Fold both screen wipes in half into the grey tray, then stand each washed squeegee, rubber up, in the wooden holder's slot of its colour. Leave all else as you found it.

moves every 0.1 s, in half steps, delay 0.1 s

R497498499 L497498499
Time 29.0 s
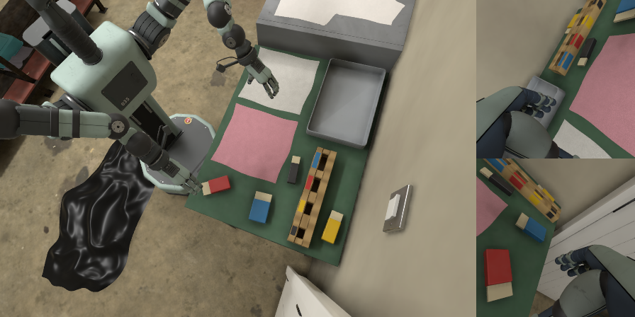C569 R432703307501600500578500438081t513490603i518589604m503590605r489590602e355614320 L491703384500600499422500563081t513510603i518411604m503411605r489410602e456638464

hold
Li501500500r500509501
Lm501500500r500536496
Li502500500m502500500r502554473
Lr502545457
Lr502522461
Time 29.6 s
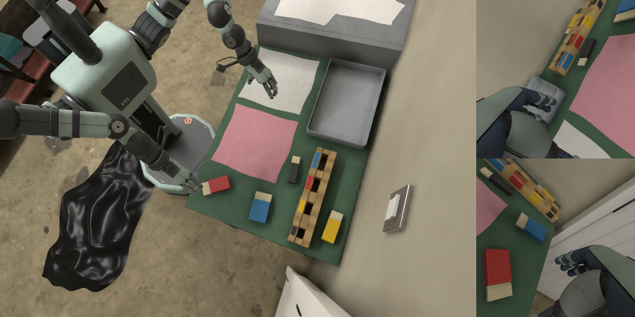C569 R432702307501600500578500438081t513490603i518589604m503590605r489590602e355613320 L491703384500600499422500563081t513510603i519411604m504411605r489445597e456638464

hold
hold
Lr500499496
hold
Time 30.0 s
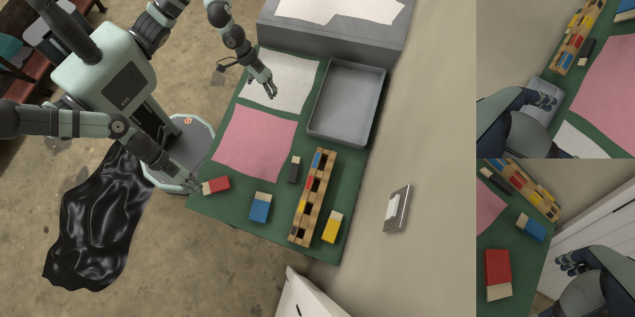C569 R432702307501600500578500438081t513490603i518589604m503590605r489590602e355613320 L491703384500600499422500563081t513511603i520411604m505411605r491467559e456638464

Ri501500500r500491501
Rm501500500r500464495
Ri502500500m502500500r502446473
Rr502456456
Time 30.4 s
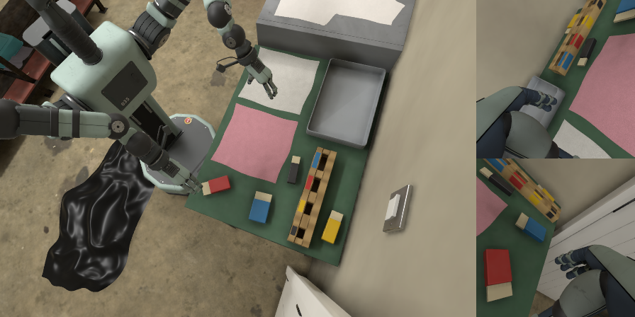C569 R432702307501600500578500438081t513490603i518589604m503590605r489577603e355613320 L491703384500600499422500563081t513511603i520411604m505411605r491466556e456638464

Rr502479460
hold
hold
Rr500500497
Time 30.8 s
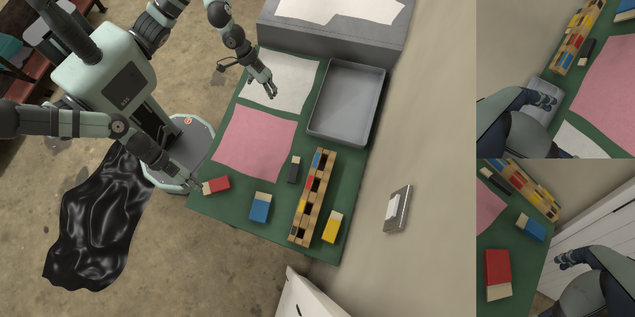C569 R432702307501600500578500438081t513489603i520589604m505590605r491534558e355613320 L491703384500600499422500563081t513511603i520411604m505411605r491466556e456638464

B502503502
B505512509
B510524518
B516537526
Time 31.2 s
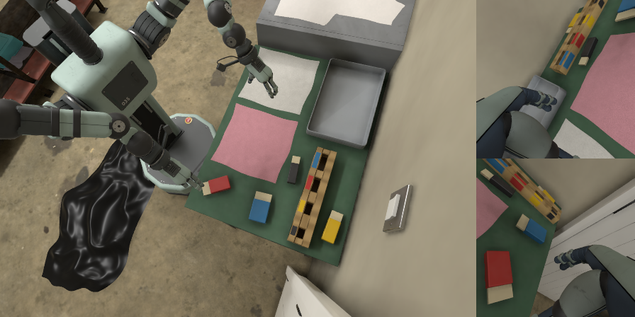C569 R434702308501600500579499439081t513489603i520589604m505590605r491534556e357613321 L492703386500600500421501562081t513511603i520411604m505411605r491466556e457638466

B520546532
R504500507 B522553538
B523558541
B524559542
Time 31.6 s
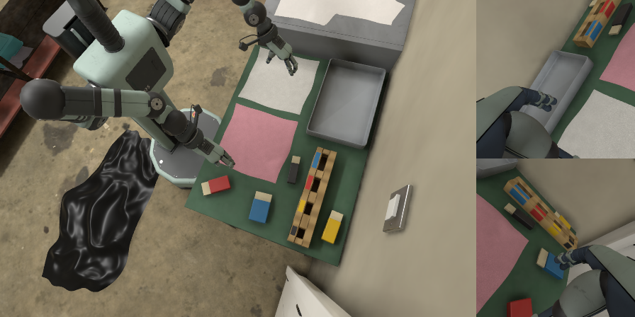C569 R461703327500600500584500446081t513489603i520589604m505590605r491534556e383614331 L512704409500600500416500554081t513511603i520411604m505411605r491466556e469638485

B524558541
B522553539
B519546534
B516537527
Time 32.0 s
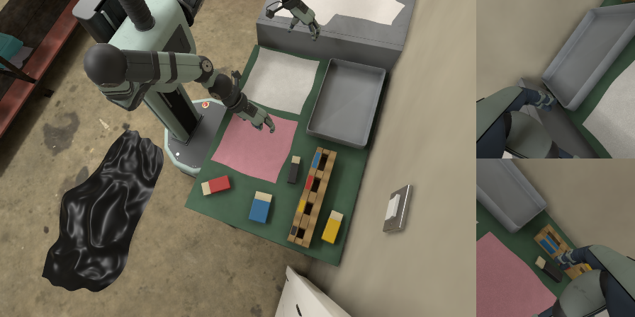C569 R493703355500600500590500457081t513489603i520589604m505590605r491534556e414613349 L533704443500600499410500544081t513511603i520411604m505411605r491466556e481638512

B512527519
B506515510
hold
hold
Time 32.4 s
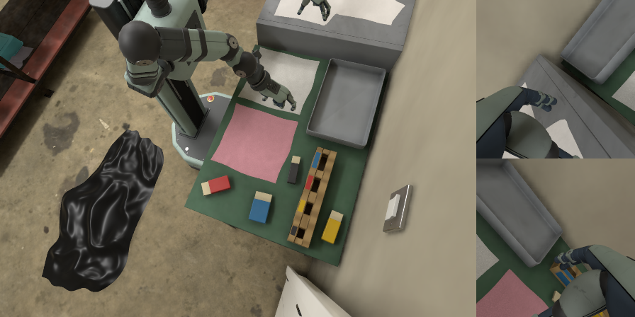C569 R507703370500600500593500462081t513489603i520589604m505590605r491534556e428613359 L542704460500600499408500538081t513511603i520411604m505411605r491466556e485638526

hold
hold
hold
hold
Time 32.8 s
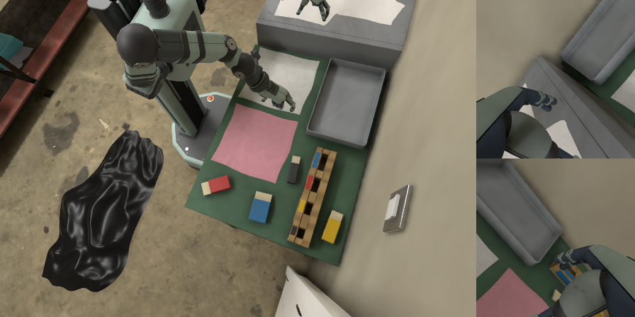C569 R506703369501600501593500462081t513489603i520589604m505590605r491534556e428613359 L541703459500600500408500538081t513511603i520411604m505411605r491466556e485638526

hold
hold
R489504491500498500500t500502501i500496501m500498500 L486504478500502500500t500498501i500504501m500502500
R483512482t500505501i500492501m500495500 L475512456500504500500t500495501i500508501m500505500
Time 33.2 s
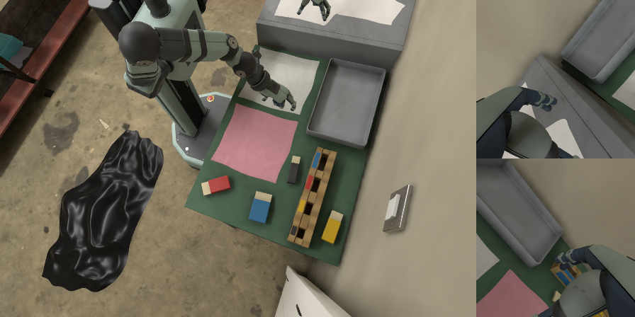C569 R507703369501600500593500462081t513489603i520589604m505590605r491534556e429613359 L541703460500600499408500538081t513511603i520411604m505411605r491466556e485638526

R477520472500496500500t500508501m500492500 L461518432502506499500t500492501m500508500
R470526467502494499500t500507501i500495500m500490500 L452520414501508497500t500493501i500505500m500505500
R464528461502492499500t500506500i500496500m500495500 L446524401499510498500t500494500i500504500m500505500
R463530460499492498500t500501500i500499500m501500500 L441528395500510500500t500497500i500501500m500501500
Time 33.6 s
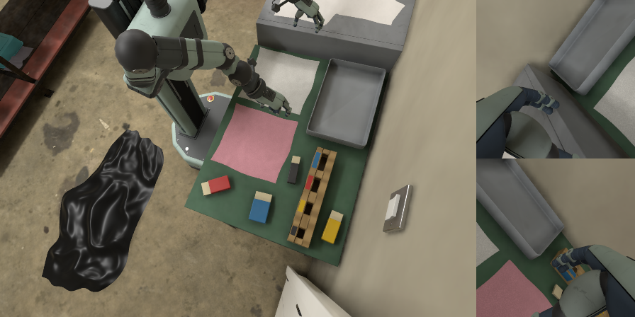C569 R502707364500600500594500465072t513497605i520581605m505582605r491534556e426615354 L534707447501600500409501542072t513503605i520419605m505417605r491466556e489633516

R463530460499492498500t500510501i500495501m500497500r500500499 L439530391500510500500t500490501i500505501m500505500r500500499e529482389
R463532460500492500500t500501500i500499500m500498500r501500500 L439530394499510498500t500499500i500501500m500501500e524490385
R463530460500492500500t500506500i500497500m500497500 L440530393499510498500t500498500m500501500e516494381
R463530462500492500500t500513500i500494500m500493500r500500498 L440528393499510498500t500489500i500505500m500506500r500500499e507500377
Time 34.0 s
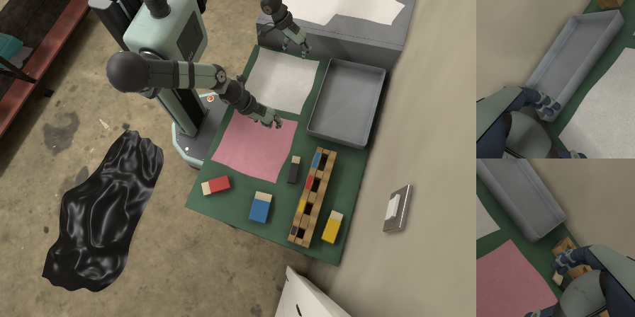C569 R495713355501600500596499471062t513503605i520577606m505578605r492534555e421618344 L522714425501600500412501548062t513496605i520423606m505421605r491466555e494629493

R463530462500492500500t499500500i500501500m500499500r499500500 L439528394500510500500t500502500i500499500m500502500r500500501
R464530461500492500500t500495500m500501500 L440528396500510500500i500499500r500500501
R464530461499492498500t500491499r500500501 L441530395499510498500
R464530461499492498500 L443530396497510499500t500503499
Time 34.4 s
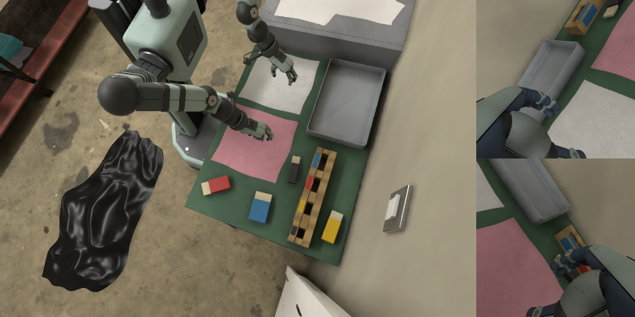C569 R487720346501600500597499476057t512506605i520576606m505576605r491533555e413624334 L509720402501600500416501554060t513496605i520423606m505423605r491466556e493629467

R467530465500492500500 L445530404497510499500
R468532466500494500500 L451532417499508498500
R470536470500496500500 L460536433500506500500
R471540471500496500500 L467540447e485542442
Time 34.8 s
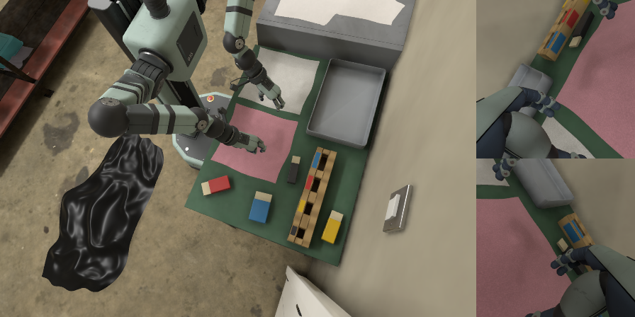C569 R480727338502600499598498482064t513501604i520577606m506577605r492534555e404633325 L497727381502600500420502560063t513499604i520423606m505423605r491466556e487635446

R476538475 L477538462e492542455
R481532479499500498500 L483532475e499538469
R488518489 L492518488e503526483
hold
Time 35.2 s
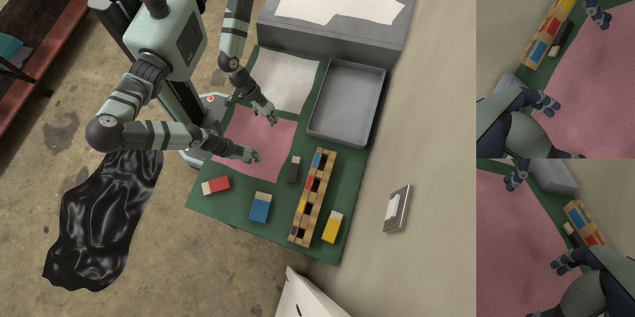C569 R475735332502600499599498483064t513501604i520577606m506577605r492534555e398641320 L492735372501600500421501561063t513499604i520423606m505423605r491466556e485643436

L499498503
hold
hold
hold
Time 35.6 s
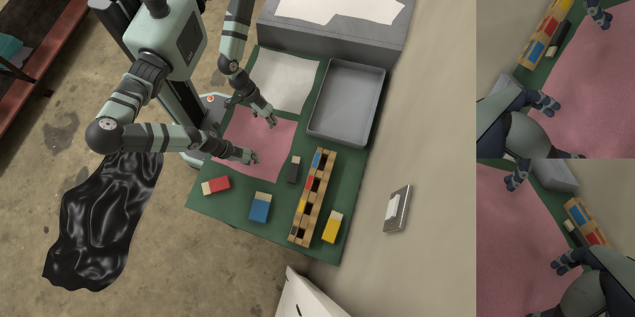C569 R474736331502600499599498483064t513501604i520577606m506577605r492534555e397641319 L492736371501600500421501561063t513499604i520423606m505423605r491466556e485644435

L499498503
R499496503
L499498506
hold
L499498503
hold
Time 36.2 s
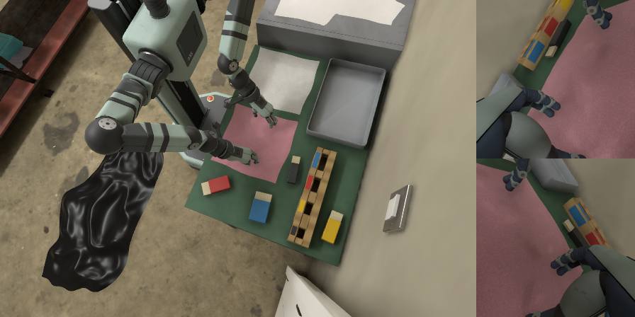C569 R474736331502600499599498483064t513501604i520577606m506577605r492534555e397641319 L492736371501600500421501561063t513499604i520423606m505423605r491466556e485644435

R499502503 L498504501
R499512503 L498512501
R500518500 L498516501
R500514500 L498514501
R499508503 L498510501
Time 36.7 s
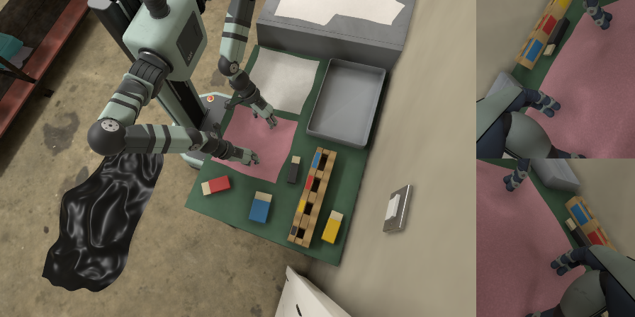C569 R474738331502600499599498483064t513501604i520577606m506577605r492534555e399643319 L492738371502600500421501561063t513499604i520423606m505423605r491466556e485646434

R498504504
R499504503 L498504504m500499500
R498506501
hold
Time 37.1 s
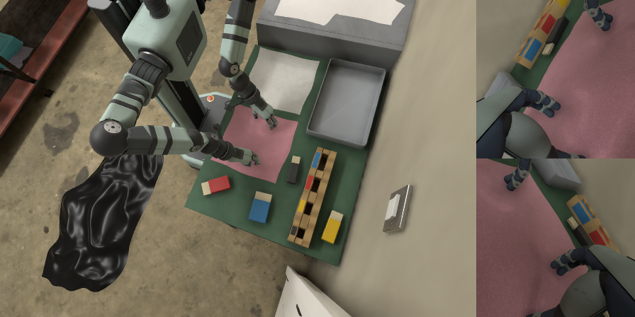C569 R474740331502600499599498483064t512501604i520577606m505577605r492534555e399644318 L492739371502600500421501561064t513499604i520423606m505423605r491466556e485646434

Rm500501500 Lt500500501
hold
Rt501501501
hold
Rt501506500i500498499m500497500 Lt500498500i500502500m500504500
Rt501505500i500497500m500495500 Li500504499m500505500e504510499
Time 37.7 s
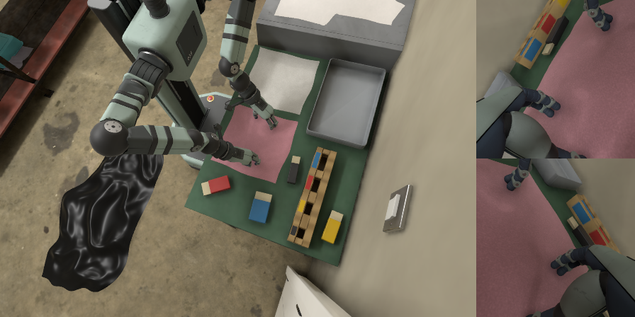C569 R475740331502600499599498483064t512501605i520577606m505577605r492534555e400643318 L492739371501600500421501561064t513499605i520423606m505423605r491466556e485646434

Ri500496500 Lm500505500
Rt501506500i500495500m500495500 L498504504499500498500t500497500i500505500m500505500
Rt501507500m500495500 Li500506500m500505500
Ri500496500 Lt500496500i500506501m500505500
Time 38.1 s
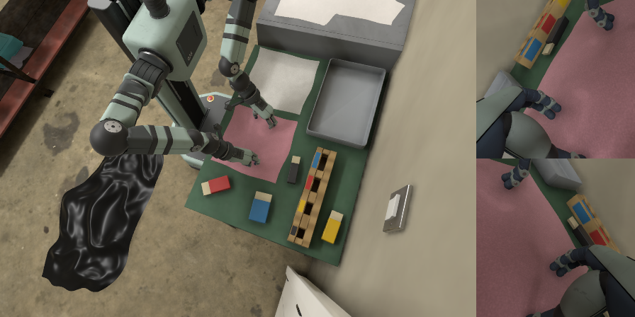C569 R474740331502600499599498483060t512501604i520572605m505575605r492534555e400644318 L492739371501600499421501561058t513498605i520428605m505428605r491466556e486647434

Rt501502500i500495500m500495500 Li500505500m500505500
Ri500495500m500495500 Lt500496500i500505500m500505500
Ri500495500m500495500 Lt500495500i500505500m500505500
Ri500495500m500495500 Li500505500m500505500
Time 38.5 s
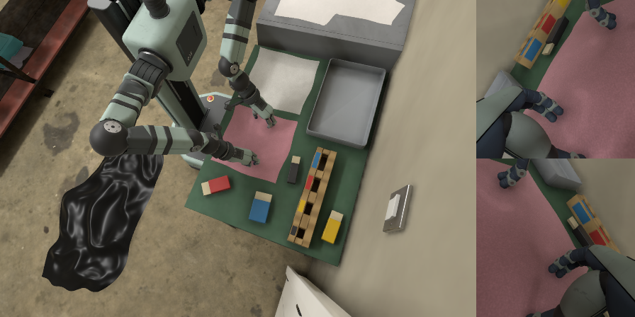C569 R474740331502600499599498483056t512501604i520568605m505572605r492534555e399644318 L492739371501600499421502561052t512498604i520434605m505433605r491466556e486647434

Ri500495500m500495500 Li500505500m500505500
Ri500495500m500495500 Lt500494500i500505500m500505500
Ri500495500m500495500 Li500505500m500505500
Ri500495500m500495500 Lt500494500i500506500m500505500
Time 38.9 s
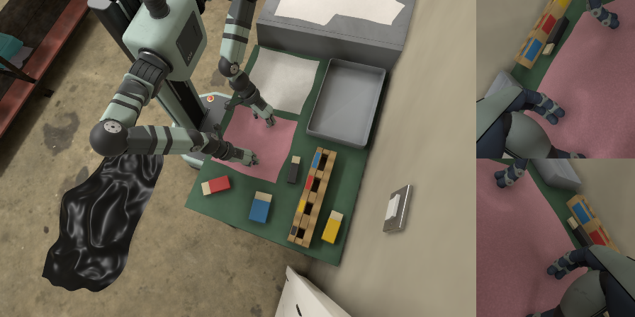C569 R475740331502600499599498483053t512501604i520564605m506570605r492534555e399644318 L492739371502600499421502561047t512497604i520437606m505437605r491466556e486647434

Ri500494500m500495500 Lt500493500i500506500m500505500
Rm500495500 Lt500493500i500507499m500505500
Ri500493500m500495500 Lt500493500i500502499m500505500
Ri500498500m500495500 Lt500493500m500505500
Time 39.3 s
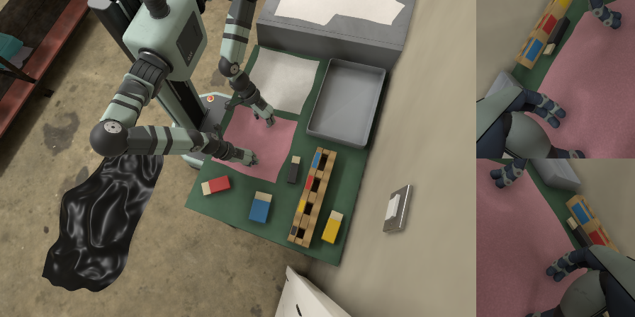C569 R475740331503600499599497483050t513501604i520563606m506564605r492534555e399644318 L492739371502600499420502561040t512494604i520440606m505443605r491466556e486647434

R495506503501498502500i500498499m500495500 Lm500505500
Rm500495500 Lt500493500m500504499
Rm500495500 Lt500493500m500501499
Rm500494500
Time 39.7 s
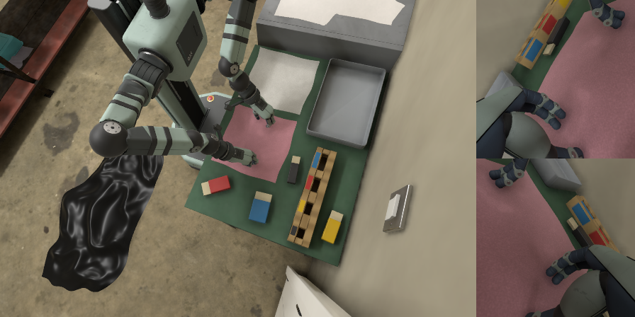C569 R475740331502600499599497484046t513502604i520561605m506560606r492534555e399644318 L492739371502600499421502561035t512490604i520441605m505446606r491466556e486647434

Rt500506501i500499500m500498499 Lt501493500
Rt500514500i499495499m500494498r500500499
Rt501521499i499492499m499491497r500500497 Lt501493500
Rt502522498i499491498m499492497
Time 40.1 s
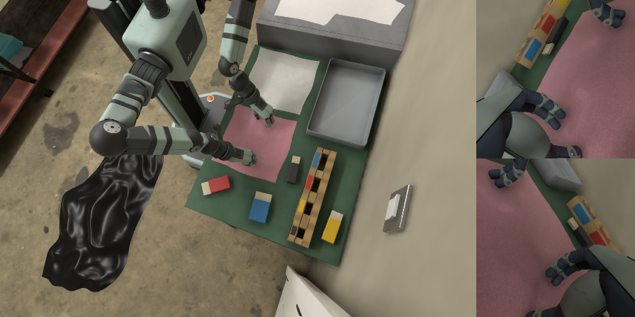C569 R474739331502600499599498484039t512505604i520558605m505556604r492534555e399644318 L491739371501600500421501561032t512488604i520441605m505446605r491466556e486647434

Rt502522498i499493499m500493498 Lt501493500
Rt501501500i501503501m501503502r500500503 Lt501495500i500501500m500501500
Ri501501502m501501503 Lt502487498i499505499m500504498r500500498
Ri501500501m500499502 Lt502480496i499508498m500508497
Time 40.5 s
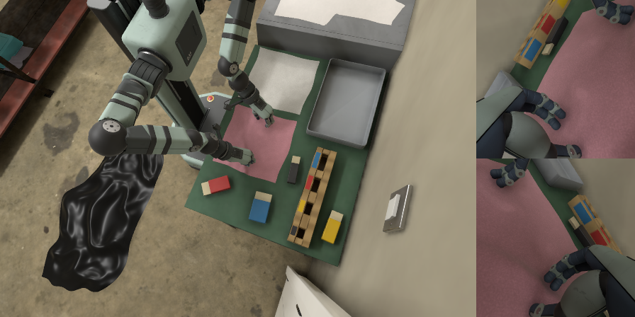C569 R474740331501600500599499484028t512511604i519553604m505551604r492533554e399643318 L491739371501600500421501561031t512487605i520441605m505446605r491466556e486647434

Ri500497500 Lt502477495i499508498m500508497r500500497
Ri500495500m500495500 Li499506499
R498500501m500495500 L498500501500500500500t502486496i500505499m500504499r500500498
Ri500495500 L497496502i500504500m500504500r500500498
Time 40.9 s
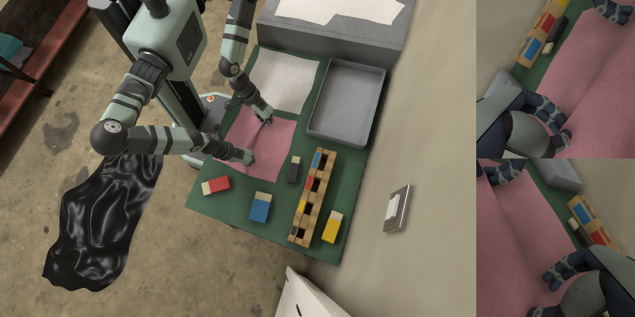C569 R475739331502600500599498484029t513508604i520551605m505548605r492534556e399644318 L492739371501600499421501561002t513467601i519450603m505454602r491466553e486647434

R497500502i500494500m500495500 Lt500496500i500504500m500504500r500500498
Ri500494500m500495500 Lt500496500i500504500m500504500r500500498
Ri500493499m500495500 Lt500494499i499505499m499506499r500500498
Ri499492498m500495500 Lt500493498i499506499m499507498r500499498
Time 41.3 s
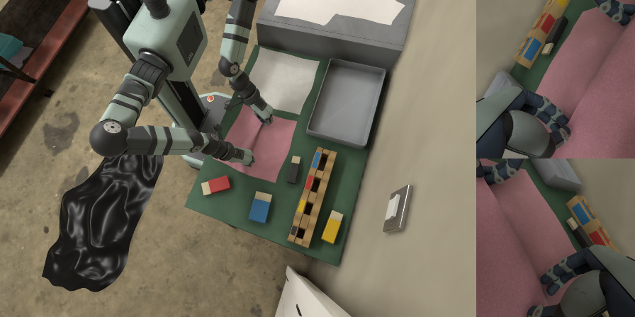C569 R475739331502600499599498484023t513509604i521547606m506543605r492534556e399644318 L491739371501600500421501561000t514465601i519453604m505456603r491466550e486647434

Ri499492498m500496500 Lt500492497m499507497r500499498
R496502505 L501498502499500498500i499506498m500507497r500499498
Rt500512499i499498499m499496498r500500499 Lt500491497i499507498
R495502503499500503500t501520497i498495498m499493496r500500497 Lr500499499
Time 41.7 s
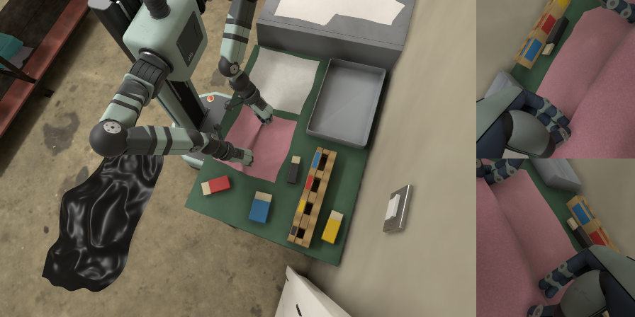C569 R475739331502600499599498484015t513511604i520539604m506539605r492534556e399644318 L492739371502600499421502561000t514465602i519454604m505459604r491465548e486647434

Rt501525496i497493497m498490495 Lt500490496m500507497r500499499
Rt501522495i498494497m498493496 Lt500489496i499508497m499508497
Rt501515496i498495497m499495497r500500498 L501498502
R499498503t501515496r500500498
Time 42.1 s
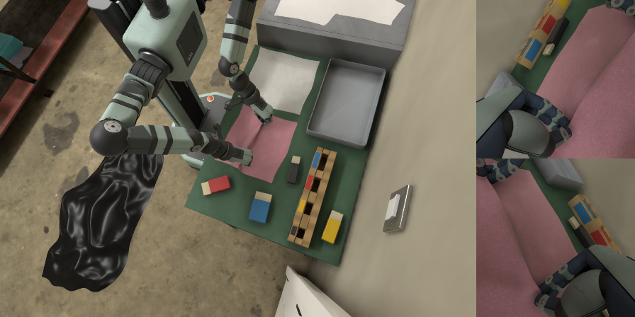C569 R474740331501600499599499484000t513524603i518535603m505534603r492534553e399643319 L492739371502600499421502561000t514465602i519455605m505459604r491464547e486647434

Rt501515496r500500498 Lt500488495m500507496
R498496501t501515496i498495498r500500498 L499498503
Rt501515496r500500498 L499496503
Rr500500498
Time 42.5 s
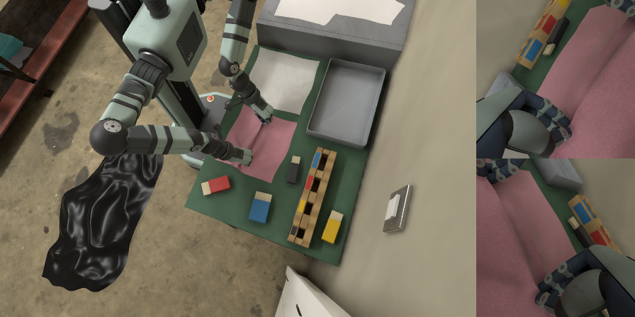C569 R474739331501600499599499484000t514525603i519535603m504534603r492534550e399643319 L492739371502600499421502561000t514465602i520454605m505461604r491464547e486647434

R499498503t501515495r500501498
hold
Rr500501499
Rr500501499
hold
R499490503r500501499 L498492501
R499476503 L498476501
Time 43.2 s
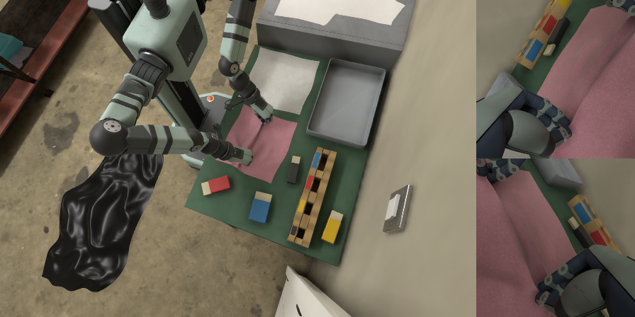C569 R474739331501600499599499484000t514526604i519535603m504534603r492535547e399643319 L492738371502600499421502561000t514465602i520454605m505461604r491464547e486646435

R498462501 L498462504
R497454502 L498454504
R498460504 L499460503
R499478503 L499478503
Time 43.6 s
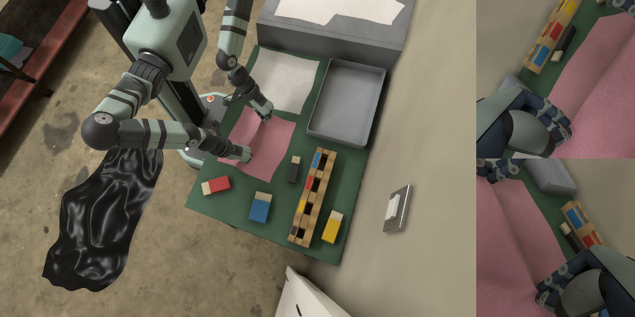C569 R474731331501600499599499484000t514526604i519535603m504534603r492536547e396638321 L492730371502600499421502561000t514465602i520454605m505461604r491464547e485642437

hold
R500498500
hold
hold
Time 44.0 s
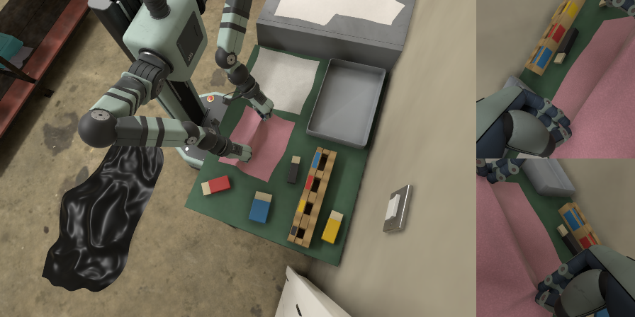C569 R474730331501600499599499484000t514526604i519535603m504534603r492536547e396637322 L492729371502600499421502561000t514465602i520454605m505461604r491464547e484640438

R508482512 L508480512
R521464520 L521462520
R532444529 L532444529
R538432535 L539432536
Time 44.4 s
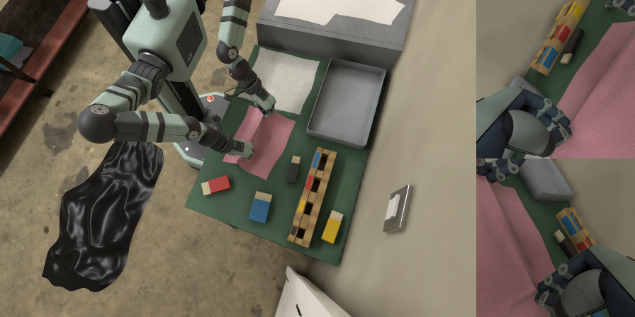C569 R478723334501600499599499484000t514526604i519535603m504534603r492536547e399631326 L496722374502600499421502561000t514465602i520454605m505461604r491464547e486636444

R541428535 L543428539
R545430538 L546430539
R551438543499500498500 L551440543499500498500
R561448548498502497500 L561450551e522488569
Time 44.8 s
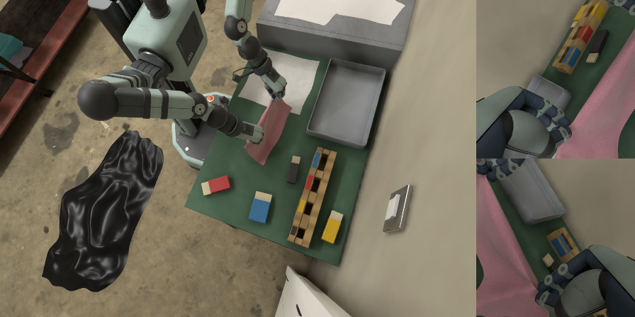C569 R487710341502600499599498484000t514526604i519535603m504534603r492536547e403624333 L504709381502600499421502561000t514465602i520454605m505461604r491464547e488630454

R574464556497500495500 L573464559498498494500
R583478562496498493500 L582478565497498492500
R587484565496500491500e582494546 L586484567497500492500
R585486566496500491500e579502546 L583486567497500492500i498508497
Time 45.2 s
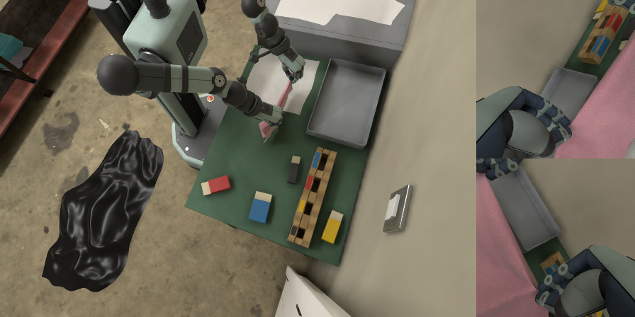C569 R504703353505600497599494484000t514526604i519535603m504534603r492536547e417617344 L521703393506600497421507560000t514465602i520454605m505461604r491464547e493628469

R585484566497498492500e576504552 L583486567497498492500
R584484564497498492500e575508558 L583484567497498492500
R586486560496500491500e572514557 L586486563496498491500
R589488553495500489500 L587488555496498491500i499509497
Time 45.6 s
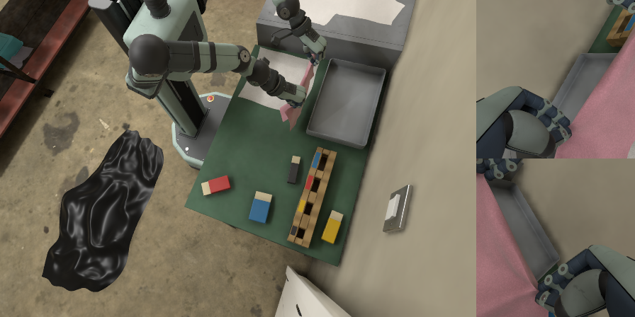C569 R523701367511599495598489485000t514526604i519535603m504534603r492536547e433618355 L540699407512599495421512559000t514465602i519454605m505461604r491464547e497630484

R597490534496502486500 L596492535495498489500
R603492510496502486500 L602494511494496487500m499507496
R603496484496504483500 L601496485493494486500t500487495
R599500465495506482500 L599500467494494484500
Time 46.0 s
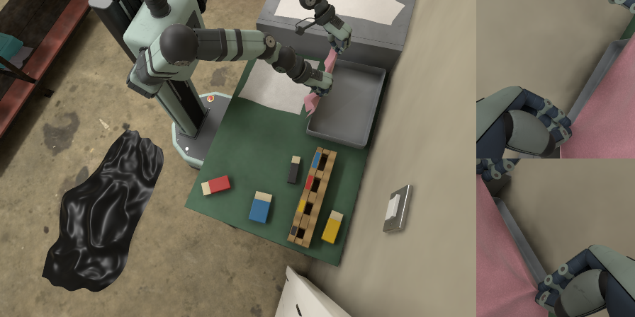C569 R545699373519598492597480484000t514526604i519535603m504534603r492536547e447624366 L561698412520598491420521557000t514465603i520455605m504461604r491464547e500635490

R598502456495506482500 L596502460493494483500e528546438
R597504454495506482500 L595504458492492484500e528556433
R598510456496508483500 L596512460490492485500
R595520458496508483500 L590522461490492485500m501507496
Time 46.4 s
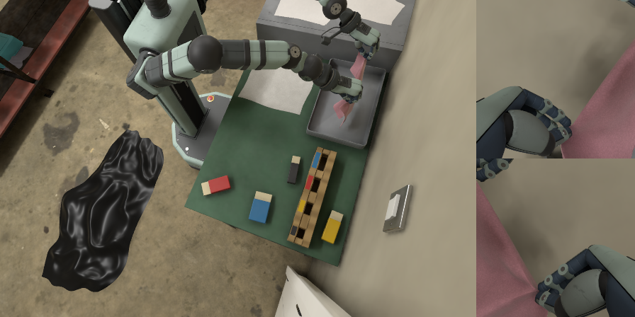C569 R567700365530594488593468480000t514526604i519535603m504534603r492536547e460637369 L583699404531594487420533551000t514465603i520455605m504461604r491464547e505644478

R576532466497506485500 L573532468491494487500
R548540475497504488500 L547538476493496490500
R511544491497504492500 L511546491m502506497
R479550502 L479552505
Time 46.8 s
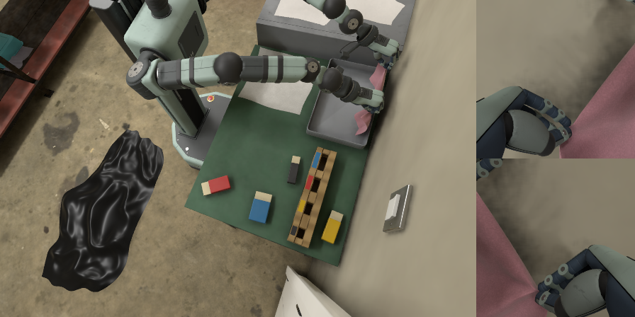C569 R582708359538591485589460477000t514526604i519535603m504534603r492536547e470658373 L598706397538591484421541546000t514465603i520455605m503462603r491464547e508657464

R459548511 L461550517
R448548516500500500500 L450548519501500502500
R445548518502500503500 L447546518
R445546518 L446546520502500503500
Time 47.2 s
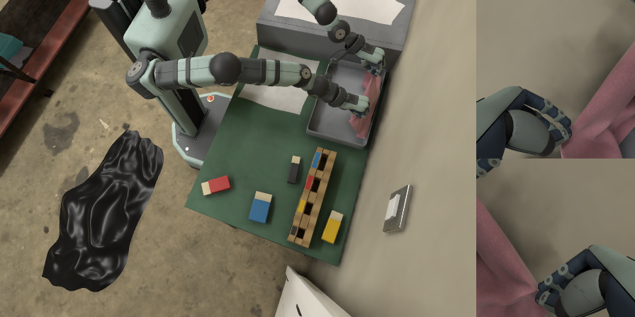C569 R574719362538591484588459477000t514526604i519535603m504534603r492536547e469655371 L590717401538591484421541546000t514465603i520455605m503463604r491464547e509658470

R447542518501500504500 L448542520502500503500
R449538517501500504500 L451538521502500503500
R453534517501500504500t500515495 L453534517501500504500e504510524
R455532516503500505500 L455532516501500504500
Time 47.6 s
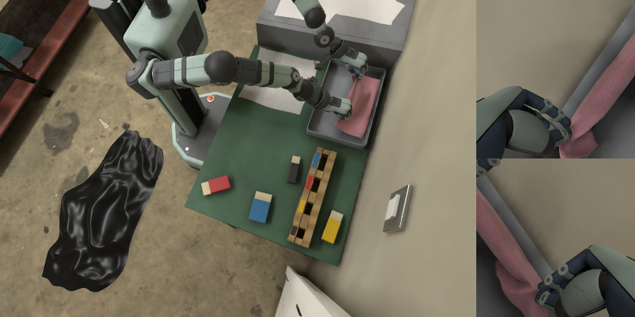C569 R563728366535592485589462476000t514526604i519535603m504534603r492536547e467651369 L580727405536592485420539546000t514465603i520455605m503463604r491464547e510657477

R455532516503500505500 L456532517503500505500
R457528515501500504500 L458528516503500505500
R461526514501500504500 L461526514
R469522511502500503500e503508493 L469522511502500503500
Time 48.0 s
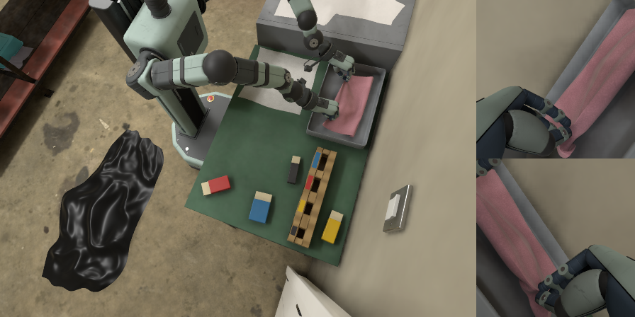C569 R554735369532594486591465476000t514526604i519535603m504534603r492536547e466649368 L571733408533594486419535547000t514465603i520455605m503463604r491464547e510658481

R480514506e502508492 L481512508
Re502506496
hold
hold
hold
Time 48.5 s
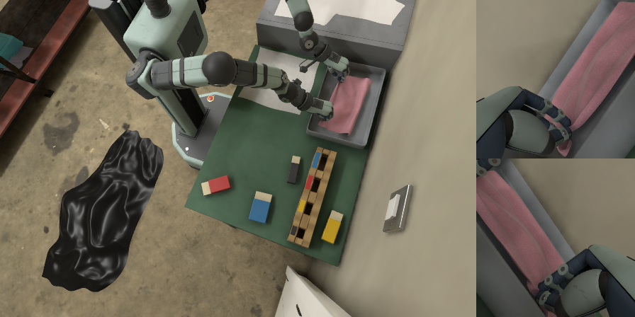C569 R551737371531594487591466476000t514526604i519535603m504534603r492536547e466649367 L568736410531594487418534547000t514465603i520455605m503463604r491464547e511658482

L497498499
R496498498 L496498498
hold
hold
L497498499
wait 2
R497500499t500513496i498498499m500497498r500500501 Lt500489496i498507497m502504497r500500501
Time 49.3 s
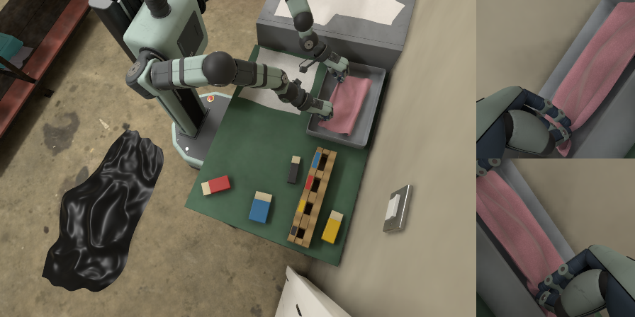C569 R551737370531594487591466476000t514526604i519535603m504534603r492536547e466649367 L567736410531594487418534547000t514465603i520455605m503463604r491464547e511658482

Rt499506498i500506501m501507500r500499504 Lt499499499i499500499m502496500r500501504
Rt499499500i501517502m501519502 Lt498509501i500491500m501486501r500502506
Rt499495501i501517502m501521502r500498506 Lt498513502i500489500m500483501r500500506
Rt499493502i501516501m501517502r500499506 Lt497515502i500490500m500482501r500501505
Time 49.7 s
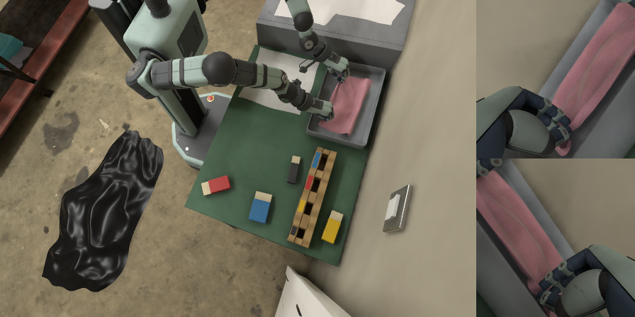C569 R551737370531594487591466476000t513528603i520541604m504541604r492535550e466649367 L567736410531594487418534547000t515465603i520453605m505458604r491465550e511658482

Ri500509500m500508500 Lt499508501i500495500m501491500
Rt500498500r500500502 Lm501497500
Rt500499500 Lm500501500
R494488502t500497500i500502500m500502500 L494488502t500503500i500497500m500498500
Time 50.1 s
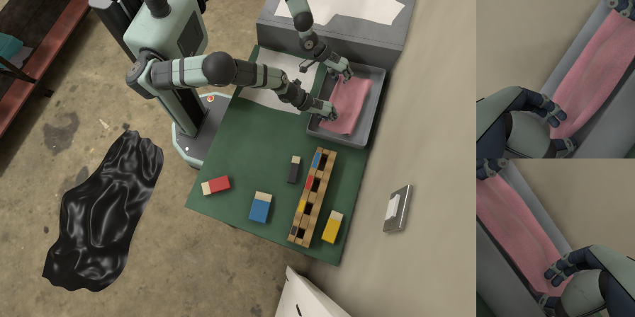C569 R551737370531594487591466476022t513523605i520556605m505557605r492534555e466649367 L567736410531594487418534547023t513478605i520443605m505442605r491466555e511658482

R486470504t500494500i500505500m500505500 L486470504t500506500i500494500m500494500
R467450512501500502500t500496500i500503500m500503500 L470450513498500501500t500503500i500497500m500497500
R446438524502500506500t500495500i500505500m500505500 L447436526502502506500t500504500i500495500m500496500
R426448540503496512500t500493500i500507500m500507500 L426448540505506511500t500506500i500494500m500494500e480458552
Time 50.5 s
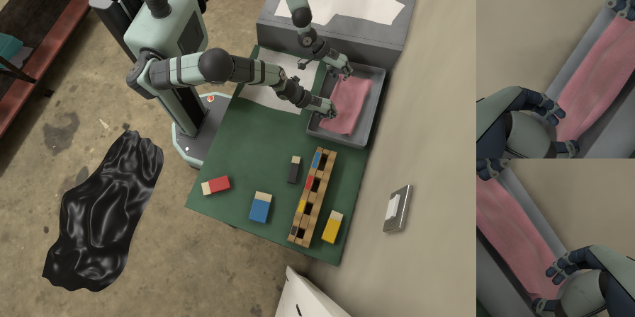C569 R548732372531594488591467476030t513518604i520560605m505561605r492534555e463644366 L565731411531594487418534547031t513482605i520439605m505438605r491466555e509654485

R409478554505494518500t500490500i500510500m500510500 L411480555509508518500t500510500i500491500m500491500e480470559
R400504560507494524500t500489500i500511500m500511500 L404504562513510523500t500511500i500489500m500489500e479480562
R400510562508494526500t500489500i500511500m500511500 L402510566512512525500t500512500i500489500m500489500
R399512561510492525500t500492500 L403512563511512524500
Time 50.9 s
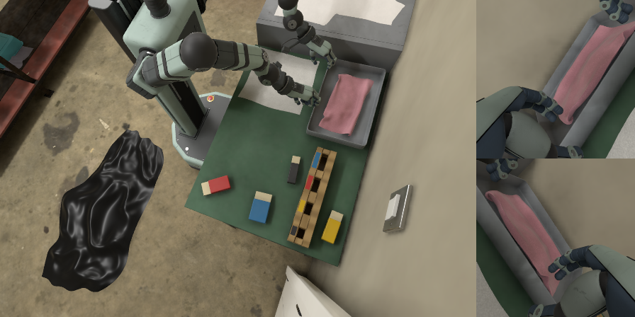C569 R530726383519598492595479478048t512509605i520570605m505570605r492534555e456632368 L547725422520598491418521553048t512491605i520430605m505430605r491466555e505646498

R403514556507494522500 L406514558512510521500
R416522547505496518500 L417522549509506518500
R432532536503496512500 L432530536505504511500
R449536525e517514510 L449536525504504507500
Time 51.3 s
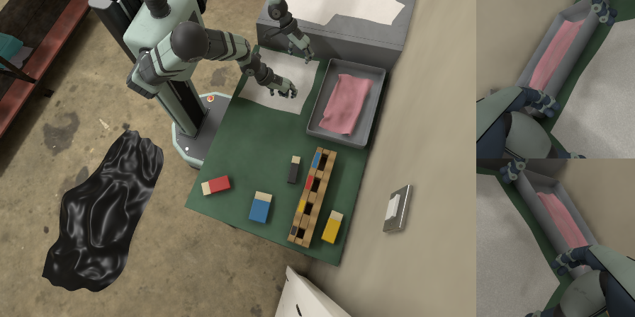C569 R510729395504600498598496482063t512501605i520577605m505578605r492534555e452627371 L527728435505600498420505560064t512499605i520423605m505423605r491466555e500644509

R463534513 L462536516502502503500
R476526507501500502500 L476526507
R485512503 L487512502
hold
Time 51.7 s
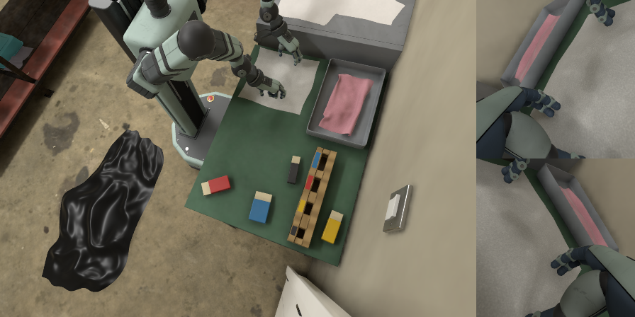C569 R501737399501600499599499483064t512501604i520577605m505578605r492534555e456630374 L519736439502600499421502561064t512499605i520423605m505423605r491466555e501647511

L497498499
hold
R500504500 L499504498
R500514500 L499512498
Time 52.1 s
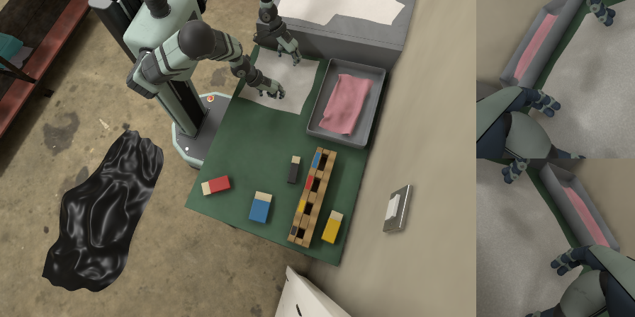C569 R501737400501600499599499483064t512501604i520577605m505578605r492534555e456630374 L519736439502600499421502561064t512499605i520423605m505423605r491466555e501647511

R499518498 L500518500
R499514498500502500500 L500514500500502500500
R499510498 L499508498
Lt500499500
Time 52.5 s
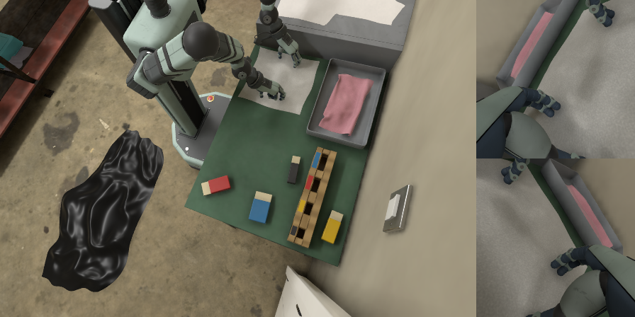C569 R501740400501600499598499482064t512500604i520577605m505577605r492534555e458632375 L519739439501600499422502562065t512500604i520423605m505423605r491466555e502649511

Rt501501500m500501501
R497504499
L498502501t501498500
hold
Rt502502500
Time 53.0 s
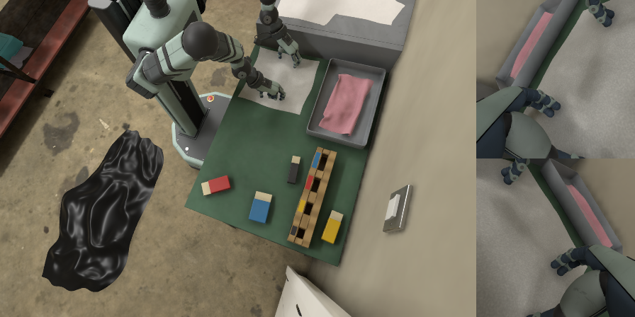C569 R501740400501600499598499482064t512500604i520577605m505577605r492534555e458633375 L519739439501600499422502562065t512500604i520423605m505423605r491466555e502649511

hold
Rt502502501 Lt500497501
Rt501505500i500495500m500497500 Lt500494500i500504500m500504500
Rt501507500i500494500m500495500 Li500505500m500505500
Rt501506500i500494500 Li500505500m500505500
Rt500507500i500494500m500495500 Lt500493500i500505500m500505500
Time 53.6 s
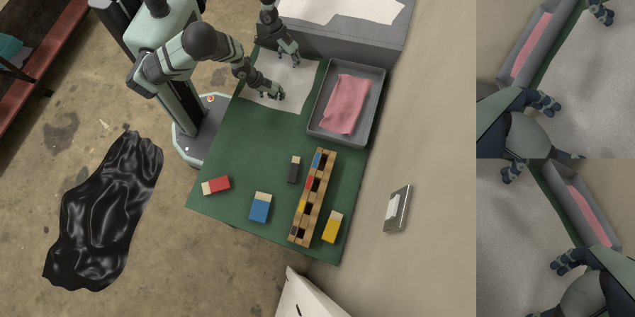C569 R501740400501600499598499482061t512502604i520574605m505577605r492534555e458633375 L519739439501600499422502562061t513499604i520426605m506424605r491466555e502649511

R496504498t500507500i500494500m500495500 Lt500493500i500505500m500505500
Ri500494500m500495500 L497504499t500493500i500505500m500505500
R496504498500500500500t501507500i500494500m500495500 Lt500493500i500505500m500505500
Rt501507500m500495500 Lt500497500i500505500m500505500
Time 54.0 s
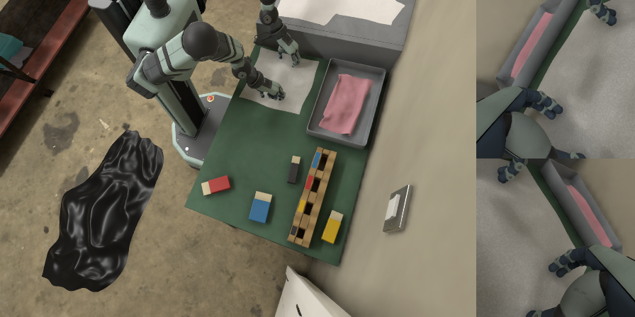C569 R501740400501600499598498482054t512505604i520569605m505574605r492534555e458633375 L519739439502600499422502562055t512497604i520431605m506428605r491466555e502650511

Ri500495500m500495500 Lt500498501i500505500m500505500
Rt500502500i499495500m500495500 Li500505500m500505500
Rm500495500 Li500505500m500505500
Ri499495500m500495500 Lt501499500i500505500m500505500
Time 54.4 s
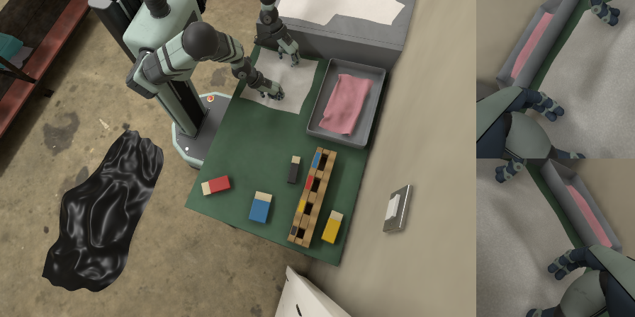C569 R501740400502600499598498482050t512506604i520568605m505568605r492534555e458633375 L519739439502600499422502562050t512497604i520436605m506432605r491466555e502649511

R494504499m500495500 Li500505500m500505500
Ri500495500m500495500 Li500506500m500505500
Rm500495500 Lm500505500
Rm500495500 Lt500499500i499507499m500505500
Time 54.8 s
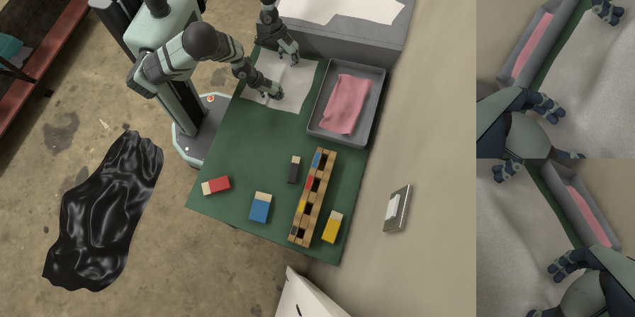C569 R502740400502600499598498482047t512505604i520567605m505563605r492534555e458632375 L519739439502600498421503562047t512497604i521438606m506438605r491466555e502649511

Ri499500500m500495500 Li499502499m500505500
Rm500495500 Lm500505500
Rm500495500 Lm500505500
Rm500495500 Lm500506500
Rt501503501m500499500 Lt500491500i500502500m499503499
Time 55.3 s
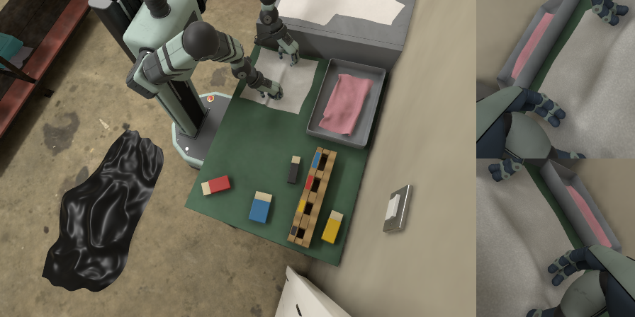C569 R501739400502600499598498482044t512506604i520567606m505558606r492534555e458632375 L519739439502600498421503562044t512497604i520440605m506442606r491466555e502650511

Rt501511500i500496499m500496498r500500499 Lt501483499i499506499m499506497r500500498
Rt501518499i500492499m500493497r500500497 Lt501477498i499509498m499509496
Rt502522497i499490499m500491497 Lt502478498i499509498m500509497r500500497
Rt502521497i499492499m500492498 Lt502480498i500507499m500507499
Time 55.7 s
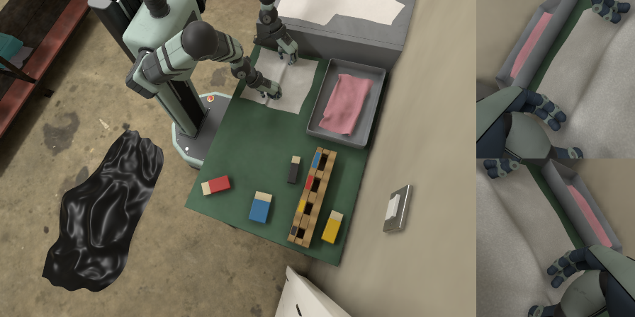C569 R500739400501600499598499482033t512512604i520562605m505553603r492534554e458632375 L518739439501600499422502562026t512487604i519447604m505449603r491466553e502649511

Rt502518497i500492499m500493499r500500498 Lt502485497i500506499m500506499r500500498
Rt501511497i500493499m500493499r500500498 Lt501485497i500506500m500506500r500500498
Rt500507498i500493499m500494499r500500498 L501502497t501486496i500506499m500506499r500500498
R494500499t500506498i499493499m500494499r500500498 Lt501489497i499506499m500505499r500500498
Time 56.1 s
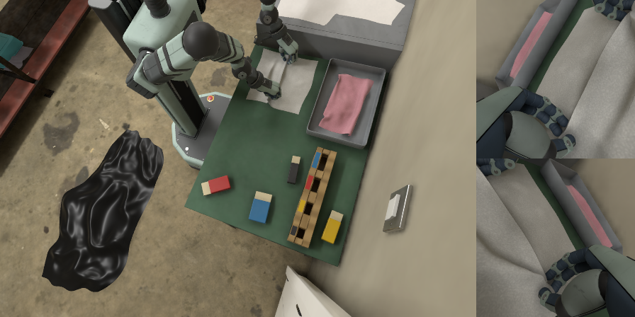C569 R502740400502600499598498482005t514532601i519554604m505545602r492534551e458633375 L519739439501600499422502562004t513472602i519454603m505457602r491466551e502649511

Rt500506499i499493499m499494499r500500498 L497498499t501492498i499506499m500506499r500499498
Rt500506498i499494499m499494499r500500498 Li499506499r500499498
R496498498t499507498i500495499m499494499r500501498 Lt501492498i499507499m499506499r500499498
Rt499508498i500494499 L497498499t501490497i499508498m499507498
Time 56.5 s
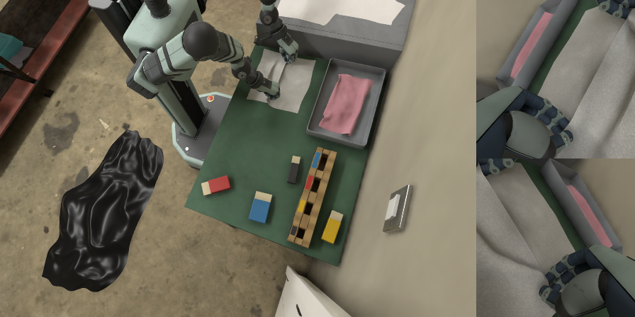C569 R501740400501600499598499482000t515533601i519549604m504541603r492534549e458632375 L519739439501600499422502562000t513470602i519457604m506460603r491465548e502649511

Rm500494498 L497498499t501489497r500499499
R497498499t500509497i499494498m500493497r500501499 Lt501488496i498508497m499507497r500499499
Rt500510496i499493498 Lt501486496i498509498m498508497
Rm500493497r500501499
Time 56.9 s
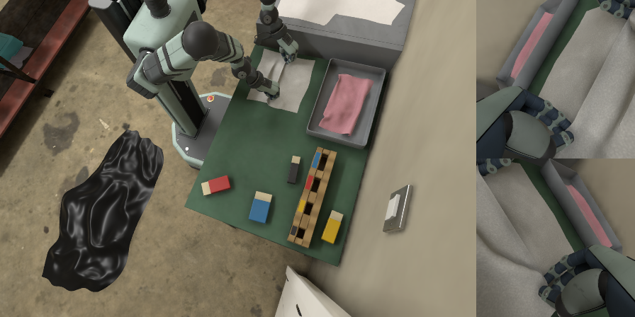C569 R501739400501600499598499482000t515533602i519548604m504540604r492535547e457632375 L519739439501600499422502562000t513471603i519459604m506461604r491464547e502649511

Lt501485495i498509497m498508496
Rm501493497 L498500501t501484494i498509496m499509495
R499498498t499511496i499493498 L498498501t501483494i497510496
R497484499t499512496 L498484501m498508496
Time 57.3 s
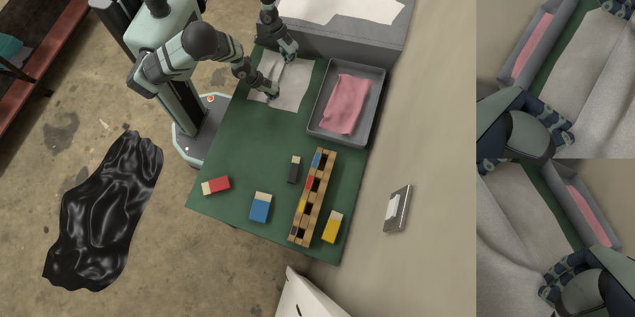C569 R501739400501600499598499482000t516533602i520547604m506539604r492536547e457632375 L519738439501600499422502562000t514472604i520460605m505462604r491464547e502649511

R497466499i499492498m498492496 L497466499
R496456498t499514495i498492497m498491496 L497456499
R496458498 L497456499
R497474499 L497470499
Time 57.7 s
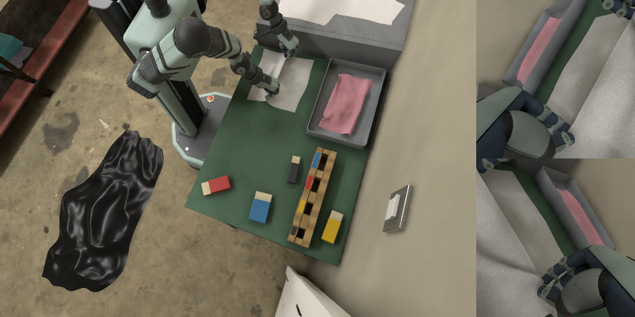C569 R501732400501600499598499482000t516533603i520546605m504538604r492536547e454628374 L519732439502600499422502562000t513472604i516459605m506463605r491464547e500645512

R497490499
hold
hold
Rm501493496
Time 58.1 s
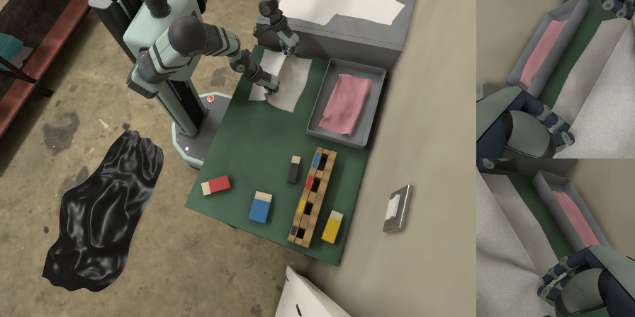C569 R501730400501600499598499482000t516533603i519547605m503537604r492536547e452626374 L519729439501600499422502562000t513472604i516459605m506463605r491464547e498643513

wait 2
R502486496 L502486496
R509468492 L509466492
R514444486 L515444487
R519428482 L519428482
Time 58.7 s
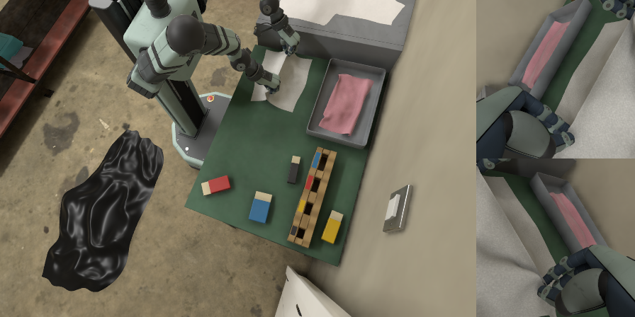C569 R502727399501600499598499482000t516533603i519547605m504537605r492536547e450624373 L520726438501600499422502562000t513472604i516459605m506463605r491464547e497641512

R525422480 L526420478
R532422476 L532420476499498498500e486474490
R546432469499498496500 L544432468498498494500
R561446459497498492500 L559446458497498492500
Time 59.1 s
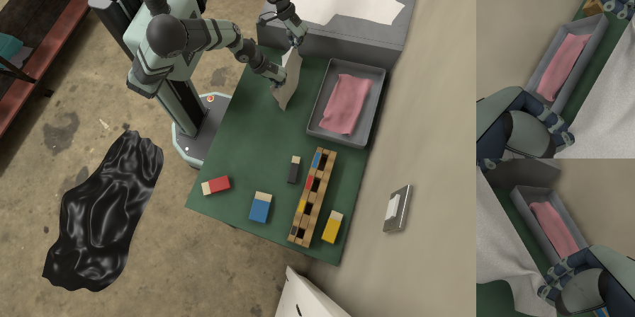C569 R508711395501600499598498482000t516533603i519547605m504537605r492536547e441618368 L526710434502600499421502562000t513472604i516459605m506463605r491464547e493634511

R575460450495498489500 L572458449496498491500
R583470444496496486500 L577468443494498487500
R584478446496496486500 L579478445494498484500
R585480448494500484500 L582482447494496484500
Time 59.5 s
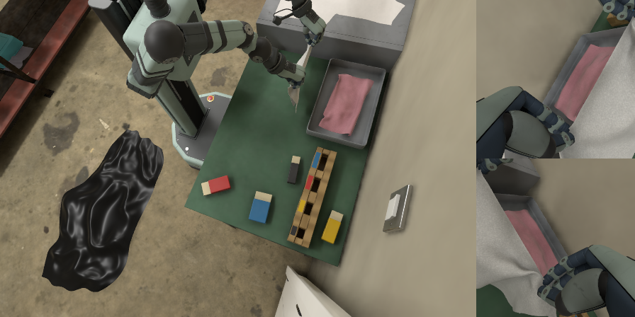C569 R524702384508600496598491484000t516533603i519547605m504537605r492536547e441619364 L541701424509600496421509560000t513472604i516459605m506464605r491464547e495632502

R589486453494502484500 L584486453493496486500
R592490455496502483500e548546497 L588490455493496486500
R593496459496504483500 L592496458492494484500
R594500461495506482500 L593500459492492484500
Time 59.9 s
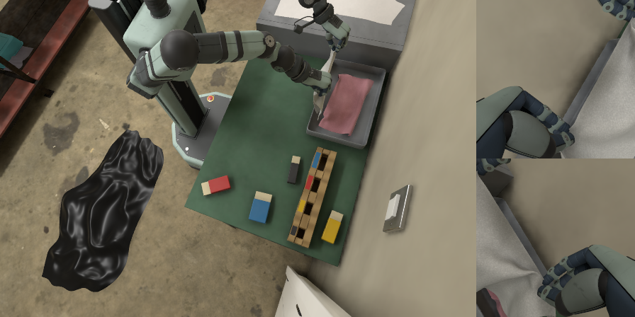C569 R544699373519598492597480484000t516533603i519546605m504537605r492536547e449626363 L560698413519598492421520557000t513472604i516460605m506464605r491464547e499634489

R595502463495506482500 L595502463492492484500e529548439
R595502463496506483500 L594504464492494484500
R592504465496506483500 L591506463492494484500
R588508465496508483500 L586508464493494486500
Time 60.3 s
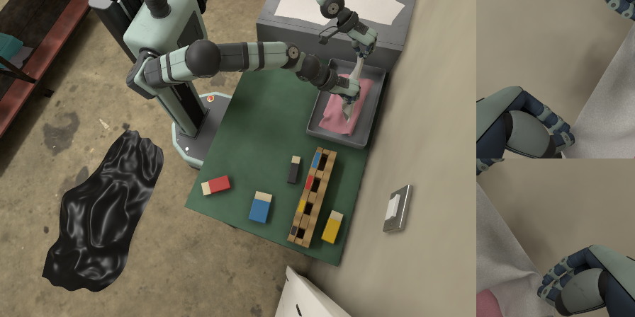C569 R565700364529595488593469481000t516533603i519546605m504537605r492536547e460639366 L581698404529595487420532552000t513472604i516460605m506464604r491464547e505643477

R572518471497506485500 L569518470492494488500
R547530483498504489500 L543530481493494490500
R514540496 L514542496
R486546507499502496500 L487548506
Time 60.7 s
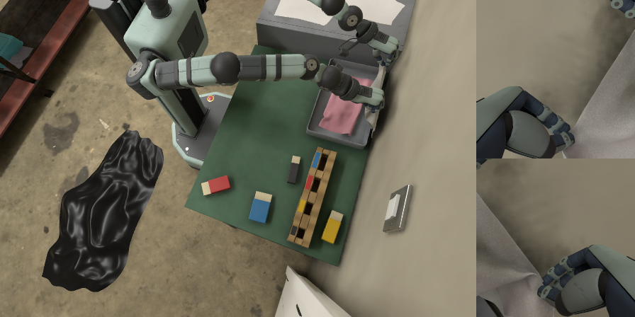C569 R581704358537592484589460478000t516533603i519546605m504537605r492536547e470658372 L597703397537591484421540546000t513472604i516460605m506464604r491464547e507655464

R463550513 L466550513
R451548516503500501500 L455546518500500500500
R447546518502500503500 L448544520501500502500
R446544520502500503500 L447544521502500503500e508504533
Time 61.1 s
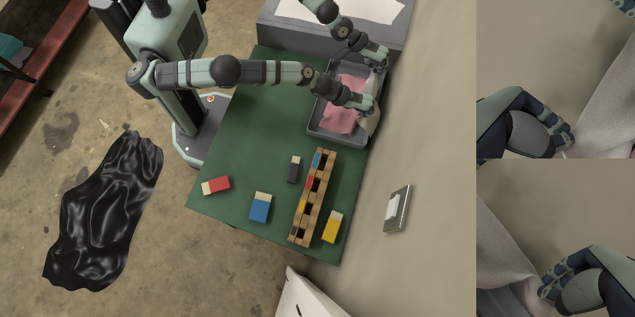C569 R576715360538591484588459477000t516533603i519546605m504537605r492536547e468655369 L592713399538591484421542546000t513472604i516460605m506464604r491464547e509656469

R446542520501500504500e493482497 L448544520502500506500
R451538516501500504500e497488502 L452538518
R456534517502500503500 L455534518502500503500
R457532515503500505500 L456530517502500503500
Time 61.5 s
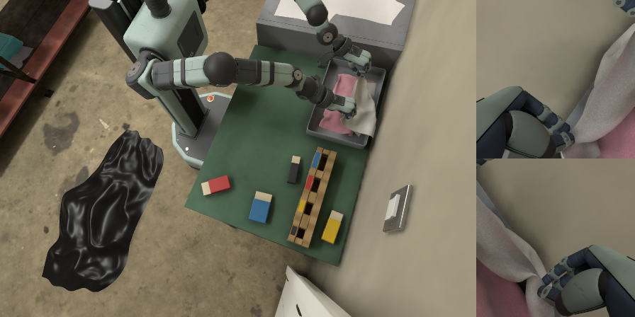C569 R565724364536592485589461477000t516533603i519546605m504537605r492536547e466650367 L581722403536592484420539546000t513472604i516460605m506464604r491464547e510656476

R457528515502500506500 L458528513502500503500
R457528515 L460530515503500505500
R460528515502500503500 L461528514
R466524513502500503500 L466524513501500504500
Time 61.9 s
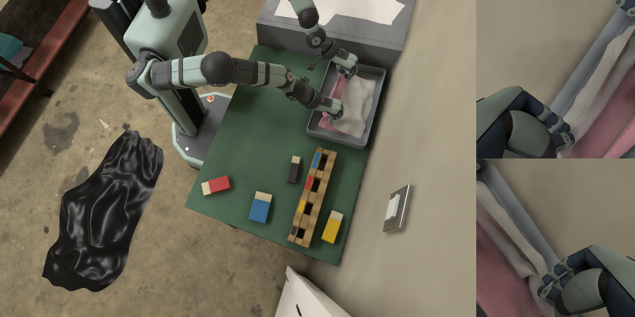C569 R556731368533593486590465476000t516533603i519546605m504537605r492536547e465648366 L572729407533593486419536547000t513472604i516460605m506464604r491464547e510656480

R474516508 L475516510
L486506504
R496500501
hold
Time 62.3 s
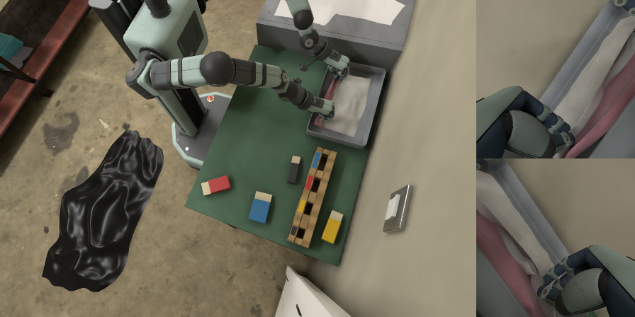C569 R551734370532594487591466476000t516533603i519546605m504537605r492536547e465648366 L567733409531594486418534547000t513472604i516460605m506464604r491464547e510656482

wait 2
Rt499512495i499493497m500494496r500500501 Lt502483494i501509496m498505496
Rt498504498i500499499m501503499r500499503 Lt501491497i502503499m500497499r500501503
Rt497494501i501507501m501514501r500500505 Lt500501500i503490501m500485501r500501504
Rt496489502i501510501m500518501r500498507 Lt499506500i502484501m500482501r500503506
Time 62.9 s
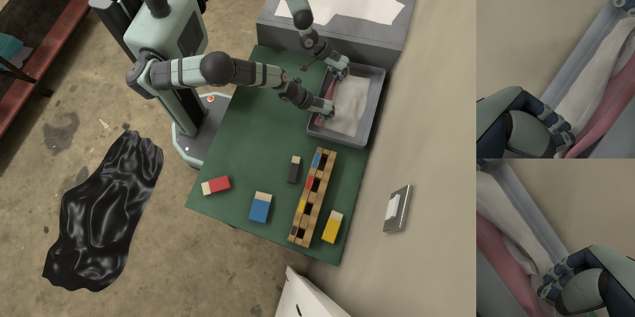C569 R551734370531594487591466476000t516533603i519547605m505539605r492536548e465648366 L567733409531594486418534547000t514472604i518460605m506462604r491464547e510656482

Rt496487502i500510501m500517501r500498506 Lt498508501i502483501m499482501r500502506
Rt499492501i500505500m500509500r500499504 Lt499506501i501490500m499491500r500501505
Rt500497500m500503500
hold
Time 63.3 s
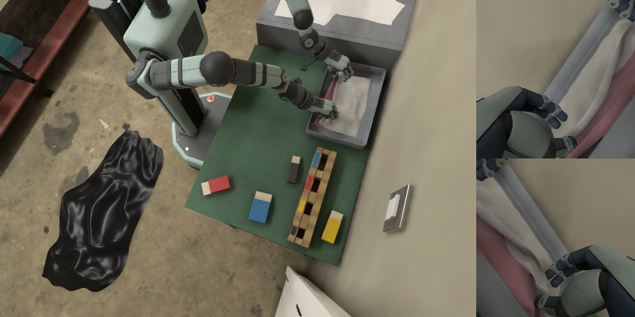C569 R551734370531594487591466476023t512522605i520557606m505557605r492534555e465648366 L567733409531594486418534547022t513478604i520443606m505443605r491467554e510656482

R494492502t500499500i500501500m500501500 L494490502t500501500i500499500m500499500
R488476503t500495500i500505500m500504500 L486470504t500505500i500495500m500495500
R476452504t500492500i500508500m500508500 L472444516501500502500t500508500i500492500m500492500
R459432503501500502500i500507500 L456424535503502505500t500508500i500493500m500493500
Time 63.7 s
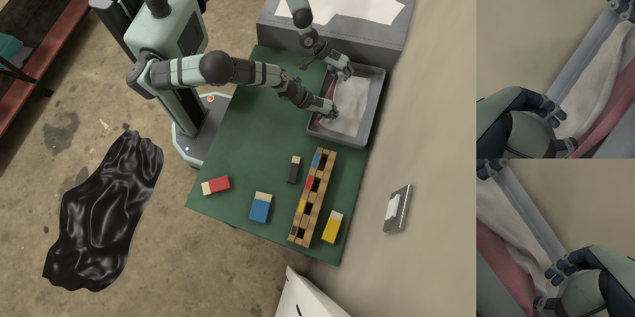C569 R550731370531594487591466476028t513519605i520559605m505560605r492534556e462643365 L566729410531594487418534547028t512481605i520440606m505440605r491466556e508651484

R438428491502500506500t500495500 L442418553505502511500
R419440470503498512500i500502500 L434428573508504519500m500498500e464450582
R408454453507496517500 L428440587510506522500e457462594
R406462445507494517500 L428446594511506524500e450468594
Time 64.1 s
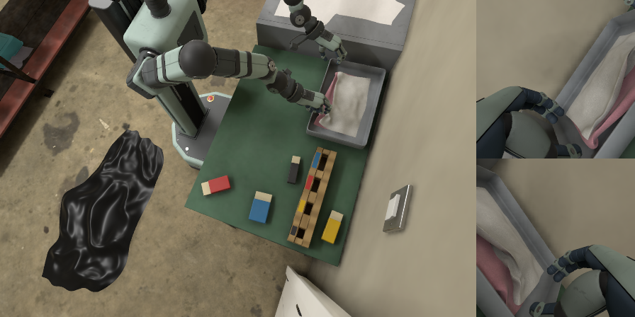C569 R539719368528595488592470476039t513513605i520565605m505565606r492534556e453632361 L555715421524596489417526549039t512487605i520435606m505435605r491466556e503642496

R406464445507494517500 L430450590511504524500e447476586
R404462447507496517500 L433450586511504524500
R405462448507496517500 L442456575509506520500
R405462448507496517500 L456468556507504517500
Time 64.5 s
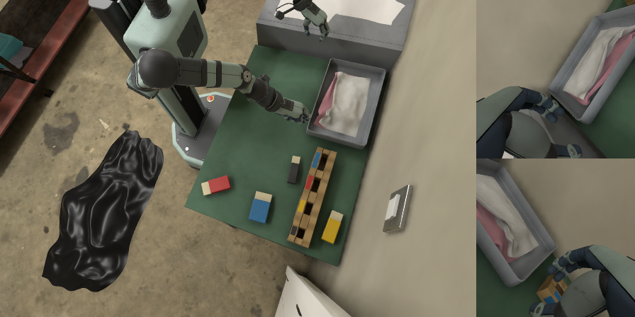C569 R518711357516599494596483479040t513513605i520565605m505565606r492534556e434622348 L540705440508600496416509554040t512487605i520435606m505434605r491466556e492637516

R409464450507496517500e401490456 L471480536505502511500
R419468455506496516500e411498464
R430472460504496514500 L497498502
R447480471502496511500
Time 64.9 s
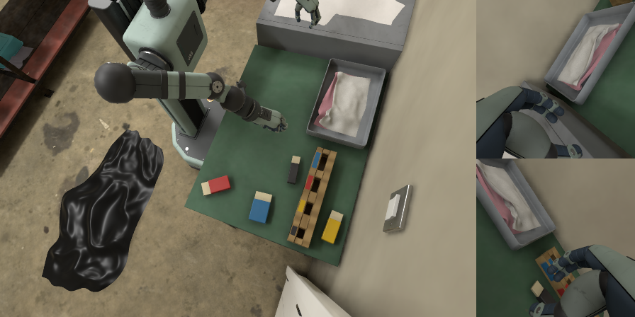C569 R499703347505600498598495481040t513513605i520565605m505565606r492534556e412620339 L534700449500600499417501556040t512487605i520435606m505434605r491466556e486636524

R466486482502498506500
R484492494
hold
hold
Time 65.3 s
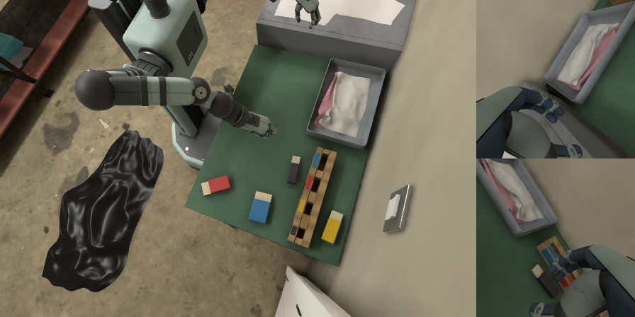C569 R491700342500600500599500483040t513513605i520565605m505565606r492534556e403620337 L534700449500600499417500556040t512487605i520435606m505434605r491466556e486636523

hold
hold
B500498497
B502491488
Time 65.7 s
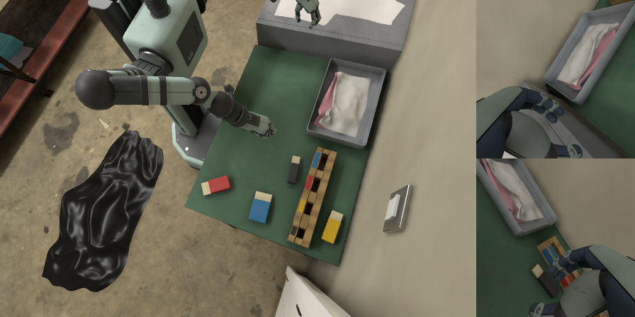C569 R491700342500600500598500483040t513513605i520565605m505565606r492534556e403620337 L534700449500600499417500556040t512487605i520435606m505434605r491466556e486636523

B505481474
B507471460
R497504488 B509461447
B510453437
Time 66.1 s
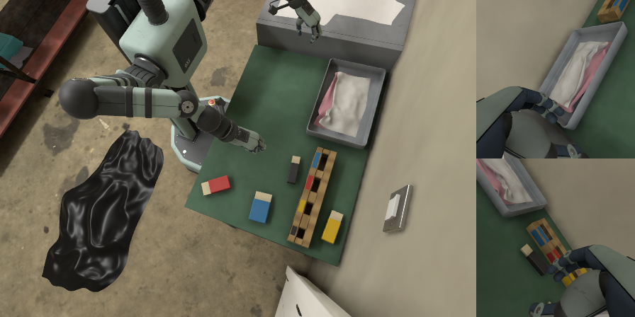C569 R480700326499600500597501474040t513513605i520565605m505565606r492534556e395620330 L533700428500600499423500563040t512487605i520435606m505434605r491466556e491636510

B511448430
B511447428
L496498505 B510446427
B510448430
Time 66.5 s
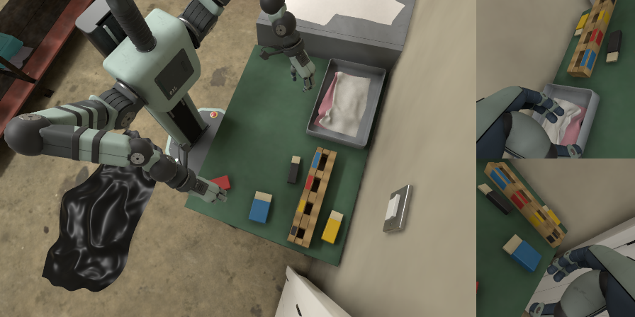C569 R450700289500600500589500454040t513513605i520565605m505565606r492534556e368620313 L522700378500600500437500578040t512487605i520435606m505434605r491466556e498636469

B510452434
B509459443
B507467454
B505477468
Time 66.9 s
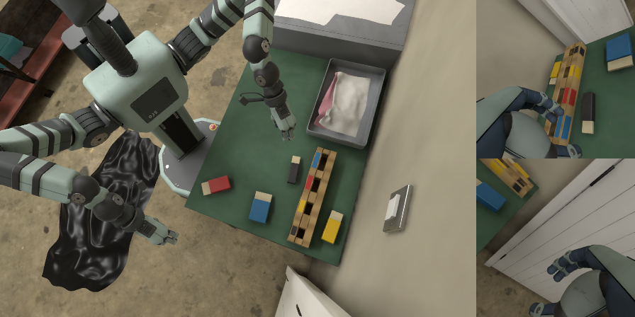C569 R413700261500600501578500438040t513513605i520565605m505565606r492534556e334620300 L502700334500600500454500589040t512487605i520435606m505434605r491466556e497636424

B503488483
hold
hold
hold
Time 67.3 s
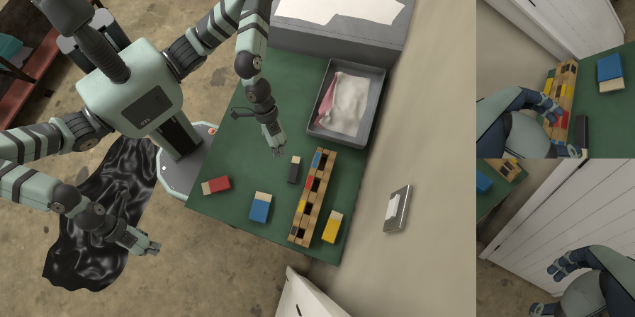C569 R408700259500600500576500435040t513513605i520565605m505565606r492534556e330620299 L499700329500600500457500590040t512487605i520435606m505434605r491466556e496637418

hold
hold
hold
hold
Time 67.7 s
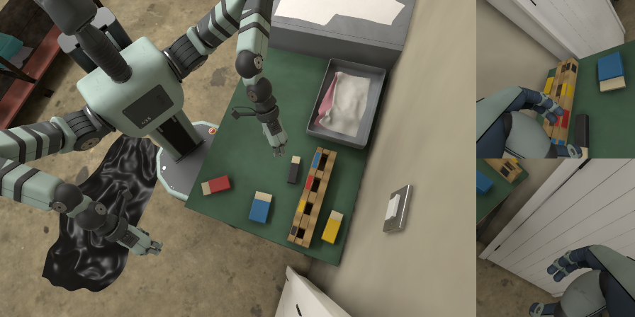C569 R408700259500600500576500435040t513513605i520565605m505565606r492534556e330620299 L499700329500600500457500590040t512487605i520435606m505434605r491466556e496636418

hold
L507508503495492503500t500501500i500498500m500499500
L514520503490482507500t500503500i500496500m500497500
L525534505486470512500i500497500
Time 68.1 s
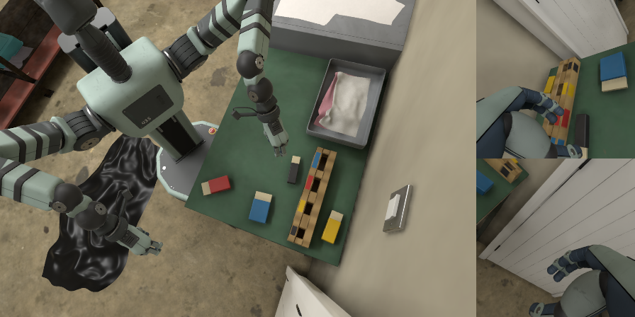C569 R408700259500600500576500435040t513513605i520565605m505565606r492534556e330620299 L500701329498600497453502588041t512487605i520434606m505434605r491466556e496637418

L533544507481460515500
L538550506476454518500
L539554508475450520500
L539556508475450520500
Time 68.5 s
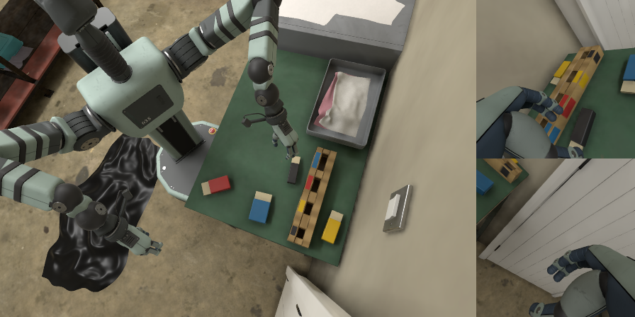C569 R408700259500600500576500435040t513513605i520565605m505565606r492534556e330620299 L507711329489597481429506570046t512490605i520432606m505431605r491466556e500644421

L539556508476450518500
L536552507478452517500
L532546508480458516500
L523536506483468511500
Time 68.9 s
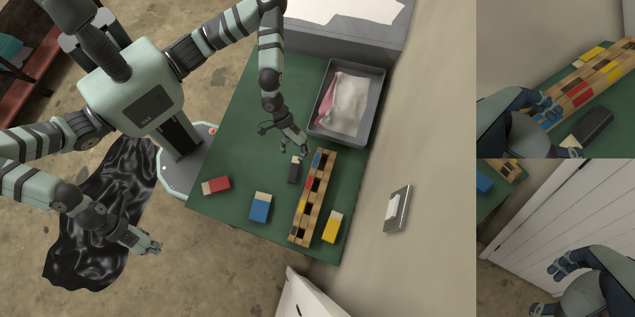C569 R408700259500600500576500435040t513513605i520565605m505565606r492534556e330620299 L515722330486590460408503539046t512490605i520432606m505431605r491466556e503653422

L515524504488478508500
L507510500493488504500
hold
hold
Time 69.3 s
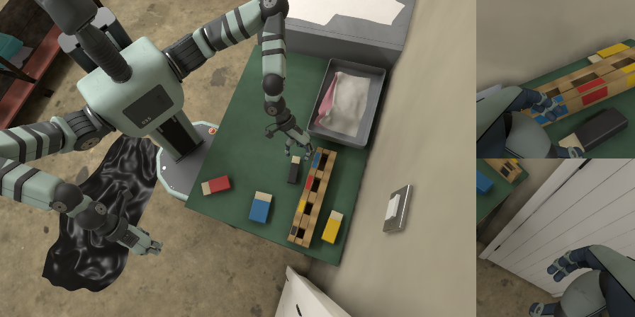C569 R408700259500600500576500435040t513513605i520565605m505565606r492534556e330620299 L519727330487586451403500526046t512490605i520432606m505431605r491466556e504656422

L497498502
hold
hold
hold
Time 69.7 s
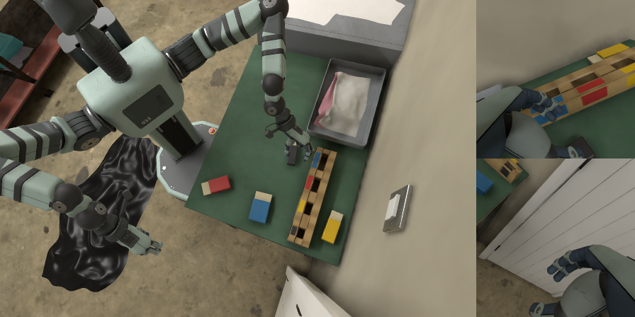C569 R408700259500600500576500435040t513513605i520565605m505565606r492534556e330620299 L519727330487586452403500526046t512490605i520432606m505431605r491466556e504656422

L499498503
L501498519
L500498539500496500500
L501498562500494500500
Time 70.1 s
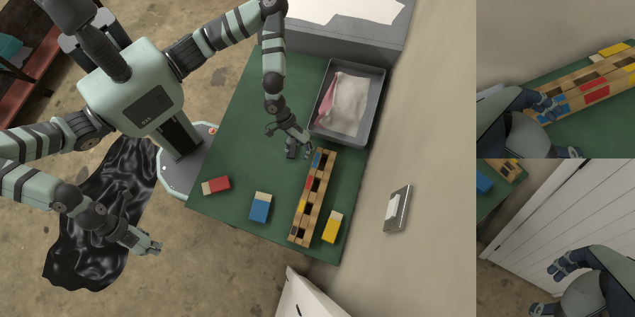C569 R408700259500600500576500435040t513513605i520565605m505565606r492534556e330620299 L519727332487587452403500525046t512490605i520432606m505431605r491466556e504657424

L502498571500494500500
L501500562500496500500
L498500544
L498500523502498499500
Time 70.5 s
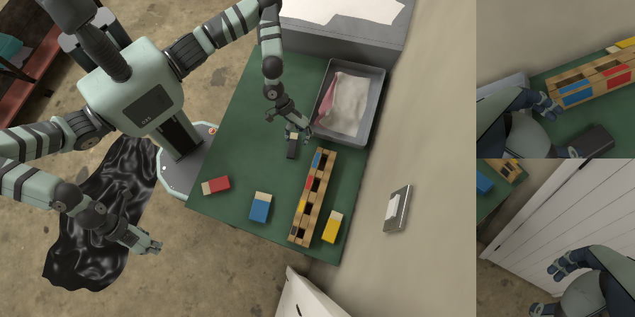C569 R408700259500600500576500435040t513513605i520565605m505565606r492534556e330620299 L520727346489586451402500522046t512490605i520432606m505431605r491466556e500669441

hold
hold
hold
L496496512
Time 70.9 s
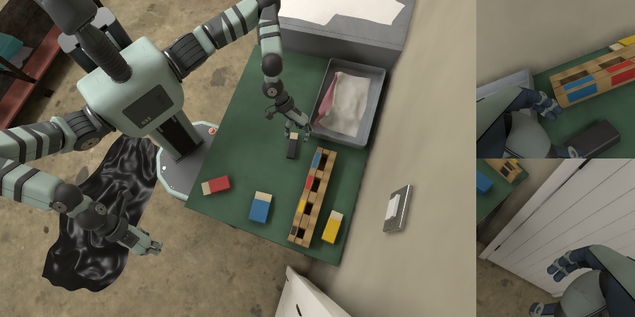C569 R408700259500600500576500435040t513513605i520565605m505565606r492534556e330620299 L520727347490587451402500521046t512490605i520432606m505431605r491466556e500670442

L494496523
L492496527498502501500
L492498524
L496498515
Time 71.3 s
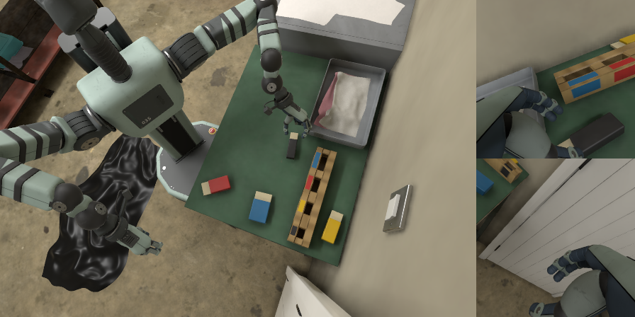C569 R408700259500600500576500435040t513513605i520565605m505565606r492534556e330620299 L519726351489586451402500522046t512490605i520432606m505431605r491466556e497676446

hold
hold
L496514491
L494530484
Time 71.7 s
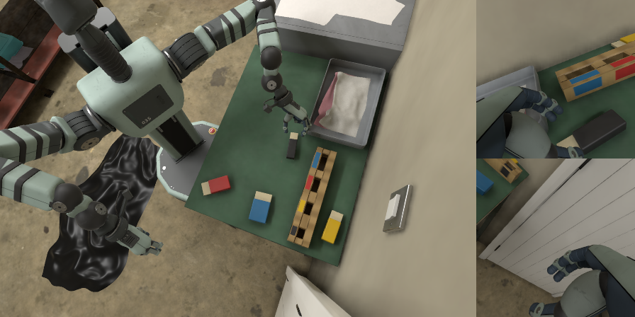C569 R408700259500600500576500435040t513513605i520565605m505565606r492534556e330620299 L519727352489586451402500522046t512490605i520432606m505431605r491466556e496680448

L495538479
L494540477
L494536480
L494530484
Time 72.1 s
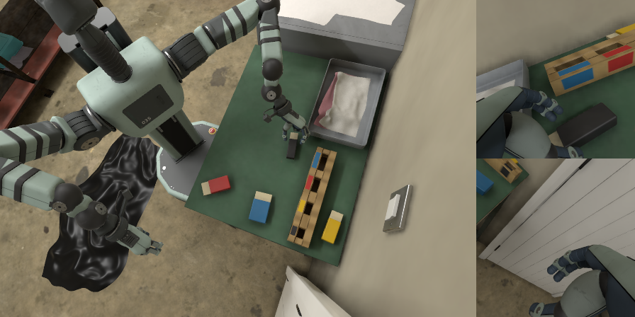C569 R408700259500600500576500435040t513513605i520565605m505565606r492534556e330620299 L518735347489587451402499522046t512490605i520432606m505431605r491466556e499673443

L496516491
hold
hold
Lt500498500i500502500m500501501
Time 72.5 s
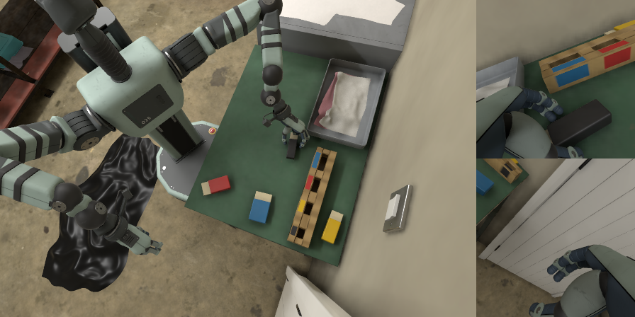C569 R408700259500600500576500435040t513513605i520565605m505565606r492534556e330620299 L518738346490586451402500521046t512490605i520432606m505432604r491466556e501669439

Lt500494500i500505500m500504501
hold
Lt500495500i500505500m500504501
Lt500496500i500506500m500504501
Lt500496500i500506500m500504501
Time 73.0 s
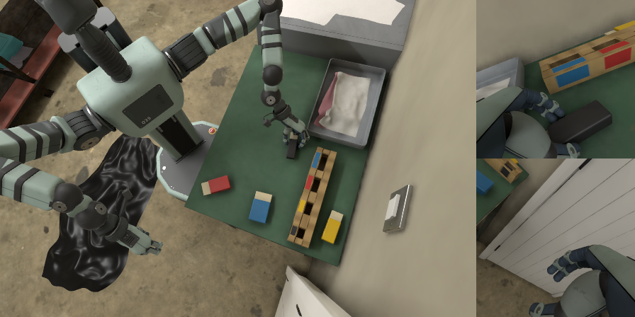C569 R408700259500600500576500435040t513513605i520565605m505565606r492534556e330620299 L518738346490586451402501521037t512485605i520437606m505434605r491466556e501669439

L494504502501502502500t500496500i500506500
Lt500495500i500506500m500505501
Lt500500499i500502500m500505500
hold
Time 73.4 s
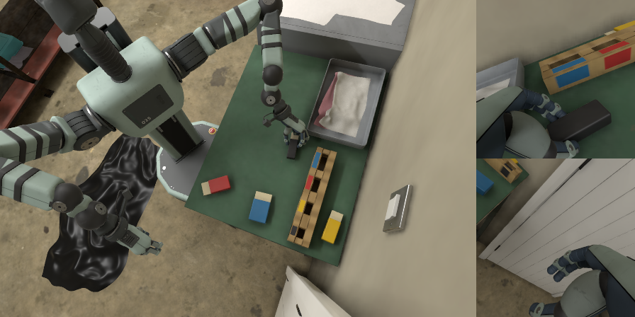C569 R408700259500600500576500435040t513513605i520565605m505565606r492534556e330620299 L518738346490586451402501522031t512482605i520442606m506435605r491466556e501670439

Lm499506500
hold
Lt500501500
hold
Lm500506499
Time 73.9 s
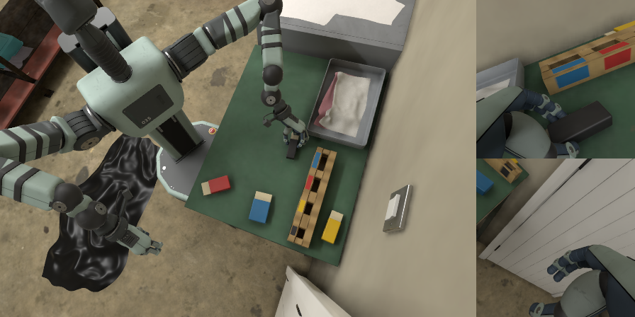C569 R408700259500600500576500435040t513513605i520565605m505565606r492534556e330620299 L518737345490586451402501522032t512483604i520443606m506436606r491466556e501670439

hold
hold
Lm499505500
Lm499505500
hold
Lm499506499
hold
hold
Lm499506500
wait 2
Lm500506499
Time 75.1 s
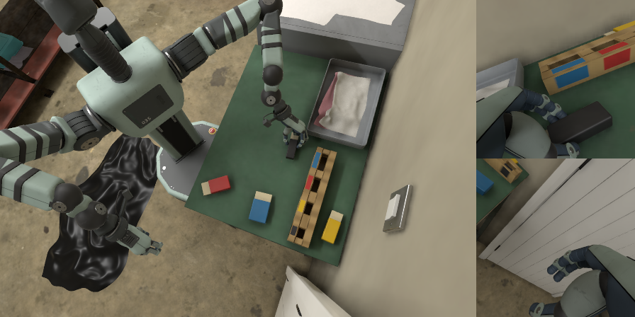C569 R408700259500600500576500435040t513513605i520565605m505565606r492534556e330620299 L518737345490586450402501522031t512484604i520443606m506439606r491466556e501670439

Lm500507499
hold
hold
Lm499506499
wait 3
Lm499506499
hold
Lt501499500i500503499m499501499
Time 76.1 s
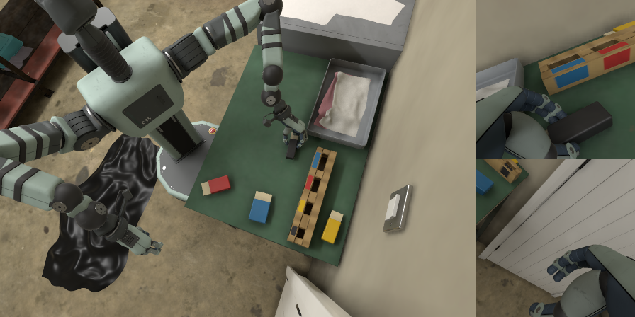C569 R408700259500600500576500435040t513513605i520565605m505565606r492534556e330620299 L518738345490586450402501522029t512485604i520443606m506443606r491466556e501670439

Lt501487498i499508498m499506498r500500499
Lt502476494i498513496m499512495r500500497
Lt503469490i498516495m499516494
Lt503471490i498517494
Lt503471490m499516494r500500498
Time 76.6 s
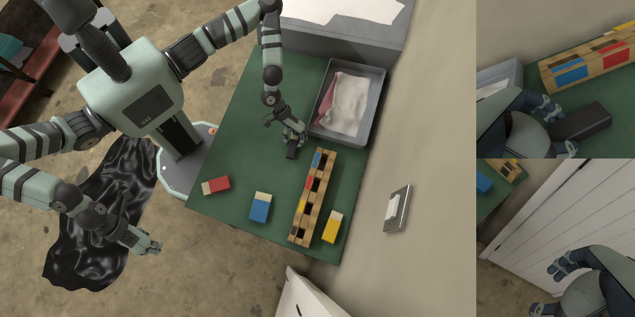C569 R408700259500600500576500435040t513513605i520565605m505565606r492534556e330620299 L518738345489586451402500522024t512481604i521445605m506444605r491466552e501670439

Li497517494r500500498
Lr500500498
Lr500500498
L495500503
L495480503504504495500r500499498
L496458498506508491500
L498440472510518479500t503473491i497515495m498514495r500499498e510456464
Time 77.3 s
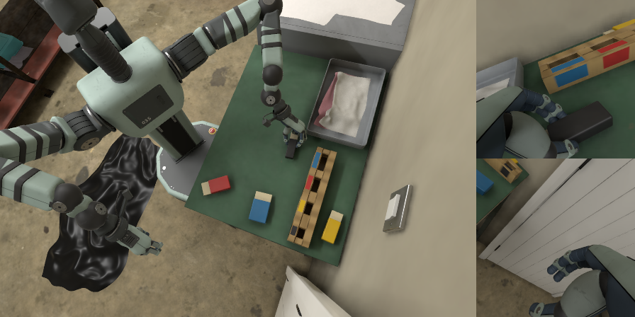C569 R408700259500600500576500435040t513513605i520565605m505565606r492534556e330620299 L517737346490587452403501523024t512482604i521446605m506444605r491466550e501669439

L496440445517528467500t503479494i498512496m498511496e516424424
L495454421524536460500r500499499e515412393
L495466410524538457500r500499499e509428381
L494472405523538456500t502478494
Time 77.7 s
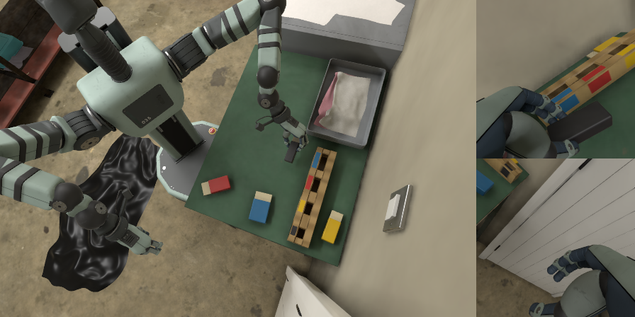C569 R408700259500600500576500435040t513513605i520565605m505565606r492534556e330620299 L518726336501593463411518542024t512482604i520445605m505445605r491465548e503656426

L492472406521538457500
L492472409521538457500
L494472408523540456500
L495474410523538456500t502476493
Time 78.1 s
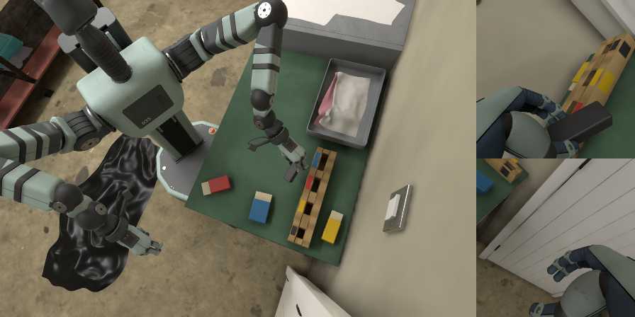C569 R408700259500600500576500435040t513513605i520565605m505565606r492534556e330620299 L517720316524594476435534568025t512482604i521446605m505445605r491464547e501645402

L495474410523538456500
L495474410523538456500t502473491i497514495m500512495
L496476411524538457500t503470490i497515495m500514494
L496476411524538457500t503469488i497516494
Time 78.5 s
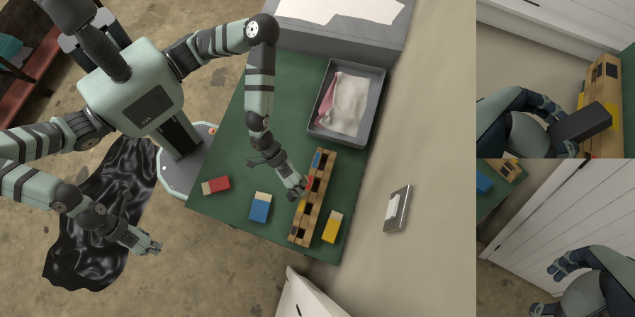C569 R408700259500600500576500435040t513513605i520565605m505565606r492534556e330620299 L517715296548586481470536588024t512482604i520446605m505445605r491464547e495640384

L495476414521538457500e466504436
L495476414521540457500
L497482417523540456500
L496494430521538457500
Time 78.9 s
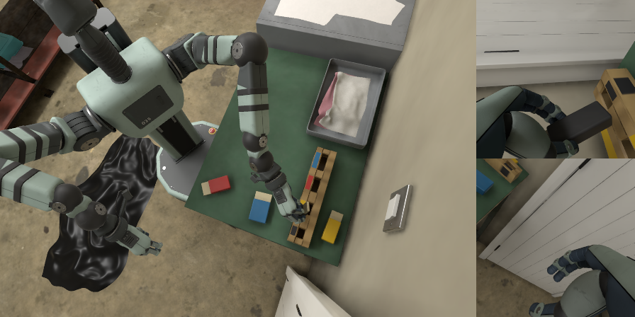C569 R408700259500600500576500435040t513513605i520565605m505565606r492534556e330620299 L516710277568570478507524597024t512482604i519446605m506445605r491464547e487640369

L497514452520534462500
L498526475516526470500
L499530496510518479500t503473491i499515495m499513495r500499500
L501518504t502476493i499513496m499511496
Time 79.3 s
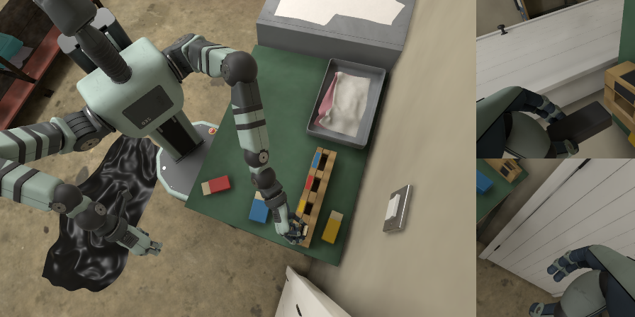C569 R408700259500600500576500435040t513513605i520565605m505565606r492534556e330620299 L516712265579553469534503594024t512482604i519445605m506445605r491464547e480643360

L501506504t502478494i499512496m499510496
hold
L499500503500500500500
hold
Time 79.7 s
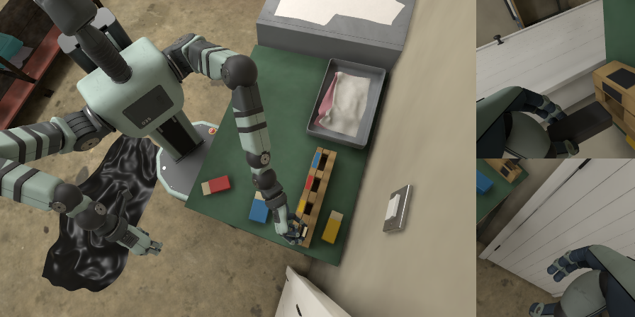C569 R408700259500600500576500435040t513513605i520565605m505565606r492534556e330620299 L516714265580550467538500593025t512482604i520446605m505445605r491463547e480644359

L498504504497498502500
L494510506493494504500
L496524505
L498532504
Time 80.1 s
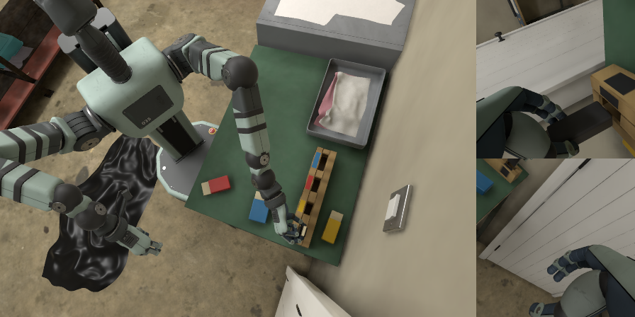C569 R408700259500600500576500435040t513513605i520565605m505565606r492534556e330620299 L516716265580551468535503593025t512482604i520446605m505445605r491463547e481645359

L499534503
L501534504t503476493m500511496
L501524502t502477493m500510496e507524493
L499520503
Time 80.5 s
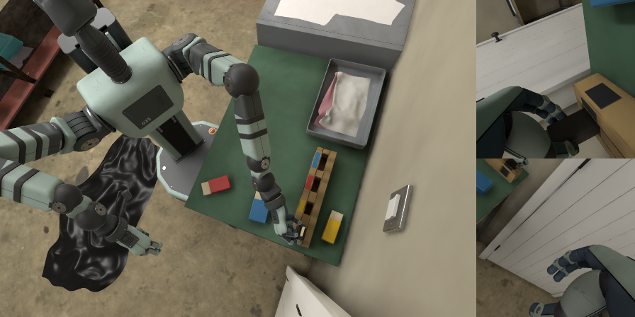C569 R408700259500600500576500435040t513513605i520565605m505565606r492534556e330620299 L516723265580551468535503594024t512482604i520446605m506445605r491463547e481650356

L501510504
hold
Lt502476493
Lt502473491i498513495m499512495
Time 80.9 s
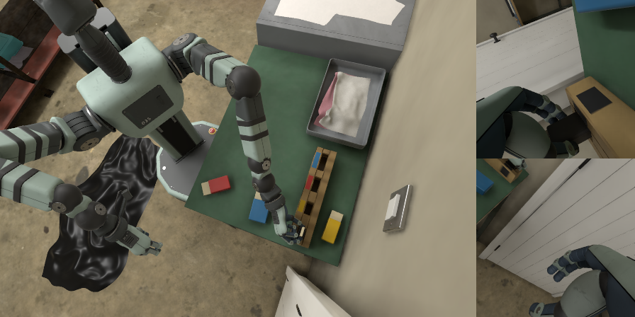C569 R408700259500600500576500435040t513513605i520565605m505565606r492534556e330620299 L516725265580551468535503593024t512482604i520446605m506445605r491463547e482652356

Lt502478494i499511497m499510497
Lt501492499i500504499m500503499
Lt500501500i500499500m500499500
hold
Lt500501500i500499500m500499500
Li500499500m500499500
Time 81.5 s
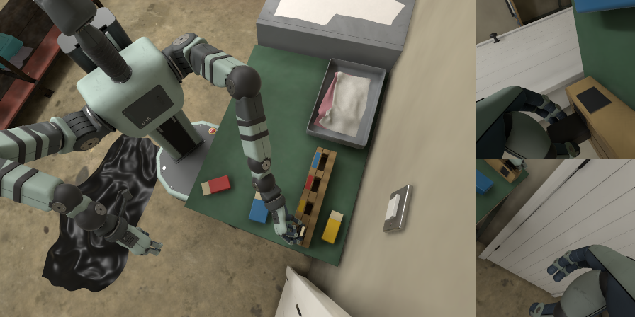C569 R408700259500600500576500435040t513513605i520565605m505565606r492534556e330620299 L516725265580551468535503594028t512484605i520444606m506444605r491463547e482652356

Lt500502500i500497500m500497500
Lt500505500i500491500m500492500r500501502
Lt501505500i500491500m500492500r500502505
Lt501502500r500502505
Lt501499500r500502506
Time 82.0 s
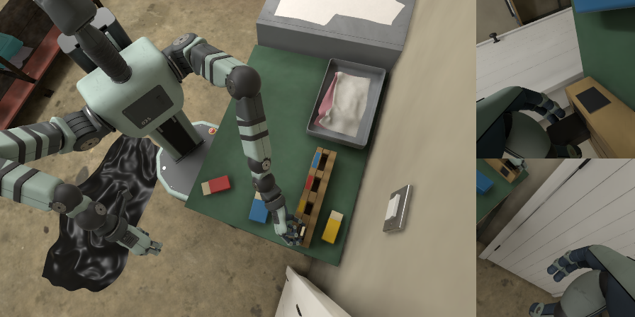C569 R408700259500600500576500435040t513513605i520565605m505565606r492534556e330620299 L516725265580551468535503594039t512488605i520437606m506437606r491464549e482652356

hold
L495496503m499500500
L482486509t500499500
L471472515498498501500t500501500i500499500m500498500r500500501
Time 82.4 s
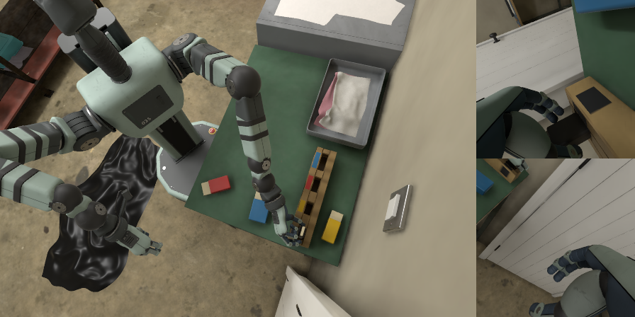C569 R408700259500600500576500435040t513513605i520565605m505565606r492534556e330620299 L515725265580551468535503594041t513488605i520434606m506434606r491466555e482652356

L472456516494488513500t500504500i500495500m500495500
L486442514487478528500t500508500i500493500m500492500
L505438511483472540500i500494500
L524444508482468546500t500504500
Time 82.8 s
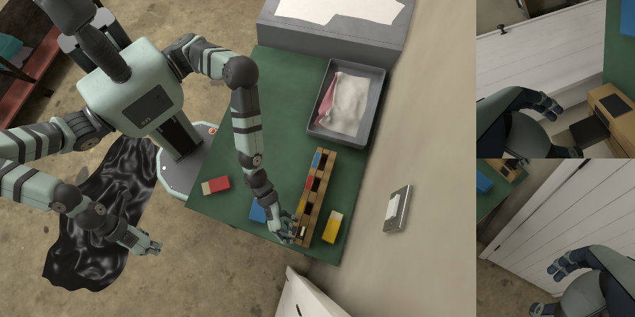C569 R408700259500600500576500435040t513513605i520565605m505565606r492534556e330620299 L510717268577557472527511596048t513491605i520430606m505430606r491466556e482645360

L538456506482466546500
L546466508481466547500
L553480510481466547500
L561492512481466547500e529532514
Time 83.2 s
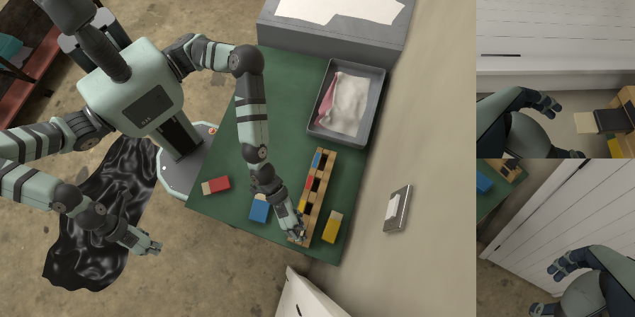C569 R408700259500600500576500435040t513513605i520565605m505565606r492534556e330620299 L517708269559578480497527596055t512495605i520427606m505426606r491466556e486643365

L564498513481466547500e528538510
L564498513481466547500
L561498512480466545500
L559504513480466545500
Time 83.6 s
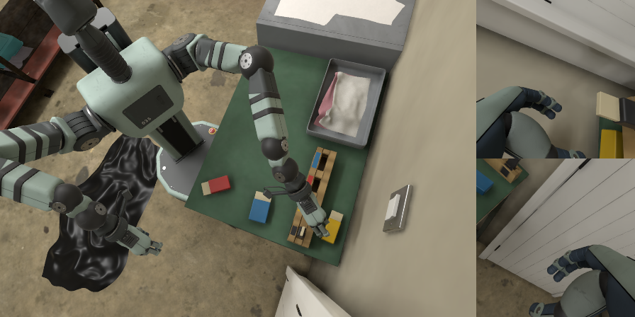C569 R408700259500600500576500435040t513513605i520565605m505565606r492534556e330620299 L529707271534592480462533587056t512495605i520427606m505426606r491466556e491649368

L551514511481466547500
L540526509482466546500
L530542509481466544500
L522552507481466544500
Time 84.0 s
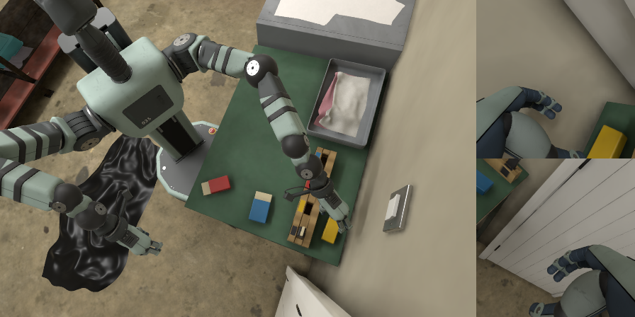C569 R408700259500600500576500435040t513513605i520565605m505565606r492534556e330620299 L540710272507596473432525569056t512495605i520427606m505426606r491466556e494657367

L517554508481468544500
L512548507482472538500
L510538508487478531500
L506526506492484520500
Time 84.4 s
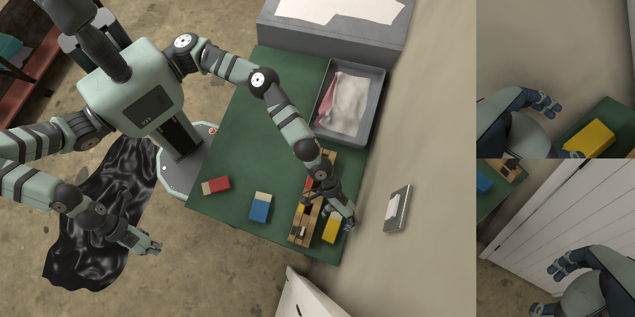C569 R408700259500600500576500435040t513513605i520565605m505565606r492534556e330620299 L543721273485590459413507549056t512495605i520427606m505426606r491466556e495667365

L501512504497492509500
hold
hold
hold
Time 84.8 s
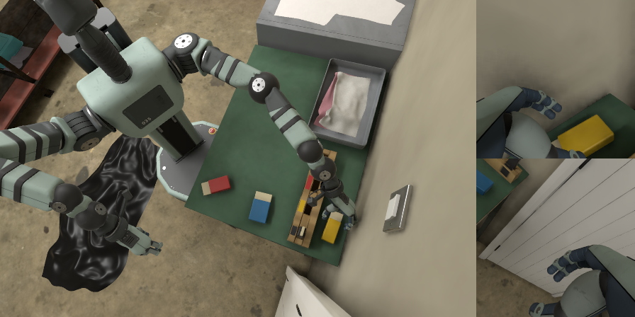C569 R408700259500600500576500435040t513513605i520565605m505565606r492534556e330620299 L544725273479587455409500542056t512495605i520427606m505426606r491466556e494671364

hold
L497516499
L498532497
L496544498
L497544499
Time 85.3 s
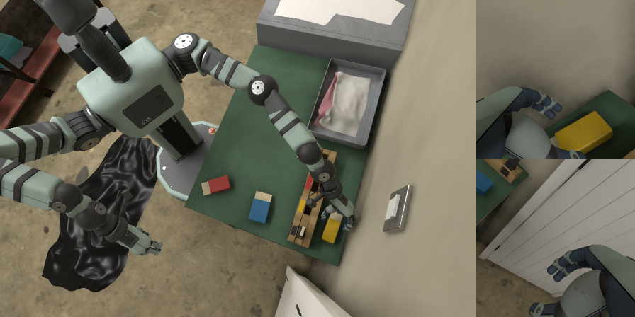C569 R408700259500600500576500435040t513513605i520565605m505565606r492534556e330620299 L544729272479587455409500542056t512495605i520427606m505426606r491466556e494673363

L498542501
L497534502
L498518504
hold
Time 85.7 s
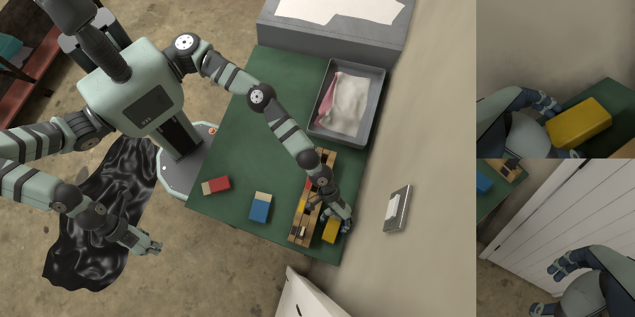C569 R408700259500600500576500435040t513513605i520565605m505565606r492534556e330620299 L544737272479587455409500542055t512495605i520427606m505427605r491466556e492679361

hold
Lt500498500i500501500m499502500
Lt500495500i500504500m499505500
Lt500495500
Lt500495500i500504500
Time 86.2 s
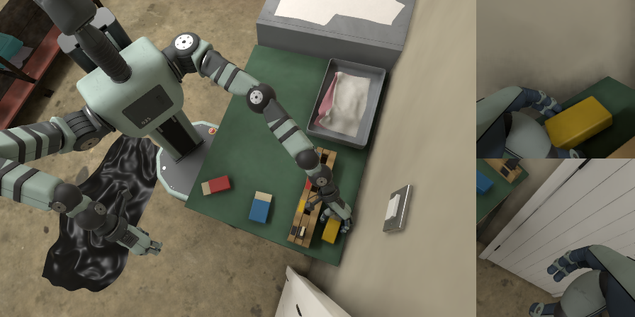C569 R408700259500600500576500435040t513513605i520565605m505565606r492534556e330620299 L545738272480587455409501542053t513493605i520428606m506427605r491466556e492679361

Lt500496500i500504500m500505500
L493506504499502503500t500496500i500504500
Lt500496500i500505500
Lt500496500i500505500m499505500
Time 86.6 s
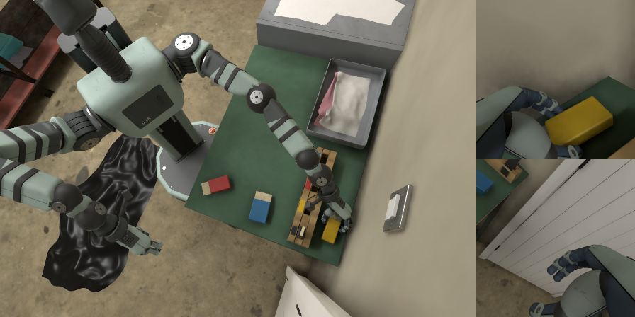C569 R408700259500600500576500435040t513513605i520565605m505565606r492534556e330620299 L545738272480587454409501542044t513488605i520433606m506428605r491466556e493679361

Lt500496500i500506500
Lt500501500i500501500
hold
hold
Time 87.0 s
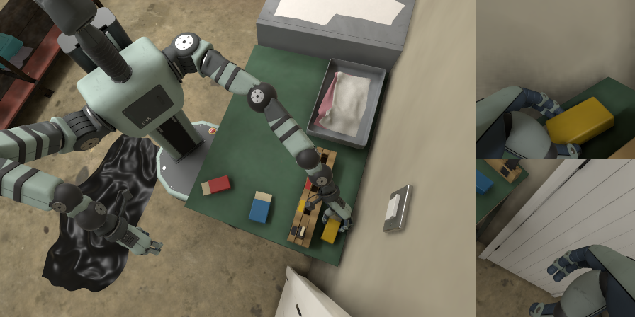C569 R408700259500600500576500435040t513513605i520565605m505565606r492534556e330620299 L545738272480586454409501542042t513487605i520436606m506429605r491466556e493679361

Li500502500m499500500
Lt501488498i499508498m499506499r500500499
Lt502476494i499513497m499512498r500500497
Lt503469490i498517495m499517496
Lm499514497
Lt504472491i497522495m499511498r500500498
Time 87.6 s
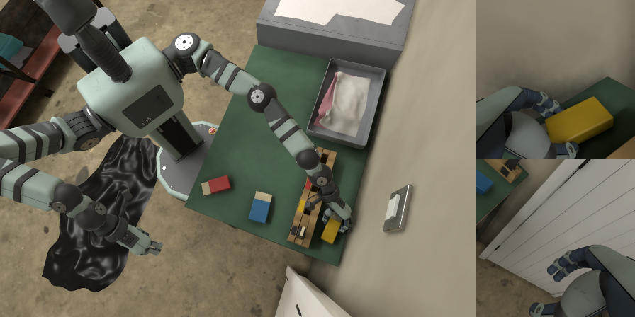C569 R408700259500600500576500435040t513513605i520565605m505565606r492534556e330620299 L545738271479586454409501542035t512482604i521436605m506434604r491466553e493679361

Lr500500498
Li498522494r500500498
Lr500500498
L496500505503500501500
L495482503503502498500r500499498
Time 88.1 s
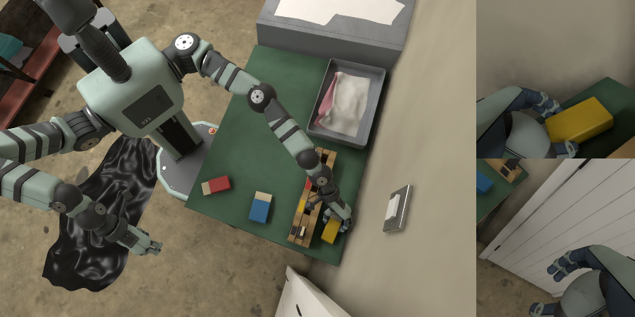C569 R408700259500600500576500435040t513513605i520565605m505565606r492534556e330620299 L545738272479586454409501542034t512482604i521436606m505434604r491466551e493679361

L493460504504506492500
L488436508508516480500t503478494i497517496m500506499r500499498
L480430513513524469500t503480494m500505499
L472436516517530460500i498516496r500499499e515444533
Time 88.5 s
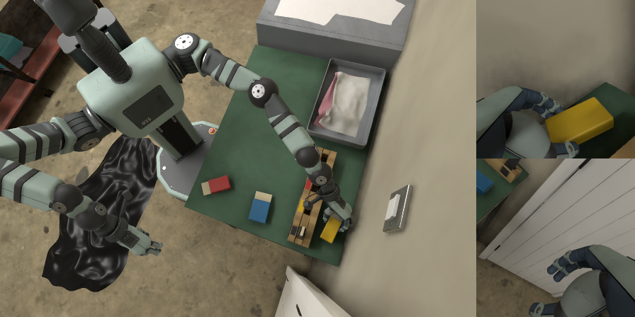C569 R408700259500600500576500435040t513513605i520565605m505565606r492534556e330620299 L544731272483589459412505548034t512483604i521437606m505435604r491465548e494673364

L469448518519532456500r500499499
L466454518519534456500
L466454518520534455500
L466454521520534455500
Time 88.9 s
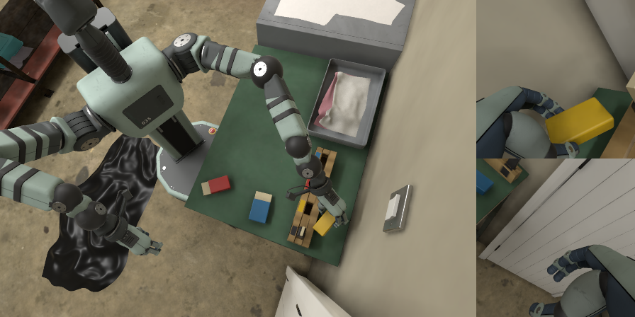C569 R408700259500600500576500435040t513513605i520565605m505565606r492534556e330620299 L538719276505596472430523568035t512483604i520437605m505435604r491464547e497660371

L465454519519534456500
L465454519519534456500
L466456521520534455500
L467458520520534455500e491462523
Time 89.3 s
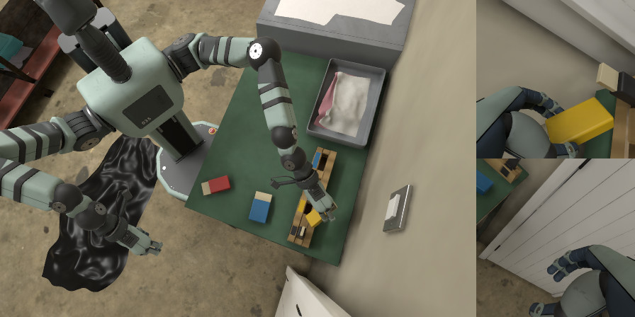C569 R408700259500600500576500435040t513513605i520565605m505565606r492534556e330620299 L532710280531593480459532586035t512483604i521437605m505435604r491464547e496649377

L467462520519534456500t504479495r500499500e491466523
L472476519519534456500
L477492516519534453500
L485516510519534456500
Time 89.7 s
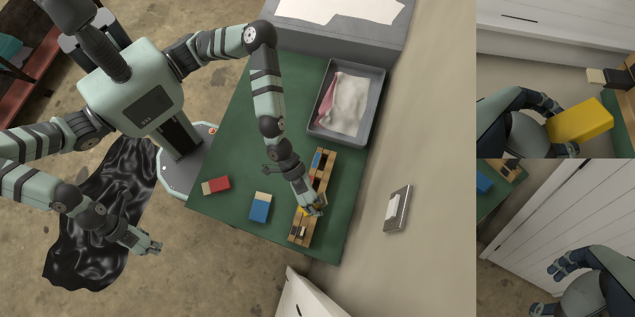C569 R408700259500600500576500435040t513513605i520565605m505565606r492534556e330620299 L526702284557580481493527596035t512483604i521437605m505435604r491464547e494641382

L490538507519534456500
L495548503517532457500
L497548502517528460500
L498538504513522469500e504518485
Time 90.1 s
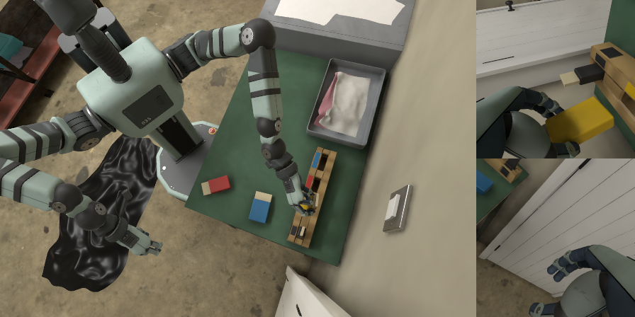C569 R408700259500600500576500435040t513513605i520565605m505565606r492534556e330620299 L524710285577559473527509596035t512483604i521437605m505435604r491463547e493641379

L498524504508514480500
L498512504503508491500
hold
hold
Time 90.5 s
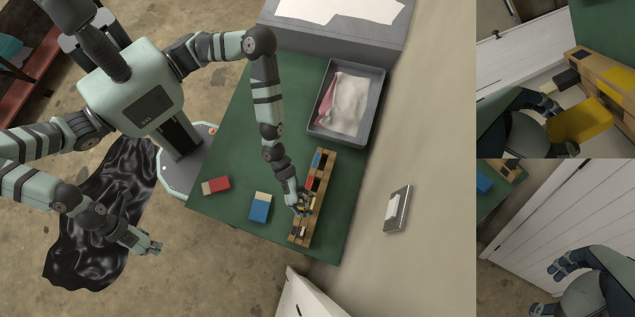C569 R408700259500600500576500435040t513513605i520565605m505565606r492534556e330620299 L524714285581550469536500593035t513483604i521437605m505435604r491463547e494643378

L499502503495500503500
L499506503492500506500
L499522503493500504500
L499534503
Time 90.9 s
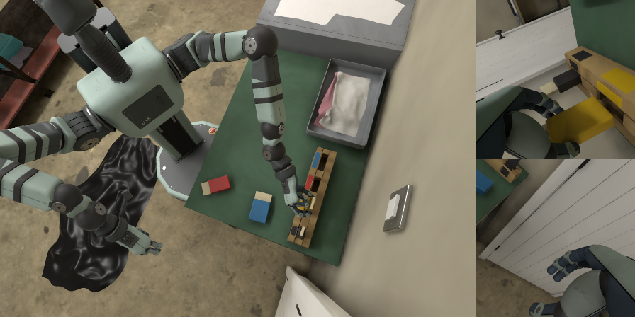C569 R408700259500600500576500435040t513513605i520565605m505565606r492534556e330620299 L524715285580550467536504593035t513483604i521437605m505435604r491463547e495644379

L498534501
L498530501
L498524501499500498500
L499520503
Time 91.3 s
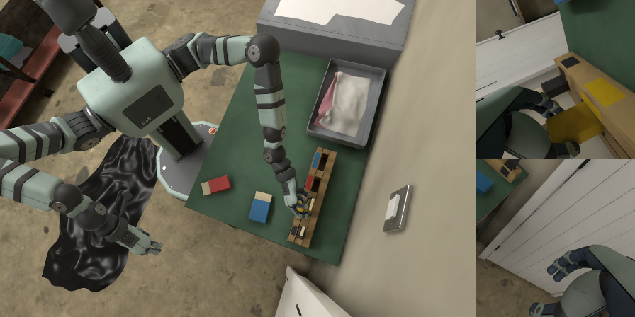C569 R408700259500600500576500435040t513513605i520565605m505565606r492534556e330620299 L524722285579551467536505593035t513483604i521437605m505435604r491463547e496648377

L499510503
hold
hold
Lt501489498i499508499m500502500
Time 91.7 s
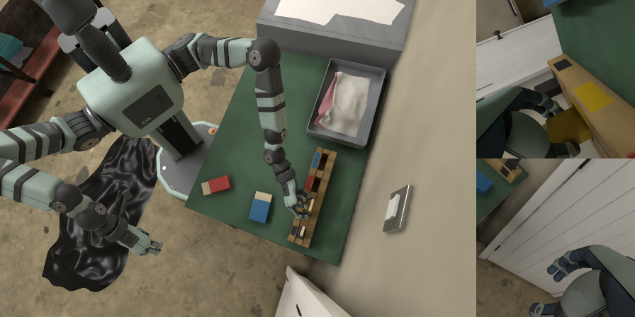C569 R408700259500600500576500435040t513513605i520565605m505565606r492534556e330620299 L524725285580550466536505593035t513484604i521437605m505435604r491463547e496650376

Lt499500500i500501500m500501500
Lt500501500i500499500m500499500
hold
Lt501500500i500499500m500498500
Li500499500
Lt500505500i500495500m500495500
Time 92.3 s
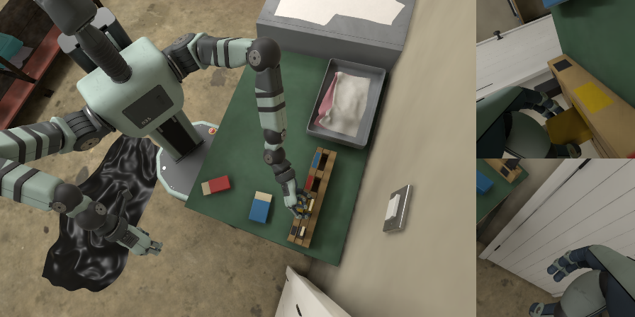C569 R408700259500600500576500435040t513513605i520565605m505565606r492534556e330620299 L524725285580550466536505593039t512486604i521435606m505434604r491463547e496650376

Lt500508500i500494500m500494501r500501504
Lt500506500
Lt500503500i499498500m500498501r500501504
L490494507m500501500r500501504
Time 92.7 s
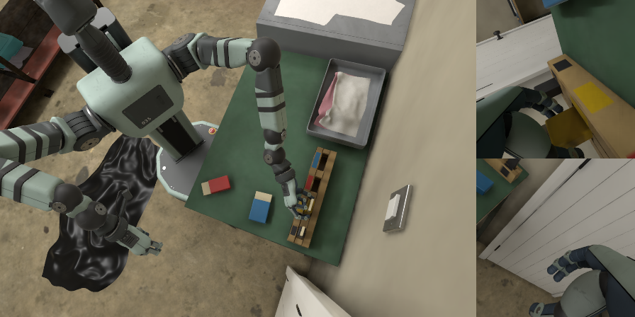C569 R408700259500600500576500435040t513513605i520565605m505565606r492534556e330620299 L524725285580550466536505593050t513492605i521430606m505428605r491464550e496650376

L476482511r500501504
L453474520501496504500t500503500i500496500m500498500r500501503e496478515
L428476529502488511500t500507500i500493500m500493500r500501502e492472513
L406486536502480518500t500507500i500493500
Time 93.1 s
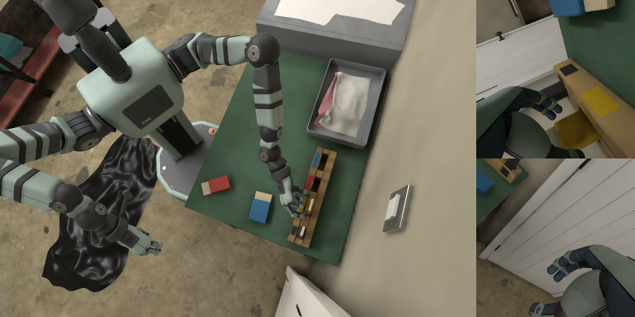C569 R408700259500600500576500435040t513513605i520565605m505565606r492534556e330620299 L519722287579551467535505593052t512493605i520429606m505428605r491466554e495647378

L395500537504472524500
L390508538505468528500
L390510540505466528500
L391510542503464529500
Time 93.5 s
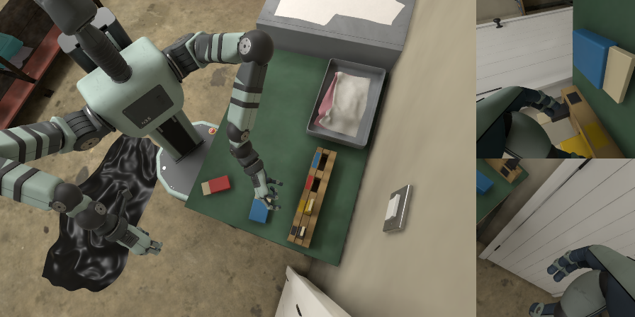C569 R408700259500600500576500435040t513513605i520565605m505565606r492534556e330620299 L498722296574565483517507598065t512500605i520422606m506422605r491466555e490642373

L390508540503464529500e413478421
L394508540505466528500e392460433
L400508538506468527500e383450451
L419510533506472523500e403462471
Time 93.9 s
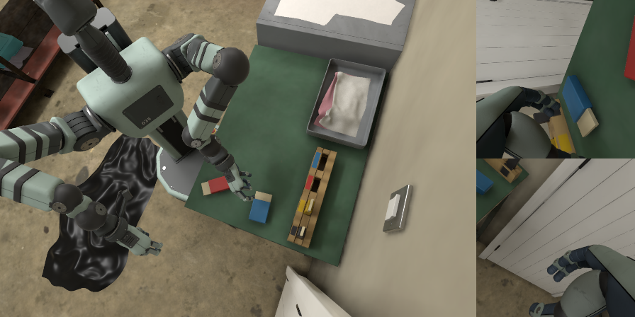C569 R408700259500600500576500435040t513513605i520565605m505565606r492534556e330620299 L475725305561580501491505600066t512500605i520422606m506422605r491466555e473637358

L442508525502480518500e443484483
L466504518501488512500e476496492
L488502508501494504500
L498500504
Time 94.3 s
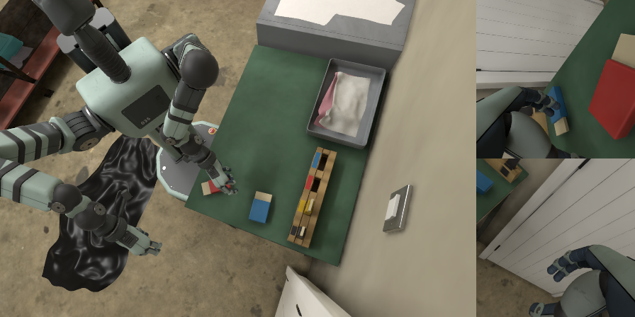C569 R408700259500600500576500435040t513513605i520565605m505565606r492534556e330620299 L461727311549586512476501597066t512500605i520422606m506422605r491466555e459631354

hold
hold
B498496500
B492485500
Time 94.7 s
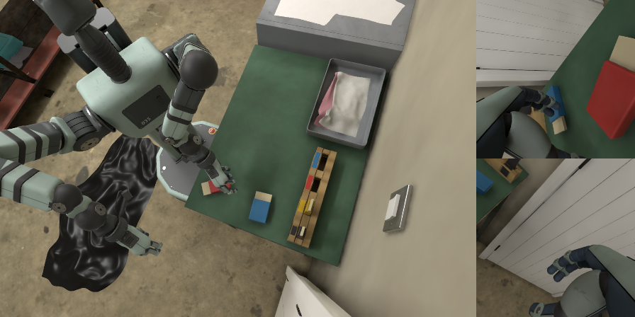C569 R408700259500600500576500435040t513513605i520565605m505565606r492534556e330620299 L461727311549587512475500597066t512500605i520422606m506422605r491466555e457631354

B485471500
B480460500
B478457499
B480461499
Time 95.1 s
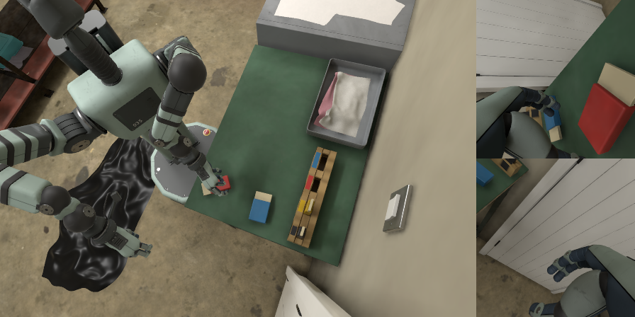C569 R397700257499600500576500435040t513513605i520565605m505565606r492534556e318620297 L450727309548587512475500597066t512500605i520422606m506422605r491466555e446631351

B486473500
B494488500
hold
hold
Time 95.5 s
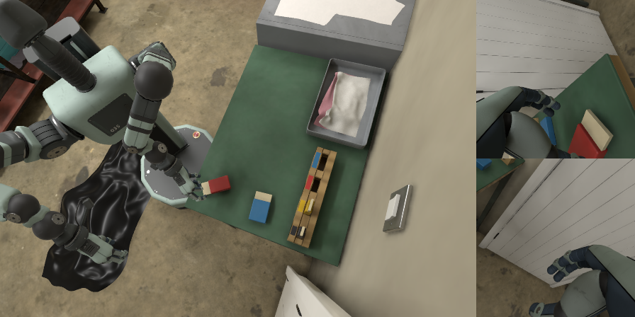C569 R381700254501600501576500435040t513513605i520565605m505565606r492534556e306620294 L435726306549586512475500597066t512500605i520422606m506422605r491466555e433631349

hold
hold
hold
hold
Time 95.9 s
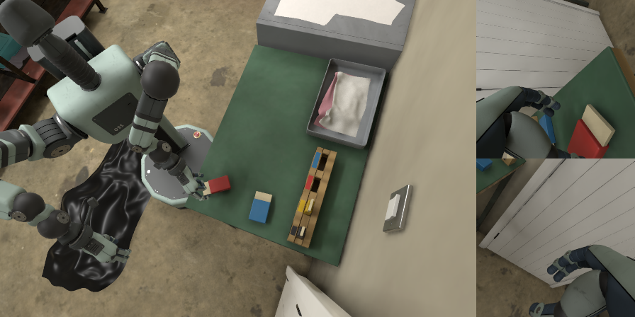C569 R383700254500600500576500435040t513513605i520565605m505565606r492534556e305620295 L436727306549586512475500597066t512500605i520422606m506422605r491466555e433631349

hold
hold
hold
L510512508
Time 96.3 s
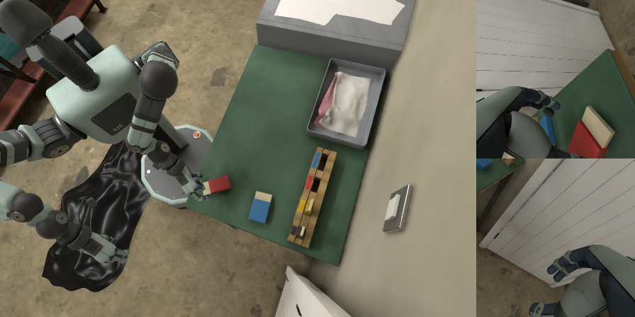C569 R383700254500600500576500435040t513513605i520565605m505565606r492534556e305620295 L437727306549587512475500597066t512500605i520422606m506422605r491466555e433631349

L522528512
L528538513
L529542512
L524538510
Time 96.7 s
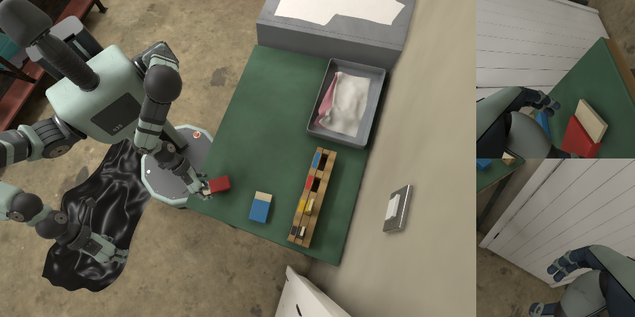C569 R383700254500600500576500435040t513513605i520565605m505565606r492534556e305620295 L440732308549587512475500597066t512500605i520422606m506422605r491466555e436634348

L518530509
L509516506
L502506503
hold
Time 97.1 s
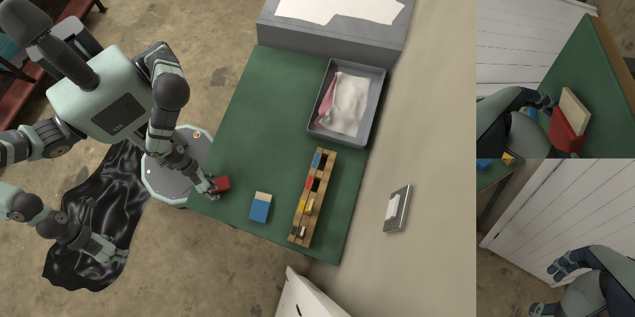C569 R383700254500600500576500435040t513513605i520565605m505565606r492534556e305620295 L444738309548587512475500597066t512500605i520422606m506422605r491466555e439639346

Lt500498500m500502500
Lt500495500i500503500m500505500
hold
Lt500495500i501504500m500505500
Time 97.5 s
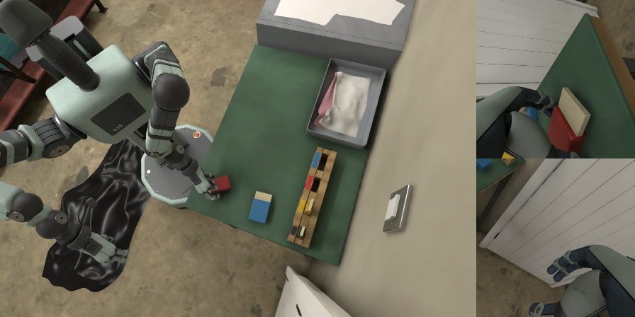C569 R383700254500600500576500435040t513513605i520565605m505565606r492534556e305620295 L444738309549587512475501597060t513496605i519422605m505426605r491466555e439639345

Lt500495500i501504500m500505500
L501500504i501504500m500505500
Lt500496500i500505500m500505500
Lt500496500i500505500m500505500
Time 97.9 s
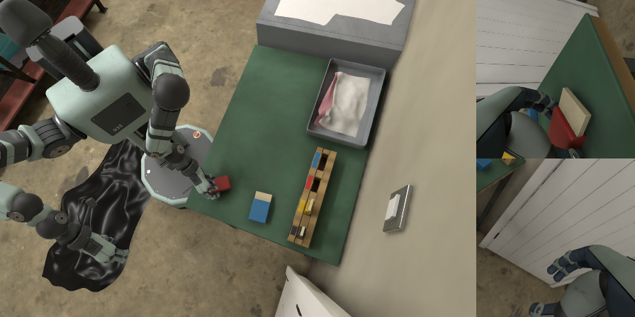C569 R383700254500600500576500435040t513513605i520565605m505565606r492534556e305620295 L444738309549587512475501597053t513492605i520423605m505430605r491466555e439639345

Lt500501500i500505500m500501500
Lt500501500i500506500
hold
Li501506500
Li501506500
hold
hold
Li500505500
Li500505500
Li500505500
Li500505500
hold
Li500505500
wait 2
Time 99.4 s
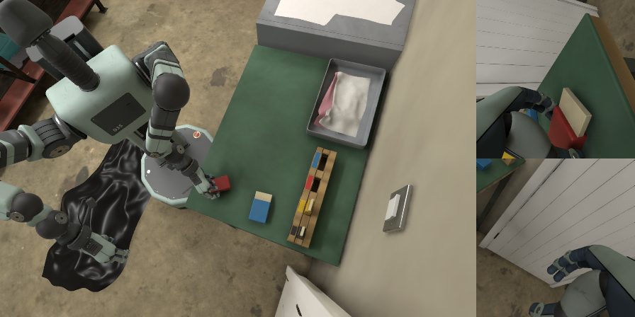C569 R383700254500600500576500435040t513513605i520565605m505565606r492534556e305620295 L444738309549587512475501597048t513493605i519432605m505432605r491466555e439639346

hold
Lt500494500i500503500m500503499
Lt501482498i500509499m500509498r500500498
Lt502471494i499515498m499514496
Lt502469493i499517497m499516496r500500497
Lt502469492i499519496m499518495
Lr500500498
Li499519497r500500498
Lr500500498
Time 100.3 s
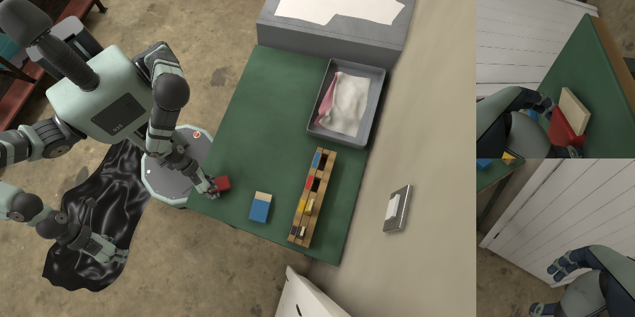C569 R383700254500600500576500435040t513513605i520565605m505565606r492534556e305620295 L444738309548587512475500597044t513489605i519433605m505433605r491466551e439639346

hold
L501496504r500499498
L501478504496496501500
L506454501488490501500
L524444500476478500500t501475495i499513498m500513497r500499498
L545446503465466502500m500512497e485466520
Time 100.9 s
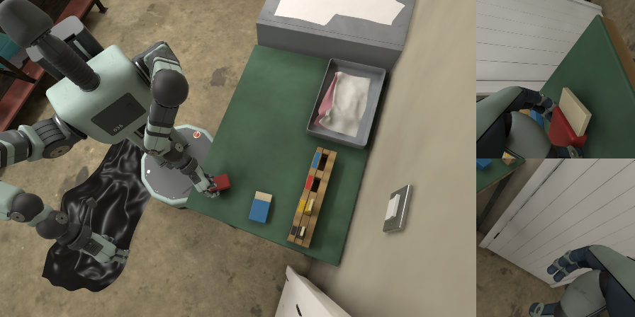C569 R383700254500600500576500435040t513513605i520565605m505565606r492534556e305620295 L445734309548587511472504596044t513490605i519434605m505434605r491465549e438636348

L566458501458460502500t501472494i499515498m500514497e488480511
L578470501455458501500t501469492i499516497m500515496r500499499e487494499
L580478501453456502500t501468491i499517496m500516495e486502490
L580480501453456502500e491510487
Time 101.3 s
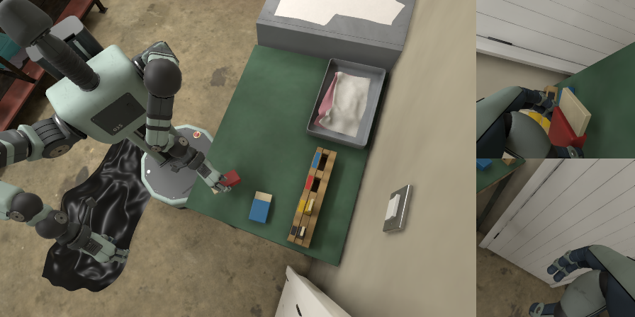C569 R383700254500600500576500435040t513513605i520565605m505565606r492534556e305620295 L457725308545589498447529580044t512490605i519433606m505433605r491464547e436631350

L580480501452456501500e489512483
L580478504452456501500e494516484
L580478504453456502500t504467492i499516497e509520489
L579480503455456501500e508522487
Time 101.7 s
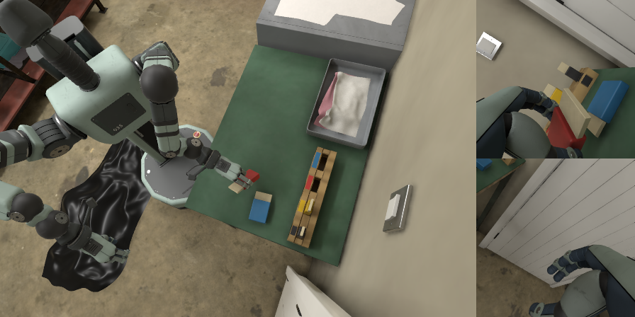C569 R383700254500600500576500435040t513513605i520565605m505565606r492534556e305620295 L475721307546587482425549544044t511490604i520434605m506434605r491464547e434633347

L580480501455456501500e506522487
L578480501453458502500e515524490
L579480503453458502500
L579482503455456501500e522528493
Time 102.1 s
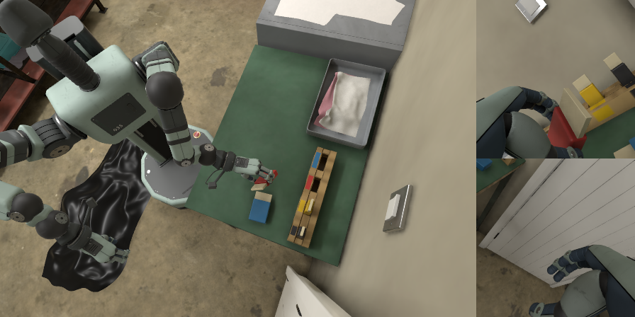C569 R383700254500600500576500435040t513513605i520565605m505565606r492534556e305620295 L492717306552580470416555500044t512491604i520434605m506434605r491464547e436637345

L579480503455456501500e512528489
L577480499453456502500
L578480501452456501500
L578480501455456501500
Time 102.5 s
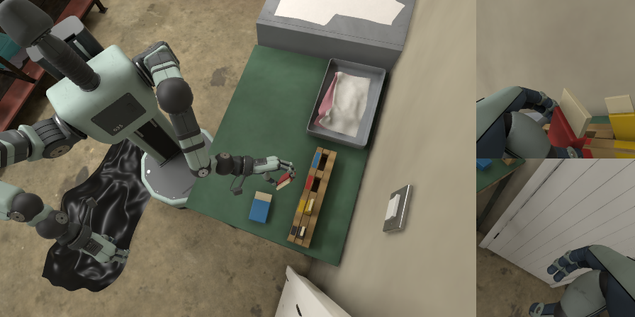C569 R383700254500600500576500435040t513513605i520565605m505565606r492534556e305620295 L509712306562569463423545455044t512491604i520434605m506434605r491464547e441643344

L578482501453456502500
L573486501453458502500
L559500501455458501500t505467492m499516496
L539516500460462501500e500580476
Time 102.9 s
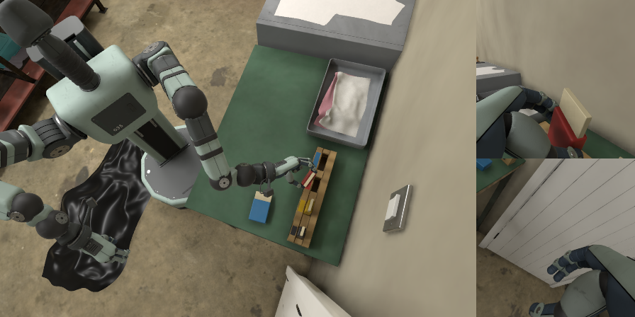C569 R383700254500600500576500435040t513513605i520565605m505565606r492534556e305620295 L527709305573558463443522421044t512491604i520434605m506434605r491464547e447652343

L517526500469472501500e489570473
L502526499478482500500e486554478
L498516501
L498504504497498499500
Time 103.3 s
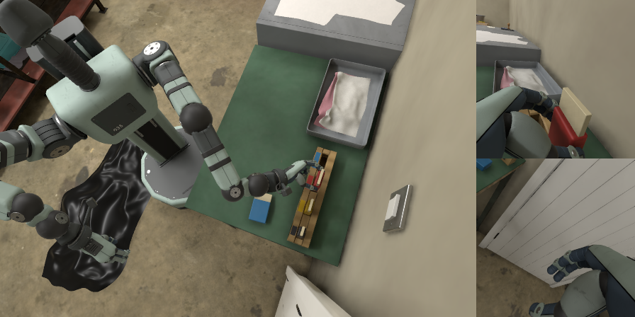C569 R383700254500600500576500435040t513513605i520565605m505565606r492534556e305620295 L532714305580551468462501407044t514491604i520434605m506434605r491464547e446666339

hold
hold
hold
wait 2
L501498504
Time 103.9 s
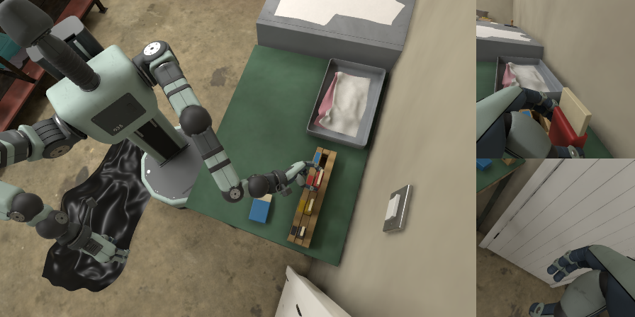C569 R383700254500600500576500435040t513513605i520565605m505565606r492534556e305620295 L532714305580550468463500407044t514491604i520434605m506434605r491464547e446667339

hold
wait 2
L501512509
L501524512503500501500t502467492m499515496
L499532510
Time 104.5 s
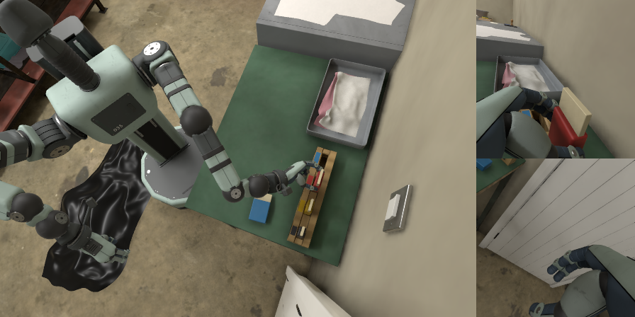C569 R383700254500600500576500435040t513513605i520565605m505565606r492534556e305620295 L533716305580550468463501407044t514491604i520434605m506434605r491464547e446667339

L499534506
L498530504
L499524503
L499520503
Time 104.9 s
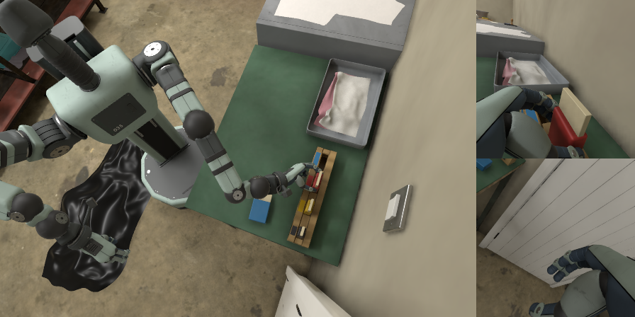C569 R383700254500600500576500435040t513513605i520565605m505565606r492534556e305620295 L533723306580551469463502407044t513491604i520434605m505434605r491464547e447673338

L498516504
L498510504
hold
hold
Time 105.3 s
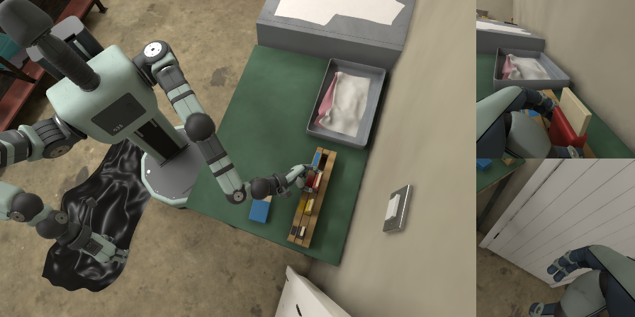C569 R383700254500600500576500435040t513513605i520565605m505565606r492534556e305620295 L533726306580551469463501407044t513491604i520434605m505434605r491464547e447676338

Lt501475495i499512498m500511497
Lt500491499i500504499m500504499
Lt500501500i500499500m500499500
hold
Lt500501500
Li500499500m500499500
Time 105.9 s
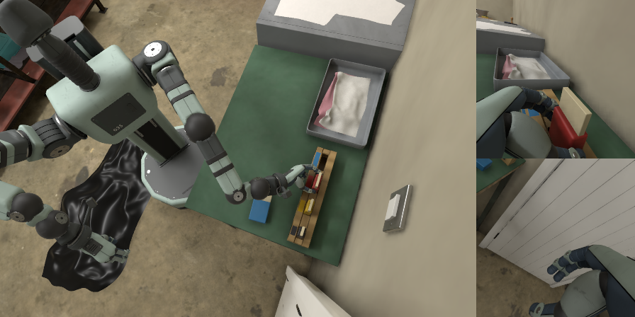C569 R383700254500600500576500435040t513513605i520565605m505565606r492534556e305620295 L533726306580551469463501407048t514493604i520432605m505432605r491464547e447676338

Lt500502500i500497500m500497500
Lt499506500i500493500m500493500r500501502
Lt499507500i500492500m500492500r500502505
Lt499504500i500495500m500495500r500502506
Lt499500500r500502505
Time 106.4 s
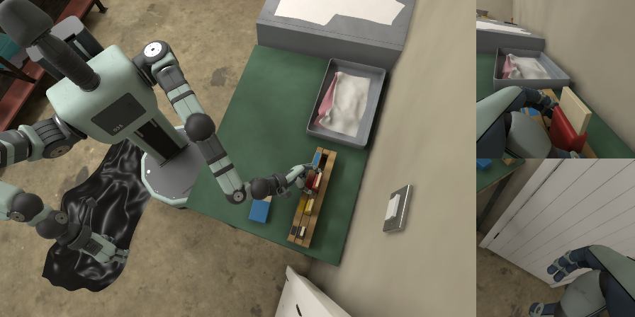C569 R383700254500600500576500435040t513513605i520565605m505565606r492534556e305620295 L533726306580551469463501407061t513499604i520425605m505425605r491465550e447676338

Lt500498500r500501504
L497496507
L483486511r500500502
L467476515500502500500t500501500i500498500m500498500
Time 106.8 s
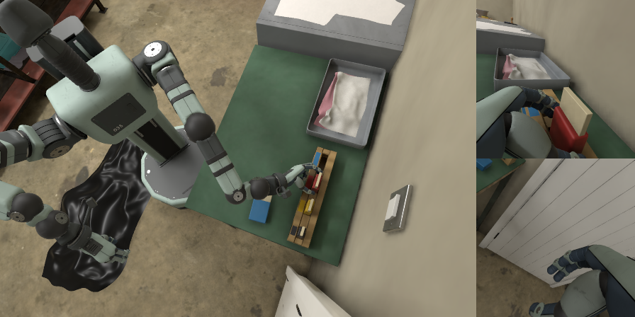C569 R383700254500600500576500435040t513513605i520565605m505565606r492534556e305620295 L532726306580551469463501407061t513498604i520424605m505424605r491467555e447676338

L453474512504514502500t500505500i500495500m500494500
L442478507511530505500t500507500i500493500m500492500
L444490499516544509500t500506500i500494500
L449502493519552511500
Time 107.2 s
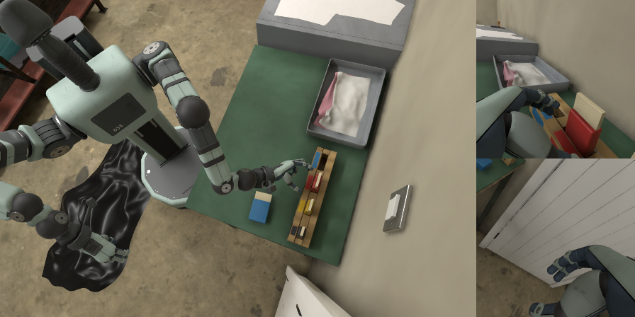C569 R383700254500600500576500435040t513513605i520565605m505565606r492534556e305620295 L521721307574554460449505414072t513503604i520418605m506418605r491467555e447658341

L453506488519556511500
L456506489519556511500
L455506487519556511500
L455506487519554511500
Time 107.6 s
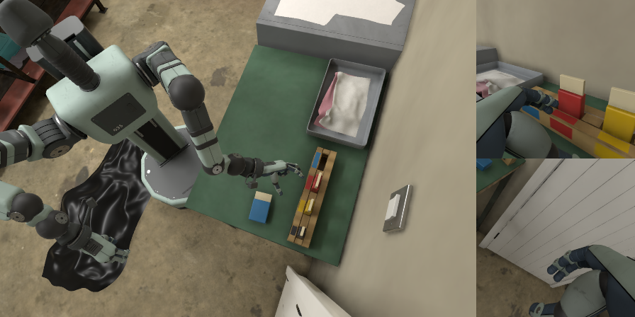C569 R383700254500600500576500435040t513513605i520565605m505565606r492534556e305620295 L510723304548566443418511443076t512505604i520416605m506416605r491467555e447644347

L455506487519556511500
L455506487519556511500
L457506486519556511500
L456506484519556511500
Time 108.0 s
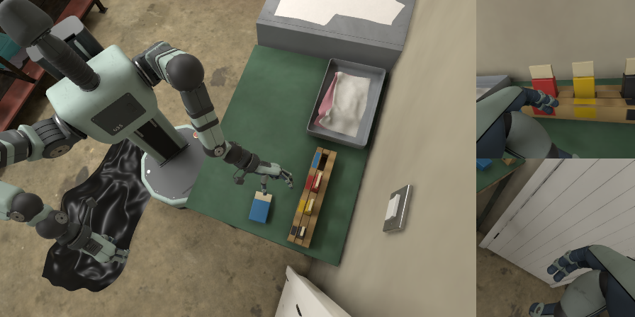C569 R383700254500600500576500435040t513513605i520565605m505565606r492534556e305620295 L499725300518578440402509482076t513505604i520416605m506416605r491467555e448635355

L461504485517550510500
L464504486516544509500
L472504490514536507500
L477502491511528505500
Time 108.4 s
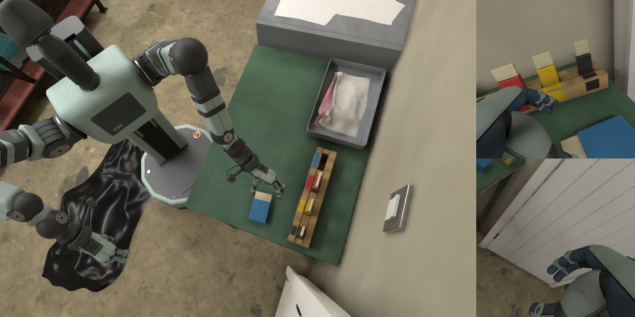C569 R383700254500600500576500435040t513513605i520565605m505565606r492534556e305620295 L490726297493585448402503518076t513505604i520416605m506416605r491467555e452630363

L488500496505516504500
hold
hold
hold
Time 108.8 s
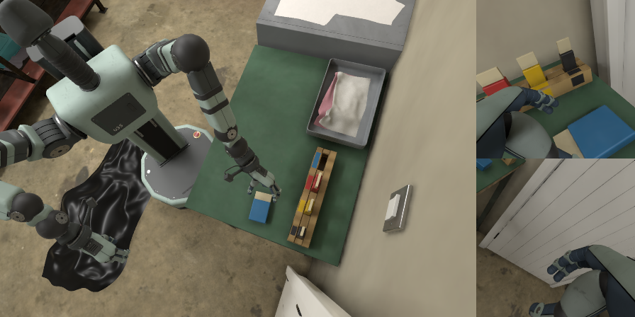C569 R383700254500600500576500435040t513513605i520565605m505565606r492534556e305620295 L488727296486587452404500528076t513505604i520416605m506416605r491467555e453630365

L497516495
L492532488
L491540482
L492538481
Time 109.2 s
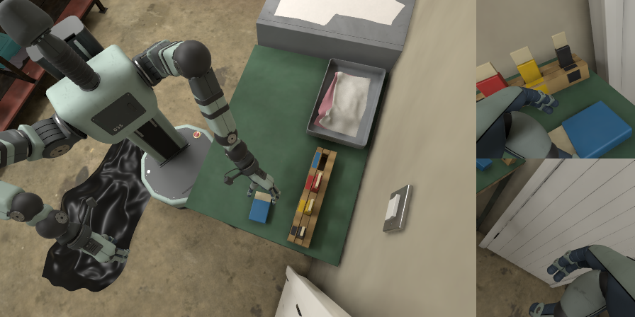C569 R383700254500600500576500435040t513513605i520565605m505565606r492534556e305620295 L487731294486587452404500528076t513505604i520416605m506416605r491467555e453632362

L493536483
L496528486
L497516492
hold
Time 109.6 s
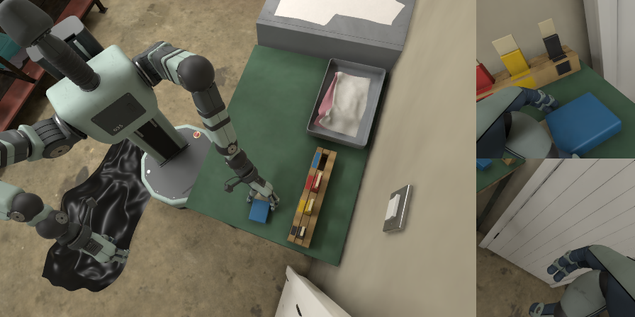C569 R383700254500600500576500435040t513513605i520565605m505565606r492534556e305620295 L486738291486587452404500527076t513505604i520416605m506416605r491467555e454638357

L498502501500502500500
Lt500498500i500502500m500502500
Lt500495500i500505500m500505500
Lt500495500i500505500m500505500
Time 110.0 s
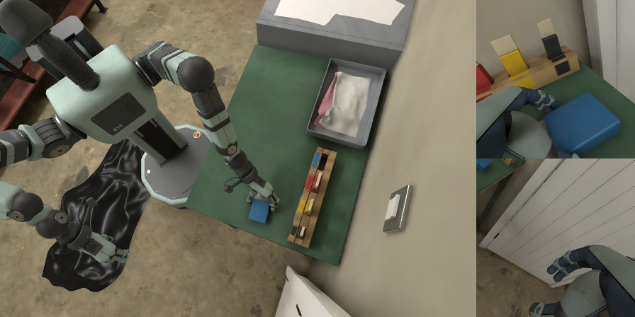C569 R383700254500600500576500435040t513513605i520565605m505565606r492534556e305620295 L486738290487587452404501528074t513504605i520417605m506416605r491467555e454639356

Lt500495500i500505500m500506500
Lt500495500i500505500
Lt500495500i500505500m499506501
Lt500495500i500505500m499506501
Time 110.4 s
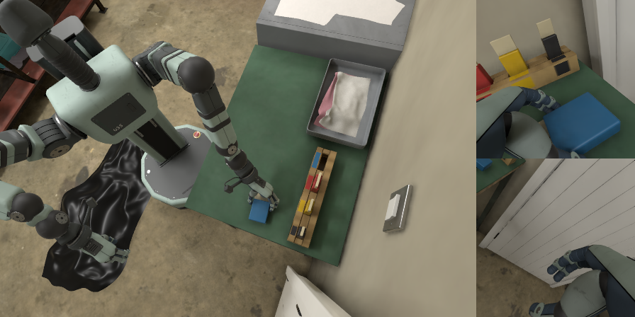C569 R383700254500600500576500435040t513513605i520565605m505565606r492534556e305620295 L486738290486587452404501528062t513497605i520425605m506419605r491467555e454639356

Lt500495500i500505500
Lt500501500i499500500
hold
hold
hold
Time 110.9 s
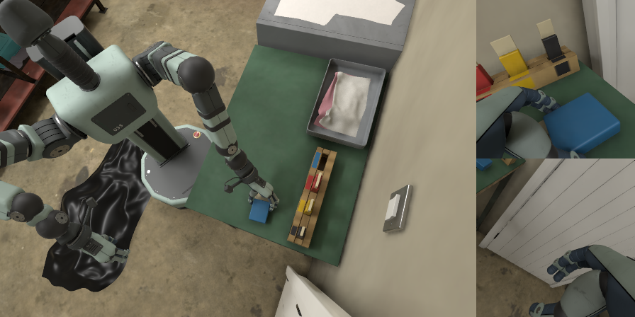C569 R383700254500600500576500435040t513513605i520565605m505565606r492534556e305620295 L486738290487587452404501528062t512497605i520425605m506421605r491467555e454639356

Li501500500
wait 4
Lm499501500
Lt501488500i499506500m499506500r500500499
Lt501476498i499512500m499512499r500500498
Lt502467494i499517499m499517498r500500497
Lt502470495i499518499
Lt503469493i499522498m499516498r500500498
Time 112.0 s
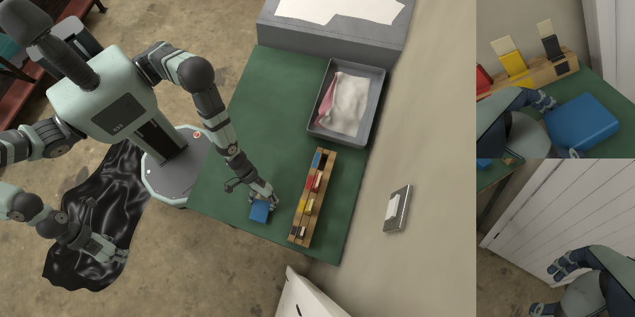C569 R383700254500600500576500435040t513513605i520565605m505565606r492534556e305620295 L486738290486587452404501528054t512492605i520425605m506424605r491467553e454639356

Lr500500498
Lr500500498
L498496504r500500498
L498478504503502498500
L502456503504508492500r500499498
L515440512510518479500
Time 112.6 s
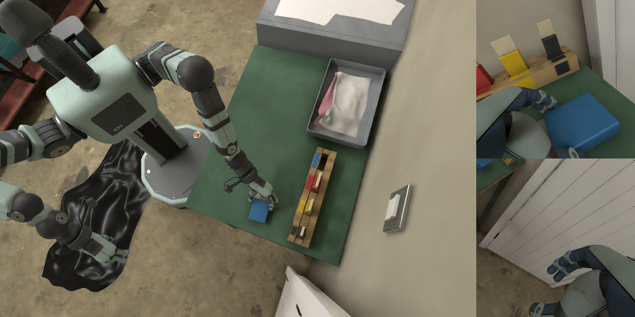C569 R383700254500600500576500435040t513513605i520565605m505565606r492534556e305620295 L486737291486587453404501529054t512493605i521426605m506426605r491467550e453638357

L528438527517526467500
L540450538519532461500t503467493m500513498r500499499
L549462544521536457500
L553470546521536457500
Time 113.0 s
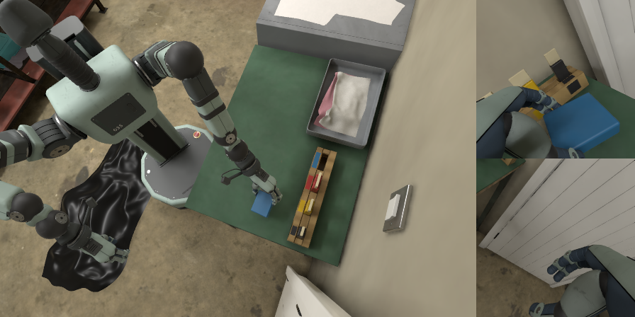C569 R383700254500600500576500435040t513513605i520565605m505565606r492534556e305620295 L492726296499593464413517546054t512493605i521427605m506426605r491465548e449629361

L553472546521536457500r500499499
L552472549523536456500
L551470550523538456500
L551472550523538456500
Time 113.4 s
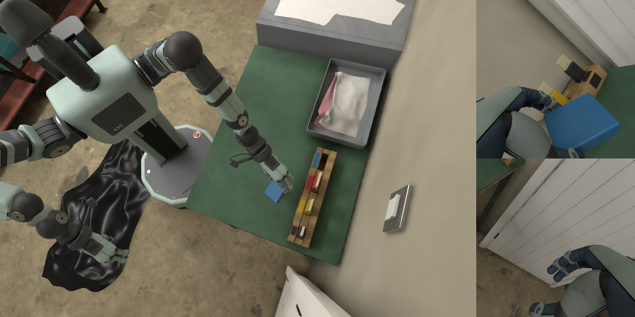C569 R383700254500600500576500435040t513513605i520565605m505565606r492534556e305620295 L504720305522595476437532571054t512493605i521427605m506426605r491464547e449626365

L551474550523538456500
L552474549523536456500
L552474549523536456500
L551474550523538456500
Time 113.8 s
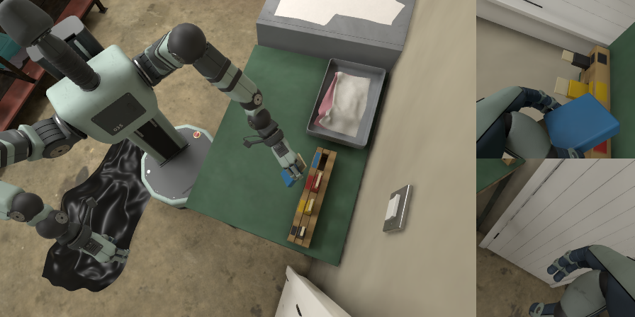C569 R383700254500600500576500435040t513513605i520565605m505565606r492534556e305620295 L516714316546587482470534589054t512493605i521427605m506426605r491464547e452626369

L551476550523538456500
L552486542523538456500t504467493i497520498
L552498530523538456500
L551516511521536457500
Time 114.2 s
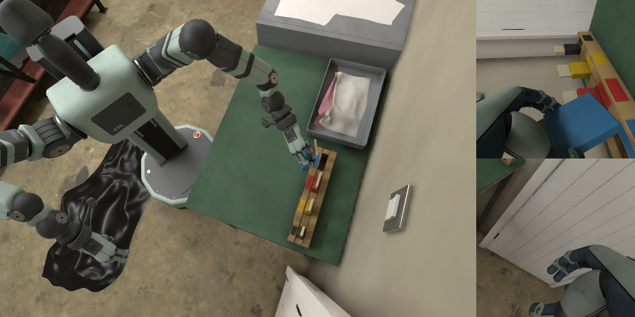C569 R383700254500600500576500435040t513513605i520565605m505565606r492534556e305620295 L528709325568571479506523597054t512493605i521427605m506426605r491464547e458629373

L547528498519532461500
L536528493513524469500
L523518494510516479500
L509508496505508489500
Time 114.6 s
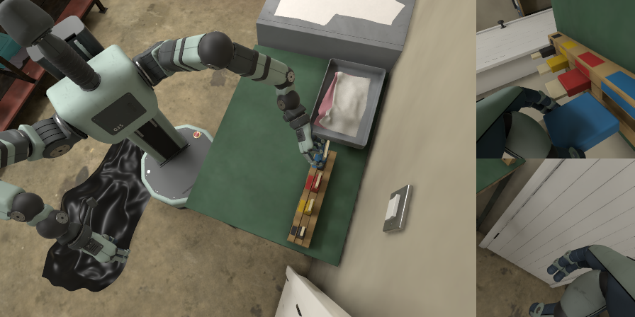C569 R383700254500600500576500435040t513513605i520565605m505565606r492534556e305620295 L539713325579553470533504594054t513493605i520426605m506426605r491464547e467640373

hold
hold
hold
hold
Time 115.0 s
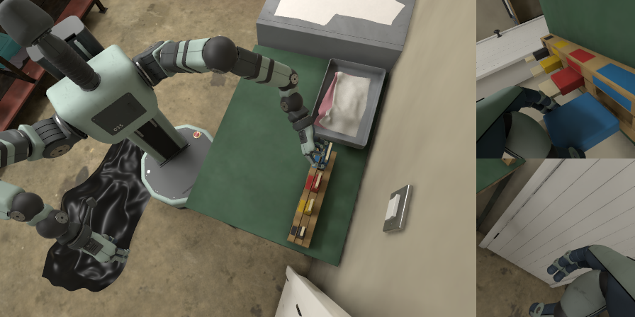C569 R383700254500600500576500435040t513513605i520565605m505565606r492534556e305620295 L540714325581550469536500593054t513493605i520426605m506426605r491464547e468642372

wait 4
L497506499497504499500
L497516499494506499500
L498528501
L498532501
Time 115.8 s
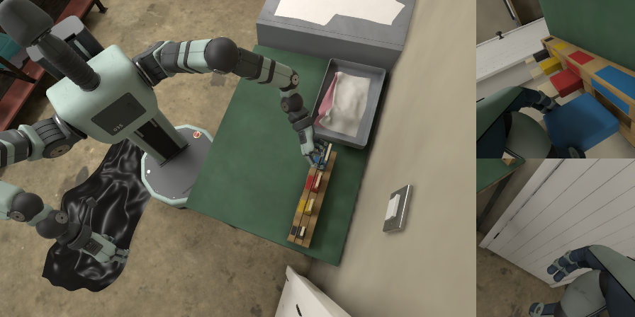C569 R383700254500600500576500435040t513513605i520565605m505565606r492534556e305620295 L540716324580550466538502592054t513493605i520426605m506426605r491464547e470644373

L497532502
L498536501
L500538500
L499520498
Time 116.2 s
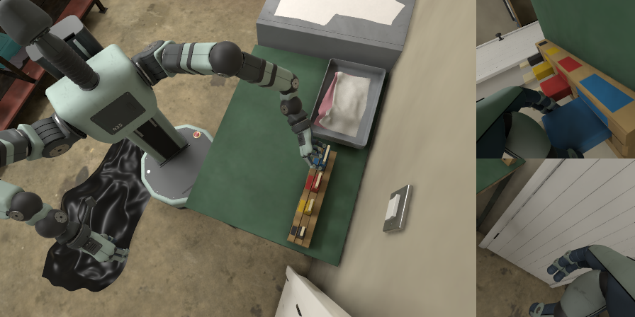C569 R383700254500600500576500435040t513513605i520565605m505565606r492534556e305620295 L540723325580549466538502592054t511493605i519427605m506426605r491464547e472649373

L496508501
hold
hold
hold
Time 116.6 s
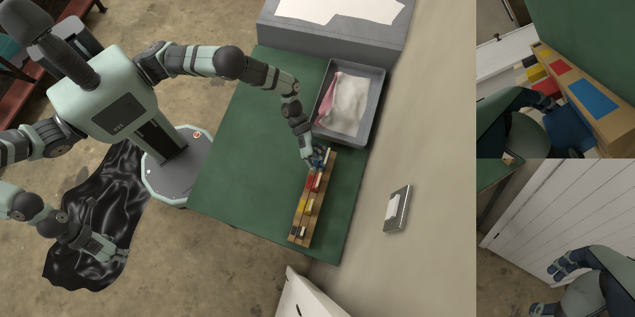C569 R383700254500600500576500435040t513513605i520565605m505565606r492534556e305620295 L540726325580549466538502592054t512493605i519427605m506426605r491464547e473651372

Lt503474496i500515499m499510499
Lt501491500i500505500m500503500
Lt500501500i500499500m500499500
L497498499
Li500499500m500499500
Lt500499500i500499500m500499500
Lt500501500i500497500m500497500
Lt501506500i500493500m500493500r500501502
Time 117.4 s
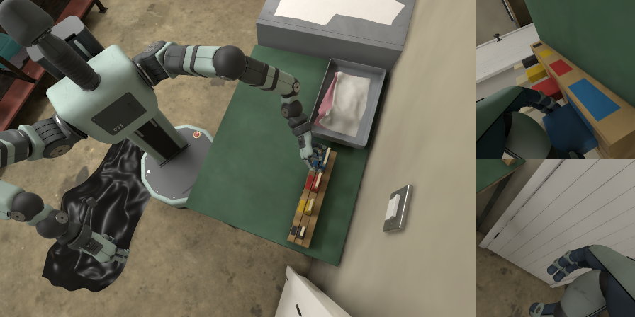C569 R383700254500600500576500435040t513513605i520565605m505565606r492534556e305620295 L540726324580549465538502592059t511497604i520425605m506425605r491464547e473651372

Lt501509499i500492500m499493500r500502505
Lt501507500i500495500r500502506
L495496503t501502500i500499500m499499500r500501505
L482486509t500498500i500502500m500501500r500500504
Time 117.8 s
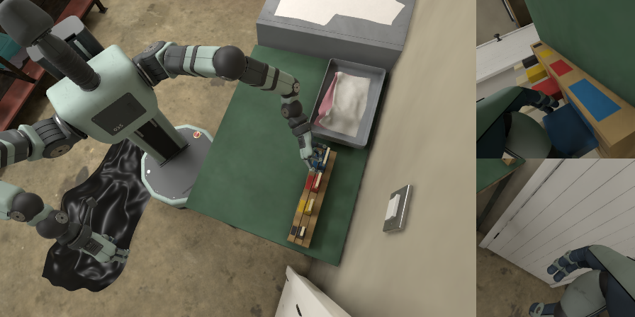C569 R383700254500600500576500435040t513513605i520565605m505565606r492534556e305620295 L540726324580549465538502592075t512505604i520417606m506418605r491466552e473651372

L464472515
L445450522m500501500
L431432530
L425424531
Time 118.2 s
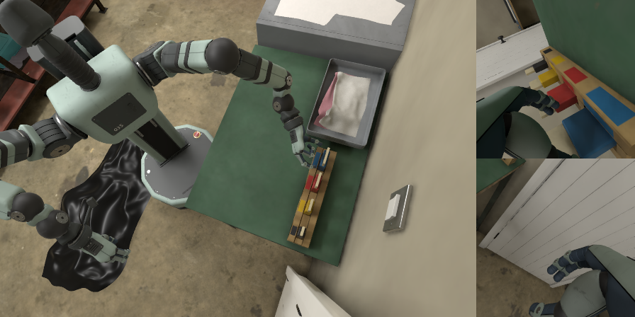C569 R383700254500600500576500435040t513513605i520565605m505565606r492534556e305620295 L532718328580549465538502592070t513502604i520419606m506419605r491466555e469644372

L429426531
L446440524
L465460516
L481480508
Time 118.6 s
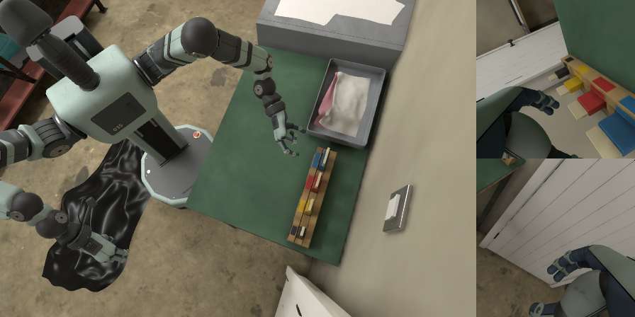C569 R383700254500600500576500435040t513513605i520565605m505565606r492534556e305620295 L518704334580549465538503592070t512502604i520419606m506419605r491466555e458628374

hold
hold
hold
hold
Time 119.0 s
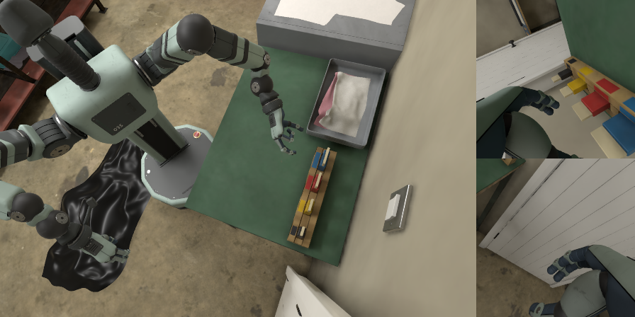C569 R383700254500600500576500435040t513513605i520565605m505565606r492534556e305620295 L517703334580549465538502592070t512502604i520419606m506419605r491466555e456626375

hold
hold
hold
hold
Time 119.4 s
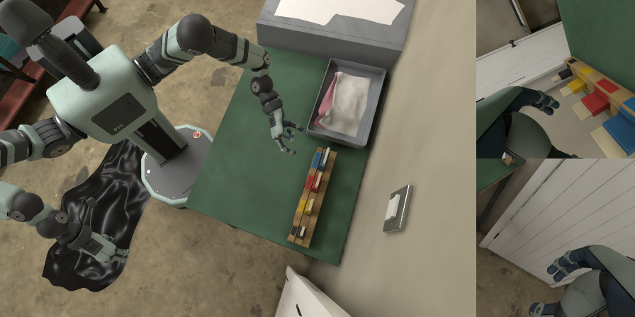C569 R383700254500600500576500435040t513513605i520565605m505565606r492534556e305620295 L517703334580549465538502592070t512502604i520419606m506419605r491466555e456626375

hold
hold
hold
hold
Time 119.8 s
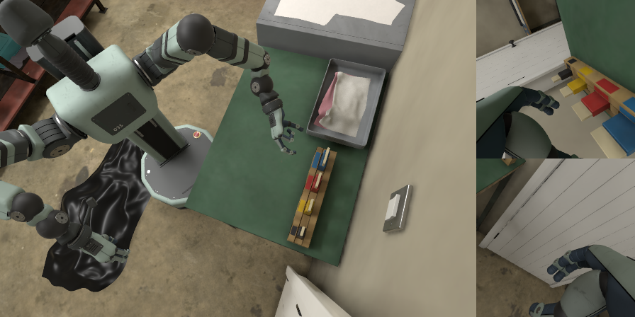C569 R383700254500600500576500435040t513513605i520565605m505565606r492534556e305620295 L517703334580549465538502592070t512502604i520419606m506419605r491466555e456626375

done
